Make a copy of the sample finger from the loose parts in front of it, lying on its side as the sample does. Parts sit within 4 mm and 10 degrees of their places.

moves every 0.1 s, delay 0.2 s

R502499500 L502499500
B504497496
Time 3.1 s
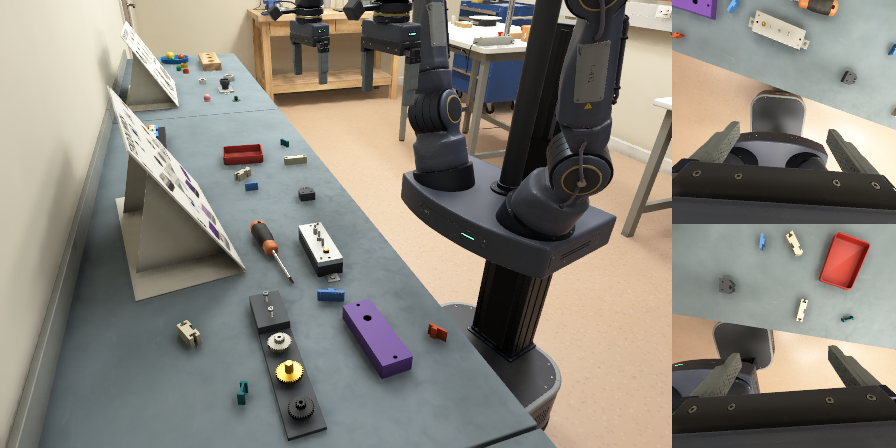C531 R485569545500600500444500583110e556511578 L526559467500600500444500583110e602509450

B513490486
B524481473
B534473461
L497501501 B541467453
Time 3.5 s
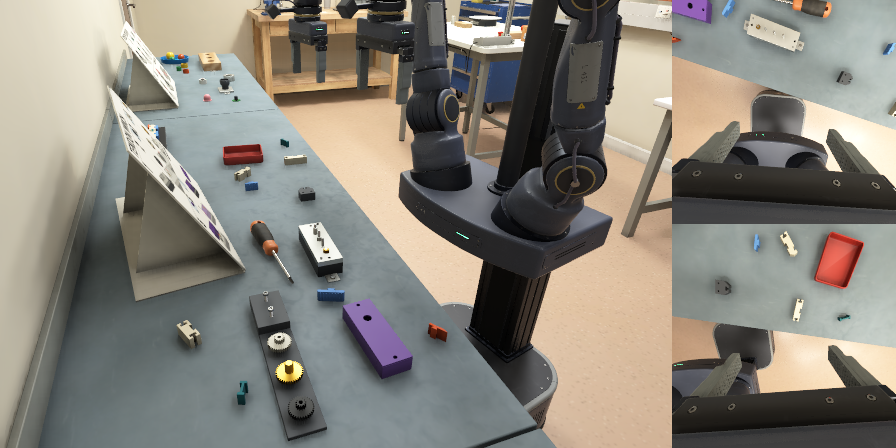C531 R483569548500600500446500584110e554511579 L521558469500600500446500584110e598509451

B544464450
B542466452
B537471458
B528478468
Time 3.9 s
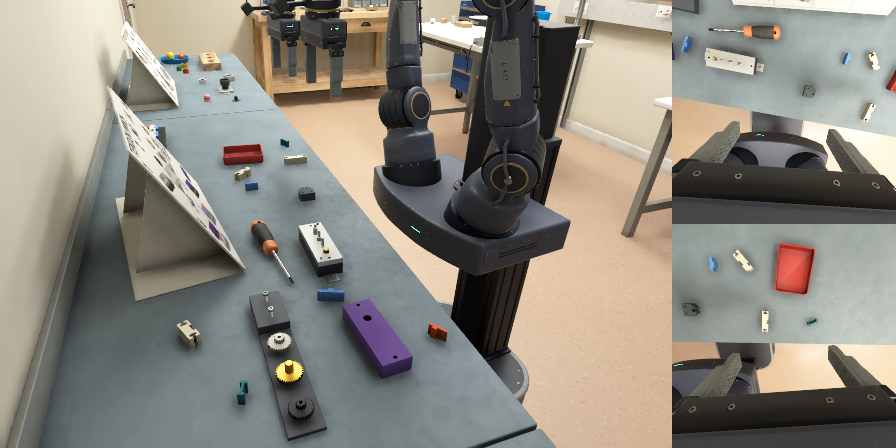C531 R465569568500600500458500591110e542511588 L492559484500600500458500591110e569509455

B516488482
hold
hold
hold
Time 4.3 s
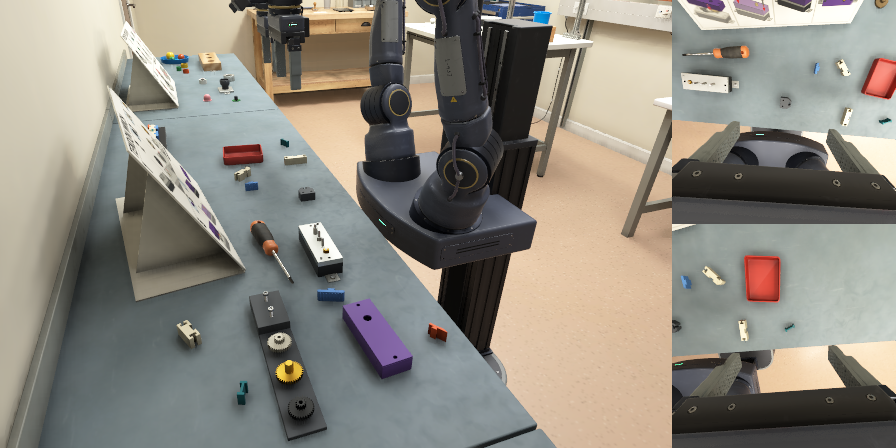C531 R457569581500600500466500594110e535512595 L477559495500600500466500594110e548509460

hold
hold
hold
hold
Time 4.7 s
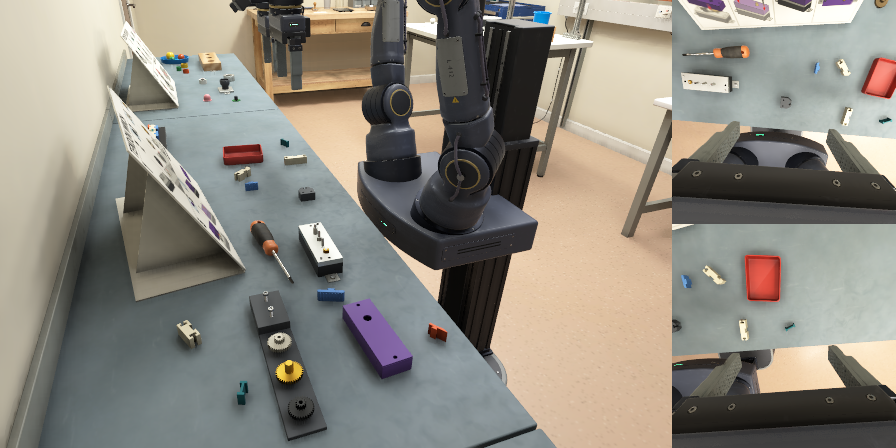C531 R457569580500600500465500594110e534511595 L478559495500600500466500594110e547509460

R484506498500500502500
R466512496499500503500
R458515496499500503500 L500500499
R457515496499500504500
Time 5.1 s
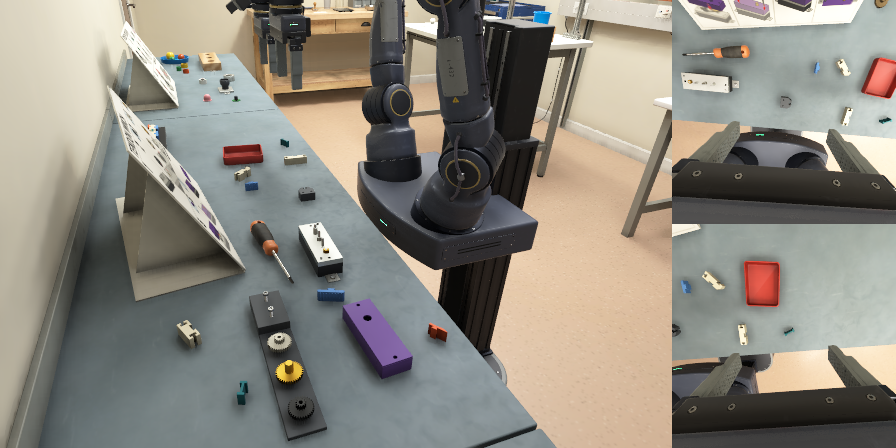C531 R452571579499600500466500594110e532511594 L478559495500600500466500594110e547509460

R458515495498500505500
R458514495498500505500
R459513495499500504500
R460514494499500504500
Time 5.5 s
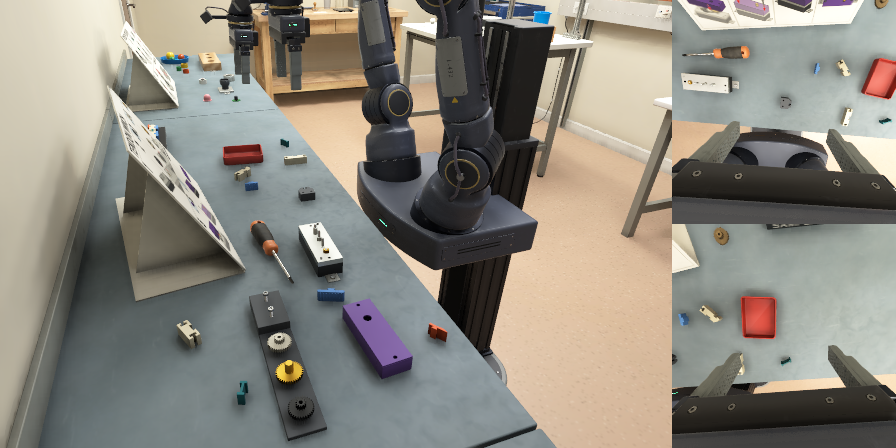C531 R436577578495600498465500594110e517511585 L477559494500600500466500594110e547509460

R460514495499500505500
R460514496499500505500
R459514495499500505500
R459514495498500505500
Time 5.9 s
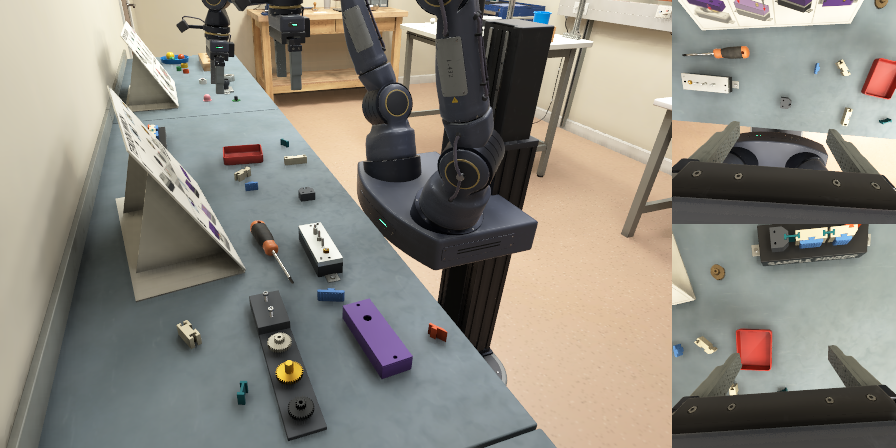C531 R415584576488599496465500594110e502514579 L478559494500600500466500594110e547509460

R458514495498500504500
R458514495499500504500
R459515494499500505500
R460515495499501505500
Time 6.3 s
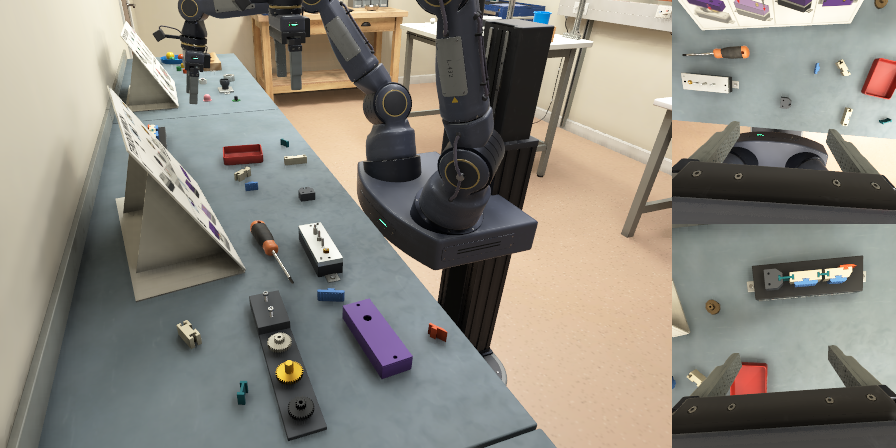C531 R397591574483598493465501594110e487522575 L478559494500600500466500594110e547509460

R459514495499501504500
R461513494499500504500
R477508496499500503500
R493502498
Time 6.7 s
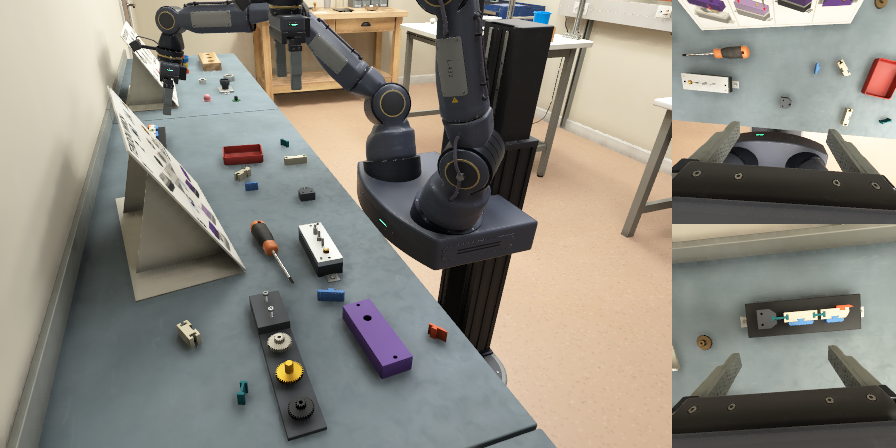C531 R379598571478597492466500594110e472536572 L477559494500600500466500594110e547509460

R501497499
hold
hold
hold
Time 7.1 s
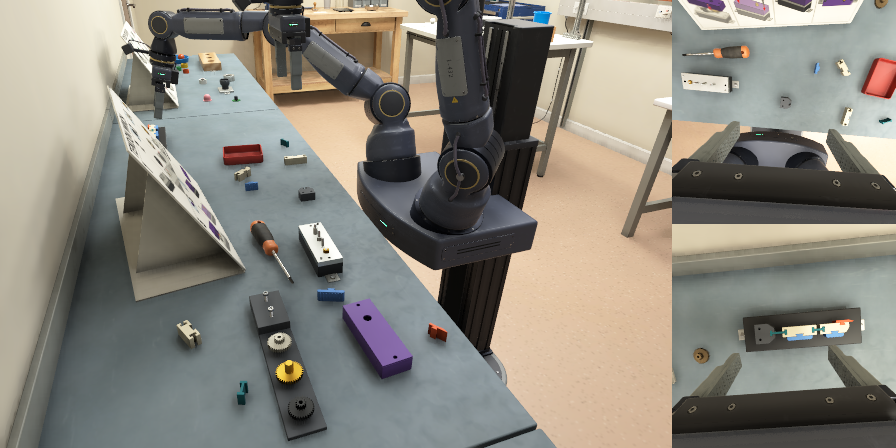C531 R375599571476597491466500594110e467542571 L478559495500600500466500594110e547509460

R502498499
R502497499
hold
hold
hold
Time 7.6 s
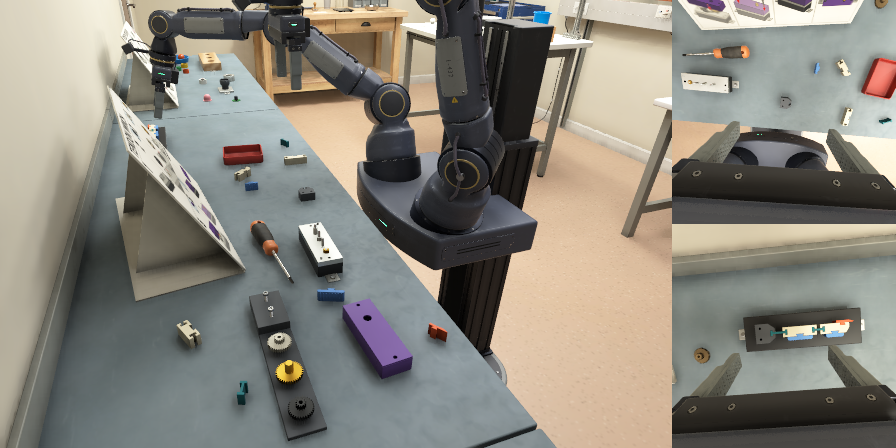C531 R375599571476597491466500594110e468542571 L478559494500600500466500594110e547509460

R520502502501497499460
R538504506502495498460
R546504508502494497460
R547506509502494496500
R547508508502494496500
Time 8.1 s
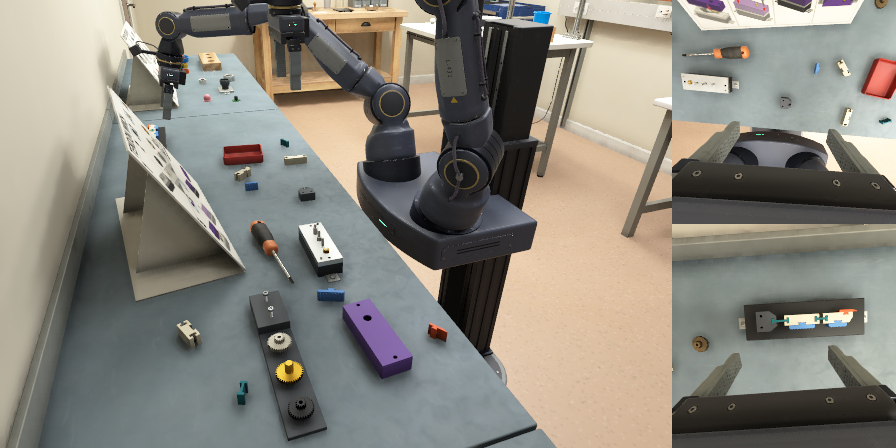C531 R380600572477597492463500593110e474534572 L477559494500600500466500594110e547509460

R548508508502494496460
R546507508502494496473
R546507508502494496500
R546507508502494496500
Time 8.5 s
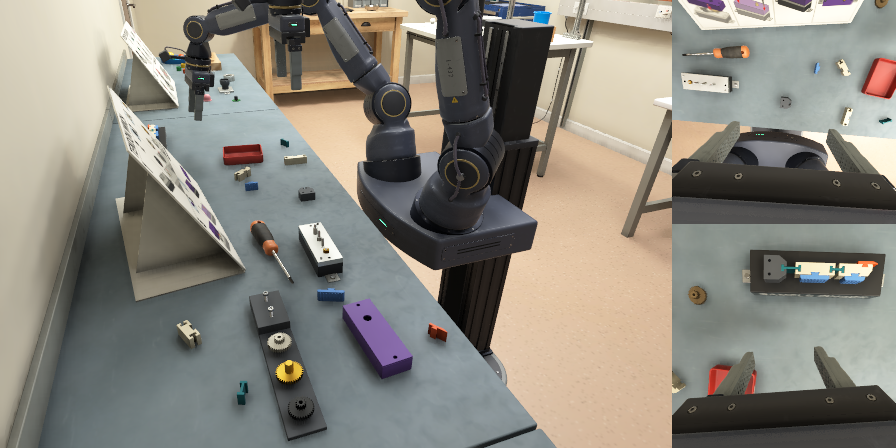C531 R402603576483598493454499589070e487523577 L478559494500600500466500594110e547509460

R546506508502494497500
R547506508503494497500
R546505506503494496500
R546505507502494496500
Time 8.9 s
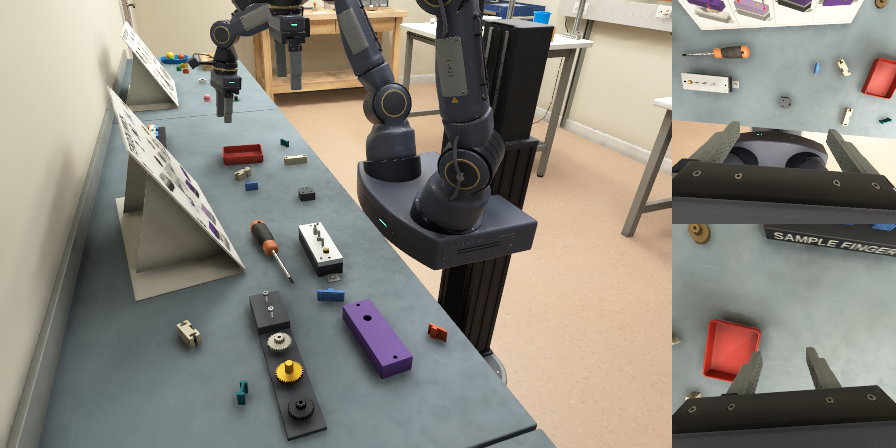C531 R422607580488599494446498584055e500516582 L477559494500600500466500594110e547509460

R547506509502495496500
R547506509502495496500
R547506508502494496500
R547507507502494496500
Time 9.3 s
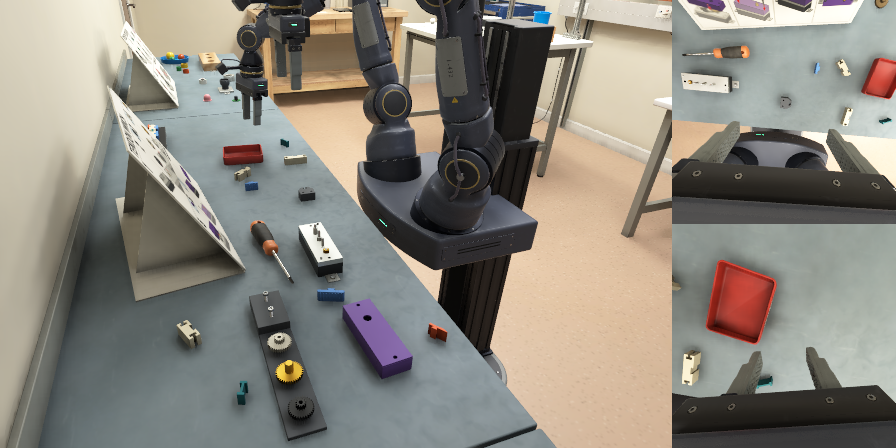C531 R439609583493600497440498580055e513512586 L478559494500600500466500594110e547509460

R543507506502495497500
R527504504501497498500
R511500501
hold
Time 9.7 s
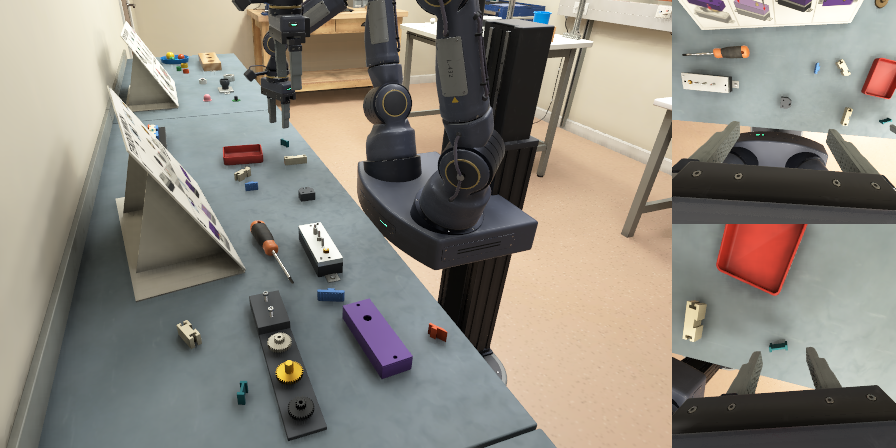C531 R461613586498600500433499574055e527510590 L478559494500600500466500594110e547509460

hold
R499507499500499499488
R498514498
R497517498501499500500
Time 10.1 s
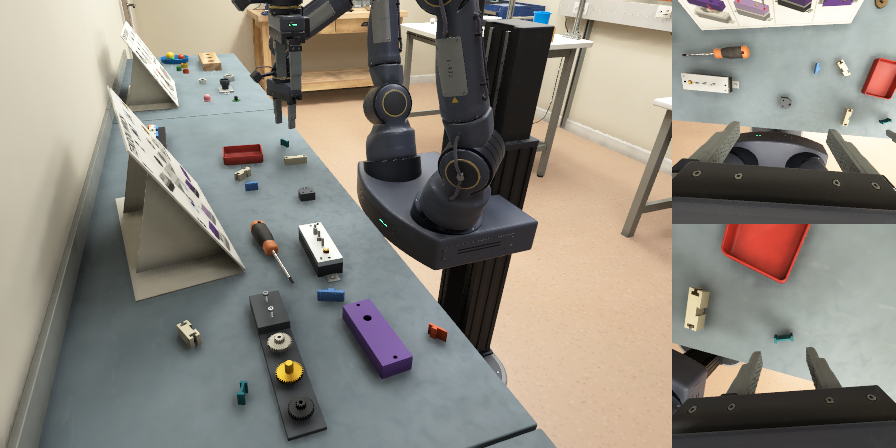C531 R463613587499600500432500573055e528510591 L477559494500600500466500594110e547509460

R498517498501498500500
R499514499
R500511499
R501510499
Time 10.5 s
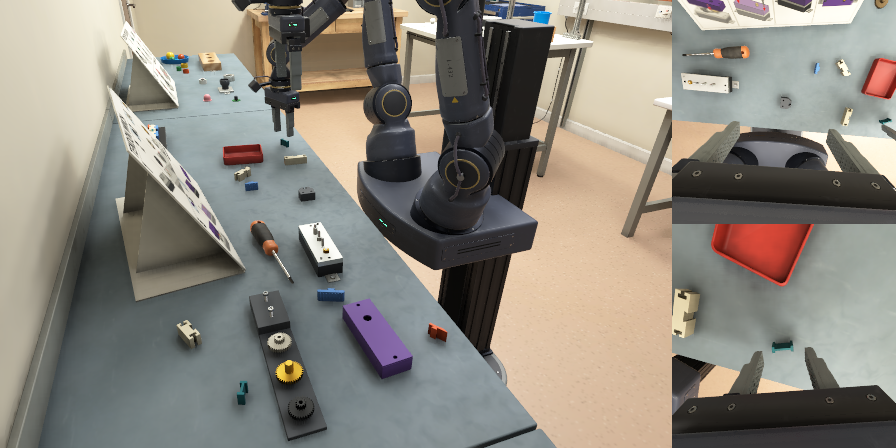C531 R462620586501600501430500572044e521511589 L477559494500600500466500594110e547509460

R501509499
hold
R501501500
hold
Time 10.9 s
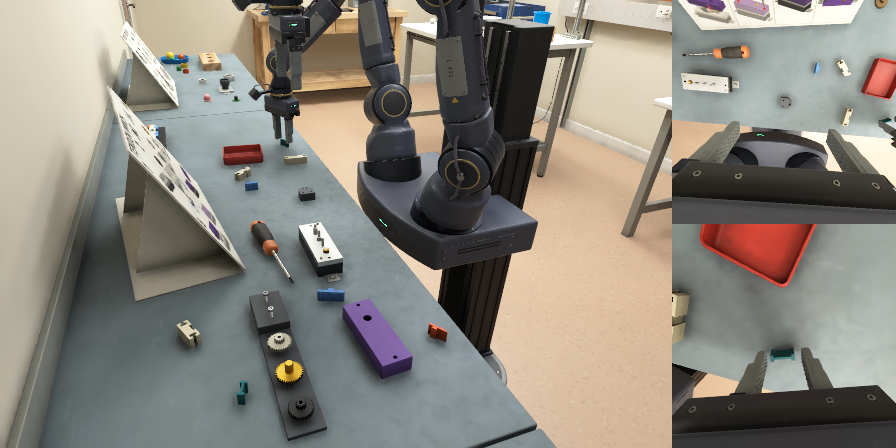C531 R461625586501600501430500571043e517511588 L478559494500600500466500594110e547509460

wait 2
R502500499500500500460
R502500499500500500460
R501500499500500500460
hold
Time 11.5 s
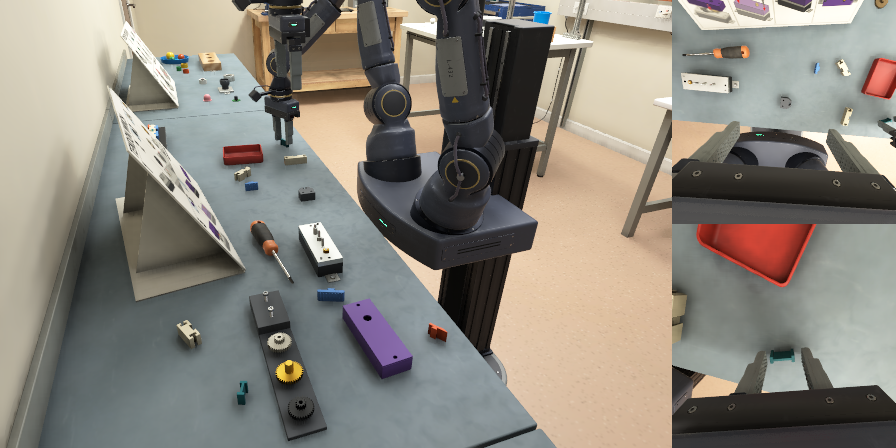C531 R461626586501600501430500571043e517511588 L478559494500600500466500594110e547509460

R501499500
R501499500500500500469
hold
hold
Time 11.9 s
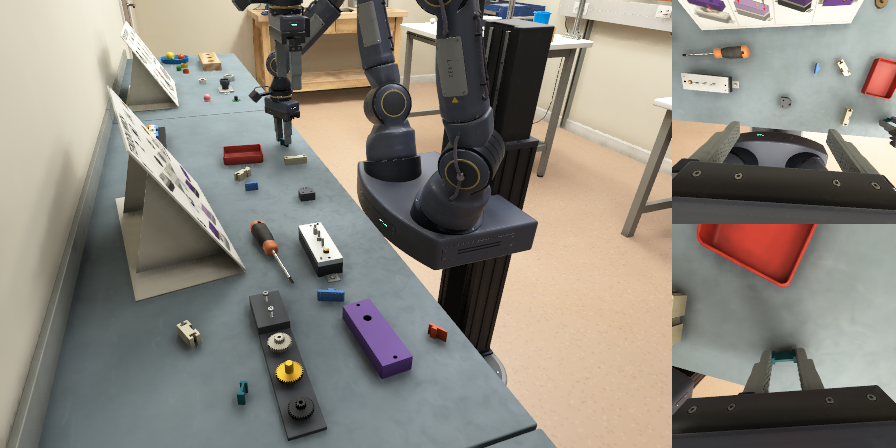C531 R461626586501600501430500571030e517511588 L477559494500600500466500594110e547509460

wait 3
L502500494500500500460
L503501488500500500460
L504502477500501500460
R502498499 L506503466500502500460
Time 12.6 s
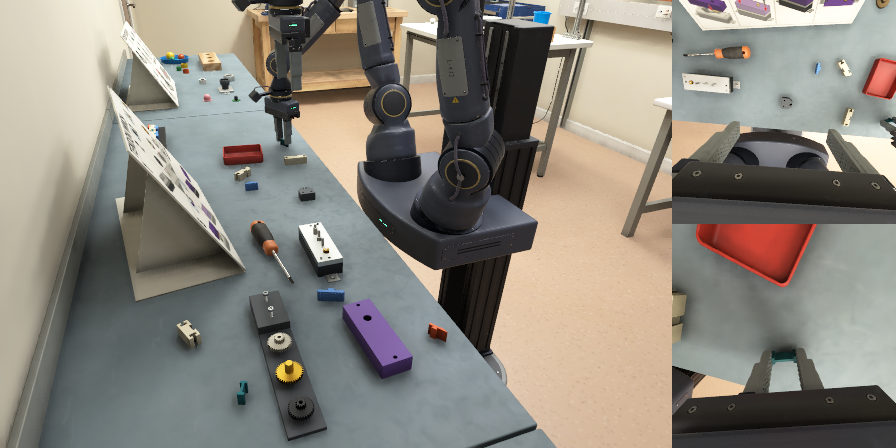C531 R461626586501600501430500571030e516511588 L478559493500600500466500594110e547509460

R502495499 L507504455500503500463
R502491499 L508506448500504500500
R502486497500501500500 L507508446500505500500
R504482493500502500500 L505509448500505500500
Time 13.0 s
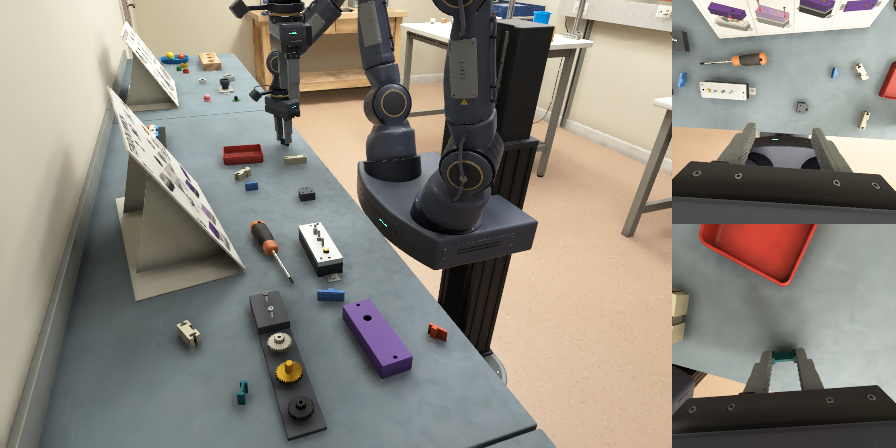C531 R462625586501600501430500571030e517511588 L480561477500600500469500595065e552509454

R505481484500503500500 L504510447500505500500
R508483474500505500500 L503510447500505500500
R510487465500506500500 L502510448500505500500
R511491461500507500500 L502511450499505500500
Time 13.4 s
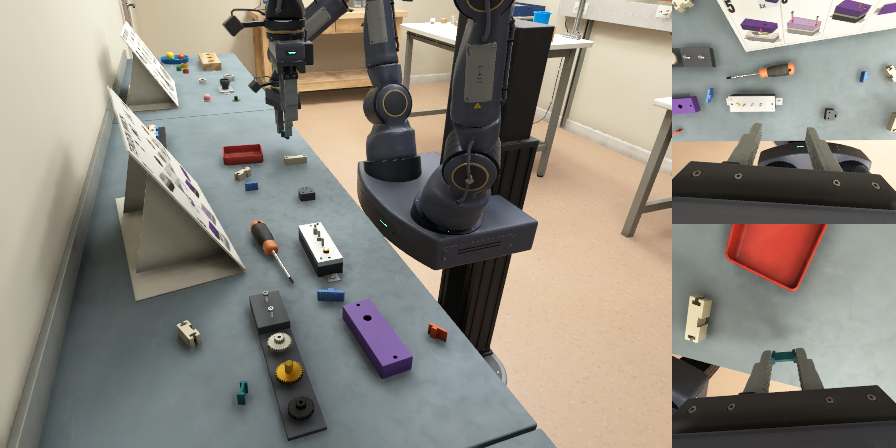C531 R463618581501600501433500574030e523511589 L481565454500600501477499597055e558509447

R512496458499508500500 L501512449499505501500
R510498458499507500500 L501513450500505501500
R510499457499507500500 L500513450500505500500
R509500457500507500500 L499513450499505500500
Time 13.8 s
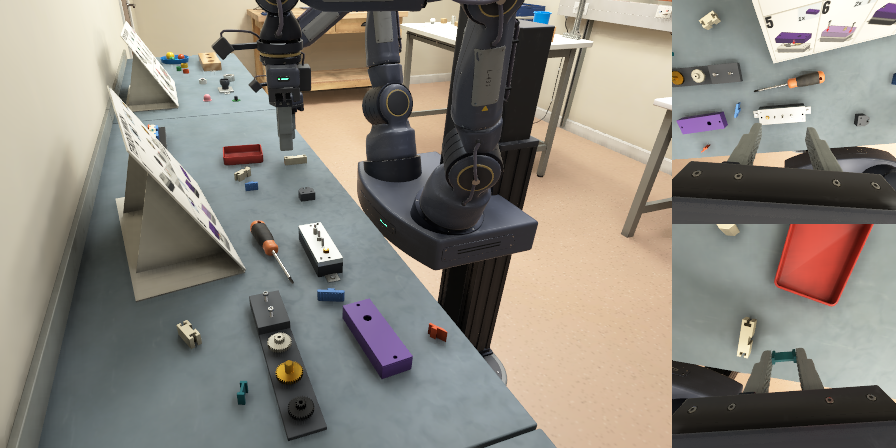C531 R468615564500600500441500581030e526510590 L482571432500600501484499599055e559510443

R509500457500507500500 L499515450499504500500
R510500457499508500500 L499517449500504500500
R510499457499508500500 L498519449500505500500
R510498457499507500500 L498520449499505501500
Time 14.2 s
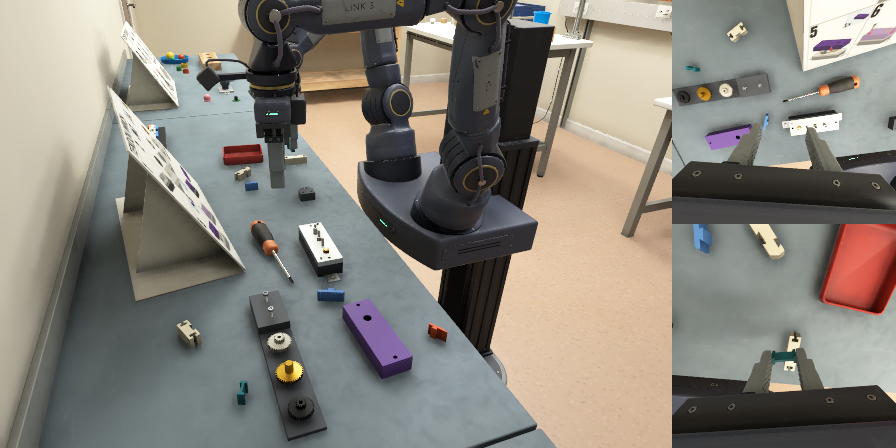C531 R471615545501600501450499587030e520510587 L481577410501600501491499600055e554513439

R511498457499507500500 L497521451499505501500
R512499459499507500500e488499476 L497522453500505500500
R512499462500507500500 L495524453500505500500
R511499464500506500500 L494525453499505500500
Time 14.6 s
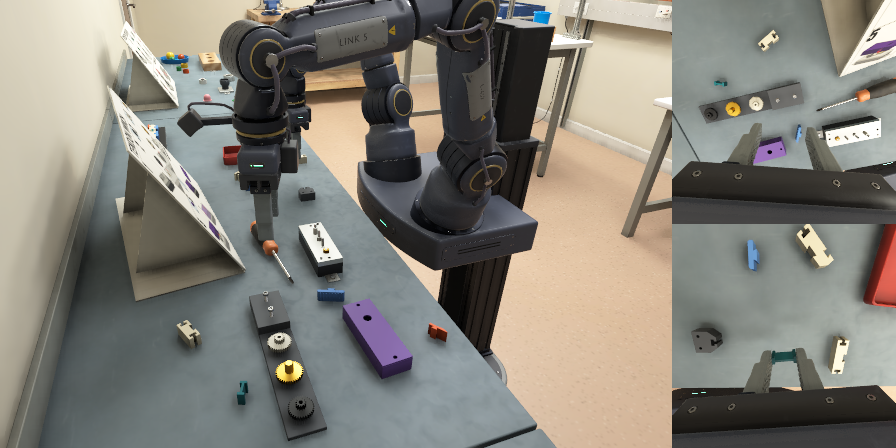C531 R476614527501600500460500592030e514510579 L479586389500600501499499600055e546518432

R511501470499505500500 L494523457499505501500
R510503474499503500500 L494521460499504501500
R509504478 L494520465
R506505484 L495517472
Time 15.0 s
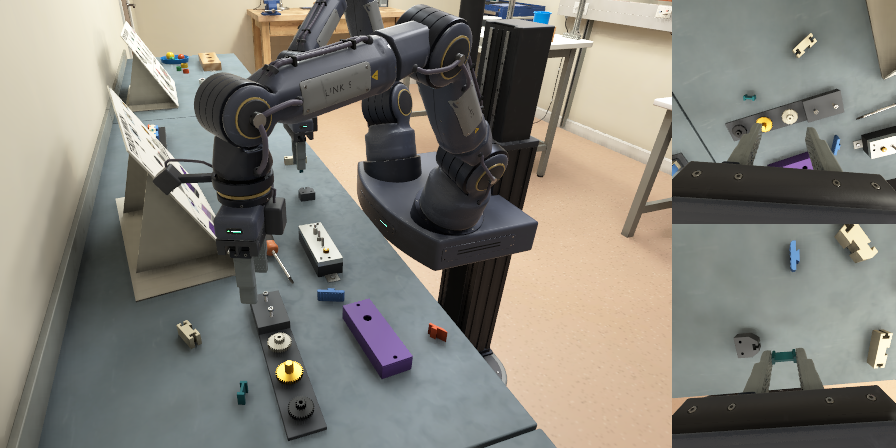C531 R480615512501600500468500595030e510510569 L477597368500600501506499600055e536529422

R504507490 L497513478
R502508494 L498509484
R501506498 L498505490
R501503501 L499502494
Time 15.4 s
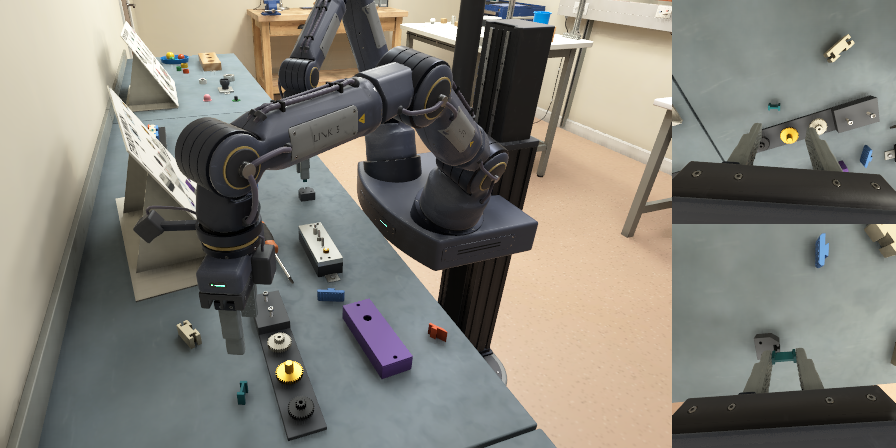C531 R482618505501600500468500595030e507510562 L475604356500600501507499600055e529541414

L500500498500500500500
hold
hold
hold
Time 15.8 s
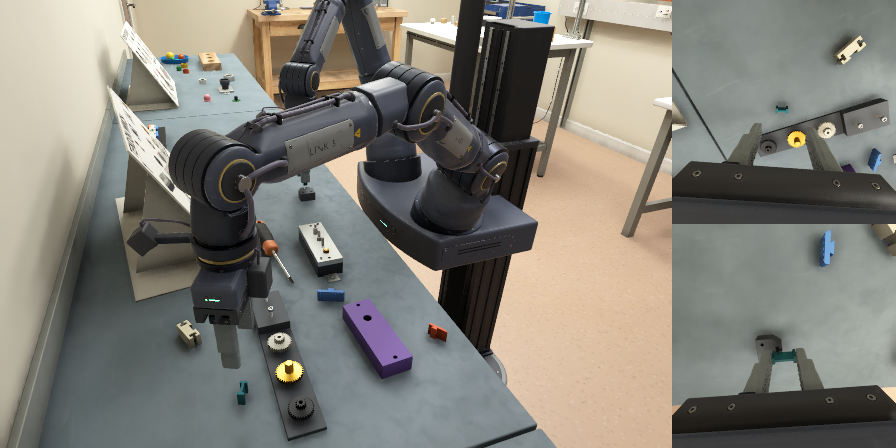C531 R482619505501600500468500595030e506511561 L474605354500600501507499600055e527546411

hold
R500500502 L501498502
R500500503500501500500 L501498503
hold
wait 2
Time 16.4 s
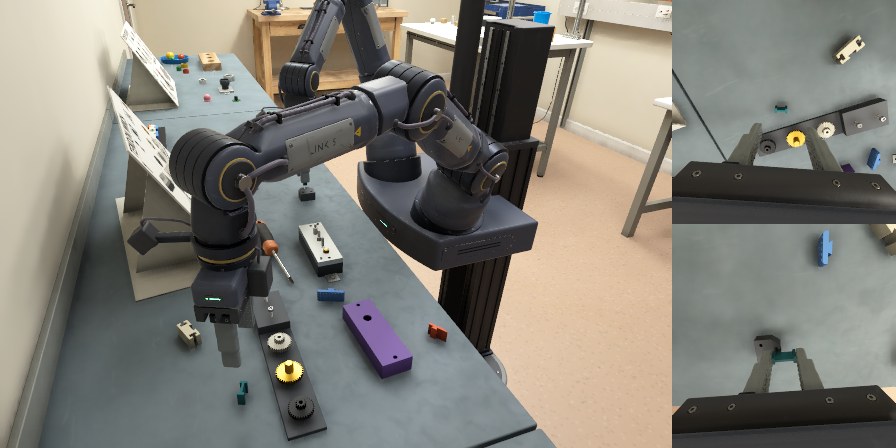C531 R482619505501600500469500595030e506511561 L474605354500600501507499600055e528545412

R500501502
R500503502
R501503502
R501502502
R501501502
R500501502
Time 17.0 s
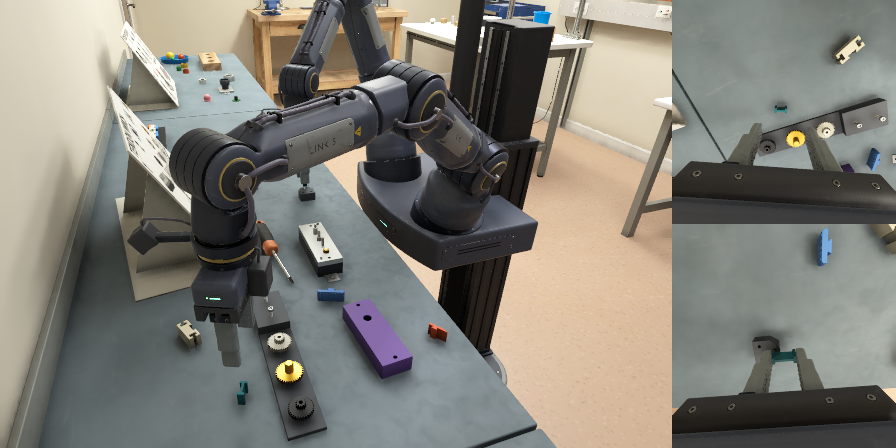C531 R482620505501600500469500595030e506511561 L474605354500600501507499600055e528545412

R500501501
hold
hold
hold
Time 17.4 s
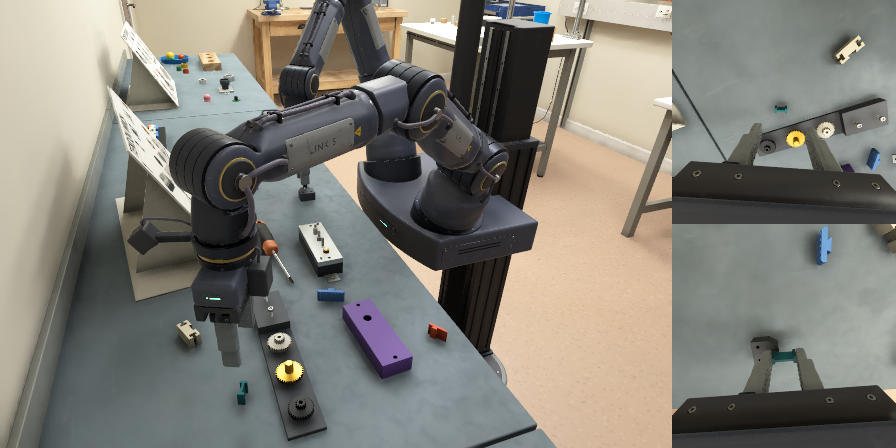C531 R482621506501600500469500595030e506511560 L474605354500600501507499600055e528545412

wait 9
R501500500
hold
R501500501
hold
hold
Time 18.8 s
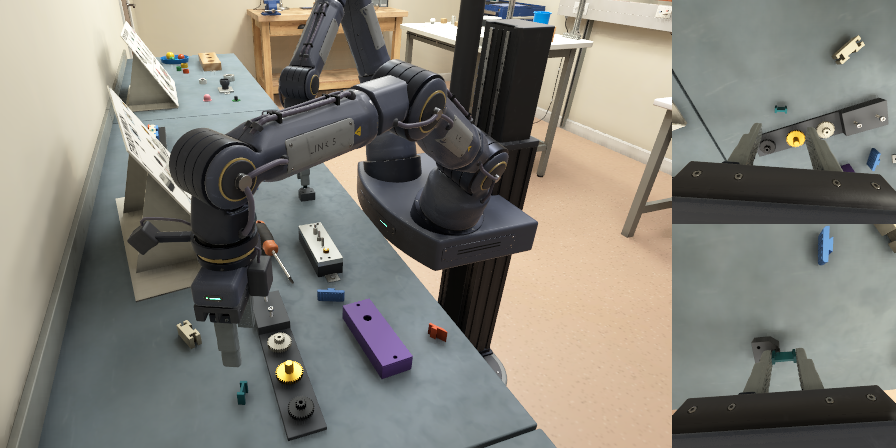C531 R482621505501600500469500595030e506511560 L474605354500600501507499600055e528545412

R500500501
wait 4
R501500501
hold
R500501501
R500501501
R500501501
R501501501
hold
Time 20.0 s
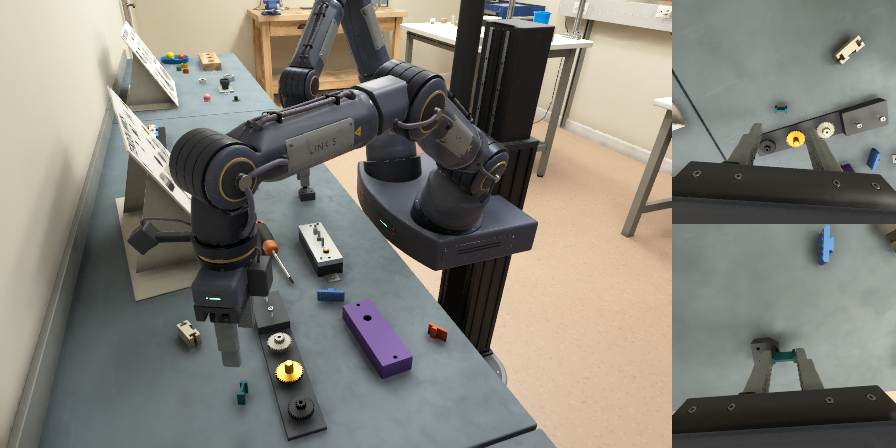C531 R482622505501600500469500595030e505511560 L474605354500600501507499600055e528545412

hold
hold
R501501501
R501502501
R500502501
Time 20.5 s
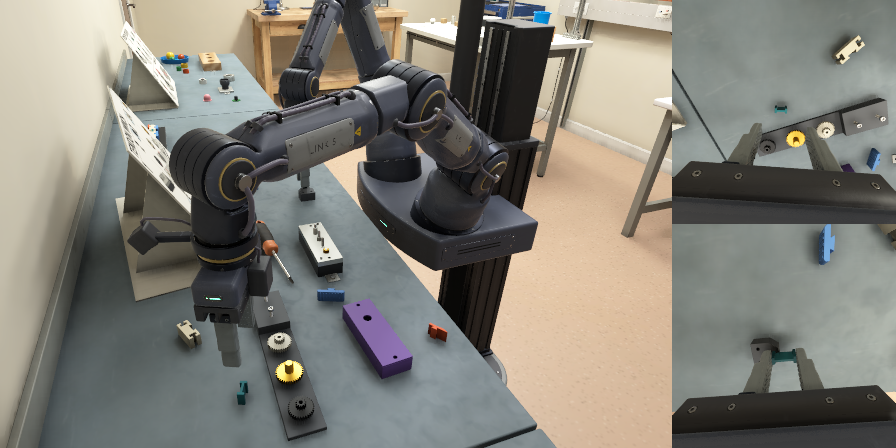C531 R482622505501600500469500595030e505511560 L474605354500600501507499600055e528545412

R500502501
R500502501
R501502501
R501502501
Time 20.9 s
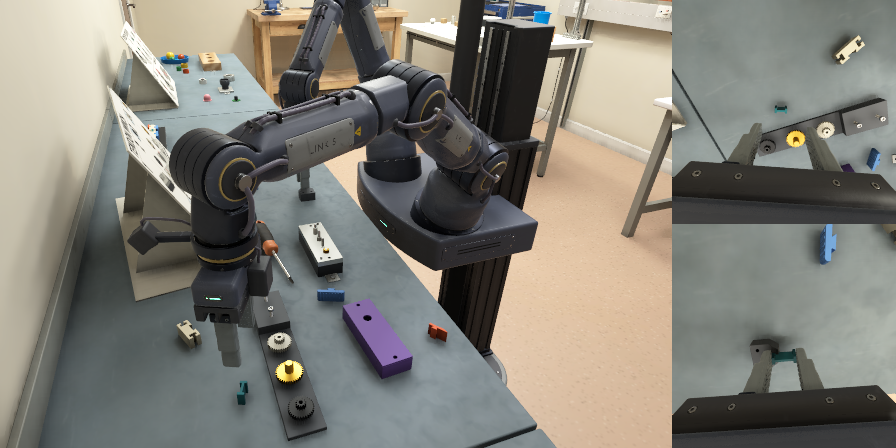C531 R482623505501600500469500595030e505512559 L474605354500600501507499600055e528545412

hold
hold
hold
R500500501500500500514
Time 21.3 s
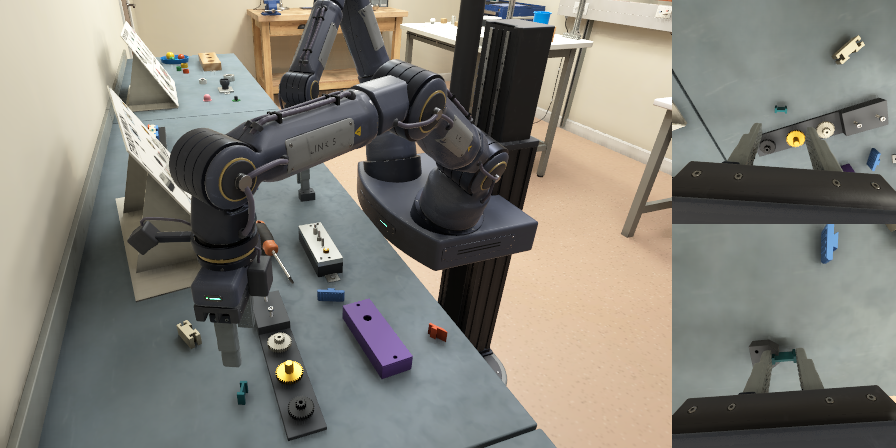C531 R482624505501600500469500595030e504512558 L474605354500600501507499600055e528545412

R500500501500500500510
hold
R501500501
hold
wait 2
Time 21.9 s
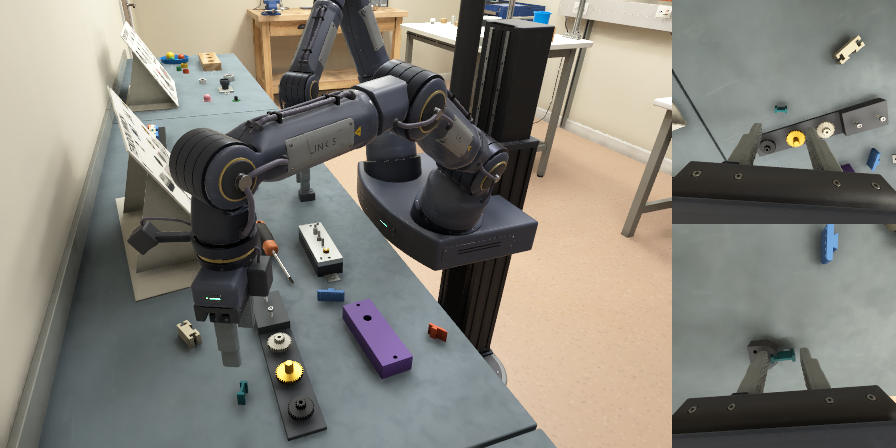C531 R482624505501600500469500595040e504512558 L474605354500600501507499600055e528545412

hold
R501497501
R500494501
R500494502
R500496503
R499497505
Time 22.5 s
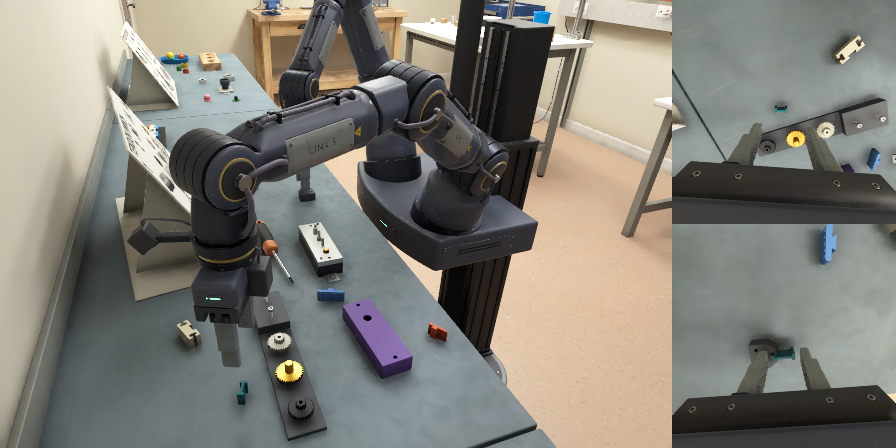C531 R482623505501600500469500595040e505512559 L474605354500600501507499600055e528545412

R498499506
R499500506
R499501504
R500502502
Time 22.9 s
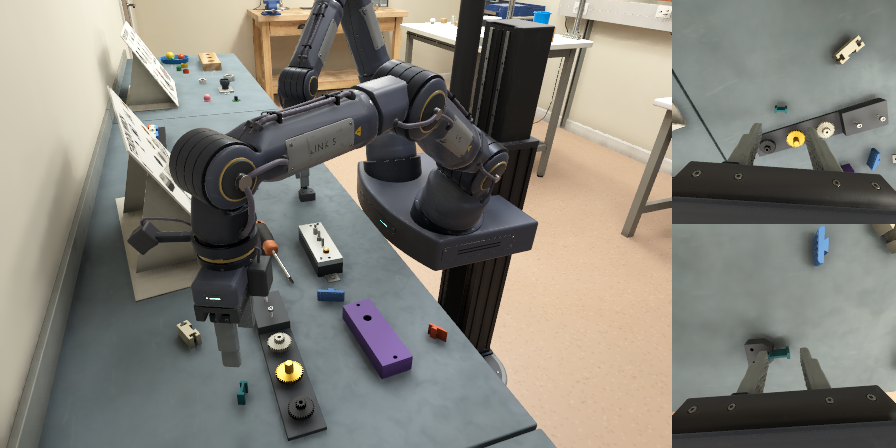C531 R481622507501600500469500595040e505511561 L474605354500600501507499600055e528545412

R501504501
R501504501
R501503502
R501502501
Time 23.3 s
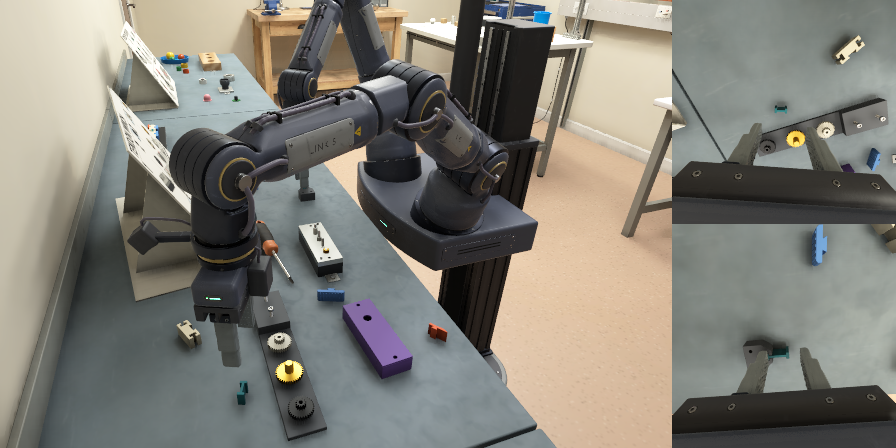C531 R481623507501600500469500595040e505511560 L474605354500600501507499600055e528545412

R501502501
R500502501
R500503501
hold
hold
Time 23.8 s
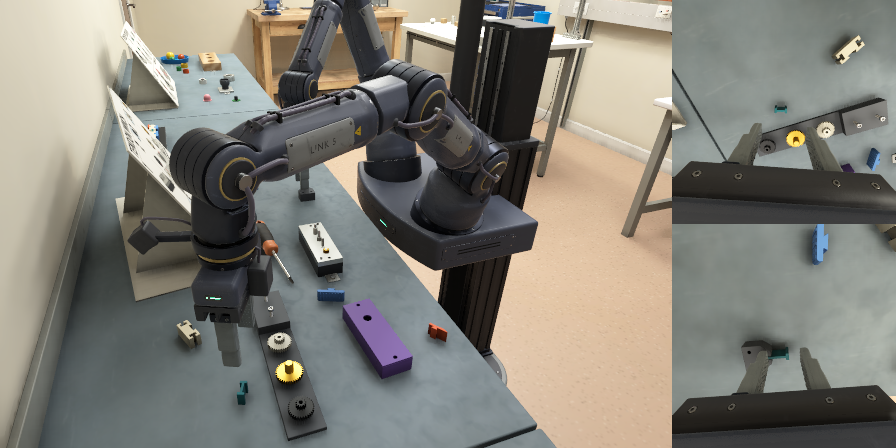C531 R481624507501600500469500595040e505512560 L474605354500600501507499600055e528545412

R501499502
R501495503
R501488506
R500483511
R499485522
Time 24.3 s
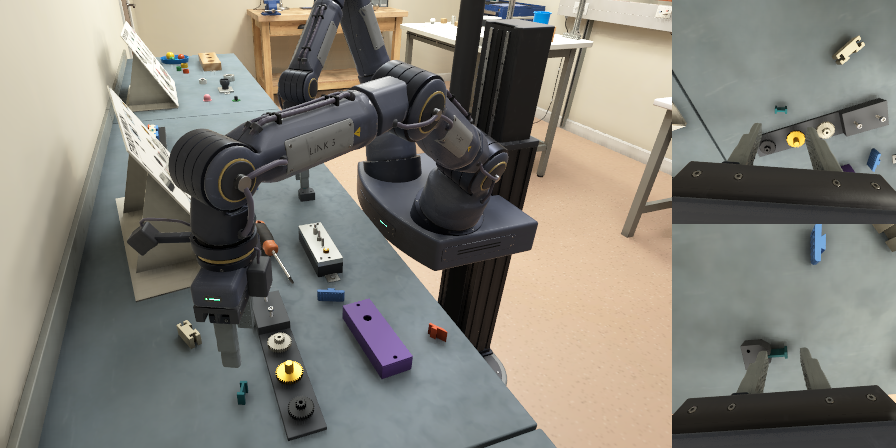C531 R481623508501600500469500595040e505511561 L474605354500600501507499600055e528545412

R498490533
R497495541
R498499545
R498501545500501500500
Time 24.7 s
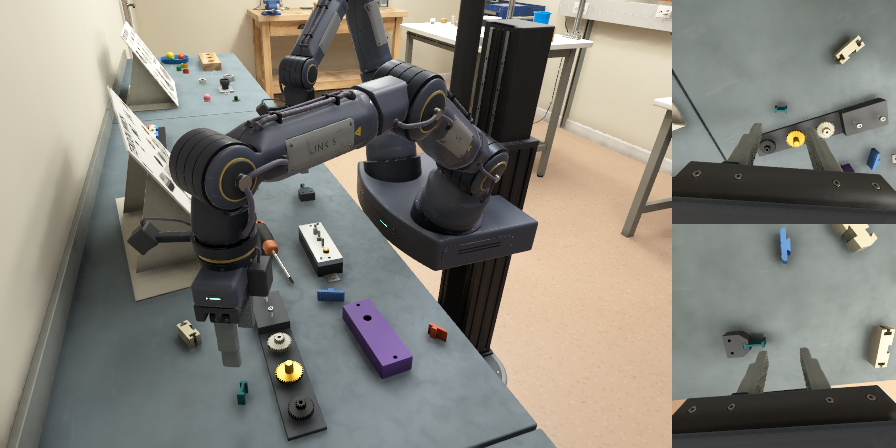C531 R481617519501600500469500595040e510510570 L474605354500600501507499600055e528545412

R497501545
R496501543
R496503540
R496506534501501501500
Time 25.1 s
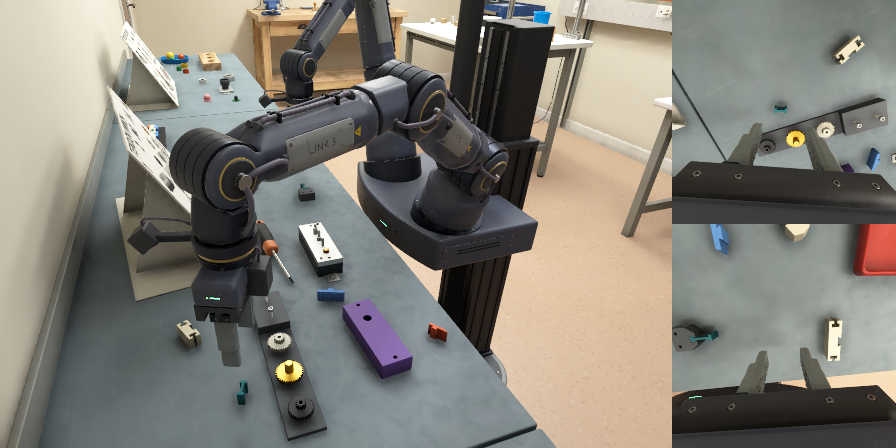C531 R479618535501600500470501595040e518510583 L474605354500600501507499600055e528545412

R496510528
R497513520
R498516514
R500515508
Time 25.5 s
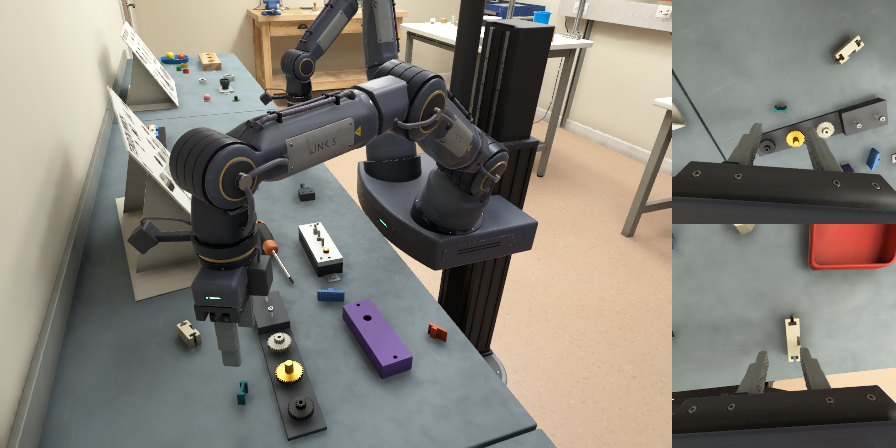C531 R477621551500600500471500596040e523510588 L474605354500600501507499600055e528545412

R501513504
R501509501
R500505501
hold
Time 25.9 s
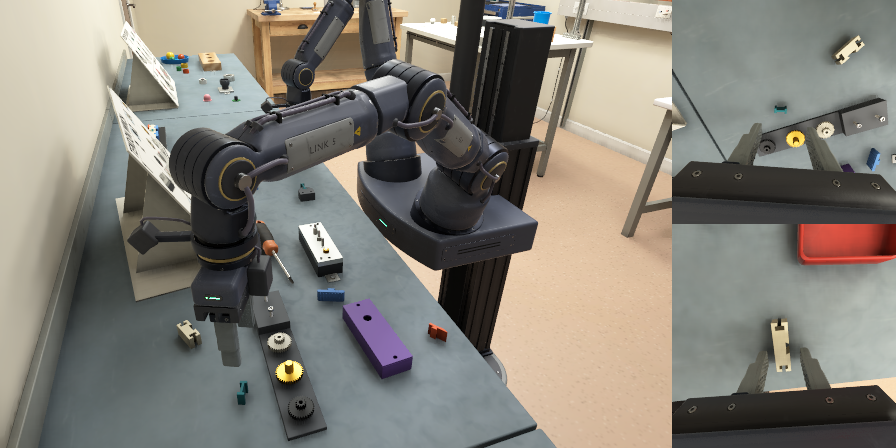C531 R477628554500600500471500596040e519510586 L474605354500600501507499600055e528545412

hold
hold
R501500501500500500460
hold
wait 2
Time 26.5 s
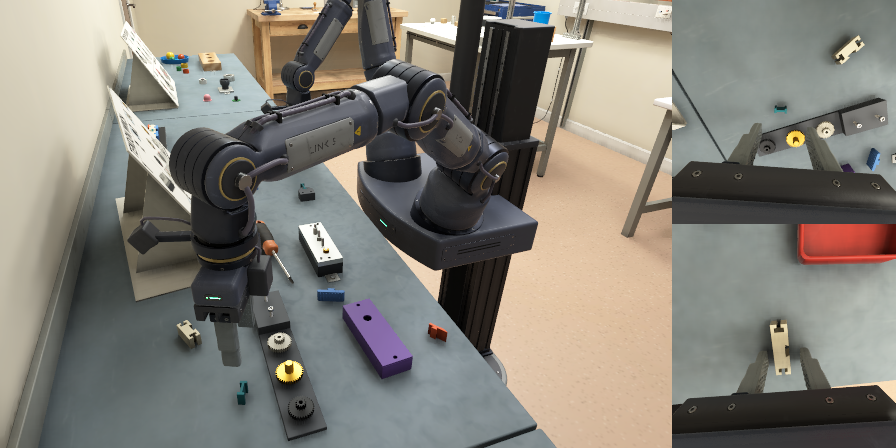C531 R477628554500600501471500596040e518510585 L474605354500600501507499600055e528545412

hold
hold
hold
hold
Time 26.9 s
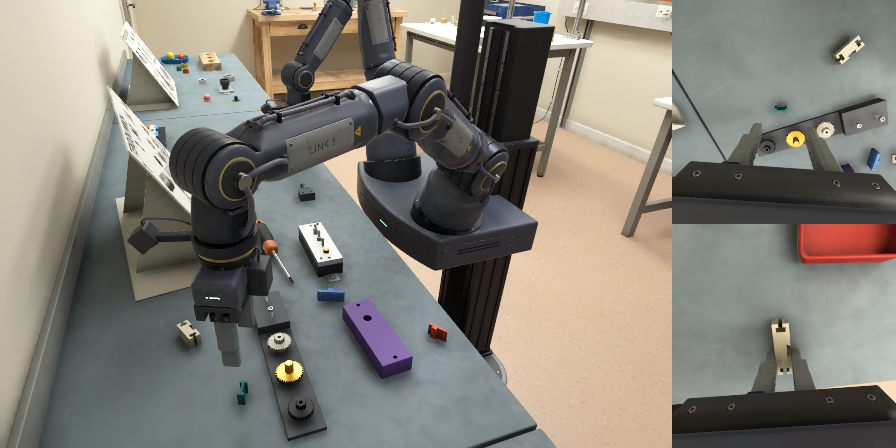C531 R477628554500600501471499596018e518510585 L474605354500600501507499600055e528545412

R501498500
R501496500
R501493500
R501491500
R501489499500503500500
R502488497500507500500
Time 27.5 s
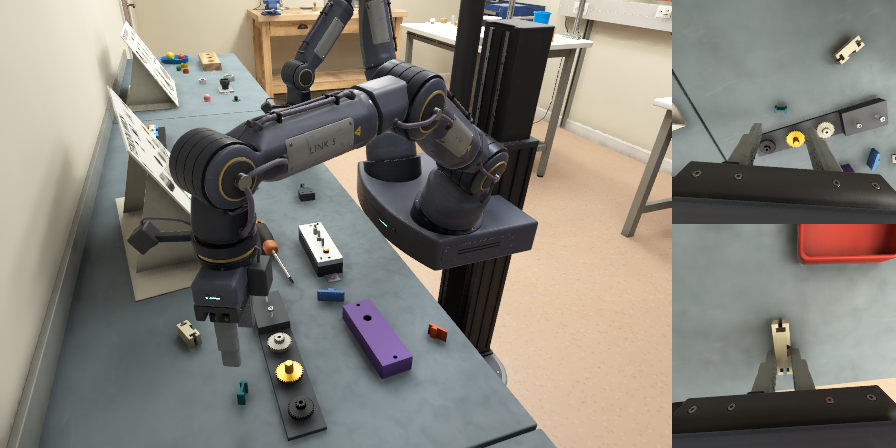C531 R477627554500600501471499596018e519510586 L474605354500600501507499600055e528545412

R502488492500513500500
R502488487499517500500
R502490485499518500500
R502492485500518500500
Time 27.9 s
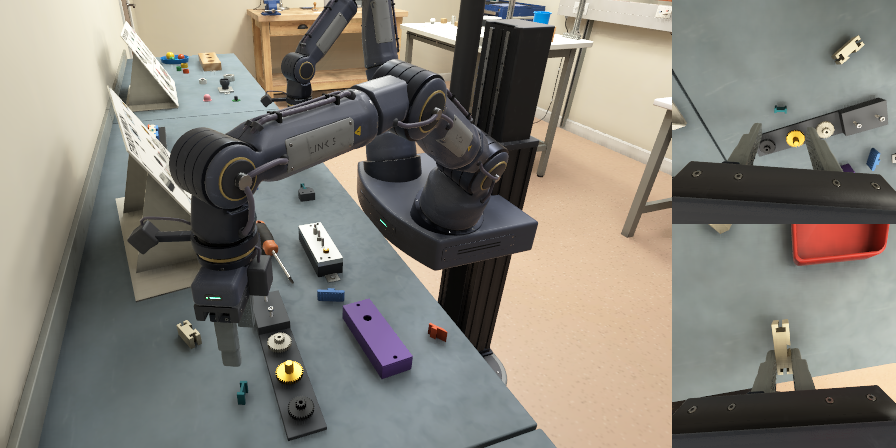C531 R477622552500600501481499598018e523510588 L474605354500600501507499600055e528545412

R502495484500518500500
R501496484500518500500
R501498483500518500500
R502499483499519500500
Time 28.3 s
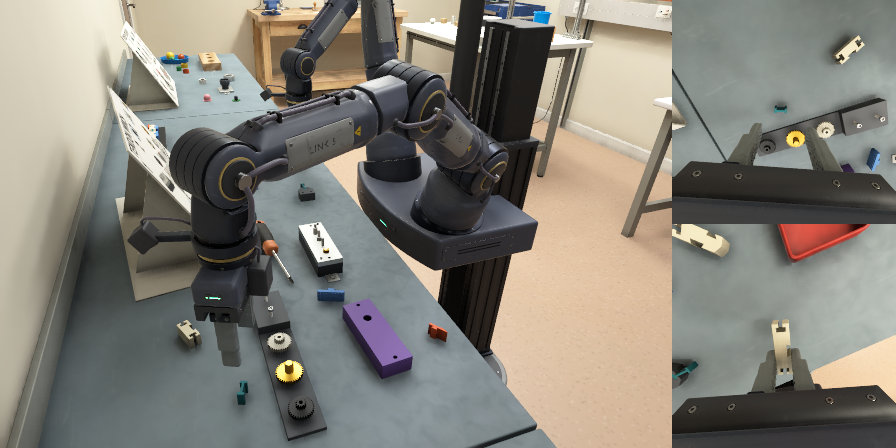C531 R478619545500600500508500600018e522510587 L474605354500600501507499600055e528545412

R502499483499518500500
R502499482499518500500
R501499482500518500500
R501499483500519500500
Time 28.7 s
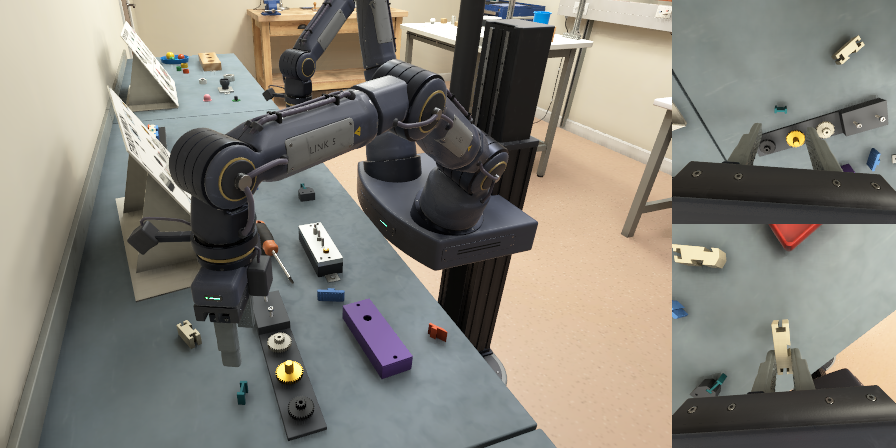C531 R478618537500600500535500593018e519510583 L474605354500600501507499600055e528545412

R501499483500519500500
R502499483499518500500
R502499483499518500500
R501499483499519500500
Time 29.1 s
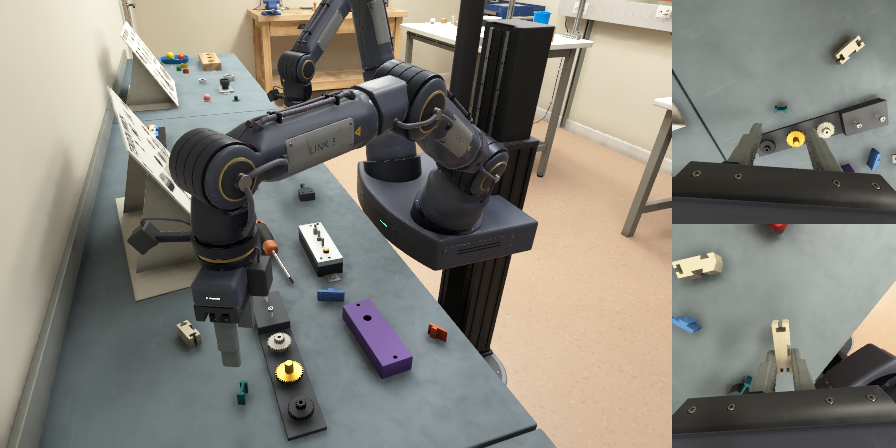C531 R479618531500600500557499582018e515509578 L474605354500600501507499600055e528545412

R502499483500519500500
R503499483500518500500
R502499484500517500500
R502499486499516500500
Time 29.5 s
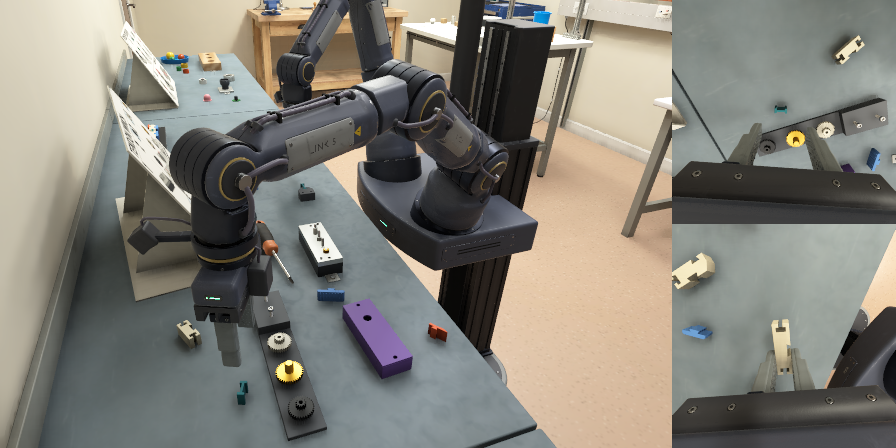C531 R479618522501600500579500561018e513509573 L474605354500600501507499600055e528545412

R502500488499515500500
R502501489500513500500
R502502491500509500500
R502502492500506500500
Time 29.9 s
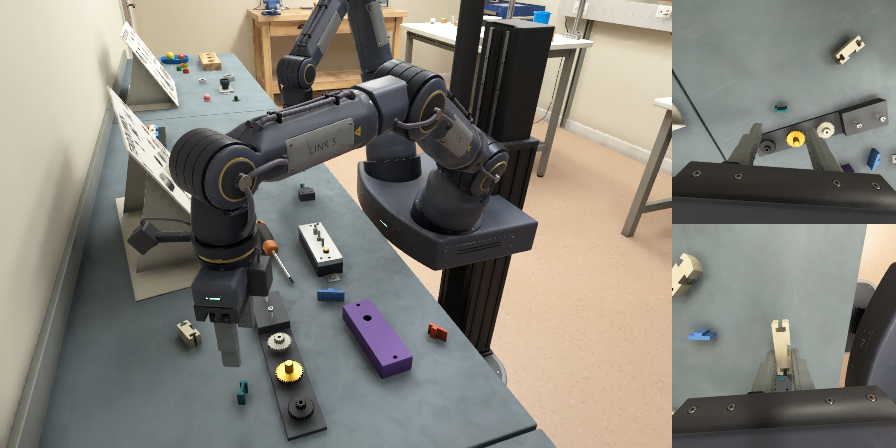C531 R480618515501600499592500539018e512509568 L474605354500600501507499600055e528545412

R502502494
R502502496
R501501497
R501500498
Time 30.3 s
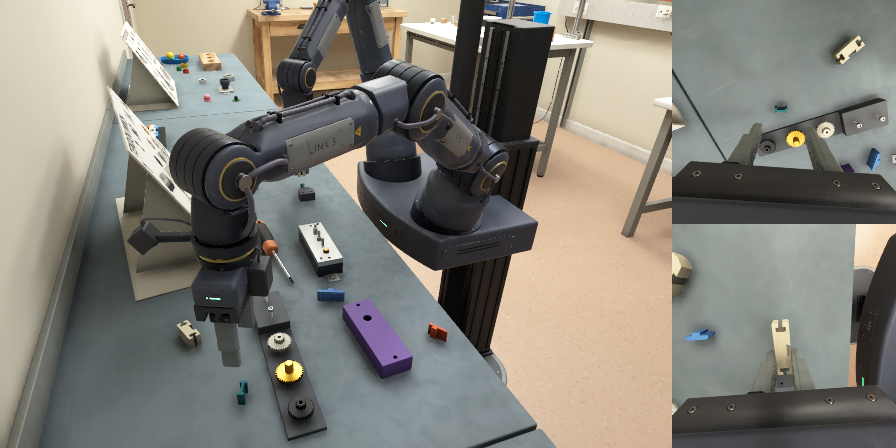C531 R480619511501600500595499530018e510509563 L474605354500600501507499600055e528545412

R501501500
R501503501
R501504502
R501504501
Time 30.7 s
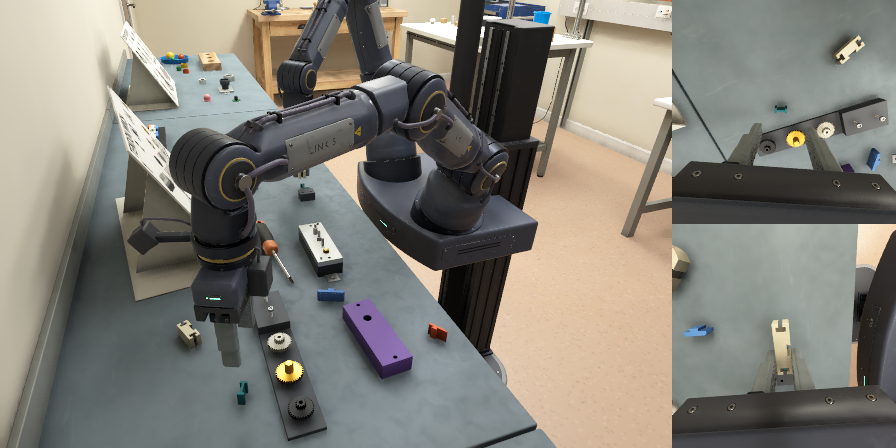C531 R481619510501600500595499530018e510510562 L474605354500600501507499600055e528545412

hold
R500501501
hold
hold
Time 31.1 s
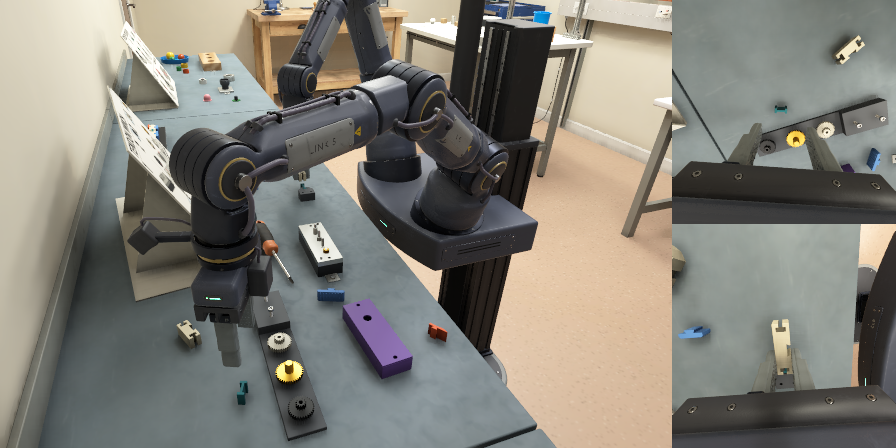C531 R481621510501600500595499530018e509510561 L474605354500600501507499600055e528545412

hold
R501500502
R502502504
R501503503
R501503502
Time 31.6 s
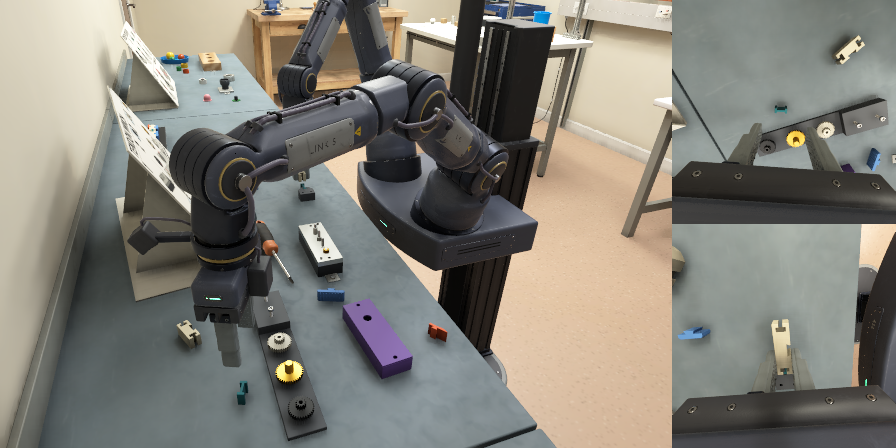C531 R481621510501600500595499530018e509510561 L474605354500600501507499600055e528545412

R501503501
R501502501
R501501502
R501501502
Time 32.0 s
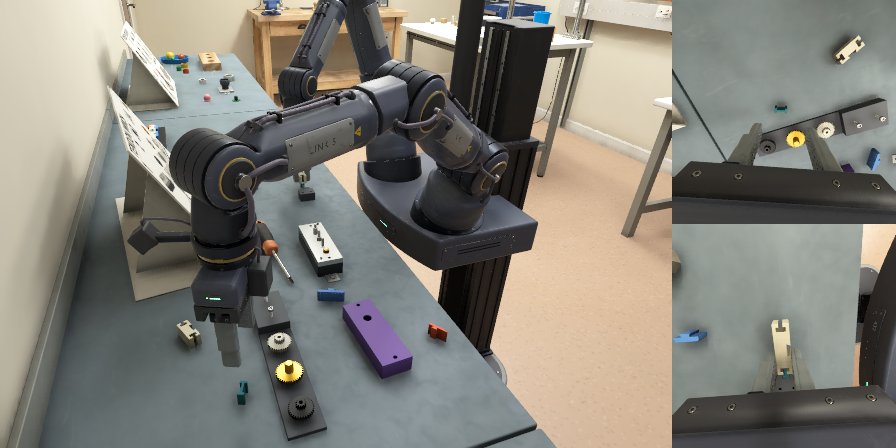C531 R481623511501600500595499530018e509510561 L474605354500600501507499600055e528545412

hold
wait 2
R500499500
hold
R500499500
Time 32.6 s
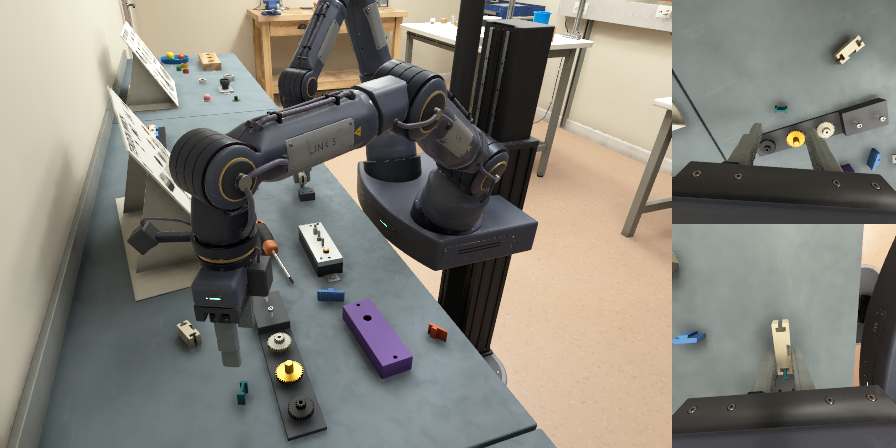C531 R481623511501600500595499530018e509510560 L474605354500600501507499600055e528545412

hold
hold
R500500501
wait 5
R501500501
hold
R501500501
R501501501
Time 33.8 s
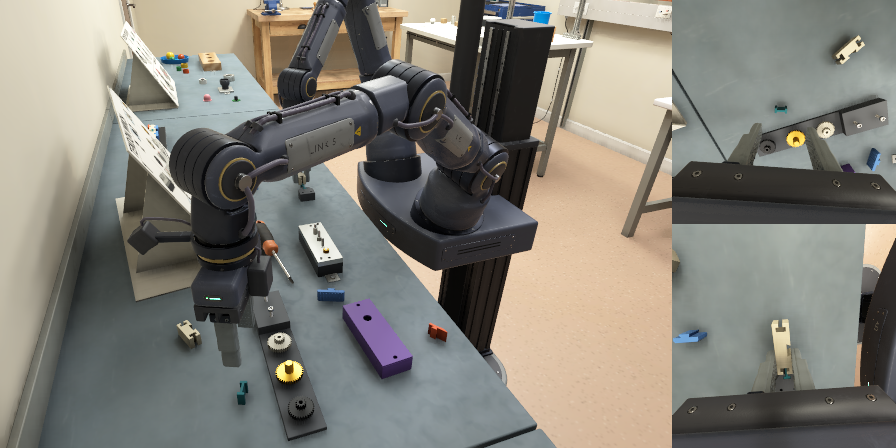C531 R481623511501600500595499530018e508510560 L474605354500600501507499600055e528545412

hold
R500501501
hold
hold
hold
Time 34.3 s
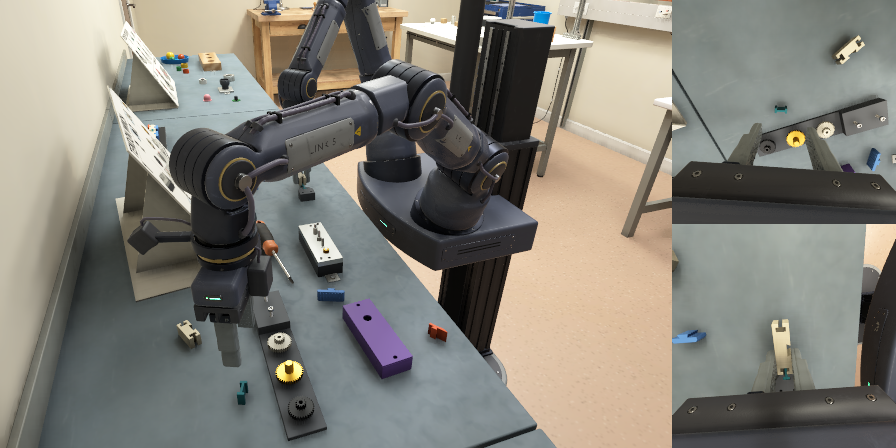C531 R481624511501600500595499530018e508510560 L474605354500600501507499600055e528545412

hold
R501501501
R501502501
R501503501
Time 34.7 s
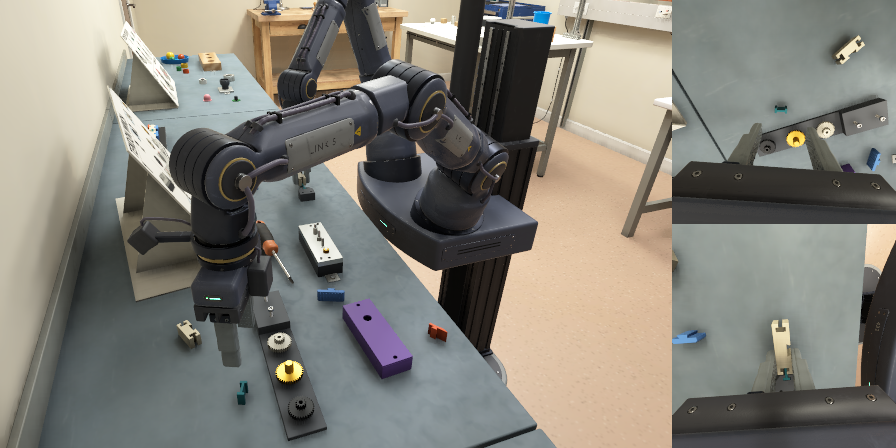C531 R481624510501600500595499530018e508510560 L474605354500600501507499600055e528545412

R501504501
R501505501
R500504501
R500504501
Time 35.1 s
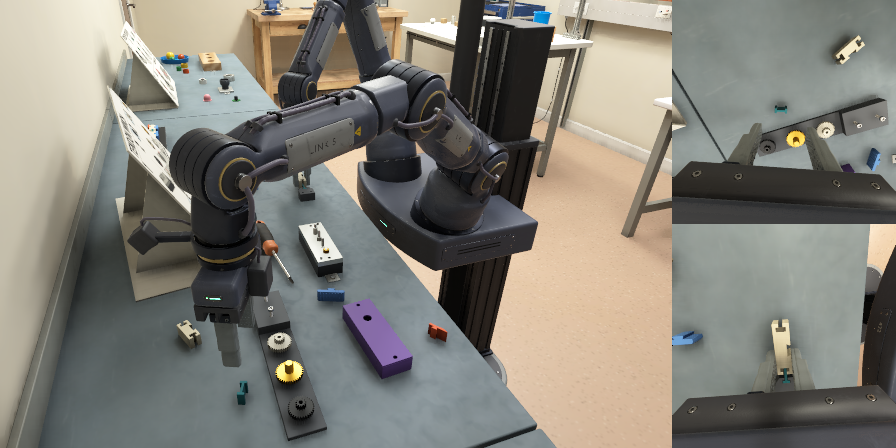C531 R481626510501600500595499530018e507511559 L474605354500600501507499600055e528545412

R500504501
R501503501
R500501501
R500501501
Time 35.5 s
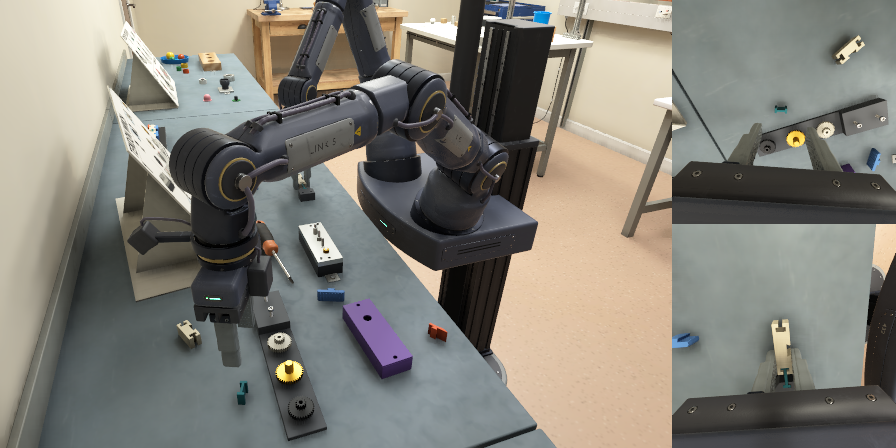C531 R481628510501600500595499530018e506511557 L474605354500600501507499600055e528545412

hold
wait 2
R501500501500500500520
hold
hold
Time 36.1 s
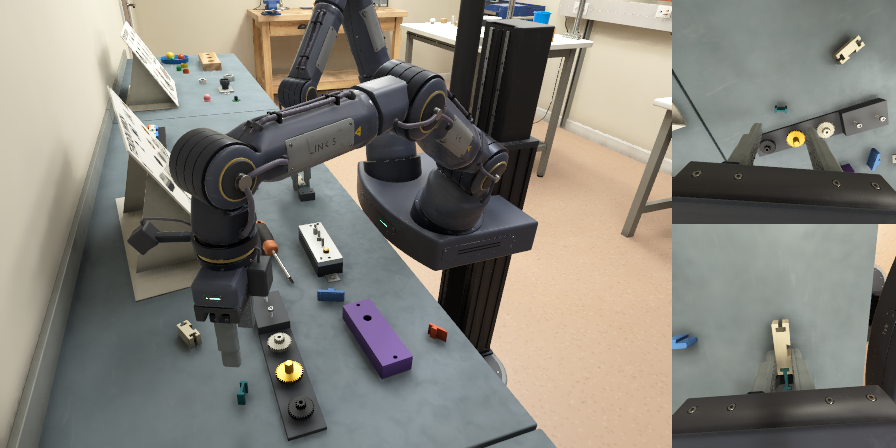C531 R481629510501600500595499530018e506511557 L474605354500600501507499600055e528545412

hold
hold
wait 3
R500497501 L500500501500500500482
R500493501 L500503500
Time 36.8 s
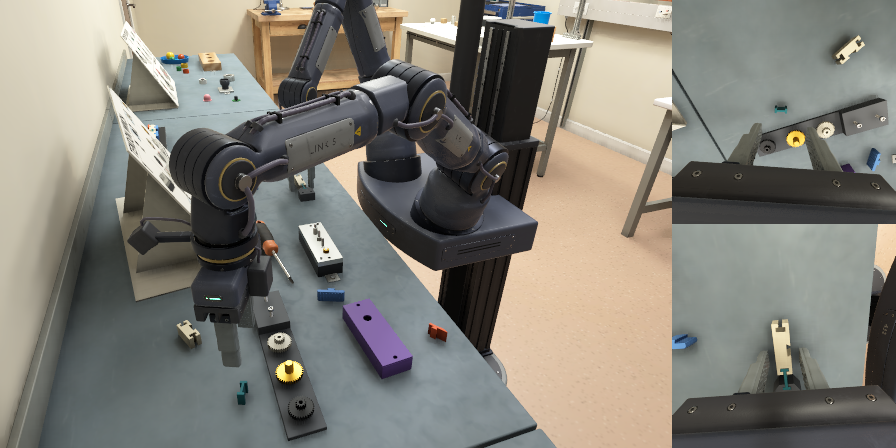C531 R481629510501600500595499530038e506511556 L474605354500600501507499600055e528545412

R501489501 L500508499
R501486501500501500500 L500511499500499500500
R498483502500503500500 L499514499
R493481505500505500500 L499514500499498500500
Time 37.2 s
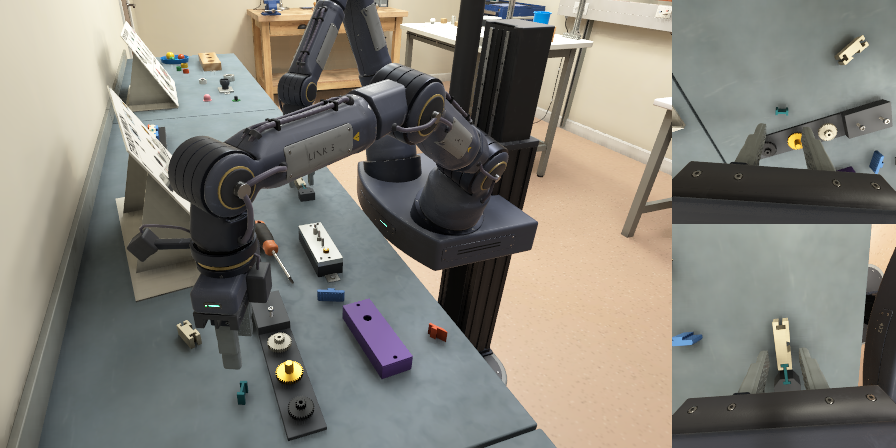C531 R481625511501600500595499530038e507511558 L474608353500600501507499600038e527546411

R484484508500510500500 L500515500
R476489511500514500500 L500514500500499500500
R472494513500516500500 L500516500500499500500
R471498513500516500500 L500516501499498501500
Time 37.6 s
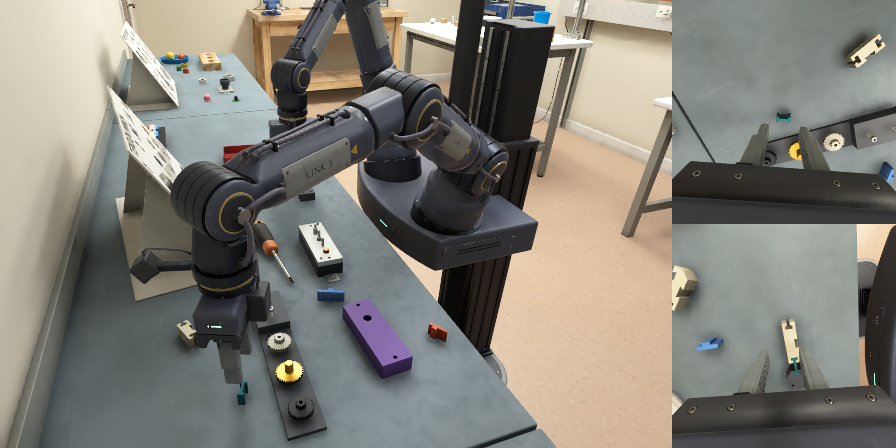C531 R477619512501600499598499522038e510510563 L474614353500600500505500600037e526548410

R472500513500516501500 L501513501
R472499512500517501500 L501511501500499500500
R472499512500516500500 L501510502
R472499513500516500500 L501508501
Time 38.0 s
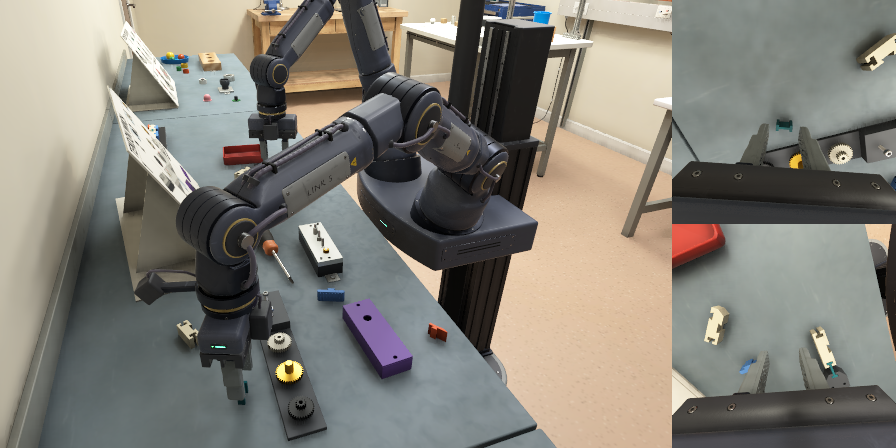C531 R463618518500600499600500495038e507511563 L473621353500600500503500600037e526549410

R472499512500516501500 L501505501
R472499511500516501500 L501503501
R474503508500515500500
R477506506500514500500
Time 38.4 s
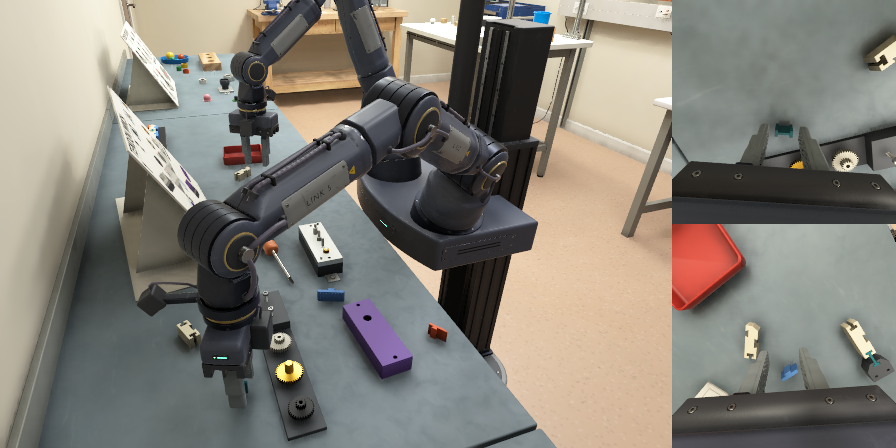C531 R451617522500600499596500471038e503512561 L473625353500600500502500600037e526550409

R483510505500511501500
R487512504500507501500
R493513502
R499513501500501500500
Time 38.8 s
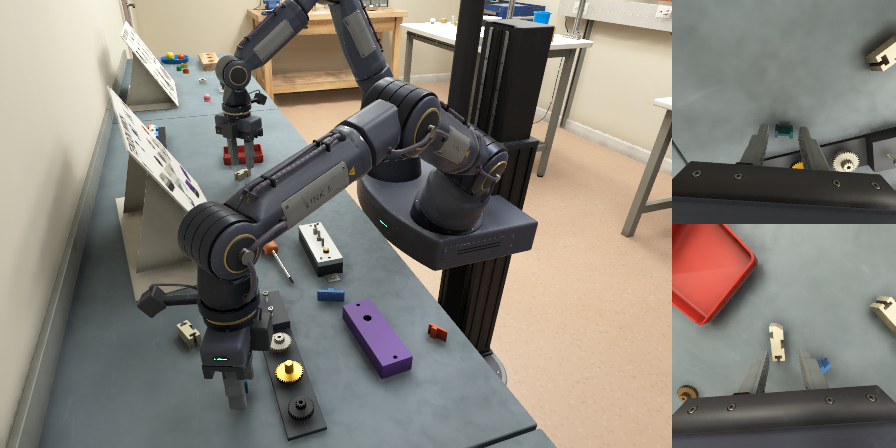C531 R441621525500600500589500454038e498515557 L473625353500600500502500600037e526550409

R501511501
R501509501
R500506501
R500503501
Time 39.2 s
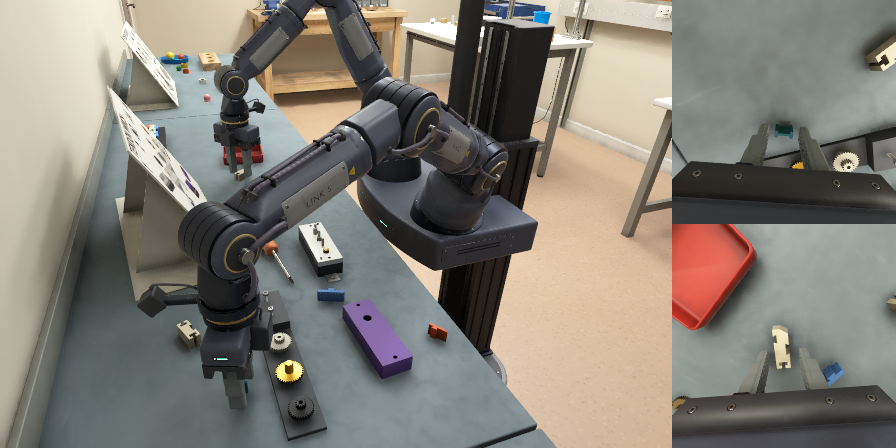C531 R440626525500600500588500452038e494517554 L473625353500600500502500600037e526550409

hold
hold
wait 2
R501499501500500500462 L500500501500500500463
hold
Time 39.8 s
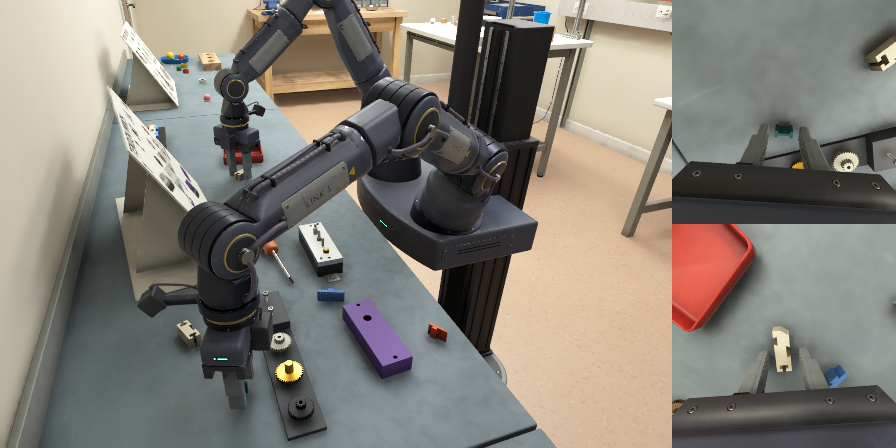C531 R440627525500600500588500452038e493518554 L473625353500600500502500600037e526550409

hold
hold
hold
hold
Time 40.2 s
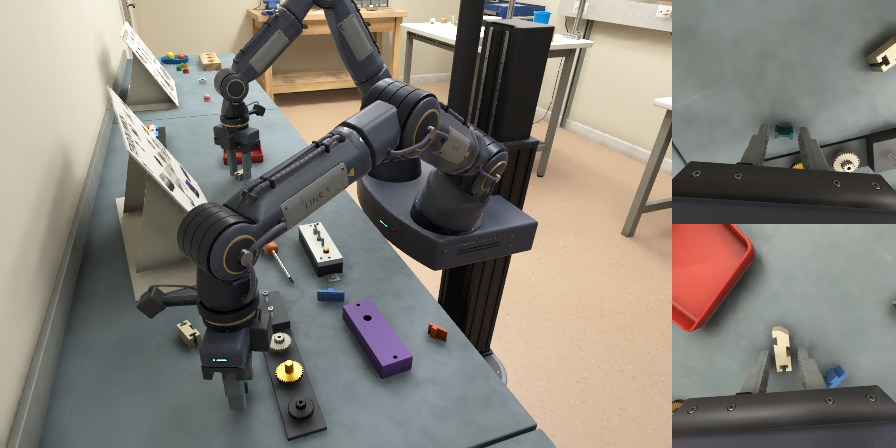C531 R440627525500600500588500452034e493518554 L473625353500600500502500600037e526551409

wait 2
R500497501 L501494501
R501493501 L502489501
R501487501 L502482502
R501482503500499501500 L503476505
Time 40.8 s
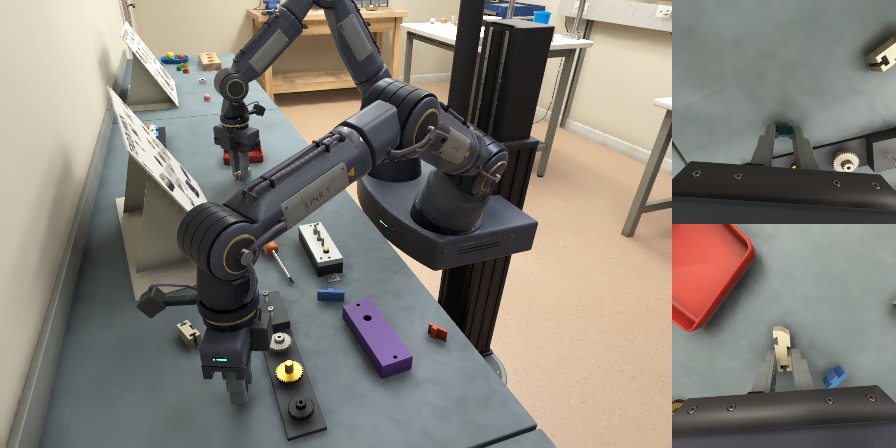C531 R440627525500600500588500452018e493518554 L473625353500600500502500600022e526550409

R503478509500494501500 L504470513500499500500
R506476516500489500500 L505469524500498500500
R509478526500486499500 L504472535500497500500
R511481534500483500500 L503475545500497500500
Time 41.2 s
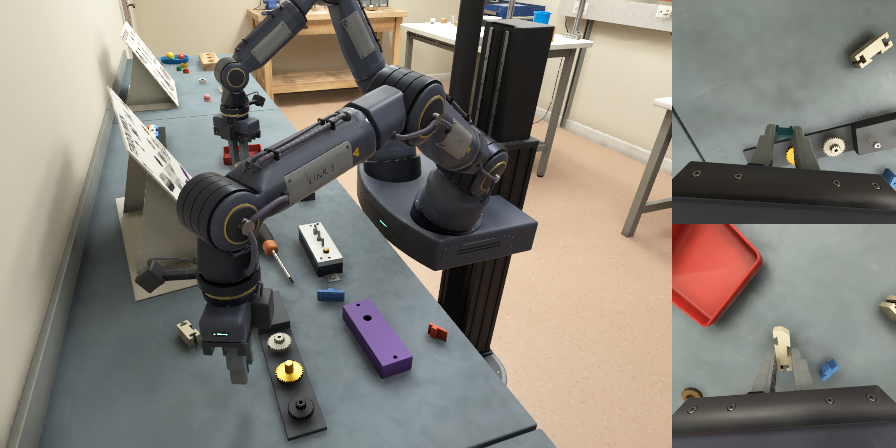C531 R440621526499600500589501454018e497515557 L474617354500600500502500600022e528545412

R512488538500483500500 L503482548500497500500
R512493539500483500500 L504487550500497500500
R512496540500483500500 L504493549500497500500
R513497539500483500500 L503495549500497500500
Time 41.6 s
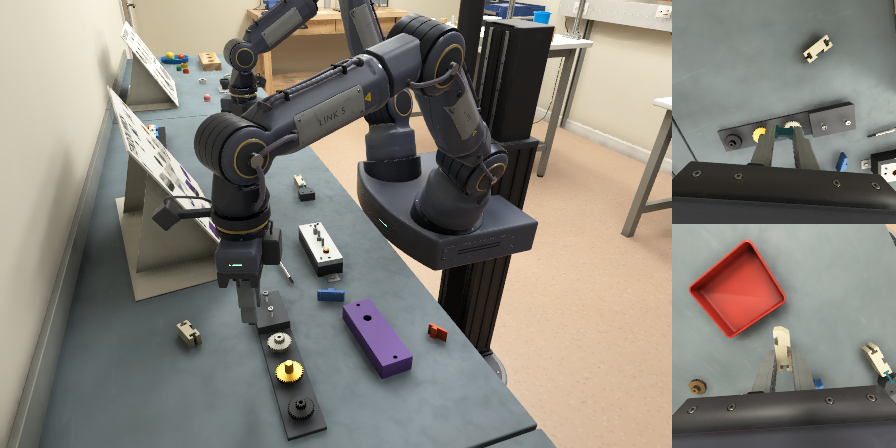C531 R445612539499600499597501477018e505512569 L475605372500600500497500600022e535530421

R511498537501484500500 L502496549501497500500
R509498534501484500500 L502496551501497500500
R507499531500486500500 L502496551500497499500
R507500527500488500500 L502496552500497500500
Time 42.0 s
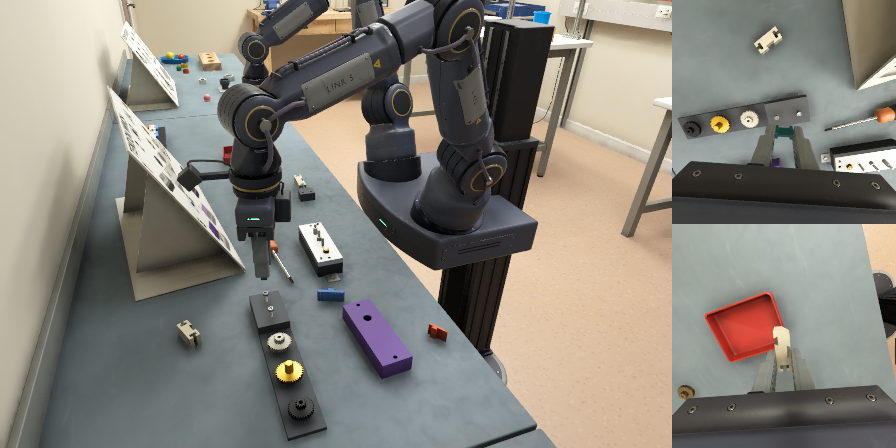C531 R449611556499600499600501502018e512510580 L476603393500600500493500600022e542520431

R507500523500490500500 L502498552501497500500
R506499519501491500500 L502499551501497500500
R504500515501493500500 L502499549
R503500512500495500500 L501498550500498500500
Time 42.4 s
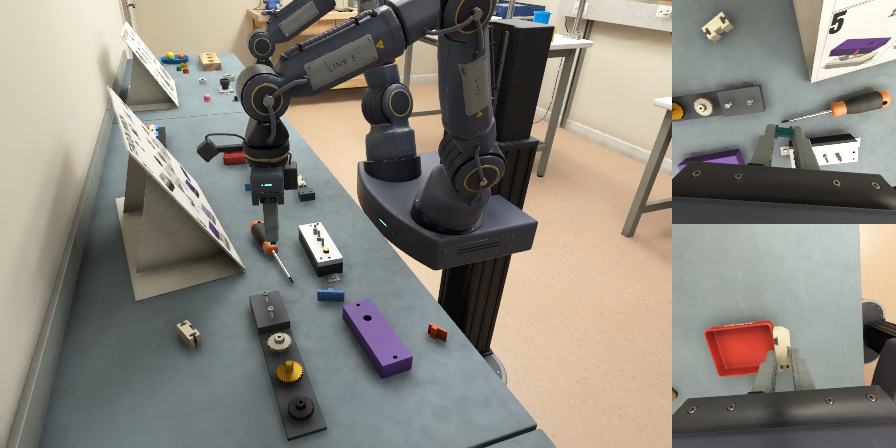C531 R452611568499600499598501521018e517510585 L477602416500600500488500599022e547515438

R502499509500497500500 L501497550500497500500
R502499506500498500500 L502497549500497500500
L502497550501497500500
L502498551501497500500e498496516
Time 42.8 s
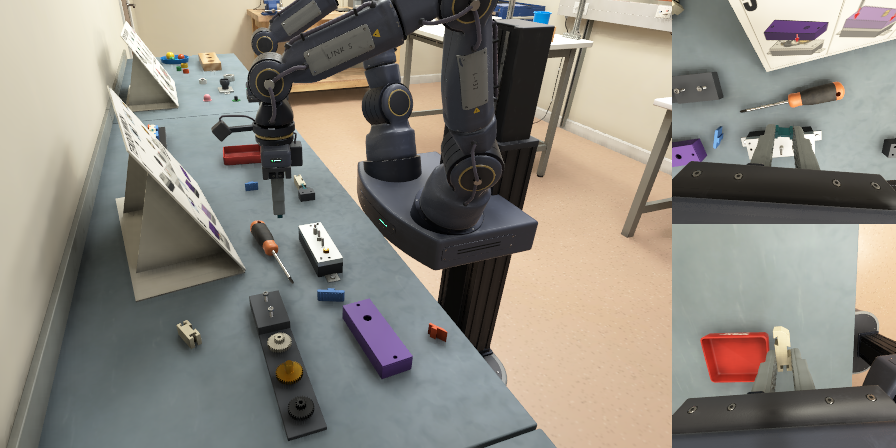C531 R453611573499600499596501529018e519510586 L477602437500600499484501599022e549512443

L502499550501497500500
L501499551500497500500
R501499500 L502501549500497500500
L504503549500497500500
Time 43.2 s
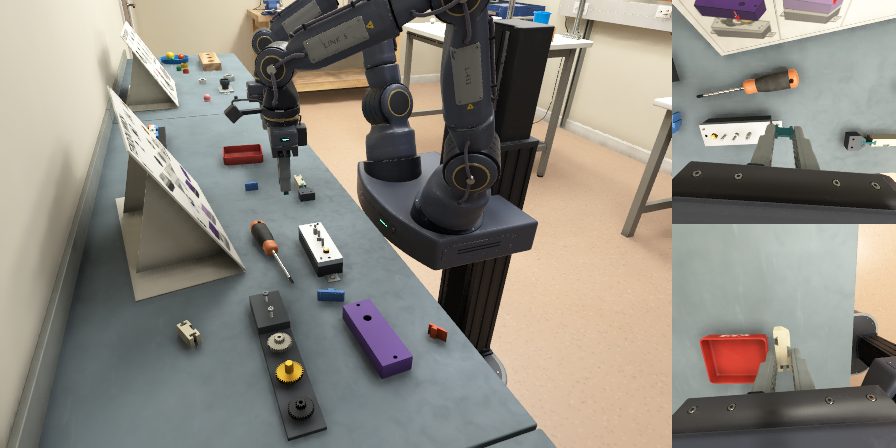C531 R453611574500600499595501530018e519510586 L478601459500600500480500598022e548511449

L503505548501497500500
L501507548501497500500
L502509548500497500500
L503510549500497500500
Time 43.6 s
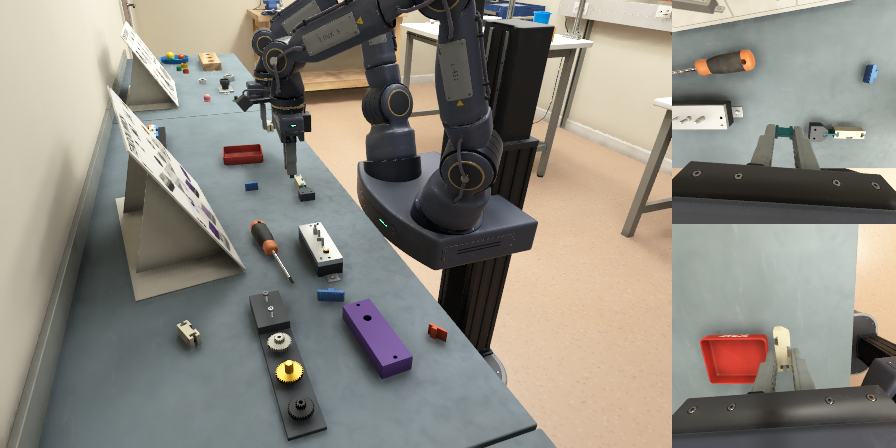C531 R453611574500600499595501530018e519510586 L478602481500600500475501597022e544511457

L502510546501498501500
L500510543501498501500
L498510538
L497510534
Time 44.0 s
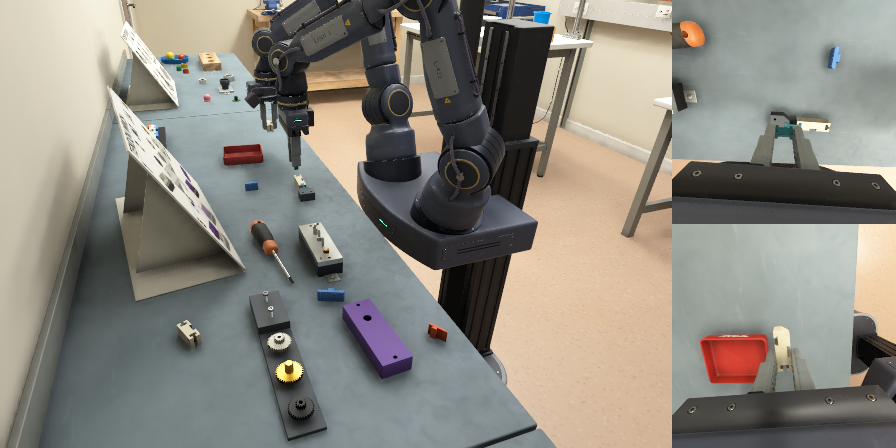C531 R453611574500600499595501530018e519510586 L478607502500600500471501596022e538512467

L498510528
L498511522
L499511516
L500511511
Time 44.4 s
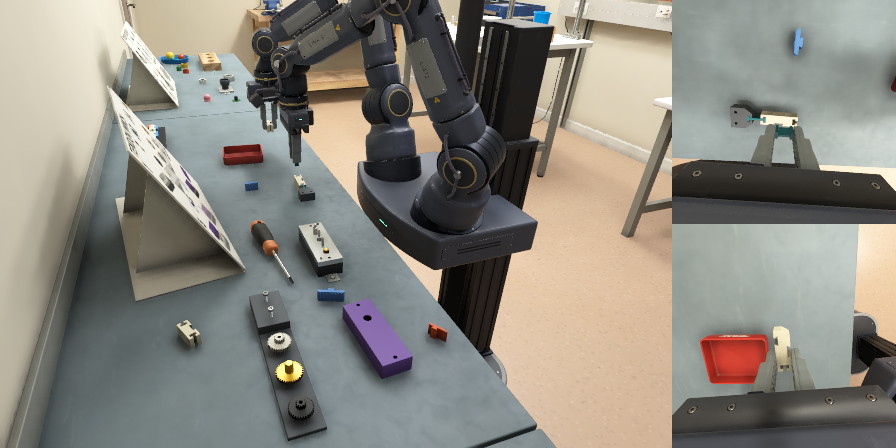C531 R453611574500600499595501530018e519510586 L477611515500600500470500595022e532515477

L500509506
L500506502
L501504500
L501504499
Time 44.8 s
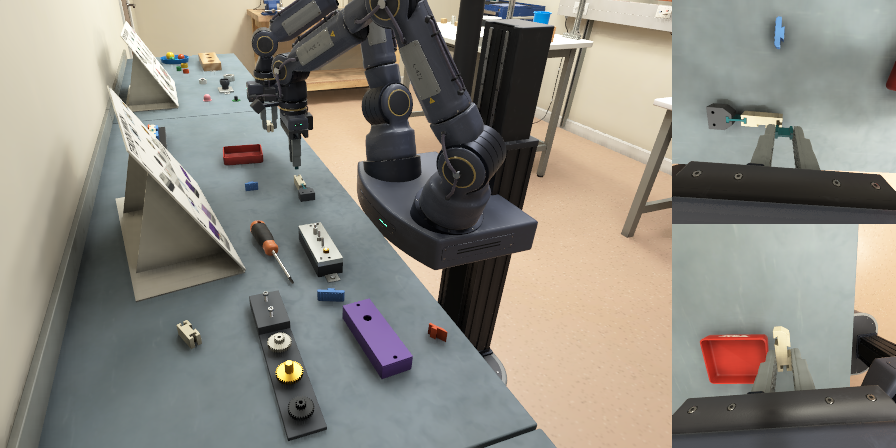C531 R453611574500600499595501530018e519510586 L476616522500600500470500595022e529517481

L501504500
L501504500
L502502500
L501501500
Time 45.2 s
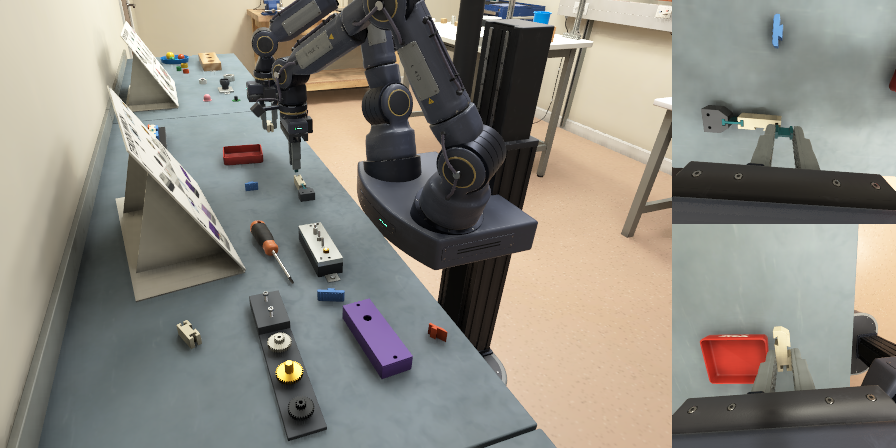C531 R453611574500600499595501530018e519510586 L476618522500600500470500595022e528518482

hold
L501500499
hold
hold
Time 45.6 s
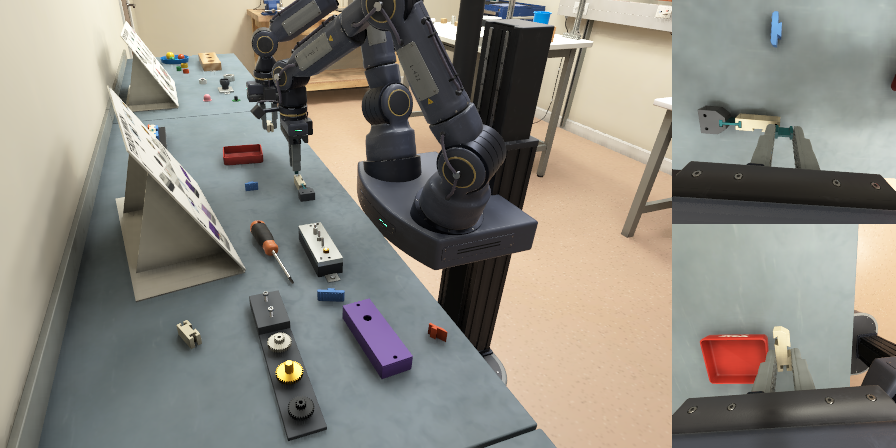C531 R453611574500600499595501530018e519510586 L476619523500600500470500595022e528518482

hold
hold
R502499499 L502499499
R502499498 L502500498
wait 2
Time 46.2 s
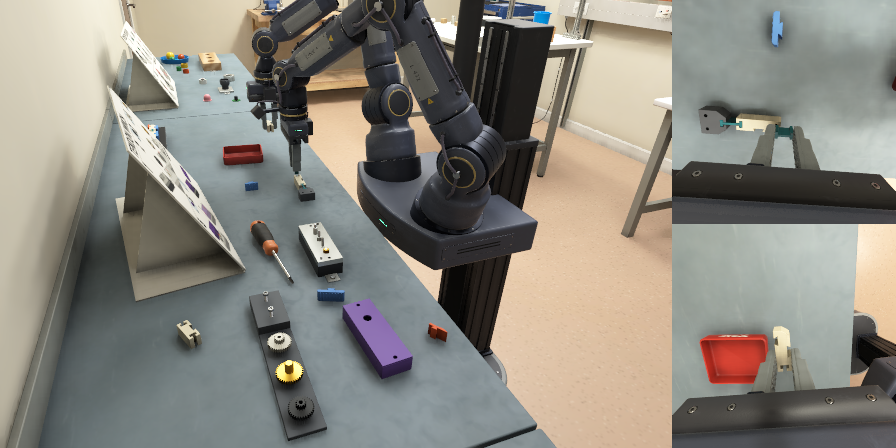C531 R454611574500600499595501530018e519510586 L476619522500600500470500595022e528518482

hold
L502499499
L503500499
hold
L502501500
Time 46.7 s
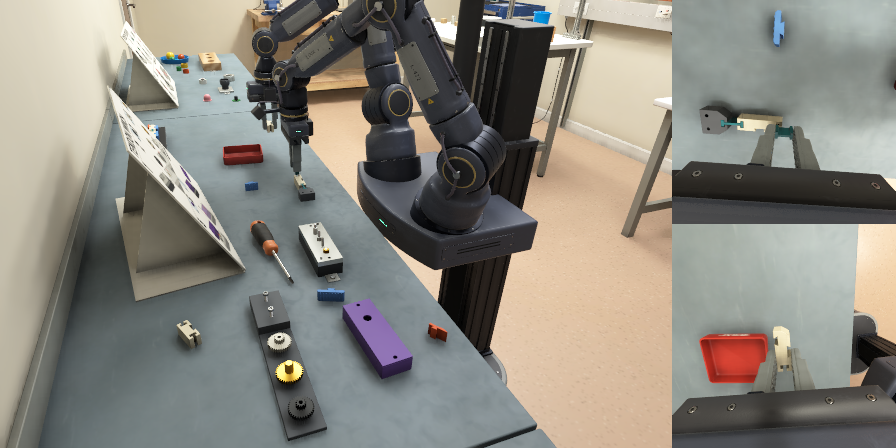C531 R454611574500600499595501530018e519510586 L477620522500600500470500595022e528518482

hold
hold
L501499499
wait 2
L501499500
hold
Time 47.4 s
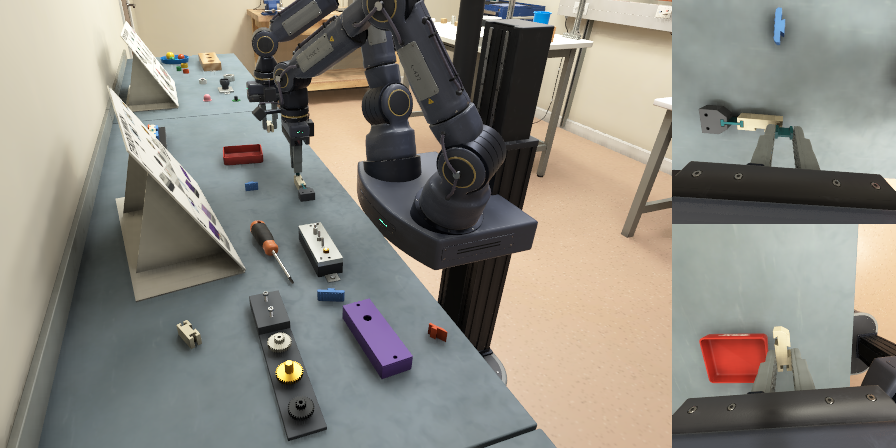C531 R454611574500600499595501530018e519510586 L477620522500600500470500595022e528518482

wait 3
L501501500
hold
L501501499
L501501499
L501501499
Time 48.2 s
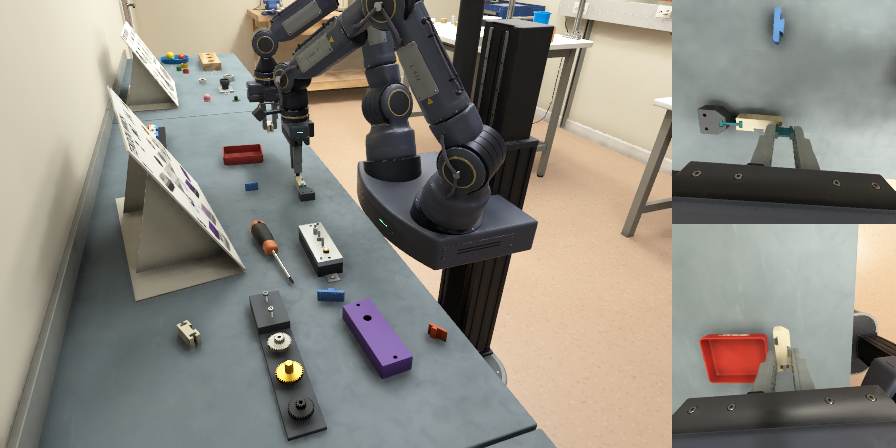C531 R454611574500600499595501530018e519510586 L477620522500600500470500595022e528518482

hold
L501500499
hold
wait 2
L502500500
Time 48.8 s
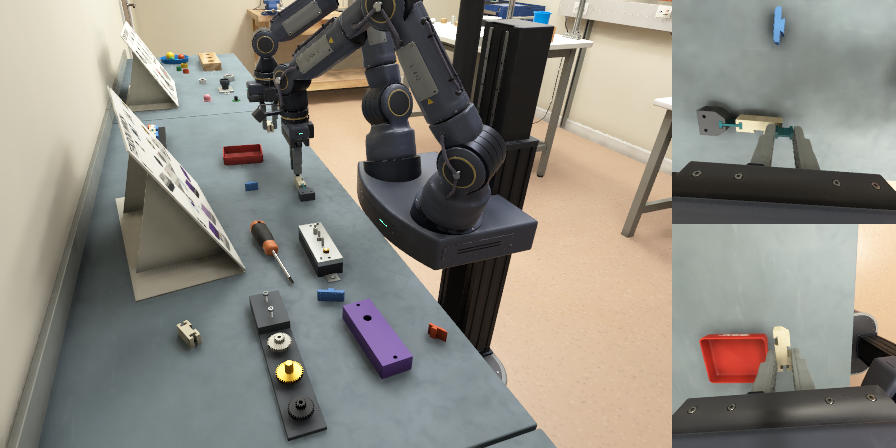C531 R454611574500600499595501530018e519510586 L477621522500600500470500595022e528519482

L502501501
L501502500
L501503499
L501503499
hold
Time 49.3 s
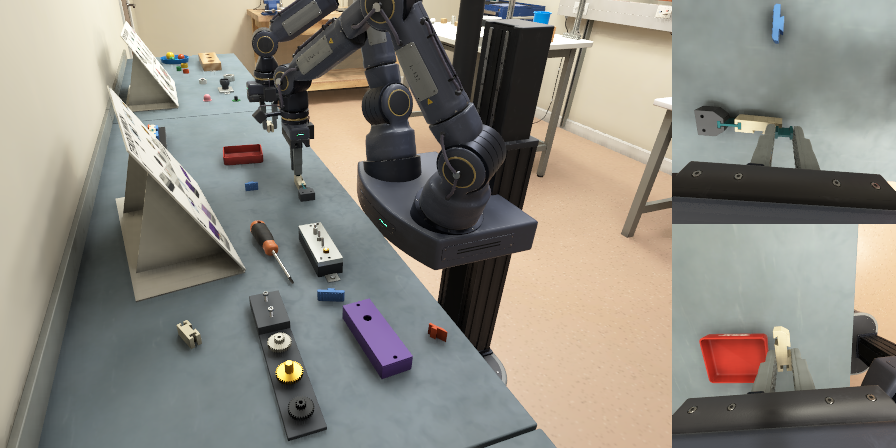C531 R454611574500600499595501530018e519510586 L477622522500600500470500595022e528519482

L501501500
hold
hold
hold
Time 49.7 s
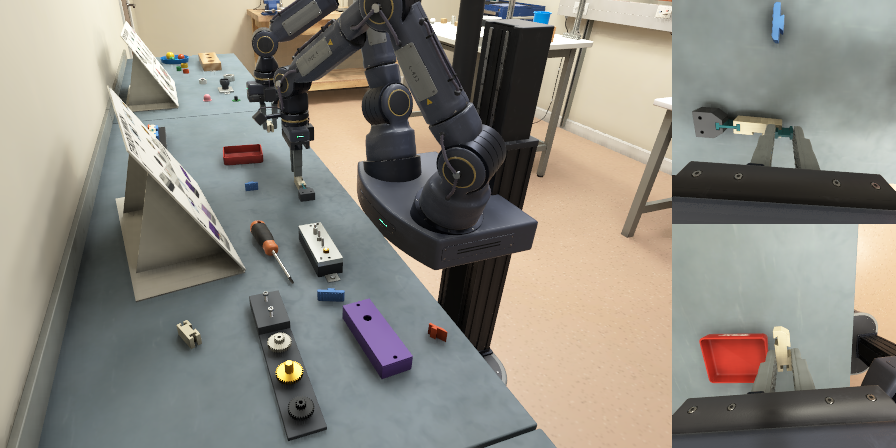C531 R454611574500600499595501530018e519510586 L477623522500600500470500595022e527519483

L501499499500500500514
L501499499500500500510
hold
hold
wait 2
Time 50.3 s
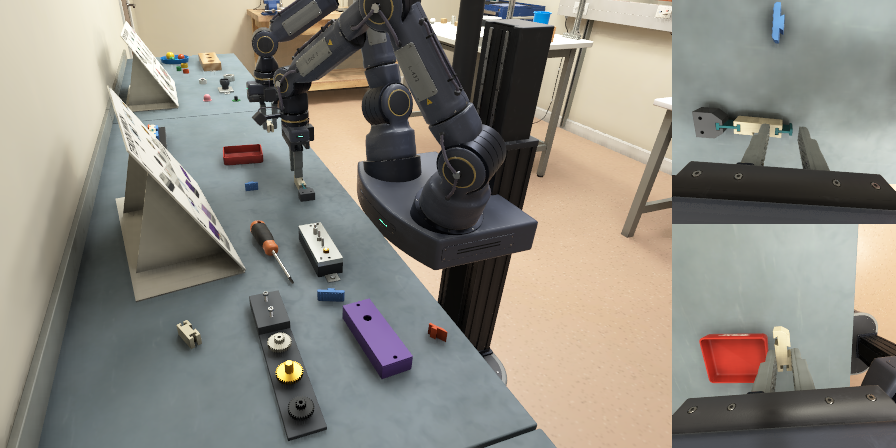C531 R454611574500600499595501530018e519510586 L477623522500600500470500595036e527519483

hold
hold
L502495499
L502490499
L502483496
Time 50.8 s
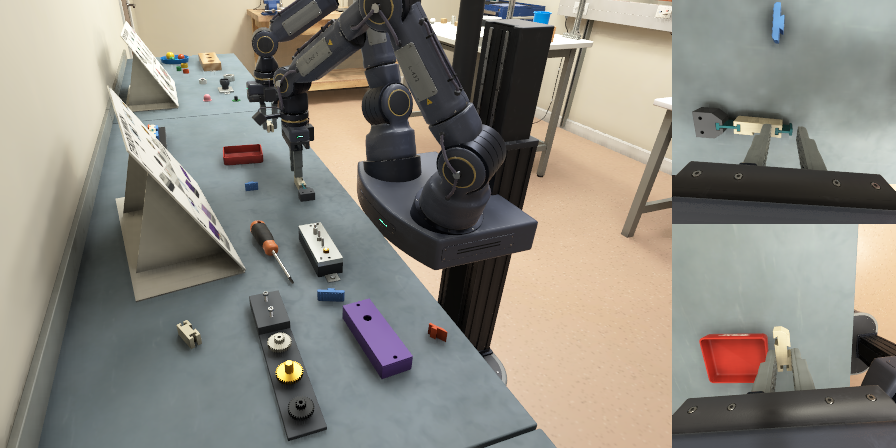C531 R454611574500600499595501530018e519510586 L477623522500600500470500595032e527519483

L503477491
L504475481500502500500
L506475470500503500500
L508479461500504500500
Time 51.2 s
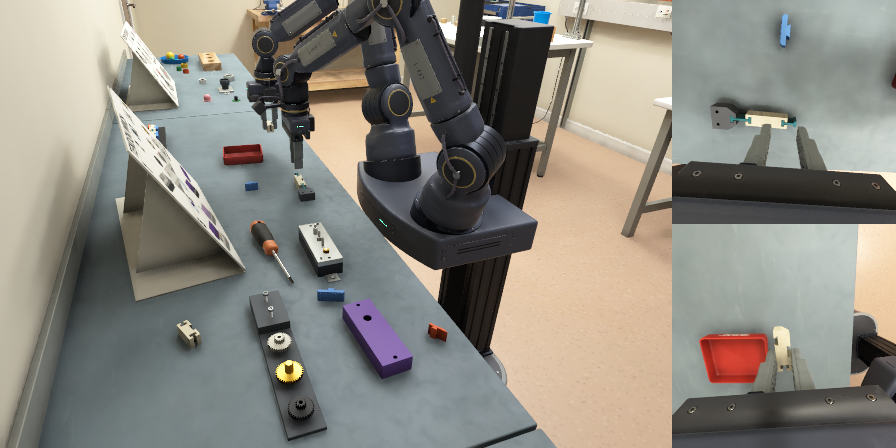C531 R454611574500600499595501530018e519510586 L478615519500600500470500596032e530517480

L509484455500504500500
R503499497 L510488452500504500500
R505499494 L510490450500504500500
R507499488 L510492450499504500500
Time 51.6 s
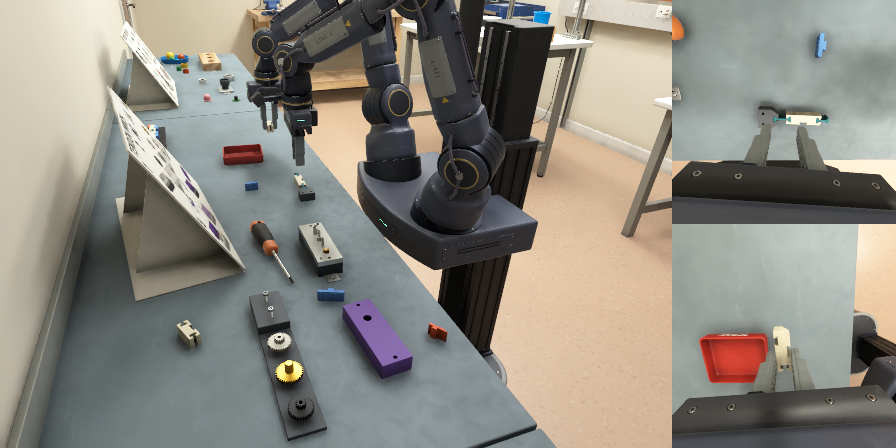C531 R454611573500600499595501530018e519510586 L480607505500600500475500597032e538512468

R509500483 L511493451499504500500
R513501477 L512494451500504500500
R516501472 L512496450500504500500
R517502468 L511497450499504500500
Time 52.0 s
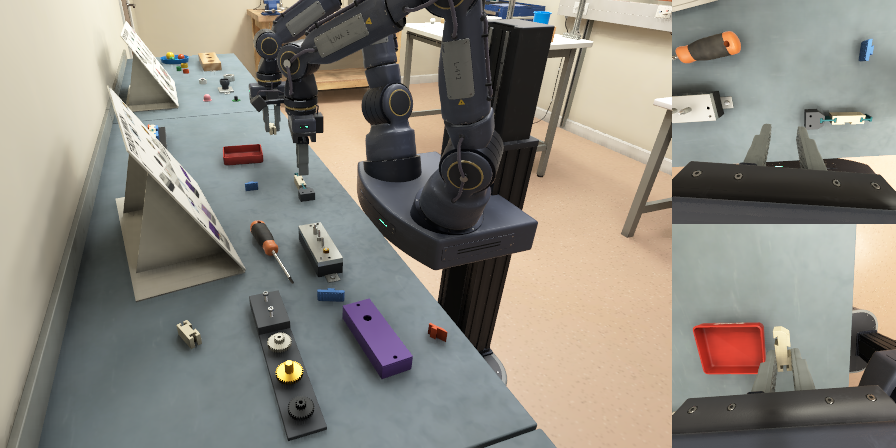C531 R456611569500600499595501530018e520510587 L484604484500600500481500598032e548510456

R518503465500501500500 L510497451499504500500
R520505463 L510498450500504499500
R520505463500501499500 L511498450500504500500
R518504465 L511499451499504500500
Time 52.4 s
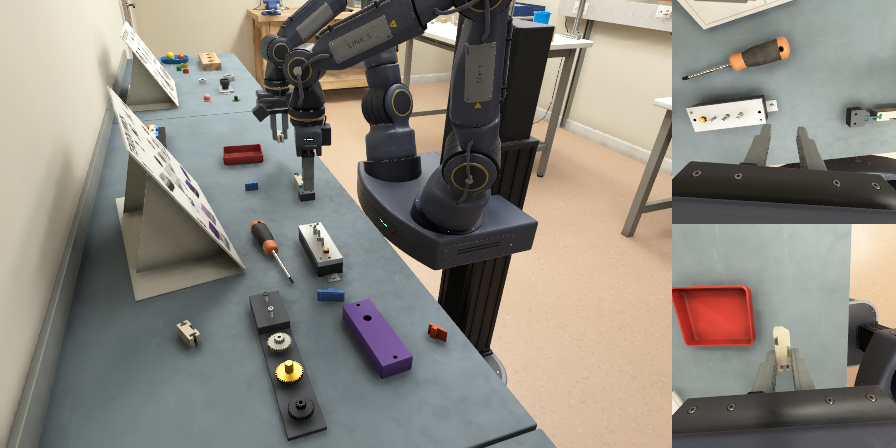C531 R464613553499600500596501529018e521510586 L489602459500600500488500599032e557509447

R516504468500501500500 L512500452499504500500
R514505470 L511504452500505500500
R512505473 L511508452500505500500
R509504477 L510512452499504500500
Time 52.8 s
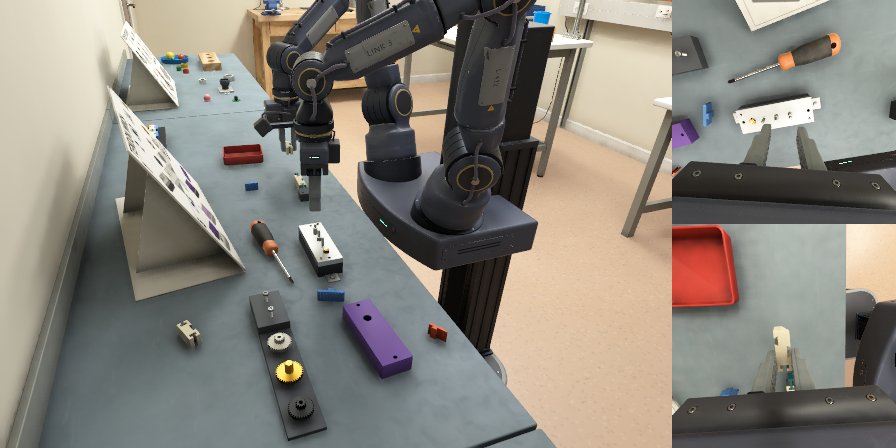C531 R470615540500600500596500528018e518510582 L493602441500600500494500600032e564510443

R507503481 L510514454499504500500
R506503485 L510516458499504500500
R505503488 L509518463500503500500
R504502492 L507519469
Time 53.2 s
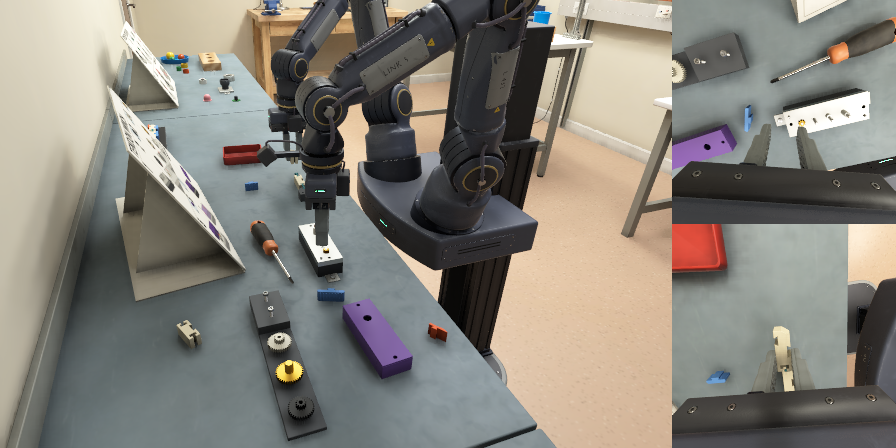C531 R475617529500600501596500528018e514509576 L498608417500600500501500600032e563511439

R503501496 L506520475499501500500
R502502499 L505521485
R501504500 L503520494
R501505501 L502517499
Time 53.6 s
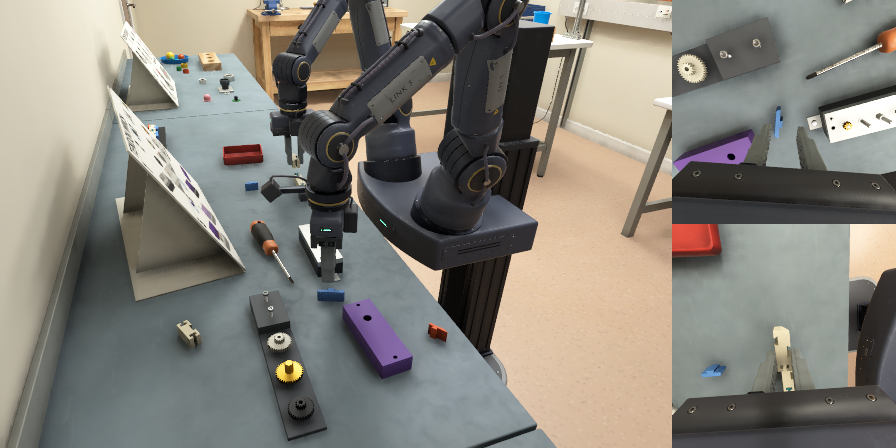C531 R476618526500600500596500528018e513509574 L501617405500600500504500600032e558513436

R501504502 L501513500
R501503501 L501508500
L501504500
R501501501
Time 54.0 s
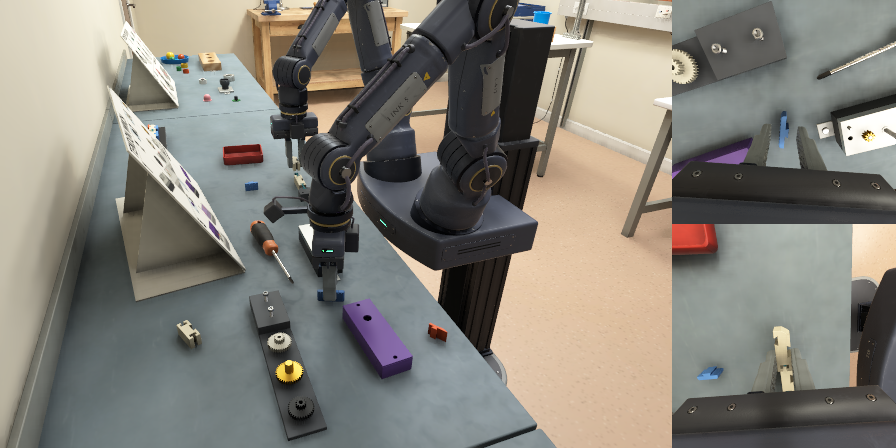C531 R476620526500600500596500528018e512509573 L501624404500600500504500600032e553515434

R501500501
L500499501
hold
hold
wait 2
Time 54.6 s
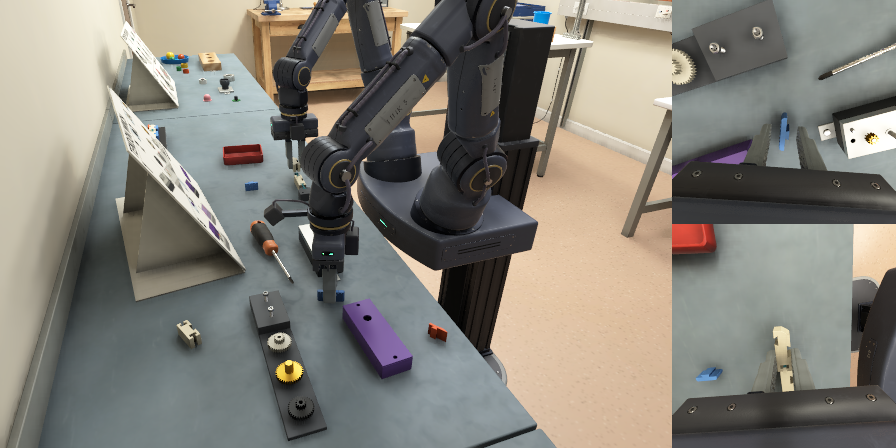C531 R476621526500600500596500528018e512510572 L501625404500600500504500600032e553515433

R500500502 L500499502
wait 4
R500501501
R500502501
R501502501
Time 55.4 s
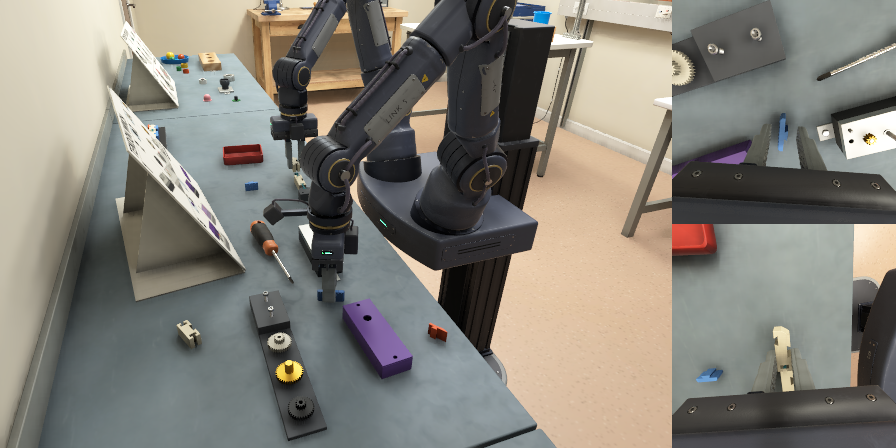C531 R476621526500600500596500528018e512510572 L501625404500600500504500600032e553515433

R501501501
R501501501
hold
R500500501
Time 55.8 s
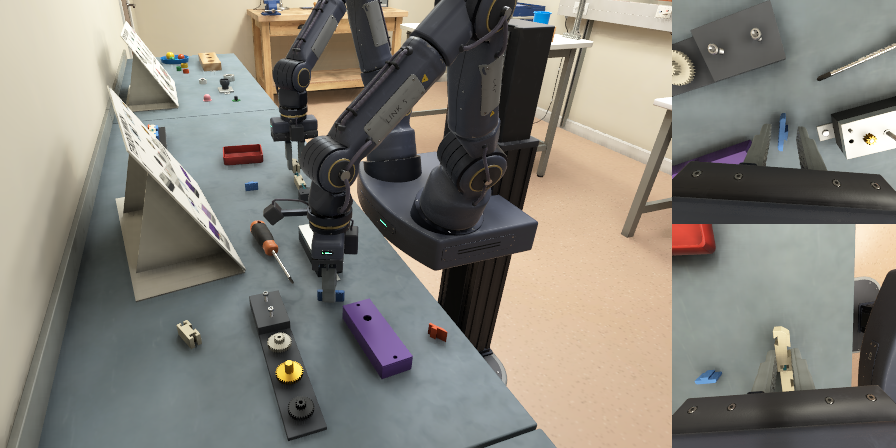C531 R476622526500600500596500528018e511510572 L501625404500600500504500600032e553515433

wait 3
R501500500
R501501500
hold
R501501501
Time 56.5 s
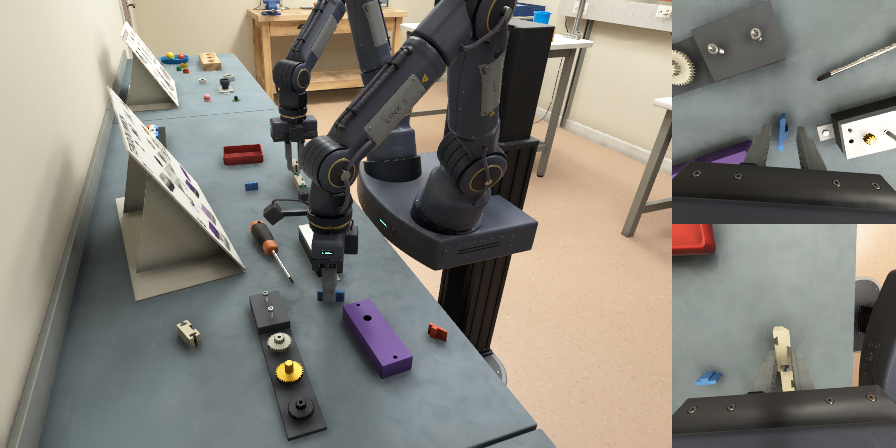C531 R476622527500600500596500528018e511510572 L501625404500600500504500600032e553515433

R501501501
R501502501
R501502501
hold
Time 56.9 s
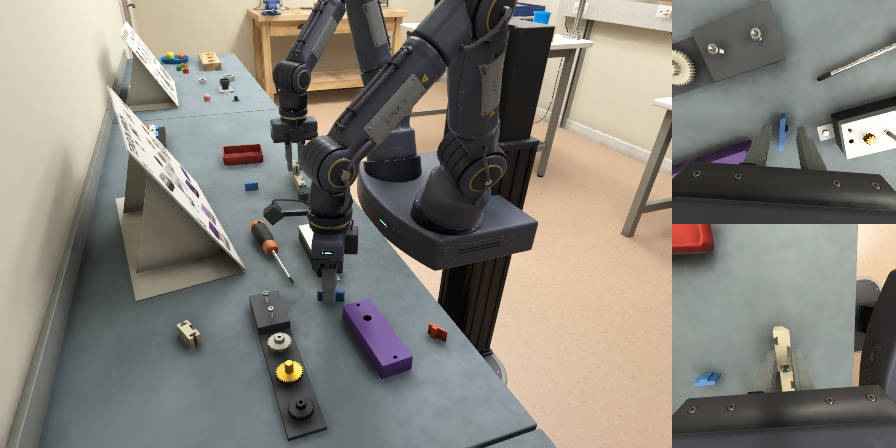C531 R476623526500600500596500528018e511510571 L501625404500600500504500600032e553515433

hold
hold
R501500500 L502499500
R500502501
R500503501 L502500500
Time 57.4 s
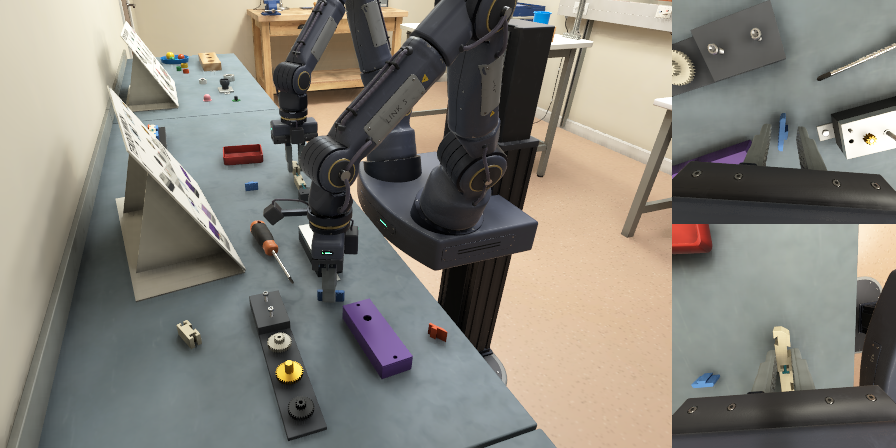C531 R476623527500600500596500528018e510510571 L501625404500600500504500600032e553515433

R501504501 L501500500500500500468
R501504501
R501504500
R500504500
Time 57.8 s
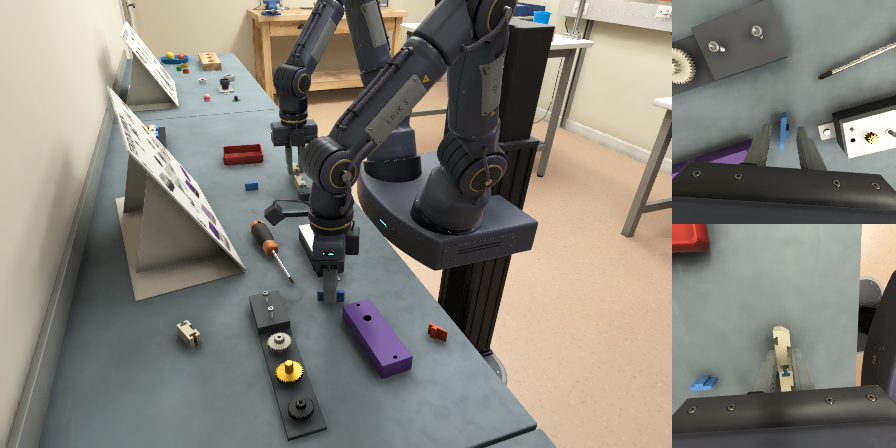C531 R476625527500600500596500528018e510510570 L501625404500600500504500600032e553515433

R500503500
R500502501
R501502501
hold
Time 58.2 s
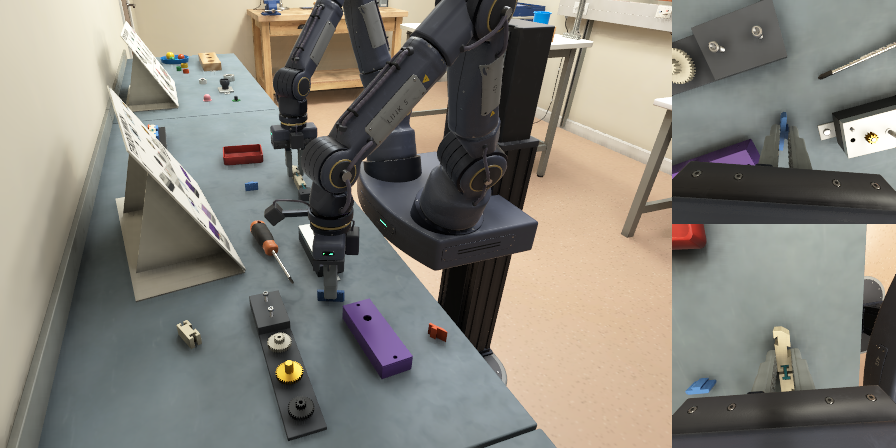C531 R476627526500600500596500528018e508510569 L501625404500600500504500600010e553515433

hold
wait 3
R501500501500500500518
hold
hold
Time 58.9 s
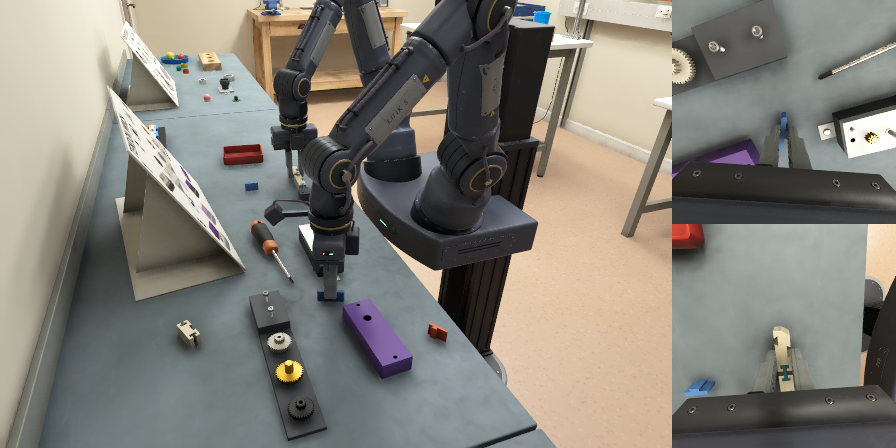C531 R476627527500600500596500528018e508510568 L501625404500600500504500600010e553515433

hold
R500500500
hold
hold
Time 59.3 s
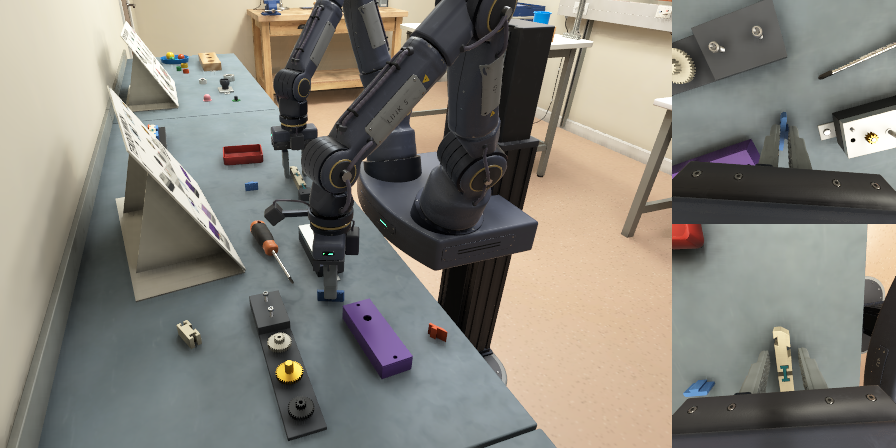C531 R476627527500600500596500528036e508510568 L501625404500600500504500600010e553515433

hold
R501496501
R502492501
R501486500
R498481499500500500512
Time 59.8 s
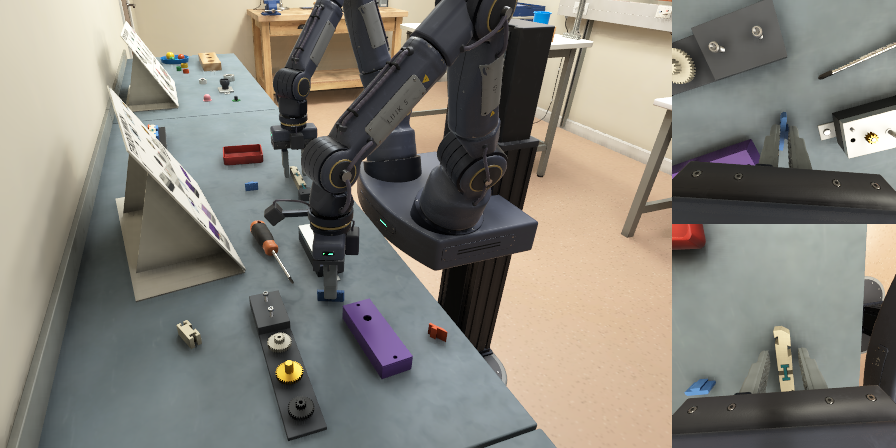C531 R476627527500600500596500528036e508510569 L501625404500600500504500600010e553515433

R488481494
R478486487
R470493482
R467497479500499500500
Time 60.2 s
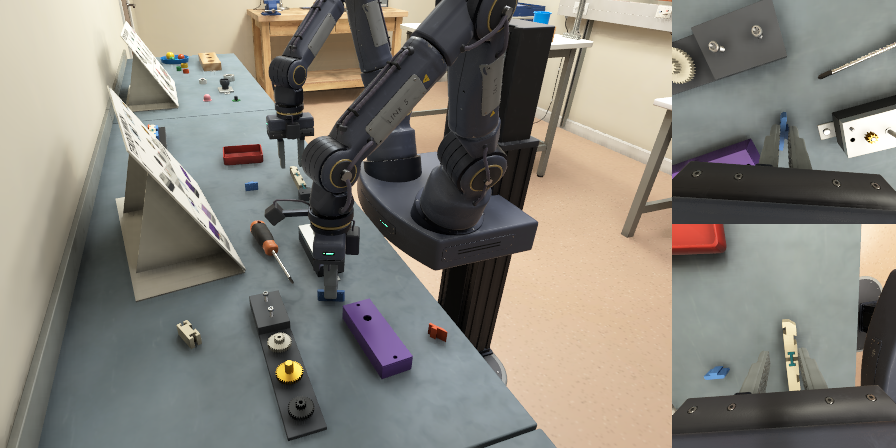C531 R472619525500600500596500528042e511510571 L501625404500600500504500600010e553515433

R469499478
R471500478499499500500
R475503482
R479505487
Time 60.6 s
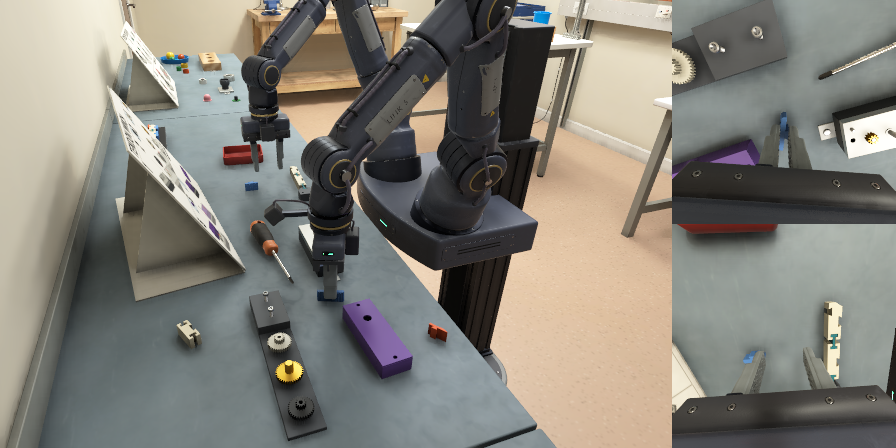C531 R458618515501600500596499529048e503512562 L501625404500600500504500600010e553515433

R485509491
R491512494
R496512498
R500510500
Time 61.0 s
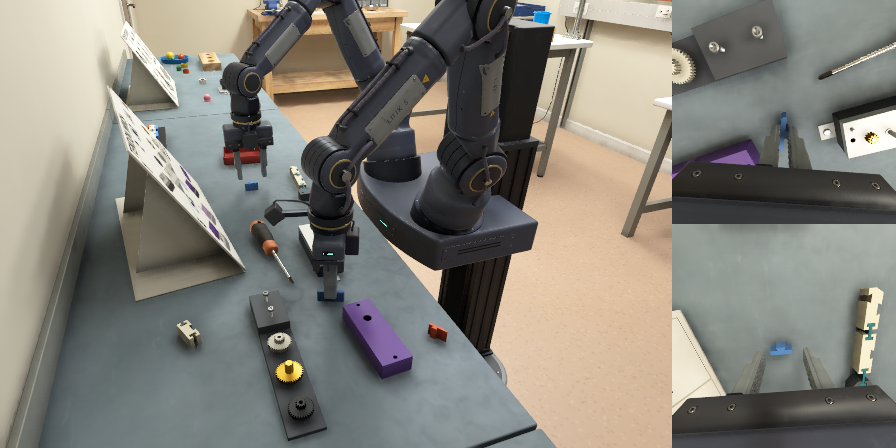C531 R450621510501600500596499529048e496516555 L501625404500600500504500600010e553515433

R501507501
R501504501
R501502501
hold
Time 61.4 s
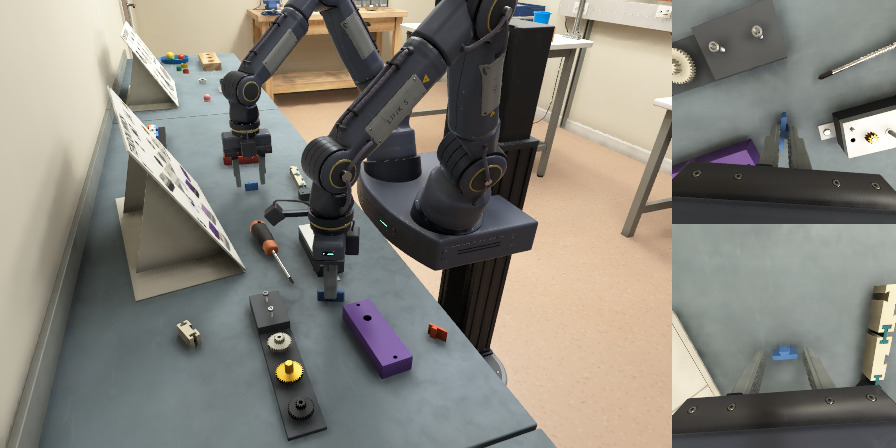C531 R450625509501600500596500529048e493518553 L501625404500600500504500600010e553515433

hold
hold
R501499501500499501500
R501499502500499501460
R501500501500499500460
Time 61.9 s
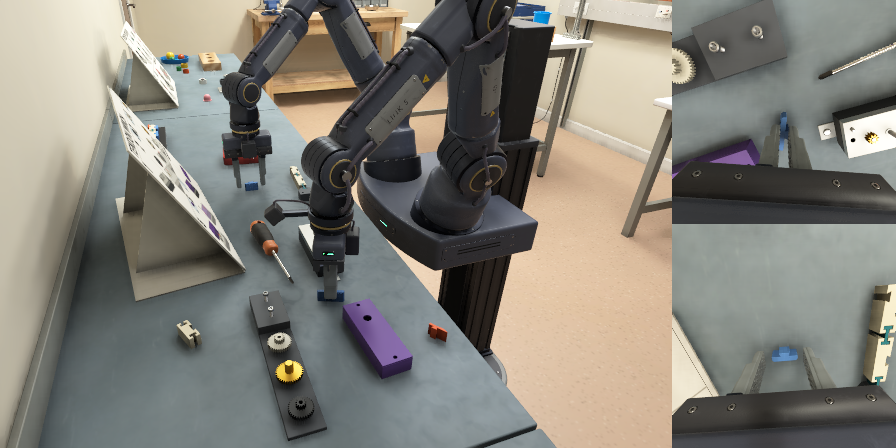C531 R450626509500600500596500529048e493518553 L501625404500600500504500600010e553515433

R501500501500499500460
R501499501500500500460
hold
hold
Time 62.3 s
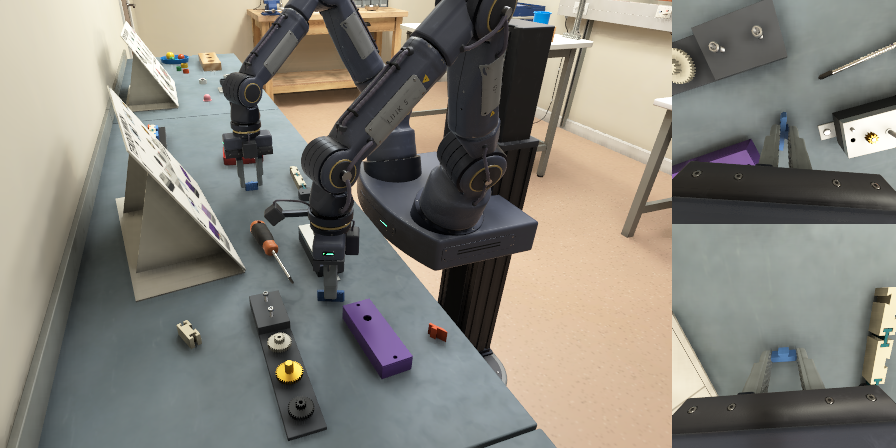C531 R450626509500600500595500531031e493518553 L501625404500600500504500600010e553515433

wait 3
R501498501
R501495501
R502492501500499500500
R503490502500496500500
R503488502500493500500
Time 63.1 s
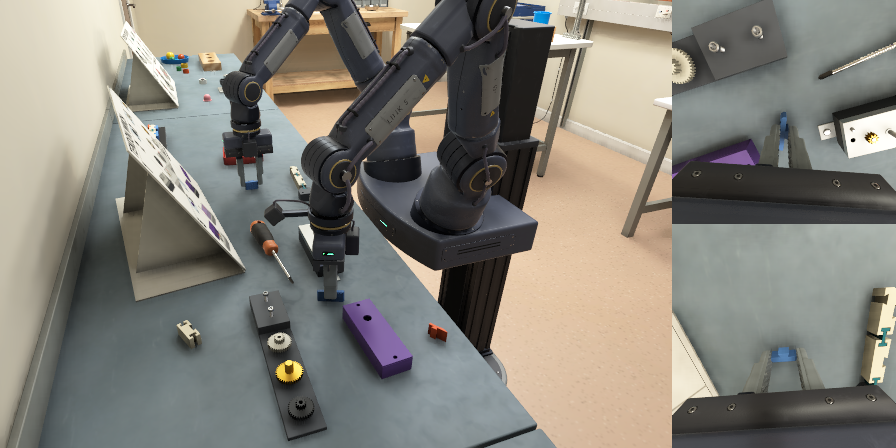C531 R450625509500600500595500530031e494518553 L501625404500600500504500600010e553515433

R505488504500488500500
R507488505500484500500
R508489506500482500500
R510491508500482500500
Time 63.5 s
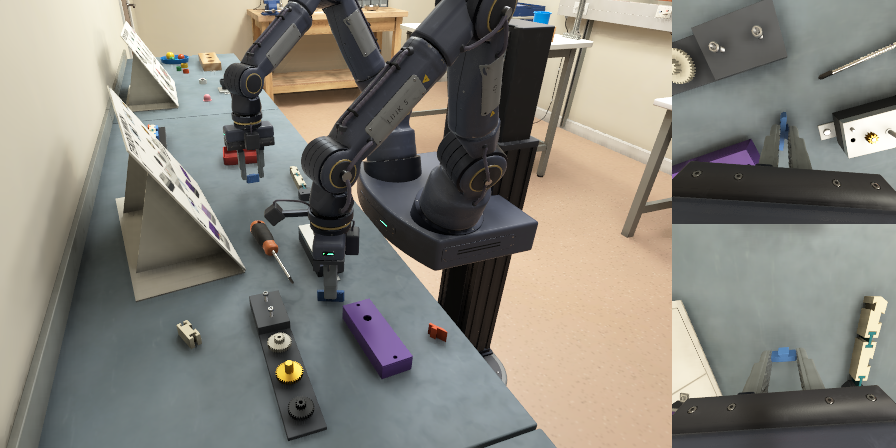C531 R451621510500600500593500538031e496516556 L501625404500600500504500600010e553515433

R512493509500482500500
R512494509500482500500
R512496509500482500500
R512497510500481500500
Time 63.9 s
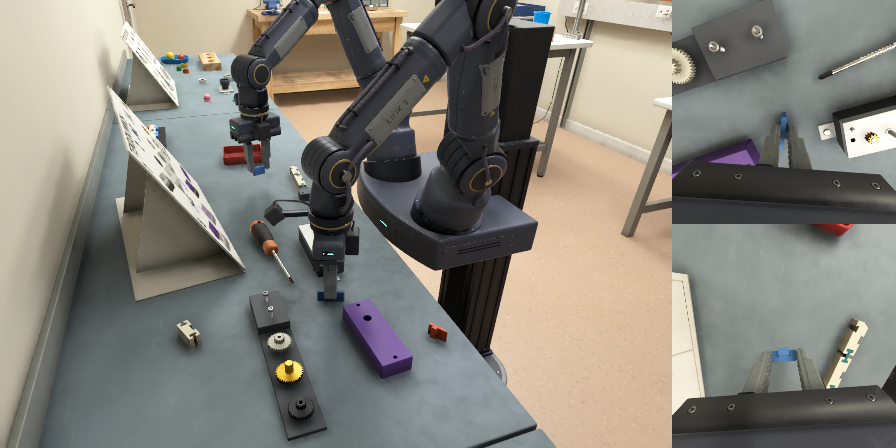C531 R455616513500600500577500564031e499514562 L501625404500600500504500600010e553515433

R512499511500481500500
R512500510500482500500
R512499510500482500500
R512498509500482500500
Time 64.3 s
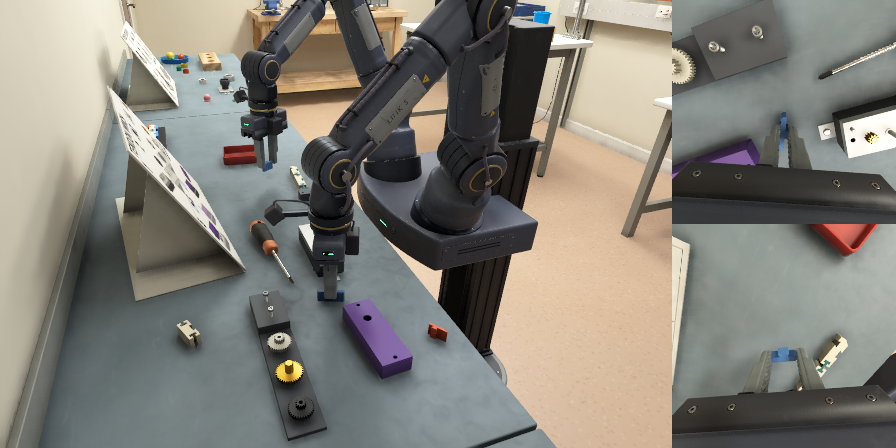C531 R460615517500600500556500583031e502513567 L501625404500600500504500600010e553515433

R512499510500482500500
R512500510501482500500
R512500510500482500500
R513500510500482500500
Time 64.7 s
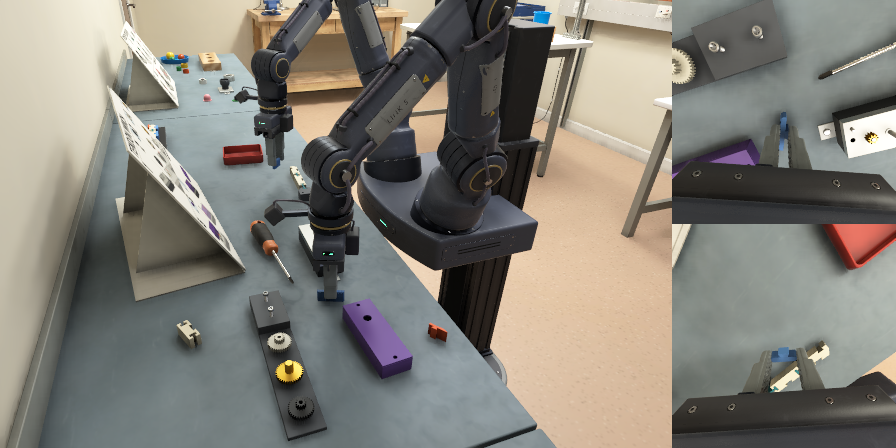C531 R465615521500600500532500595031e505512572 L501625404500600500504500600010e553515433

R513500511500481500500
R513499510500482500500
R512499509500483500500
R511500508501484500500
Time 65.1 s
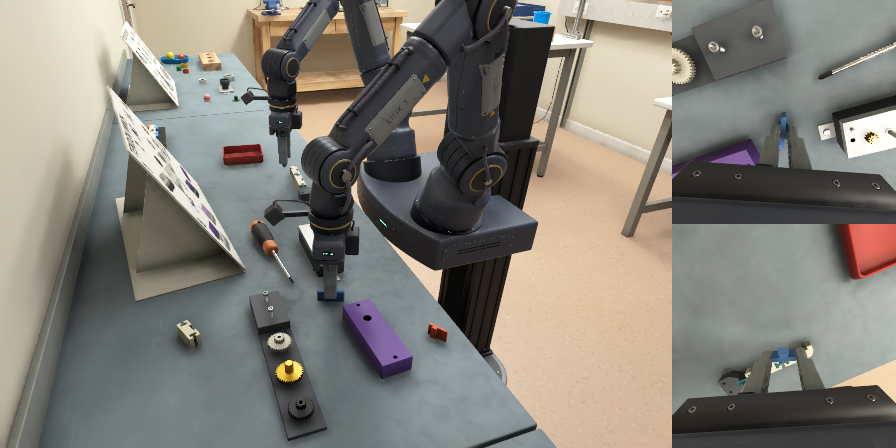C531 R470616525499600500504500600031e509511577 L501625404500600500504500600010e553515433

R510501507501486500500
R509501506500488500500
R508501505500491500500
R507502504500494500500
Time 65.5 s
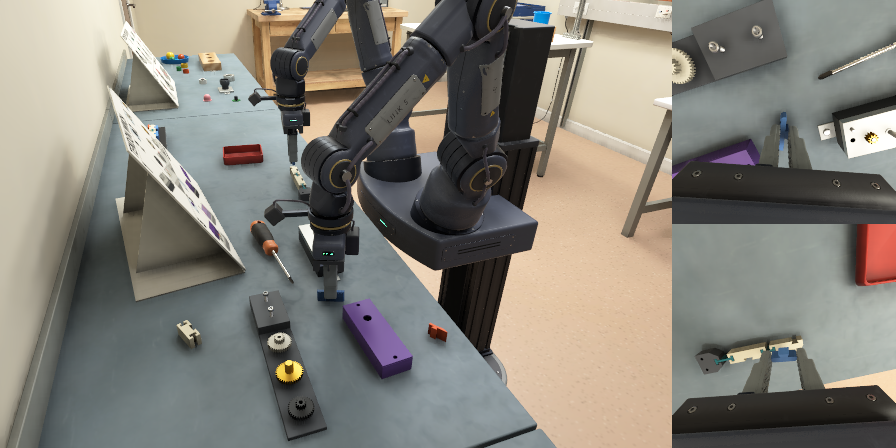C531 R474616529499600500480499598031e512511580 L501625404500600500504500600010e553515433

R506502503
R504501503
R503501502
hold
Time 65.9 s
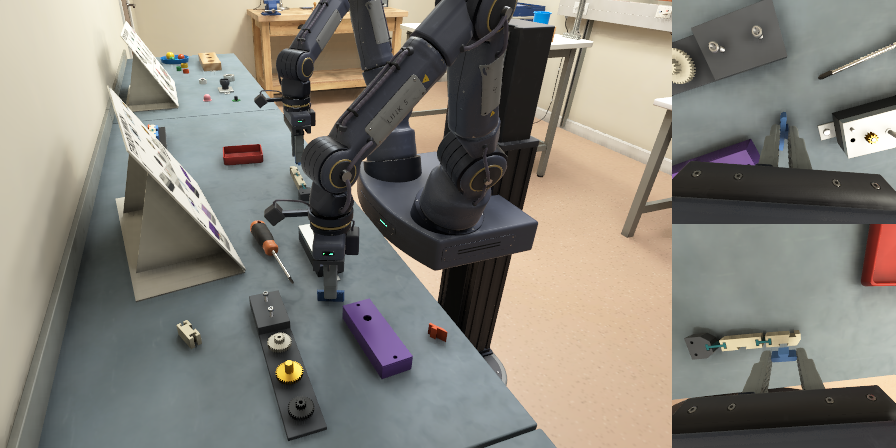C531 R477617530499600500471500596031e514510581 L501625404500600500504500600010e553515433

R501502501
R501504501
R501504501
R501503501
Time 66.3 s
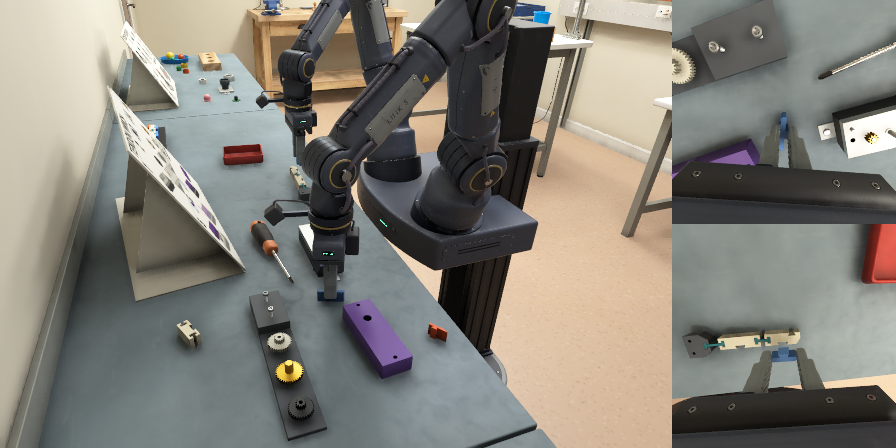C531 R478617531499600500471500596031e514510581 L501625404500600500504500600010e553515433

R501503501
hold
R500501500
R500500500
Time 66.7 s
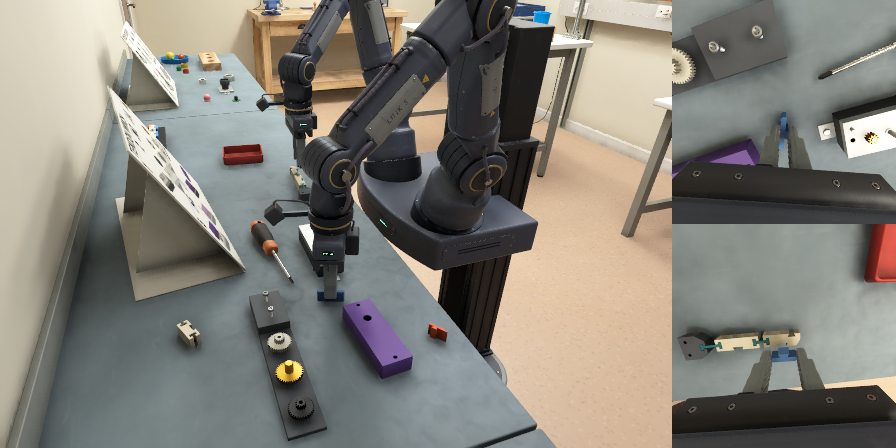C531 R478619531499600500471500596031e513511581 L501625404500600500504500600010e553515433

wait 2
R501500500
hold
R501501499
R501501500
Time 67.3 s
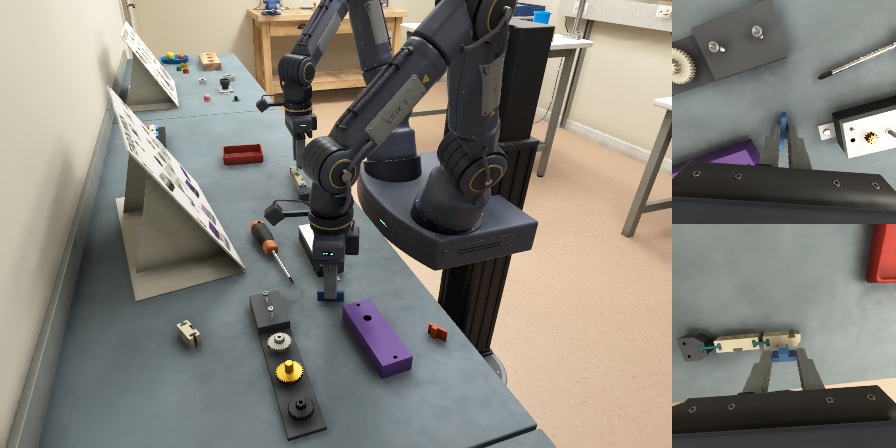C531 R478619531499600500471500596031e513511580 L501625404500600500504500600010e553515433

R501501500
R501501501
hold
hold
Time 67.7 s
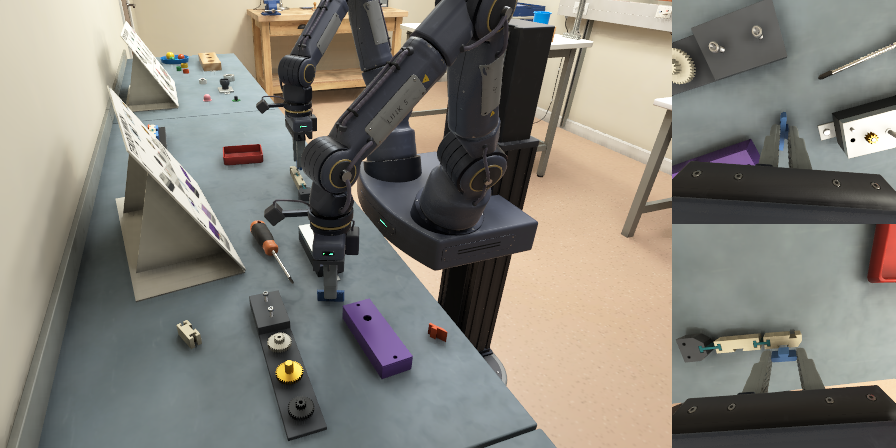C531 R478620530499600500471500596031e512511580 L501625404500600500504500600010e553515433

hold
R500500500
R500500499
hold
R501500501
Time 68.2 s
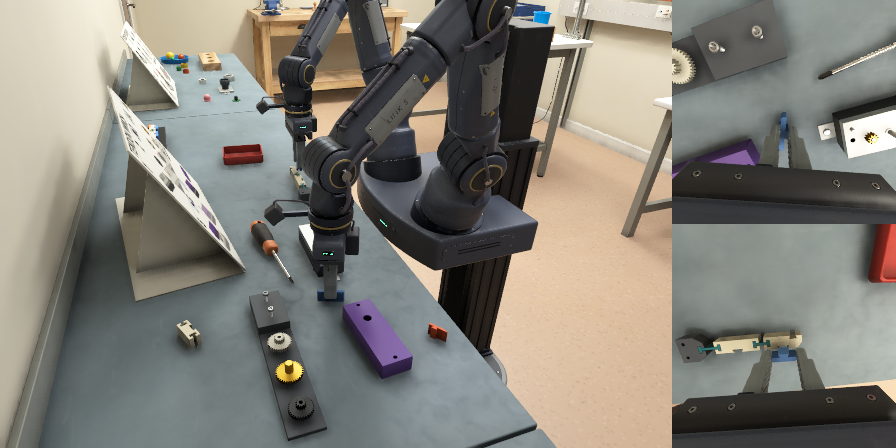C531 R478621530499600500471500596031e512511580 L501625404500600500504500600010e553515433

hold
R501501501
R501501500
R501501500
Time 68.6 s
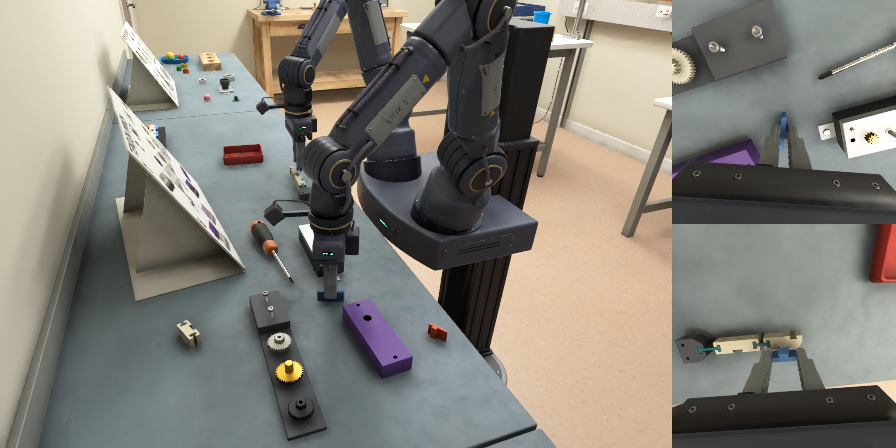C531 R478621530499600500471500596031e512511580 L501625404500600500504500600010e553515433

R500501500
R500501500
hold
R501500501
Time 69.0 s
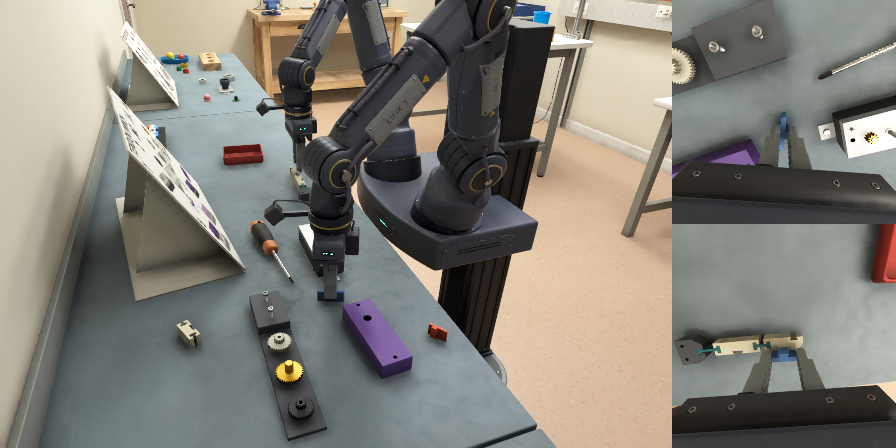C531 R478621530499600500471500596031e511511579 L501625404500600500504500600010e553515433

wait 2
R501500500
R501501500
R501503501
R502504501
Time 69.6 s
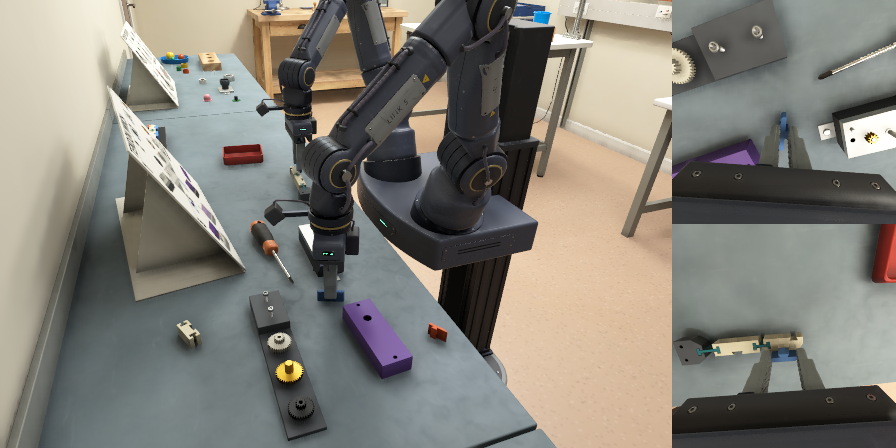C531 R478622530499600500471500596031e511511579 L501625404500600500504500600010e553515433

hold
R501502500
hold
R500501501
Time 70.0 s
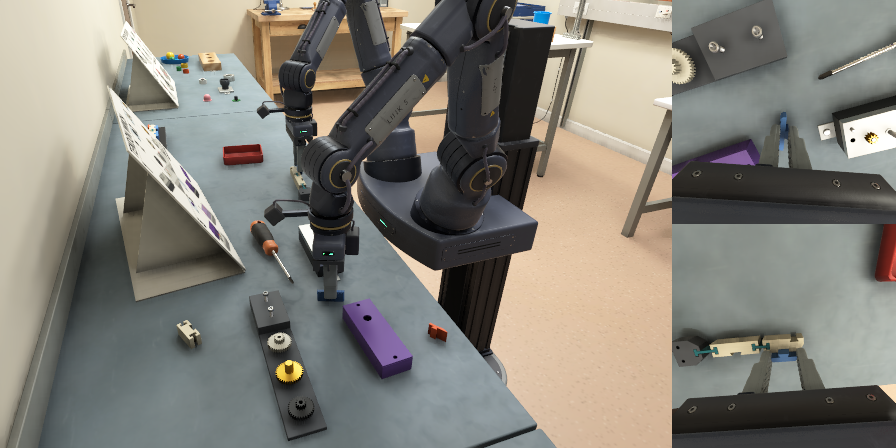C531 R478623530499600500471500596031e510511578 L501625404500600500504500600010e553515433

hold
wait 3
R501500500500500500515
R501500500500500500511
hold
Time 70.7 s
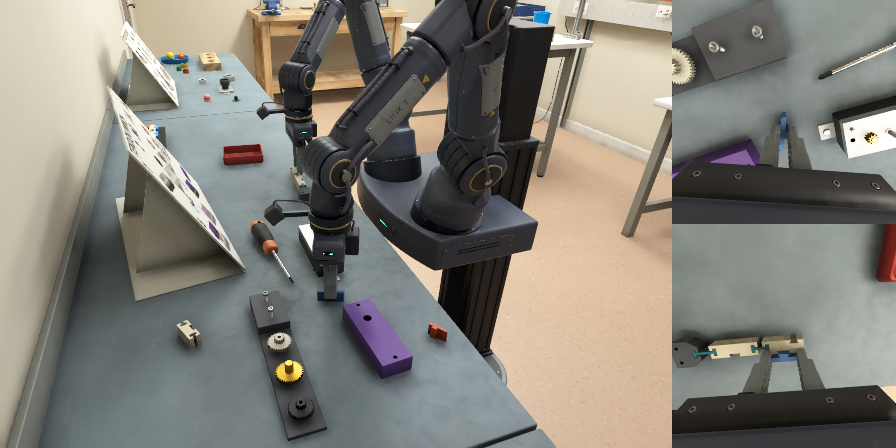C531 R478624530499600500471500596031e510511578 L501625404500600500504500600010e553515433

R501499501
hold
hold
hold
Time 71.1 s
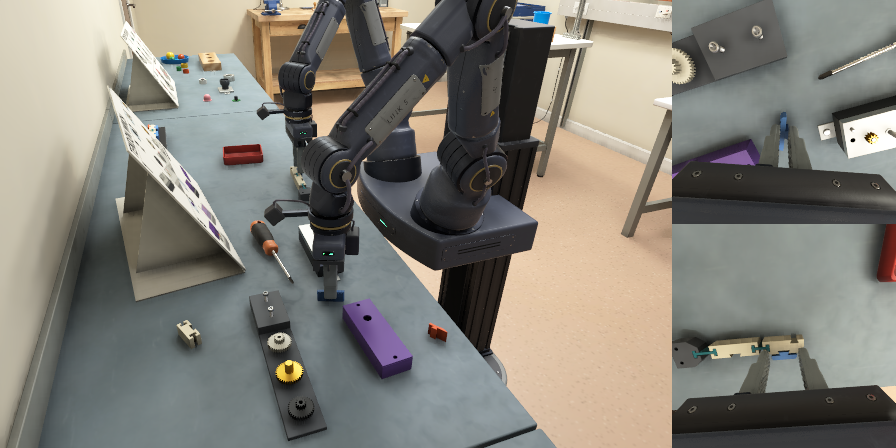C531 R478624530499600500471500596036e509511578 L501625404500600500504500600010e553515433

hold
R501496501 L501496501
R500491501 L501492501
R500484502 L500485501
R500479504500499500500 L500479502500499501500
R497475512 L500472508500496500500
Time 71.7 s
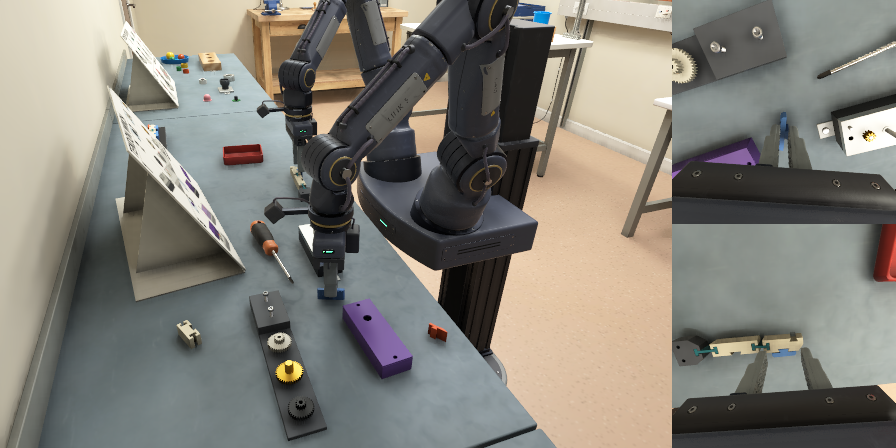C531 R478622530499600500471500596042e511511579 L501624404500600500504500600010e554515434

R494473522 L500468514500492500500
R492473533500499499500 L499470521500487500500
R490475540 L499474527500484500500
R489479544500499500500 L498480531501482500500
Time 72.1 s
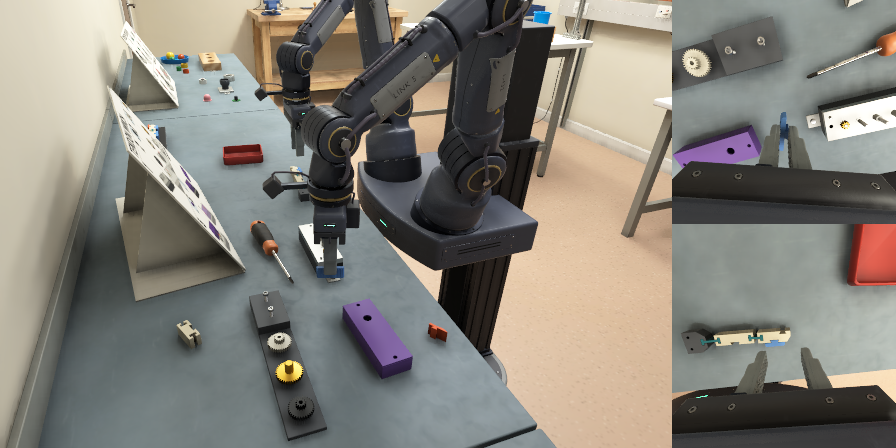C531 R476612535499600500470500595042e519510586 L501613407500600500498500600010e561512437

R487481546500499500500 L497486533501482500500
R488483546500499500500 L496492535500482500500
R490486545 L495496537500482499500
R491488542501499500500 L494497538501481500500
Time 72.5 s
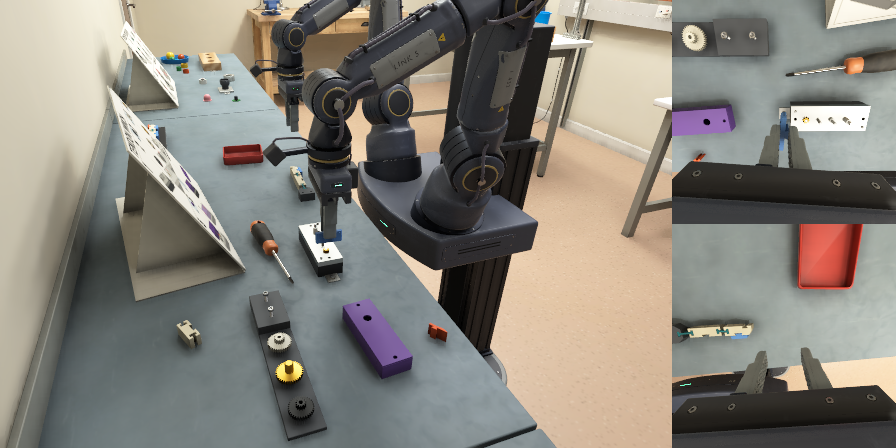C531 R471602554500600499468501595042e531511593 L500604420500600500472500596010e567510440

R492488540 L494497539501481500500
R493491537500499500500 L494497539500481500500
R494494534 L494497538500482500500
R495496529 L494497538501482500500
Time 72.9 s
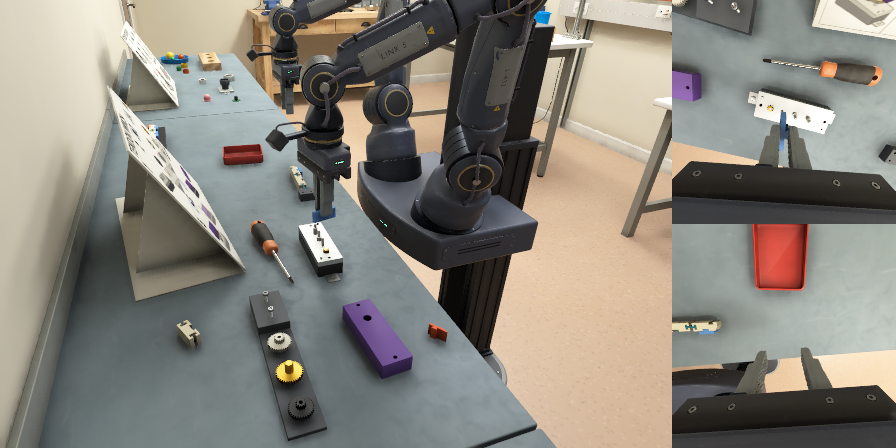C531 R467597572500600499467501594042e537511594 L497602436500600500447500585010e567510442

R496496525501500500500 L494497539501481500500
R496497521 L494499539500481500500
R497498517 L494500539500481501500e488498514
R498500512 L494501538501481501500
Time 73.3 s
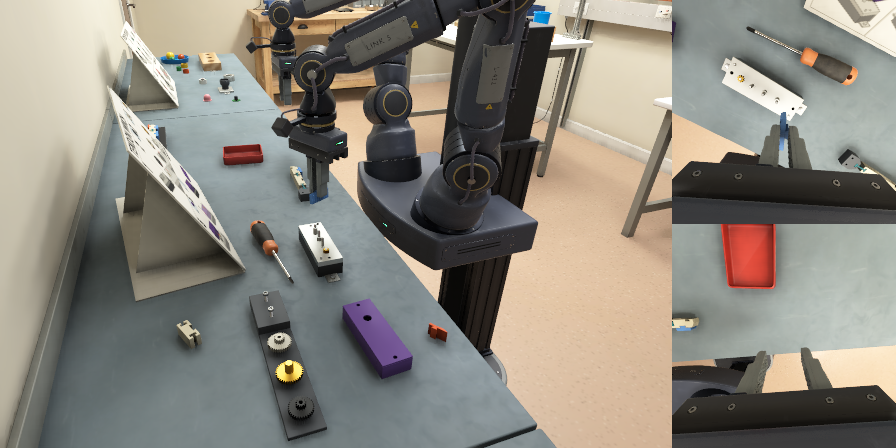C531 R464595585500600499466501594042e538511594 L494601452500600500426500567010e564509445

R500500508 L494502538501482500500
L493503537500482500500
L493503537500482500500
R501499500 L494504537501482501500
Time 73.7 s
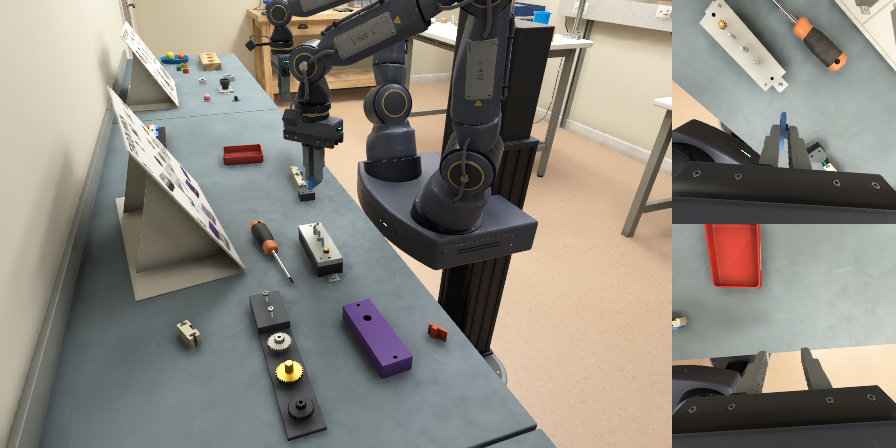C531 R463594591501600499466501594042e537511593 L491602469500600500410500544010e558508451

L494506536501482501500
L494507536500481500500
L494508536500481500500
L495508535501482500500
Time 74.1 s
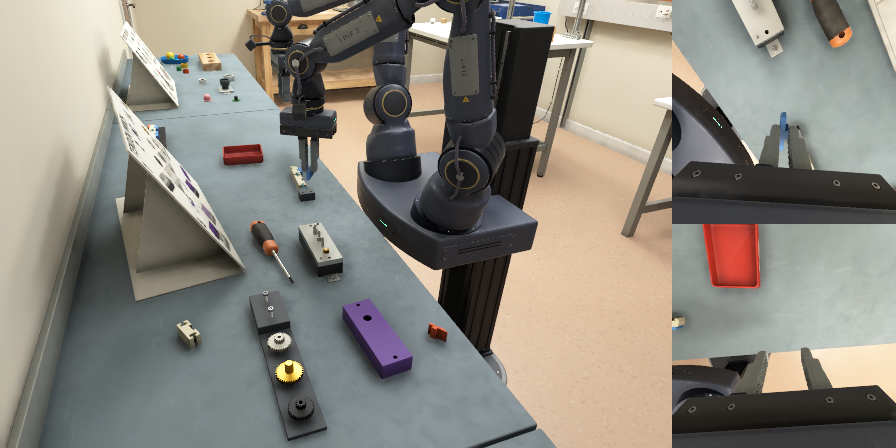C531 R463594591500600500466501594042e537511593 L488604486500600500402500518010e551508459

L494508534501482501500
L494509532500483501500
L495509527500485500500
L497510523501487500500
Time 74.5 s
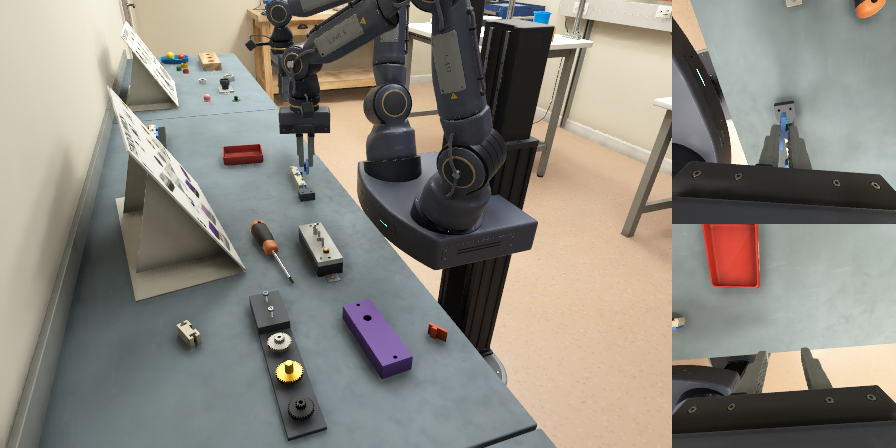C531 R463594591500600500466501594042e537511593 L485608501500600500401500490010e544510470

L497511519501490500500
L497510515500494501500
L498508511
L499506506
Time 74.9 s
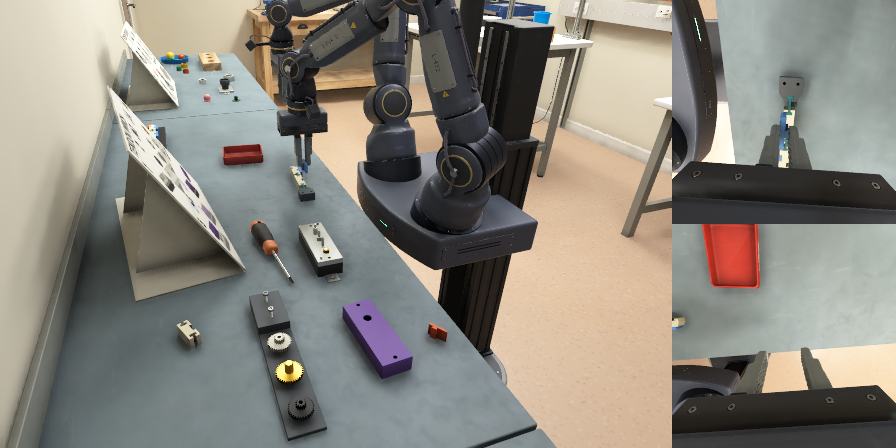C531 R463594591500600500466501594042e537511593 L483612511500600500404500472010e540512479

L500504503501500500500
L500503501
L500503500
L501503500
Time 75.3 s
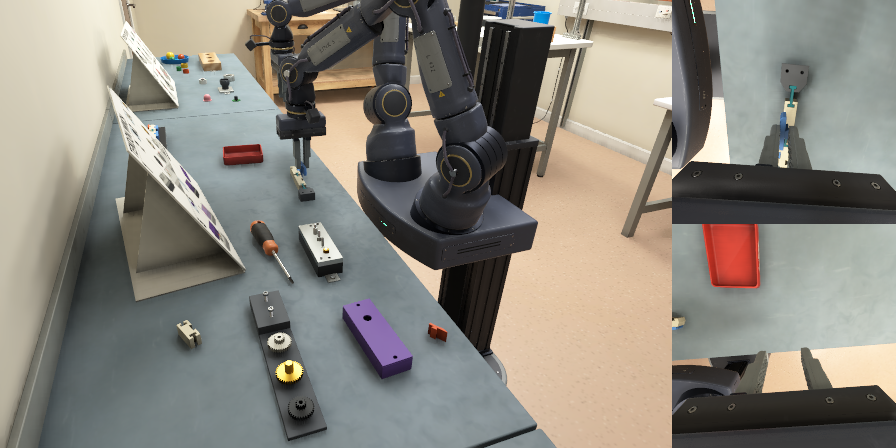C531 R463594591500600500466501594042e537511593 L481616515500600500405500469010e538514482

L502503499
L502502499
L501502499
hold
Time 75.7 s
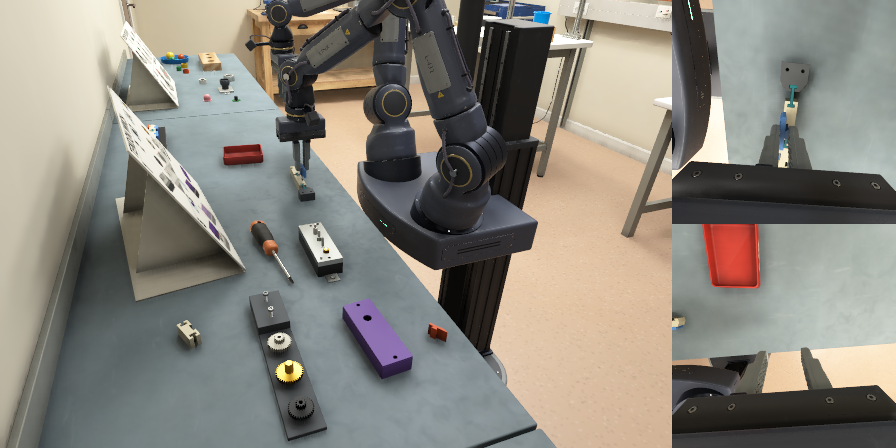C531 R463594591500600499466501594042e537511593 L481617516500600501405500469010e537514483

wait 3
L502499499
R502499498
L502499499
hold
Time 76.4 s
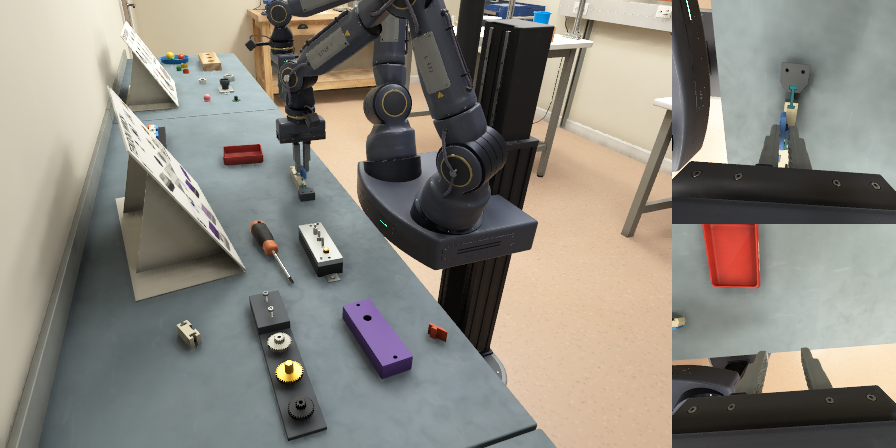C531 R463594591500600499466501594042e537511593 L481618515500600501405500469010e537514483

hold
L502501499
L503502499
L503502499
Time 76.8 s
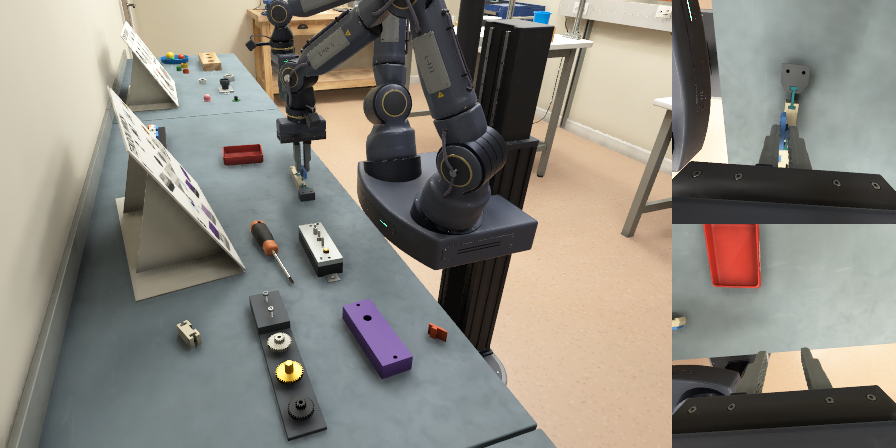C531 R463594591500600499466501594042e537511593 L481618515500600501405500469010e537514483

L502501499
L502501499
L501501499
L501501499500501500500
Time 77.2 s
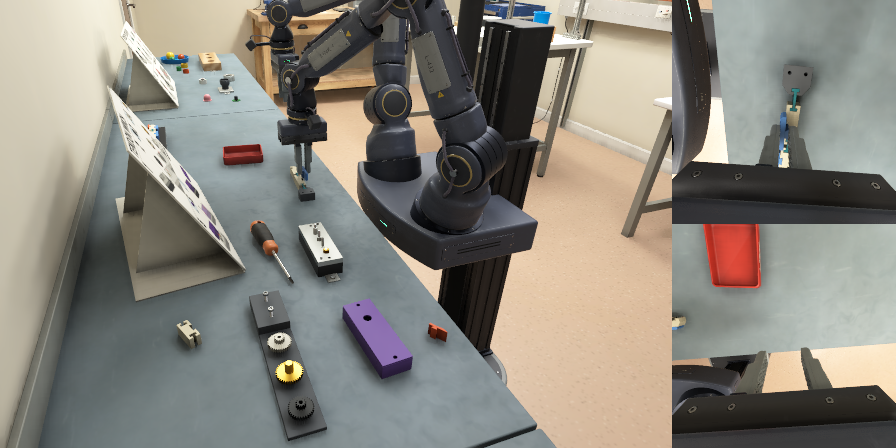C531 R463594591500600499466501594042e537511593 L482619515500600501405500469010e537514483

hold
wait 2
L501500500
L501501501
hold
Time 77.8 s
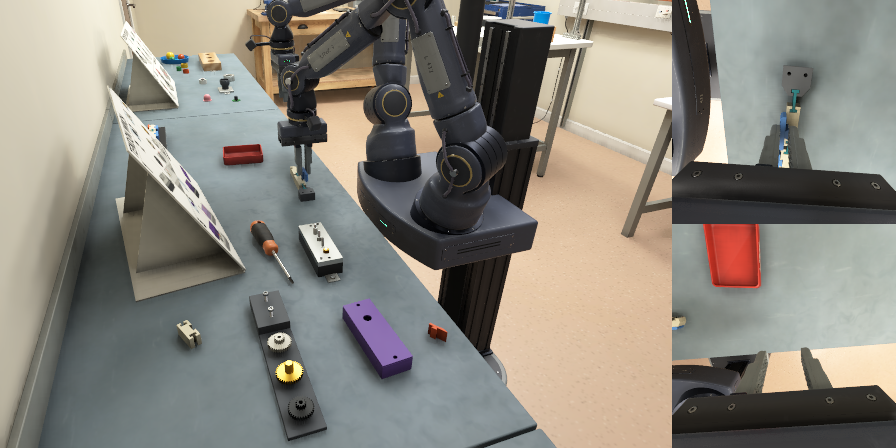C531 R463594591500600499466501594042e537511593 L482619515500600501405500469010e536514483

L501500500
L501500500
hold
hold
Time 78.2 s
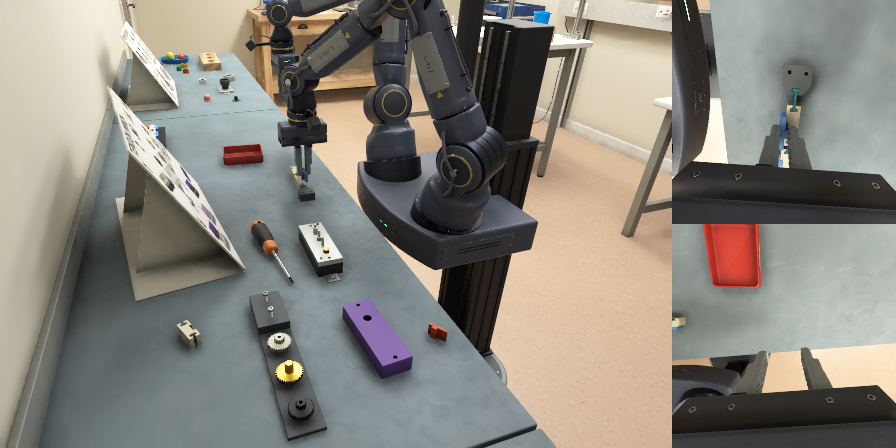C531 R463594591500600499466501594042e537511593 L482620515500600501405500469010e536514483

L501500499
hold
hold
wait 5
L501499499
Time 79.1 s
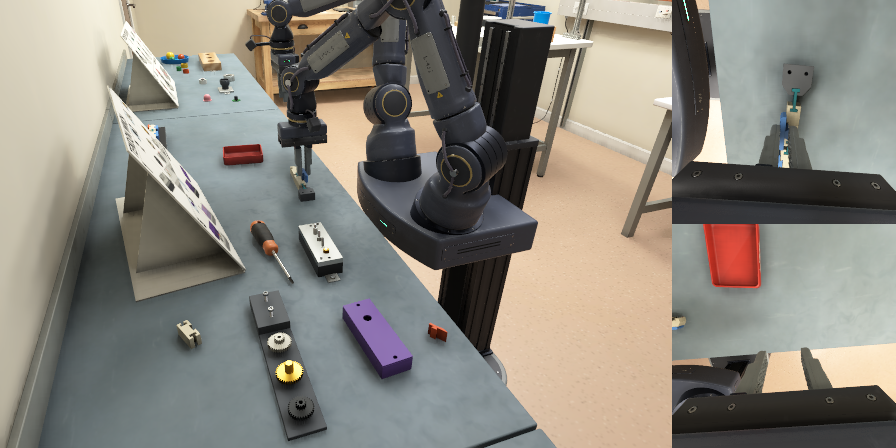C531 R463594591500600499466501594042e537511593 L482620515500600501405500469010e536514483

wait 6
L501500499
hold
hold
L502500500
L502501500
hold
L501501499
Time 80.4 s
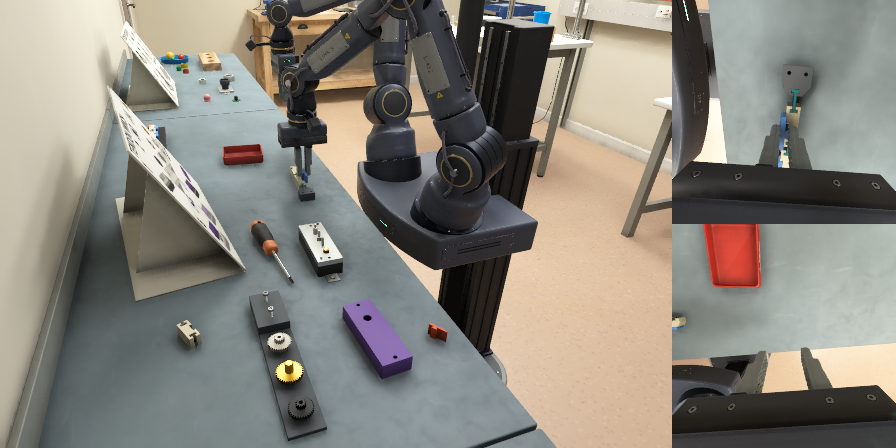C531 R463594591500600499466501594042e537511593 L482620515500600501405500469010e536514483

L501501499
hold
hold
hold
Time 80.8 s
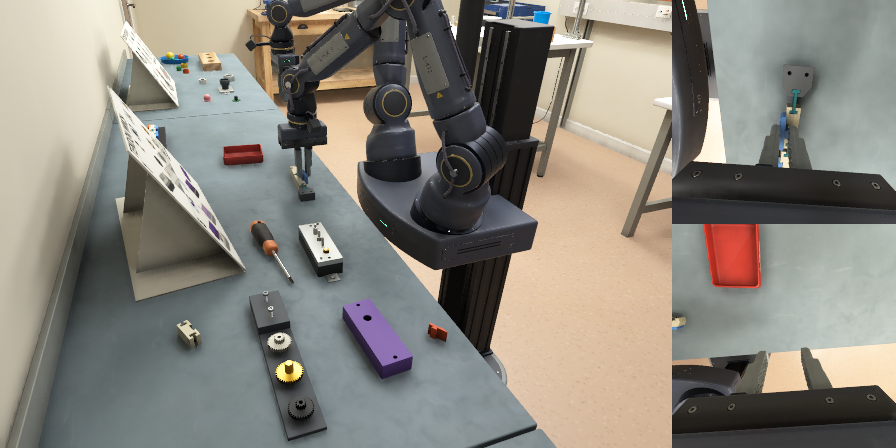C531 R463594591500600499466501594042e537511593 L482621515500600501405500469010e536515483

L501500500
L502501500
L502502500
L501503499
L501503499
hold
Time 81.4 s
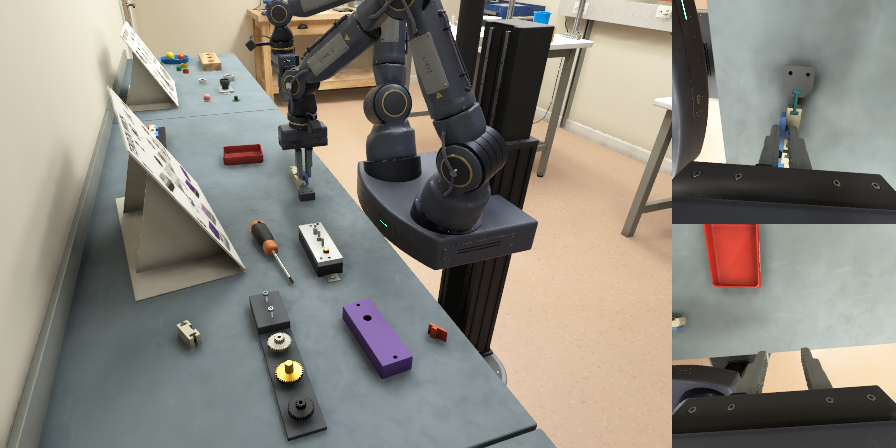C531 R463594591500600499466501594042e537511593 L482622515500600501405500469010e535515484

hold
L501500499
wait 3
L501500499500500500516
hold
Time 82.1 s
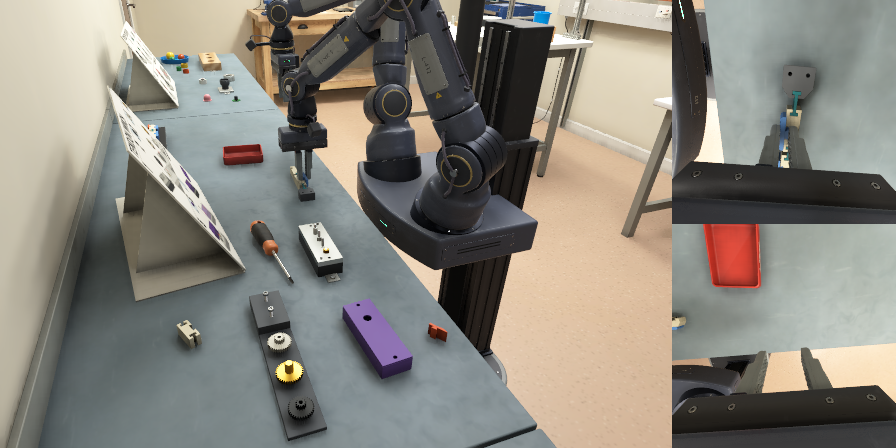C531 R463594591500600499466501594042e537511593 L482623515500600501405500469010e535515484

L501499500
hold
hold
hold
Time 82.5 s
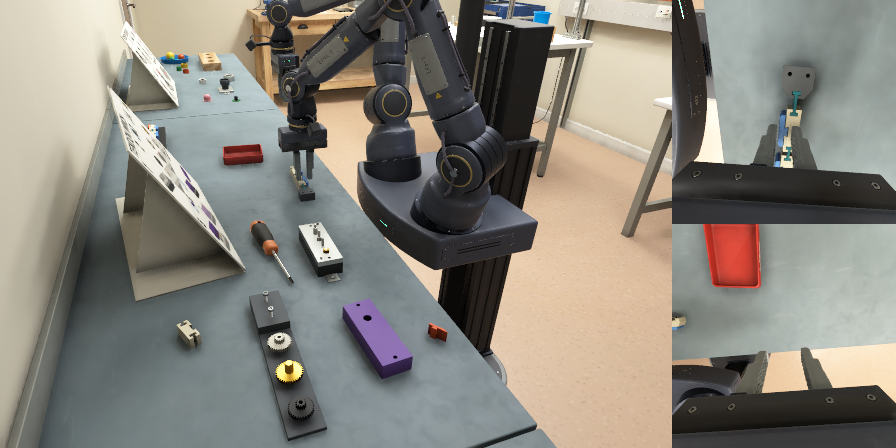C531 R463594591500600499466501594042e537511593 L482623515500600501405500469025e535515484

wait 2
L501496499500500500508
L502491498
L502485496500503501500
L503480492500508501500
L508477483500513500500
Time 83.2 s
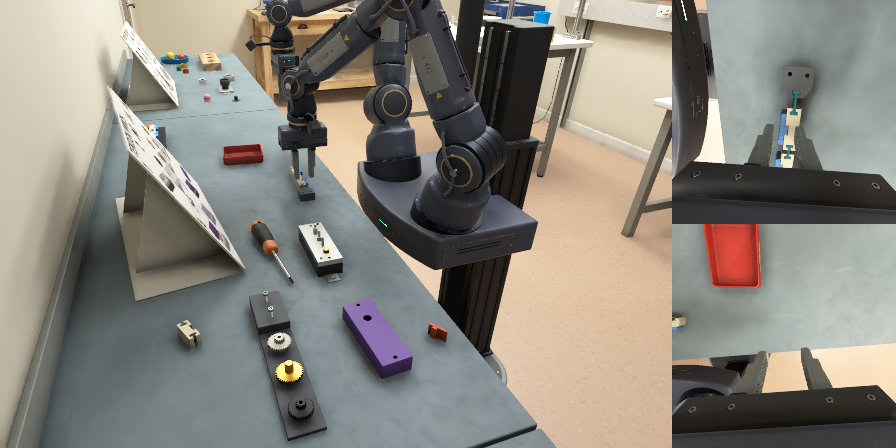C531 R463594591500600499466501594042e537511593 L482622515500600501405500469026e536515483

L513477474500517500500
L517481468500519500500
L518487467499519500500
L517491465499519500500
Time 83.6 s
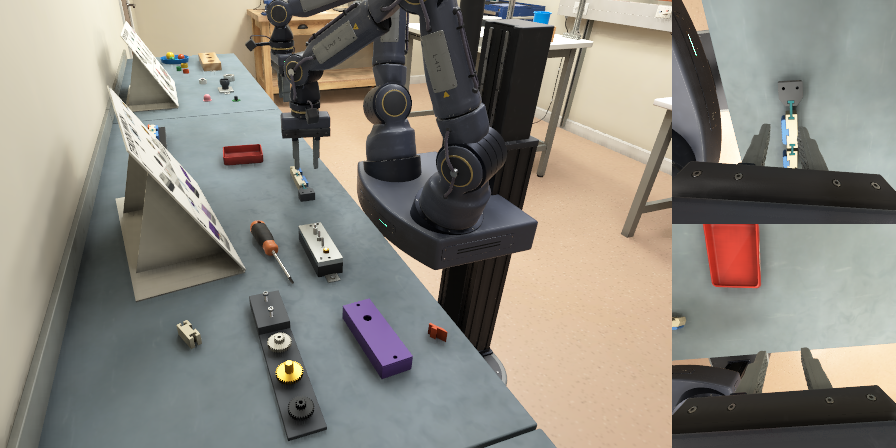C531 R463594591501600499466501594042e537511593 L485612508499600501401499487034e542511475

L518493463500519499500
L519495462500519499500
L519495462500519500500
L518495463499519500500
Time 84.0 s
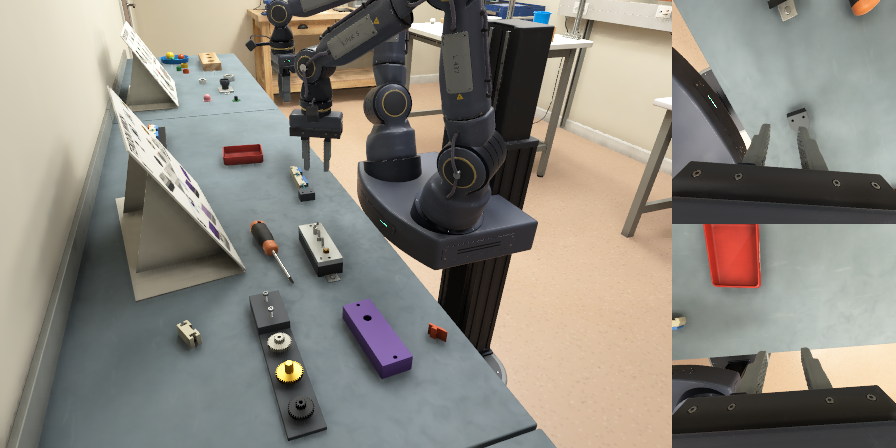C531 R463594591501600499466501594042e537511593 L492608493500600501401500516034e551508462

L517495463499519500500
L517496464500519500500
L518496465500519500500
L519497465499520500500
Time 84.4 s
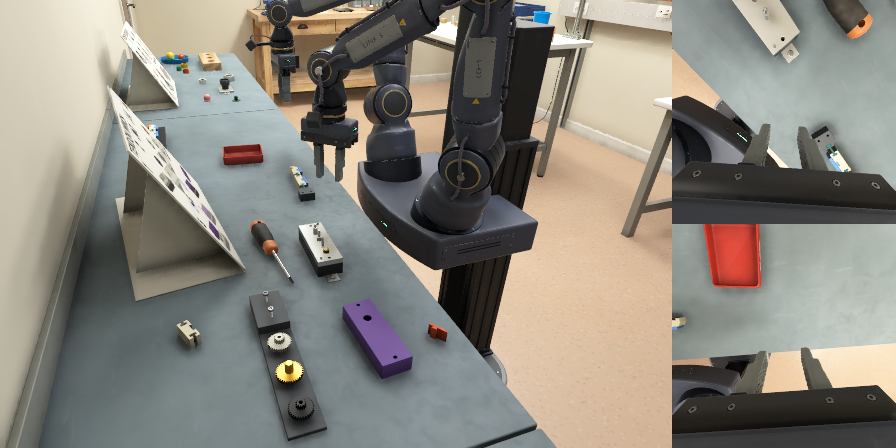C531 R463594591501600499466501594042e537511593 L500606477500600500410500544034e562508451

L519498463499520500500
L519499462500519500500
L518499460500519500500
L517499461499519500500
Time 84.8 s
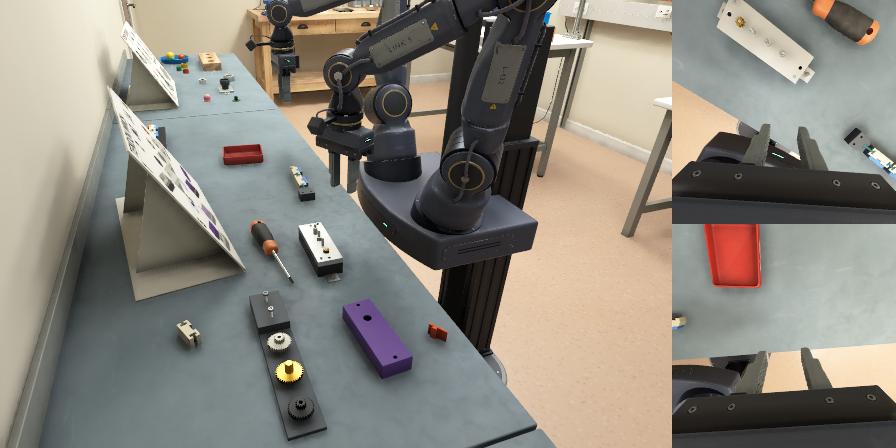C531 R463594591500600499466501594042e537511593 L508605462499600501426499568034e574509444

L518499462499520499500
L519500463499520499500
L518501463499519500500
L517502464499519500500
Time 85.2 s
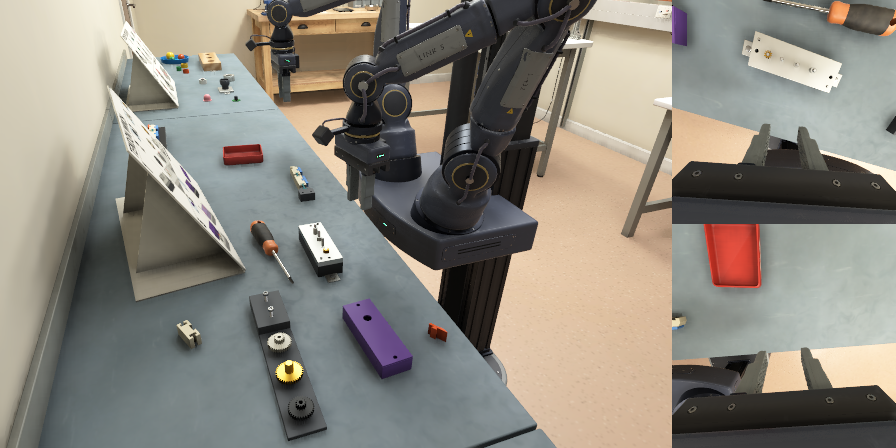C531 R463594591500600499466501594042e537511593 L515604445500600501449499586034e585511441

L516503464499519500500
L516504463500520500500
L516504463500520500500
L517505463499520500500
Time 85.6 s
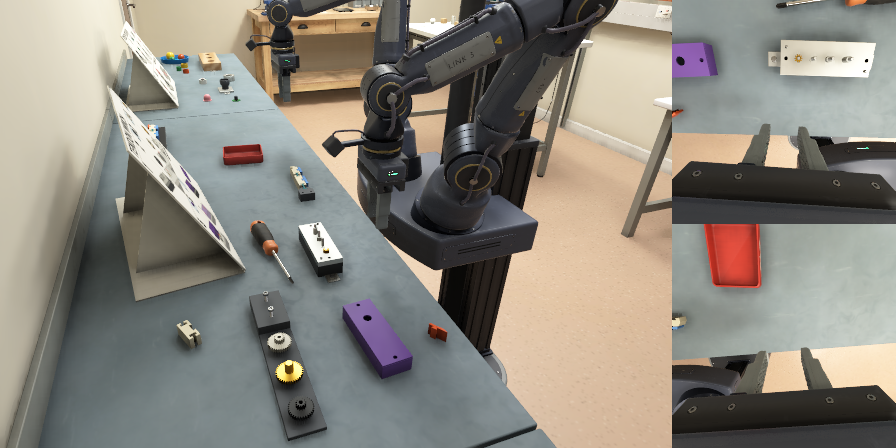C531 R463594590500600500466501594042e537511593 L523605429500600500476500597034e592513441

L517506464499519500500
L516505464499519500500
L516506463499520500500
L515507464499519500500
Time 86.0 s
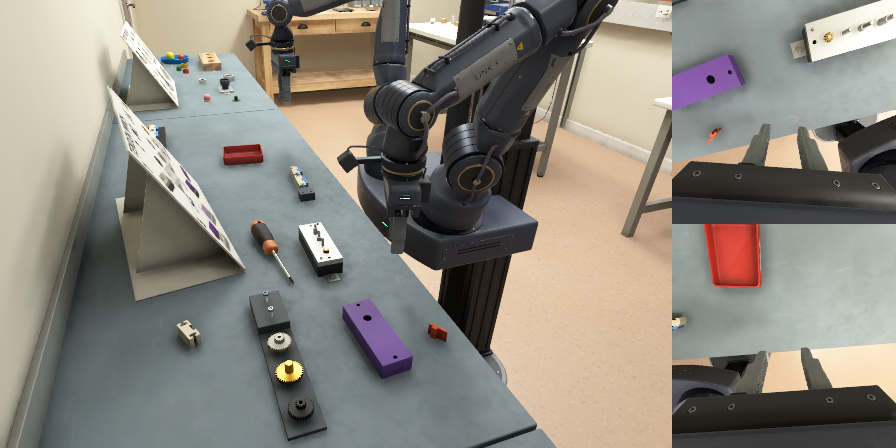C531 R463594590500600500466501594042e537511593 L530608413500600500504500600034e592513442

L514508462500520500500
L513509463500519500500
L513510465499519500500
L511513469499518500500
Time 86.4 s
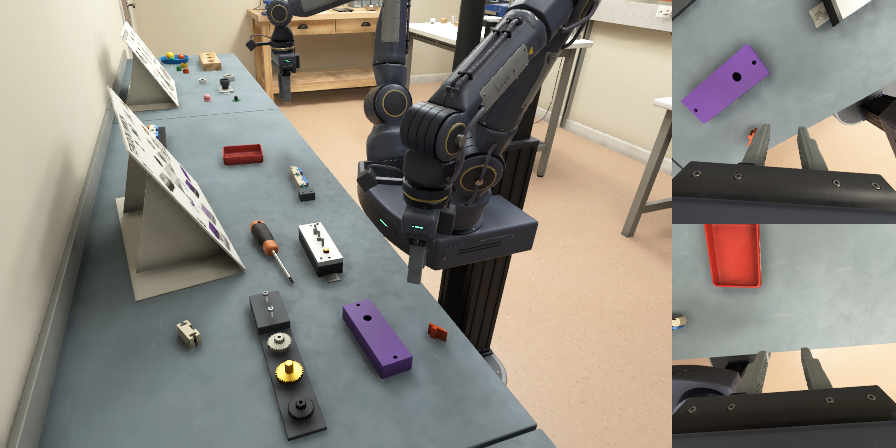C531 R463594590500600500466501594042e537511593 L535611399500600500530500596034e584511442

L509516476499515500500e463502492
L506519485499510500500
L504519493499505500500
L502516498500502501500
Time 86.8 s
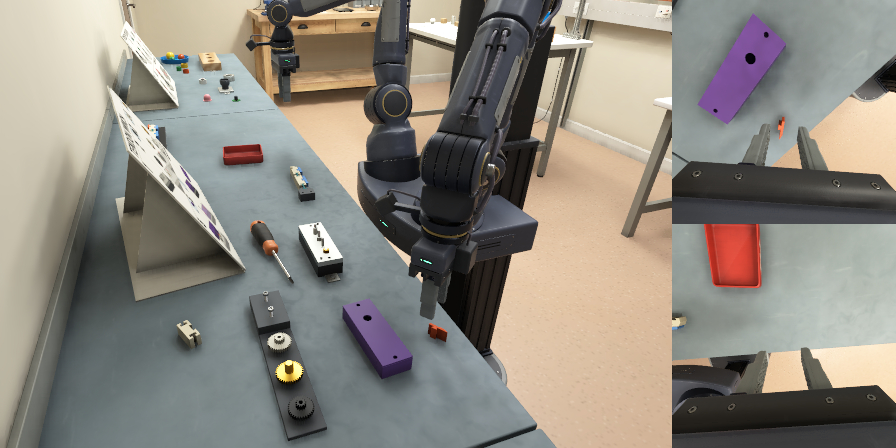C531 R463594590500600500466501594042e537511593 L540616384500600500554500584034e568511439

L501512500
L500507501
L500504501
hold
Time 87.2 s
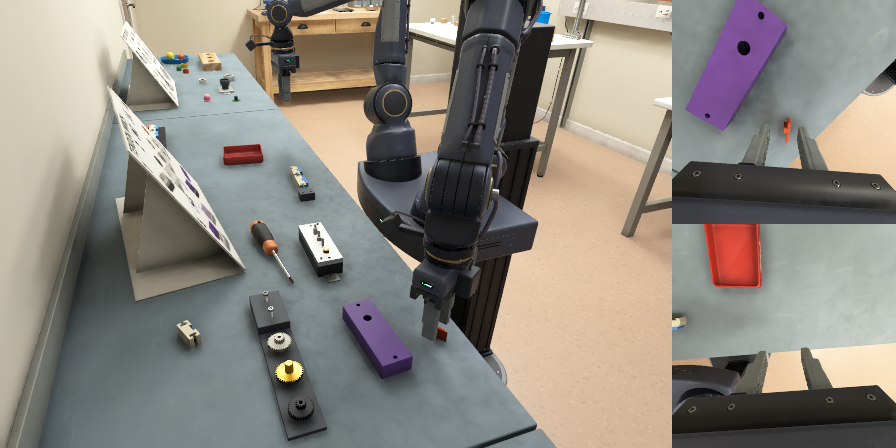C531 R463594590500600500466501594042e537511593 L541623381499600500560500580034e561513436

hold
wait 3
L500499501
hold
hold
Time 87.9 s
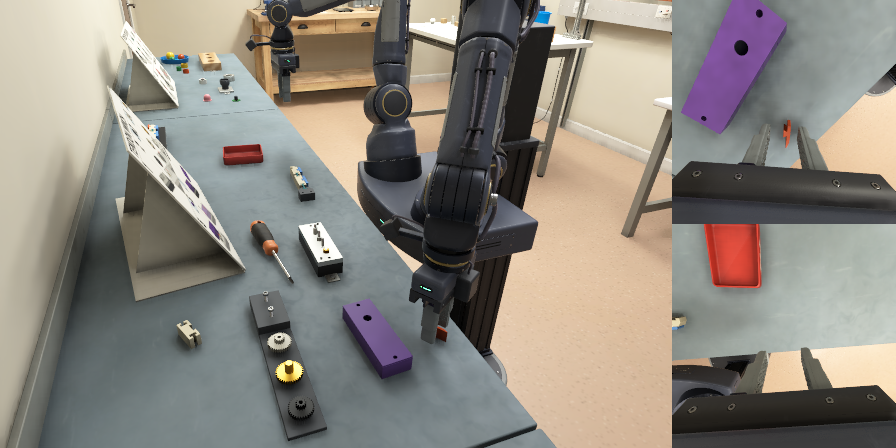C531 R463594590500600500466501594042e537511593 L541625382499600500560500580034e560513435

hold
L501500501
L501500502500500500486
L501499502
L501499502
hold
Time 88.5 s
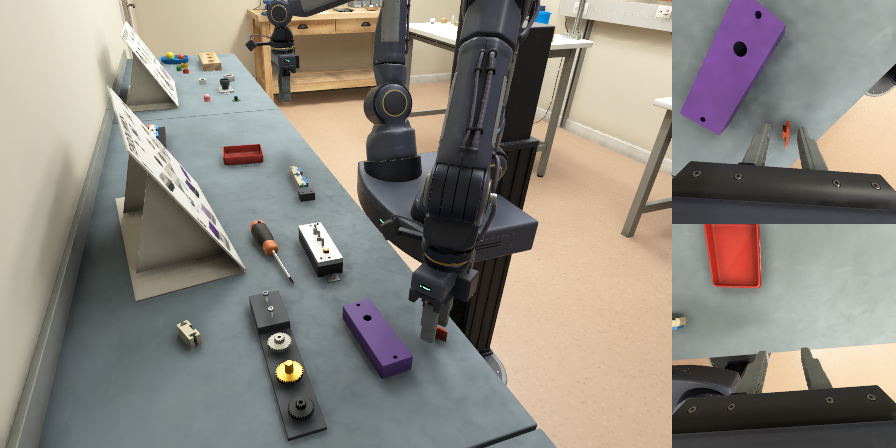C531 R463594590500600500466501594042e537511593 L541625382499600500560500580034e561513435

hold
L501500500500500500480
hold
hold
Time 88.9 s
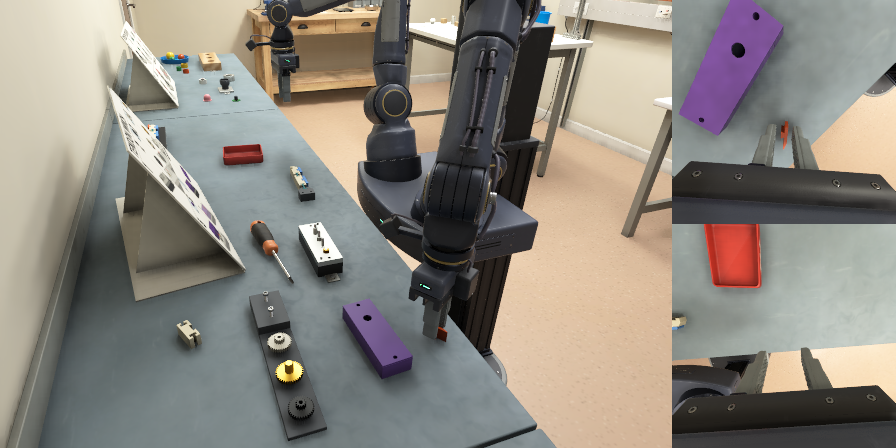C531 R463594590500600500466501594042e537511593 L541625383499600500560500580020e561513436

hold
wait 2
L501495501
L501490501
L500484502
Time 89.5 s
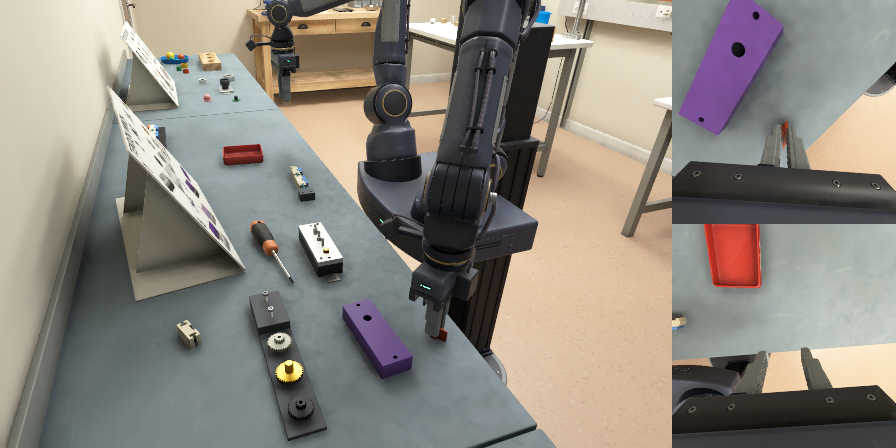C531 R463594590500600500466501594042e537511593 L541625382499600500560500580008e561513436

L498478505500498500500
L494473513500491500500
L490472521500485500500
L487476529500483500500
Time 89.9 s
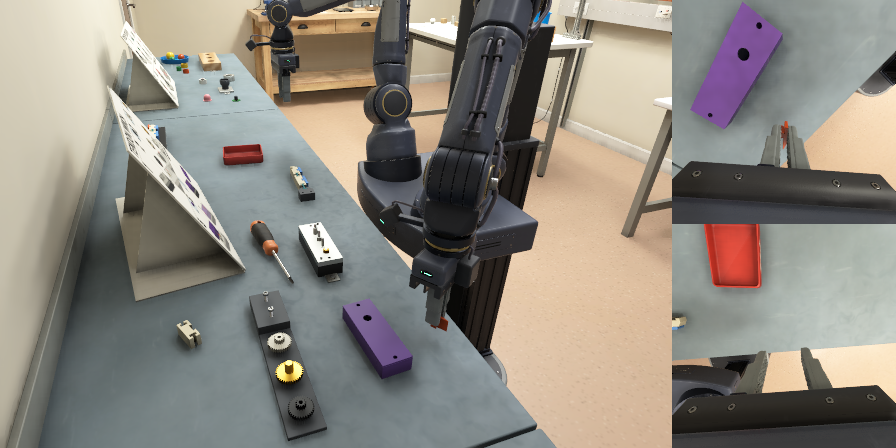C531 R463594590500600500466500594042e537511593 L541619383499600500559500581008e567511438

L485482534500482500500
L484487536501482500500
L483489537501481500500
L483492538501481500500
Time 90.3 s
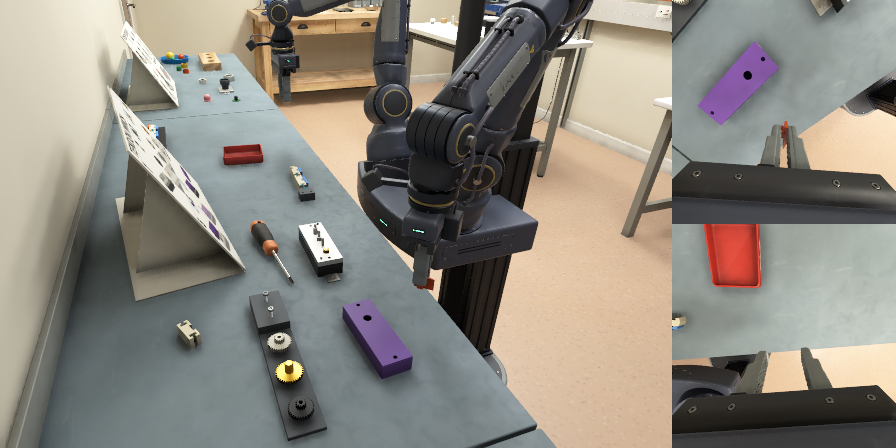C531 R463594590500600500466501594042e537511593 L535608395499600499538501593008e585511441

L484494539500482500500
L485495538500482500500
L485495538501482500500
L486496538501482500500
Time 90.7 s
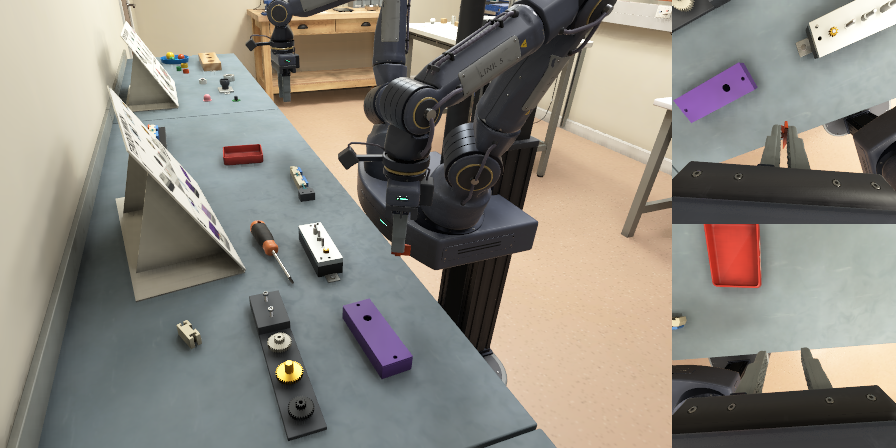C531 R463594590500600500466501594042e537511593 L529605409500600499515501599008e592513441

L486496538500481500500
L485497538500482501500
L484498538501482501500
L485499539501482501500
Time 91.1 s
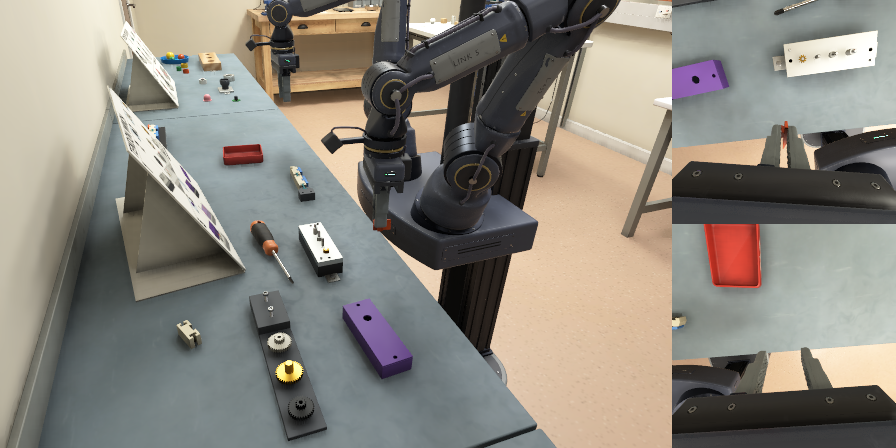C531 R463594590500600500466501594042e537511593 L521603427500600499484502599008e592513440

L485498539501482500500
L484498539501481500500
L484499538501481501500
L484500538500482501500
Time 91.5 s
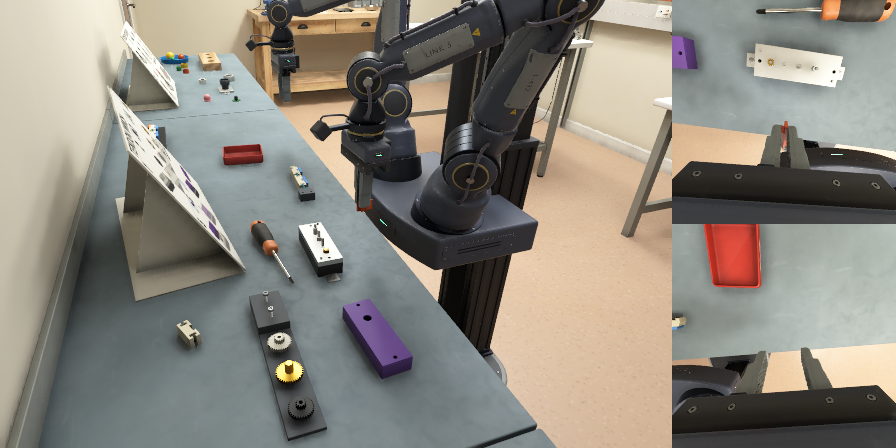C531 R463594590500600500466500594042e537511593 L515602444500600499459501591008e585511441

L484500539500482500500
L483500540501482500500
L482500540501482501500e473496517
L482500539500482501500
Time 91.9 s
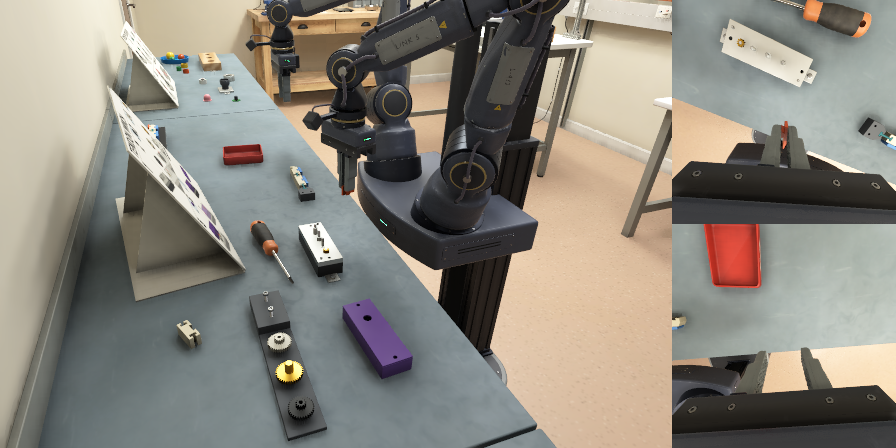C531 R463594591500600500466500594042e537511593 L507602461500600498435501576008e574509443

L482501538500482500500
L482503536501482500500
L482504536501482501500
L483504537500482501500
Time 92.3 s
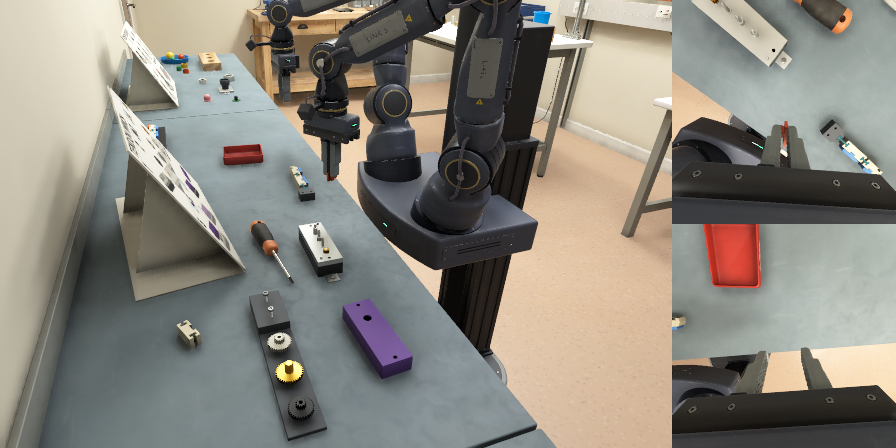C531 R463594591500600500466501594042e537511593 L499603478500600498417501556008e562508452

L483504537500482501500
L482504538501481501500
L482504537501482501500
L483505536500482500500
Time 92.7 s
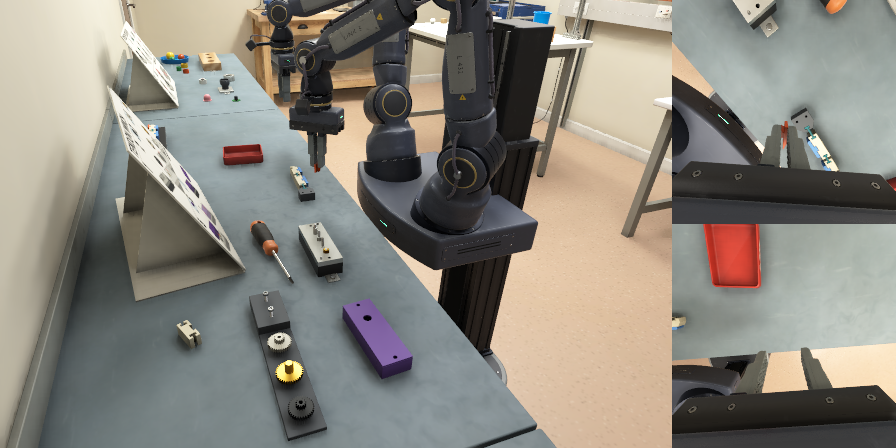C531 R463594591500600500466501594042e537511593 L491605494500600498405501532008e551508463

L483505536500482500500
L483505536501482501500
L484506535501483501500
L486507531500484501500
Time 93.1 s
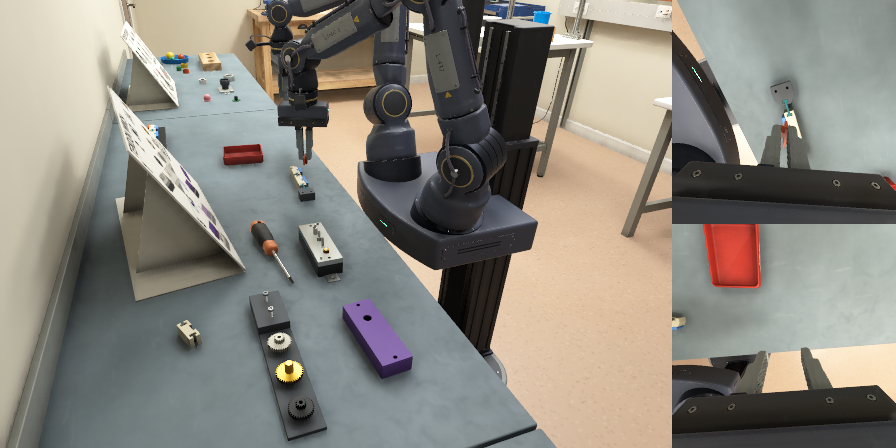C531 R463594591500600500466501594042e537511593 L483607510501600498400501505008e541511476

L488509528500486500500
L490510523501488500500
L491511519501491501500
L494510515500495501500
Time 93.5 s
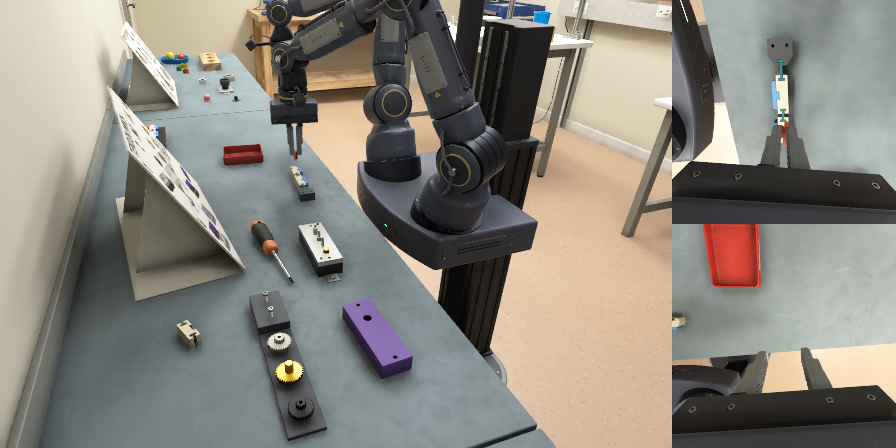C531 R463594591500600500466501594042e537511593 L476610525501600498402501481008e535516488

L497509511
L499507507
L501505504
L501504502
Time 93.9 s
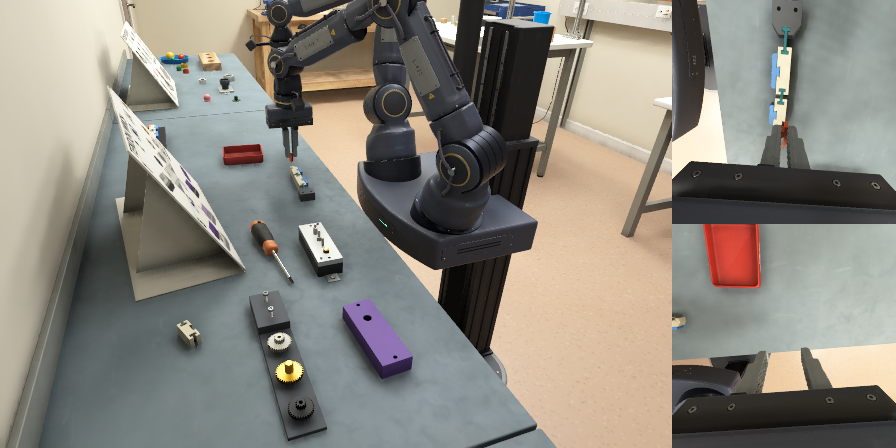C531 R463594591500600500466501594042e537511593 L473615532501600498404500472008e531520495

L501504500
L501504499
L501504499
L501503499
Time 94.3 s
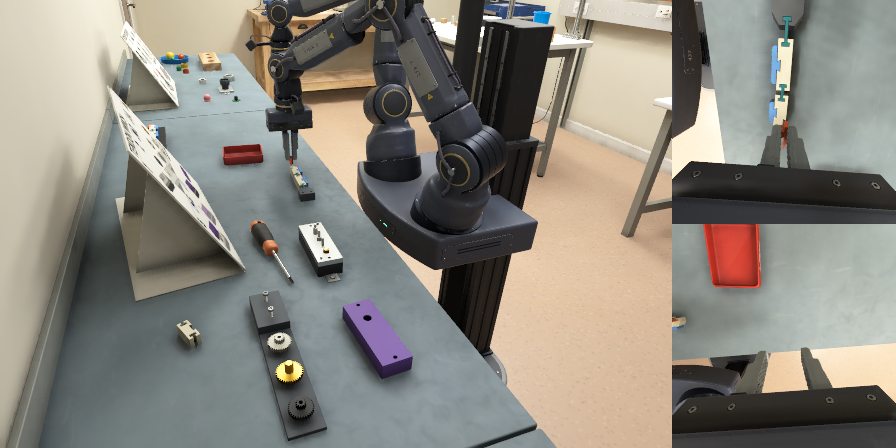C531 R463594591500600499466501594042e537511593 L473617533500600499404500472008e530521496

hold
L501500500
hold
hold
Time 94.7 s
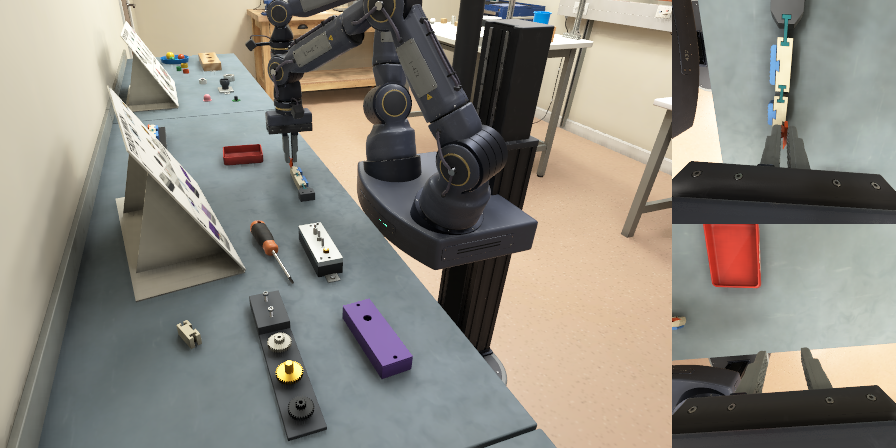C531 R463594591500600499466501594042e537511593 L472619533500600499404500472008e530522497

hold
hold
hold
L502499498
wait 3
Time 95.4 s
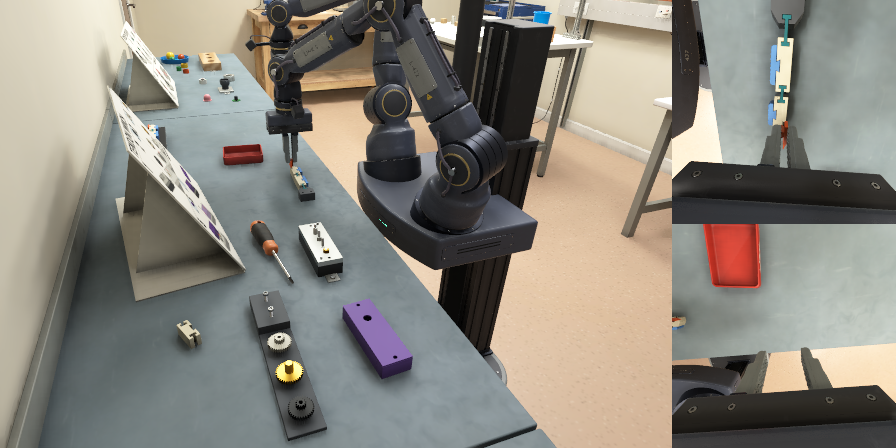C531 R463594591500600499466501594042e537511593 L473619533500600499404500472008e530522497

L501500499
hold
L501500499
L500500498
L500501498
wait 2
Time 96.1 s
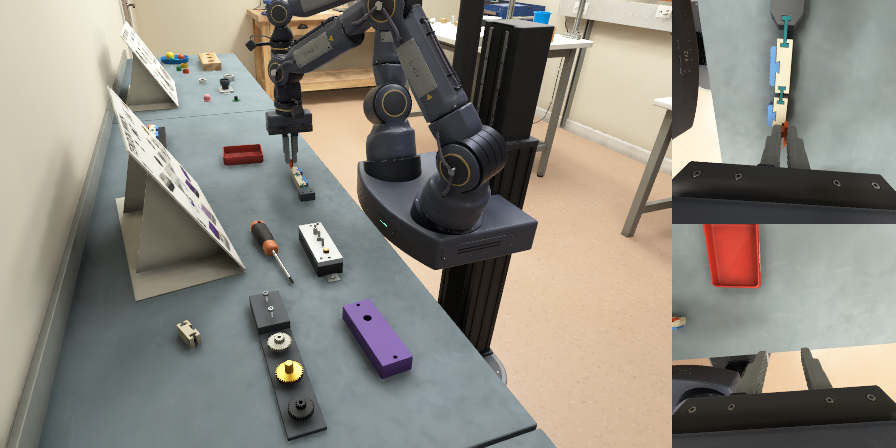C531 R463594591500600499466501594042e537511593 L472619532500600499404500472008e529522496

hold
hold
L501500499
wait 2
L501500500
hold
L501500500
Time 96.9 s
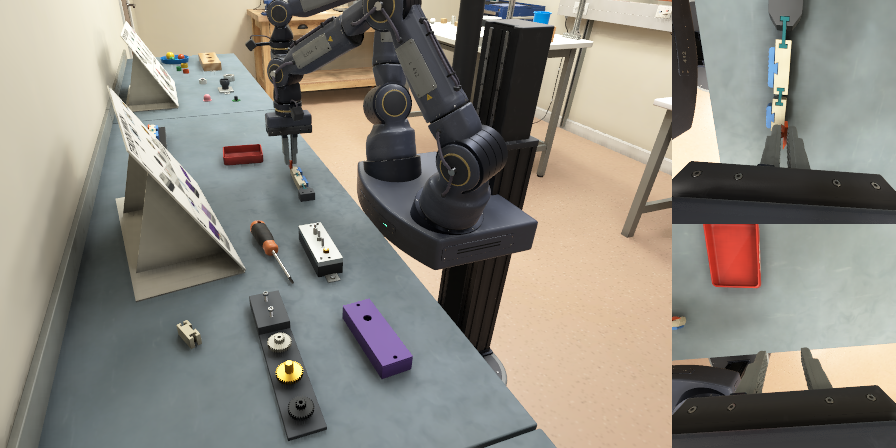C531 R463594591500600499466501594042e537511593 L472620532500600499404500472008e529522496

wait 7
L501500500
hold
L501501499
hold
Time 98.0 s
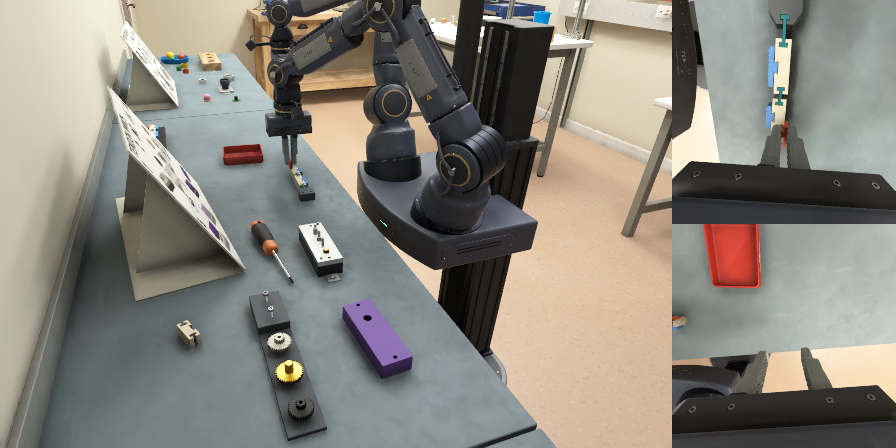C531 R463594591500600499466501594042e537511593 L472620532500600499404500472008e529522497

L501501499
hold
hold
L501500500
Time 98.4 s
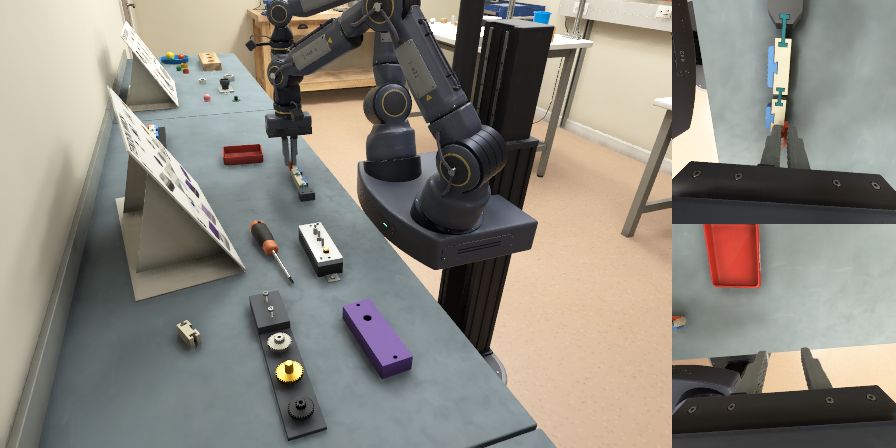C531 R463594591500600499466501594042e537511593 L472621532500600499404500472008e529522497

hold
hold
L501500499
L501501499
L501502499
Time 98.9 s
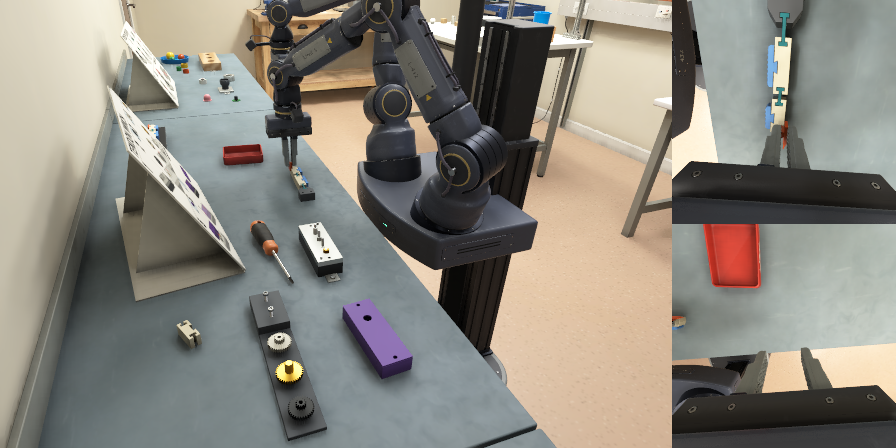C531 R463594591500600499466501594042e537511593 L472621532500600499404500472008e529522497

L502503500
L502502500
L501502500
hold
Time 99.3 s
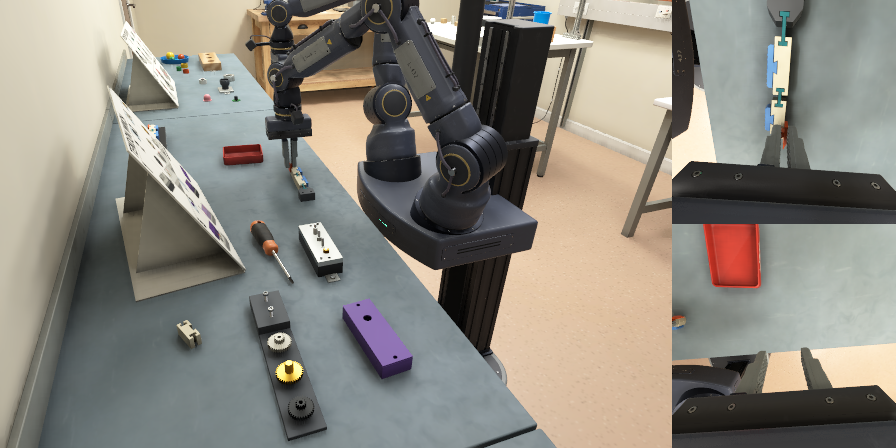C531 R463594591500600499466501594042e537511593 L472622532500600499404500472008e528523497

L501500499
hold
hold
hold
L502500500500500500517
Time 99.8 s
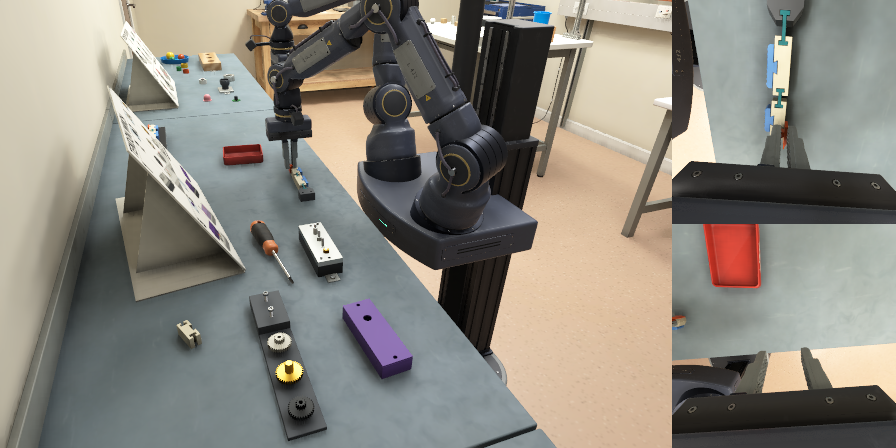C531 R463594591500600499466501594042e537511593 L472623532500600499404500472008e528523497

hold
hold
L501499499
hold
hold
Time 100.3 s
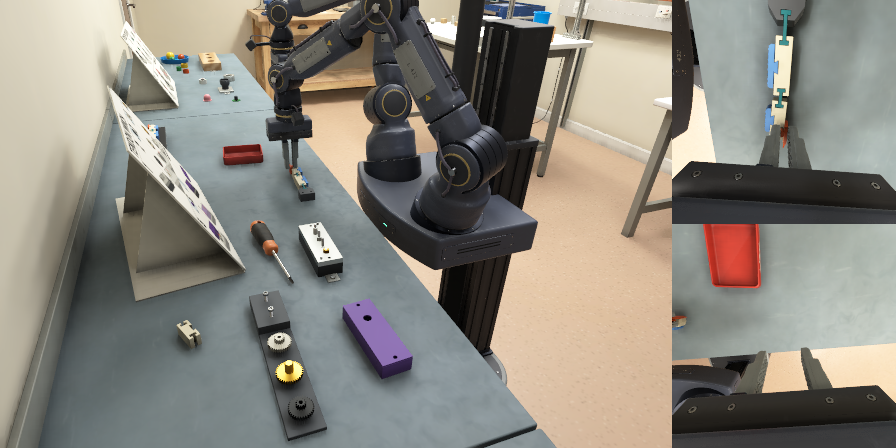C531 R463594591500600499466501594042e537511593 L472623532501600499404500472009e528523497

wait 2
L501496500
L501492500500500500516
L501486500
L501481499500500500531
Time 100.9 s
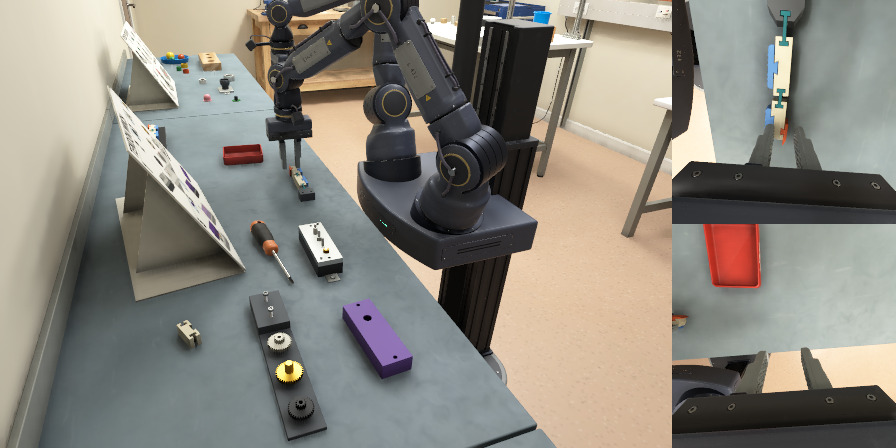C531 R463594591500600499466501594042e537511593 L472622532501600499404500472025e528523497

L501475498
L502470496500500500529
L503465492
L505464487
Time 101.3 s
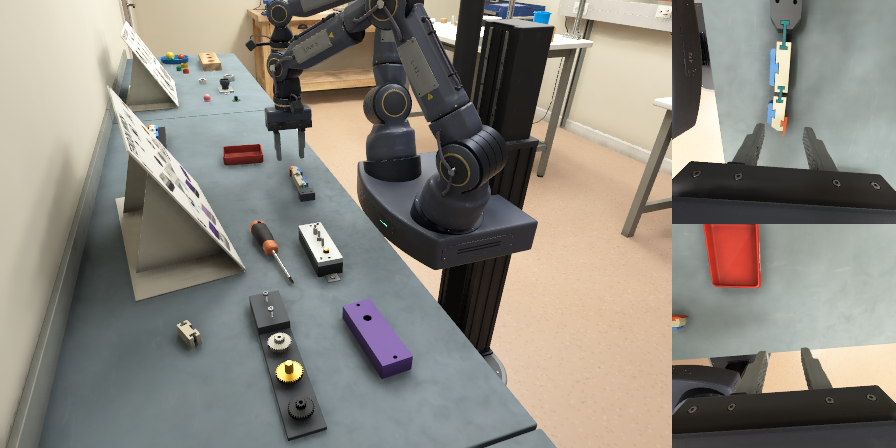C531 R463594591500600499466501594042e537511593 L472615532501600499404500472055e531521495

L507468484
L509472483
L509477483
L508482484500500500500
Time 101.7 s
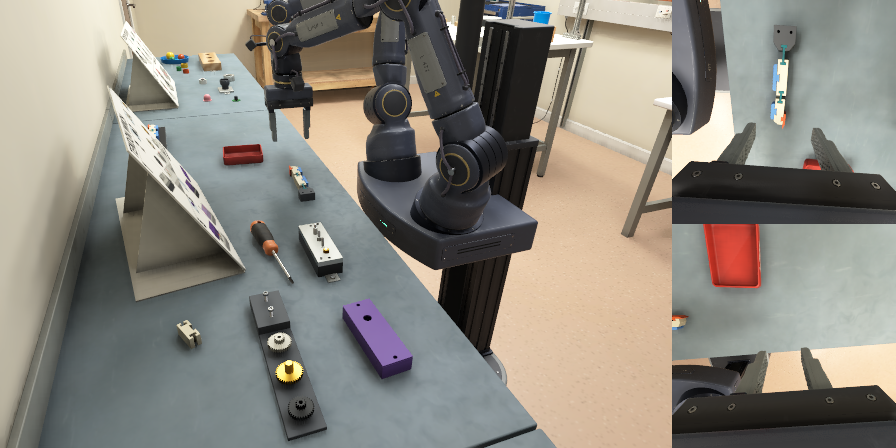C531 R463594591500600499466501594042e537511593 L474600527501600499404500472070e536516489

L507485486
L506487488
L505490490
L504492492
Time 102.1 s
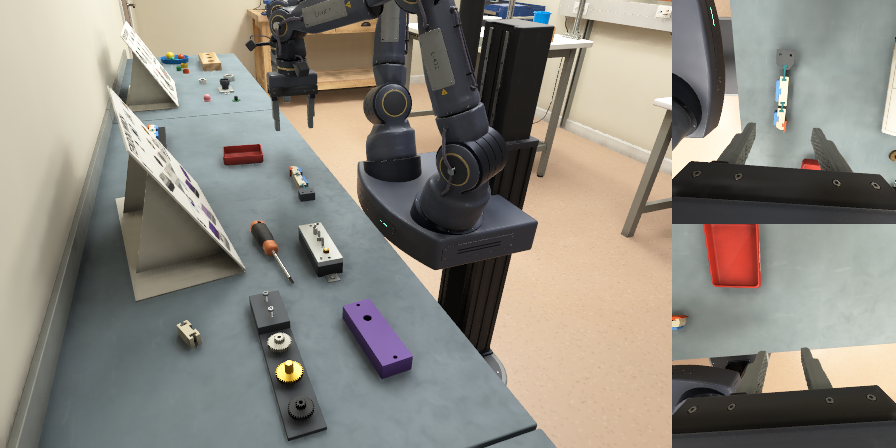C531 R463594591500600499466501594042e537511593 L477592521500600499404500472070e542512483

L504494495
L503497497
hold
L501499499
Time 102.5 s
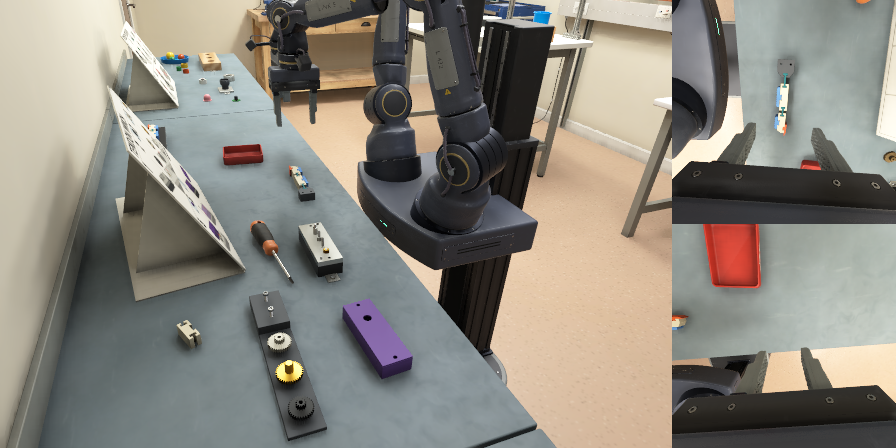C531 R463594591500600499466501594042e537511593 L478589518501600499404500472070e544511481

hold
hold
hold
hold
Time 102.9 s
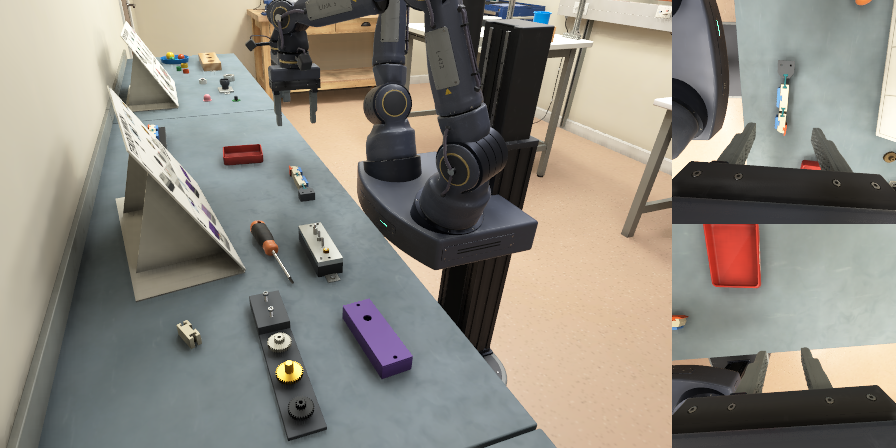C531 R463594591500600499466501594042e537511593 L478588517501600499404500472070e544511480

hold
hold
hold
hold
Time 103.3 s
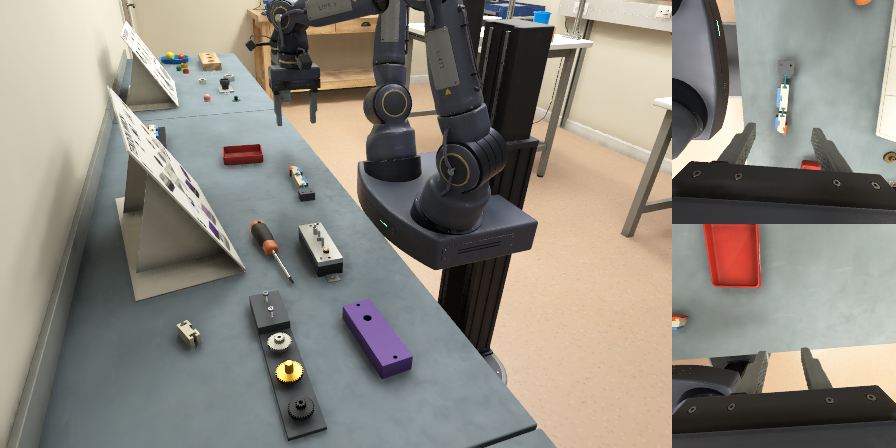C531 R463594591500600499466501594042e537511593 L478588517501600499404500472070e544511480

done
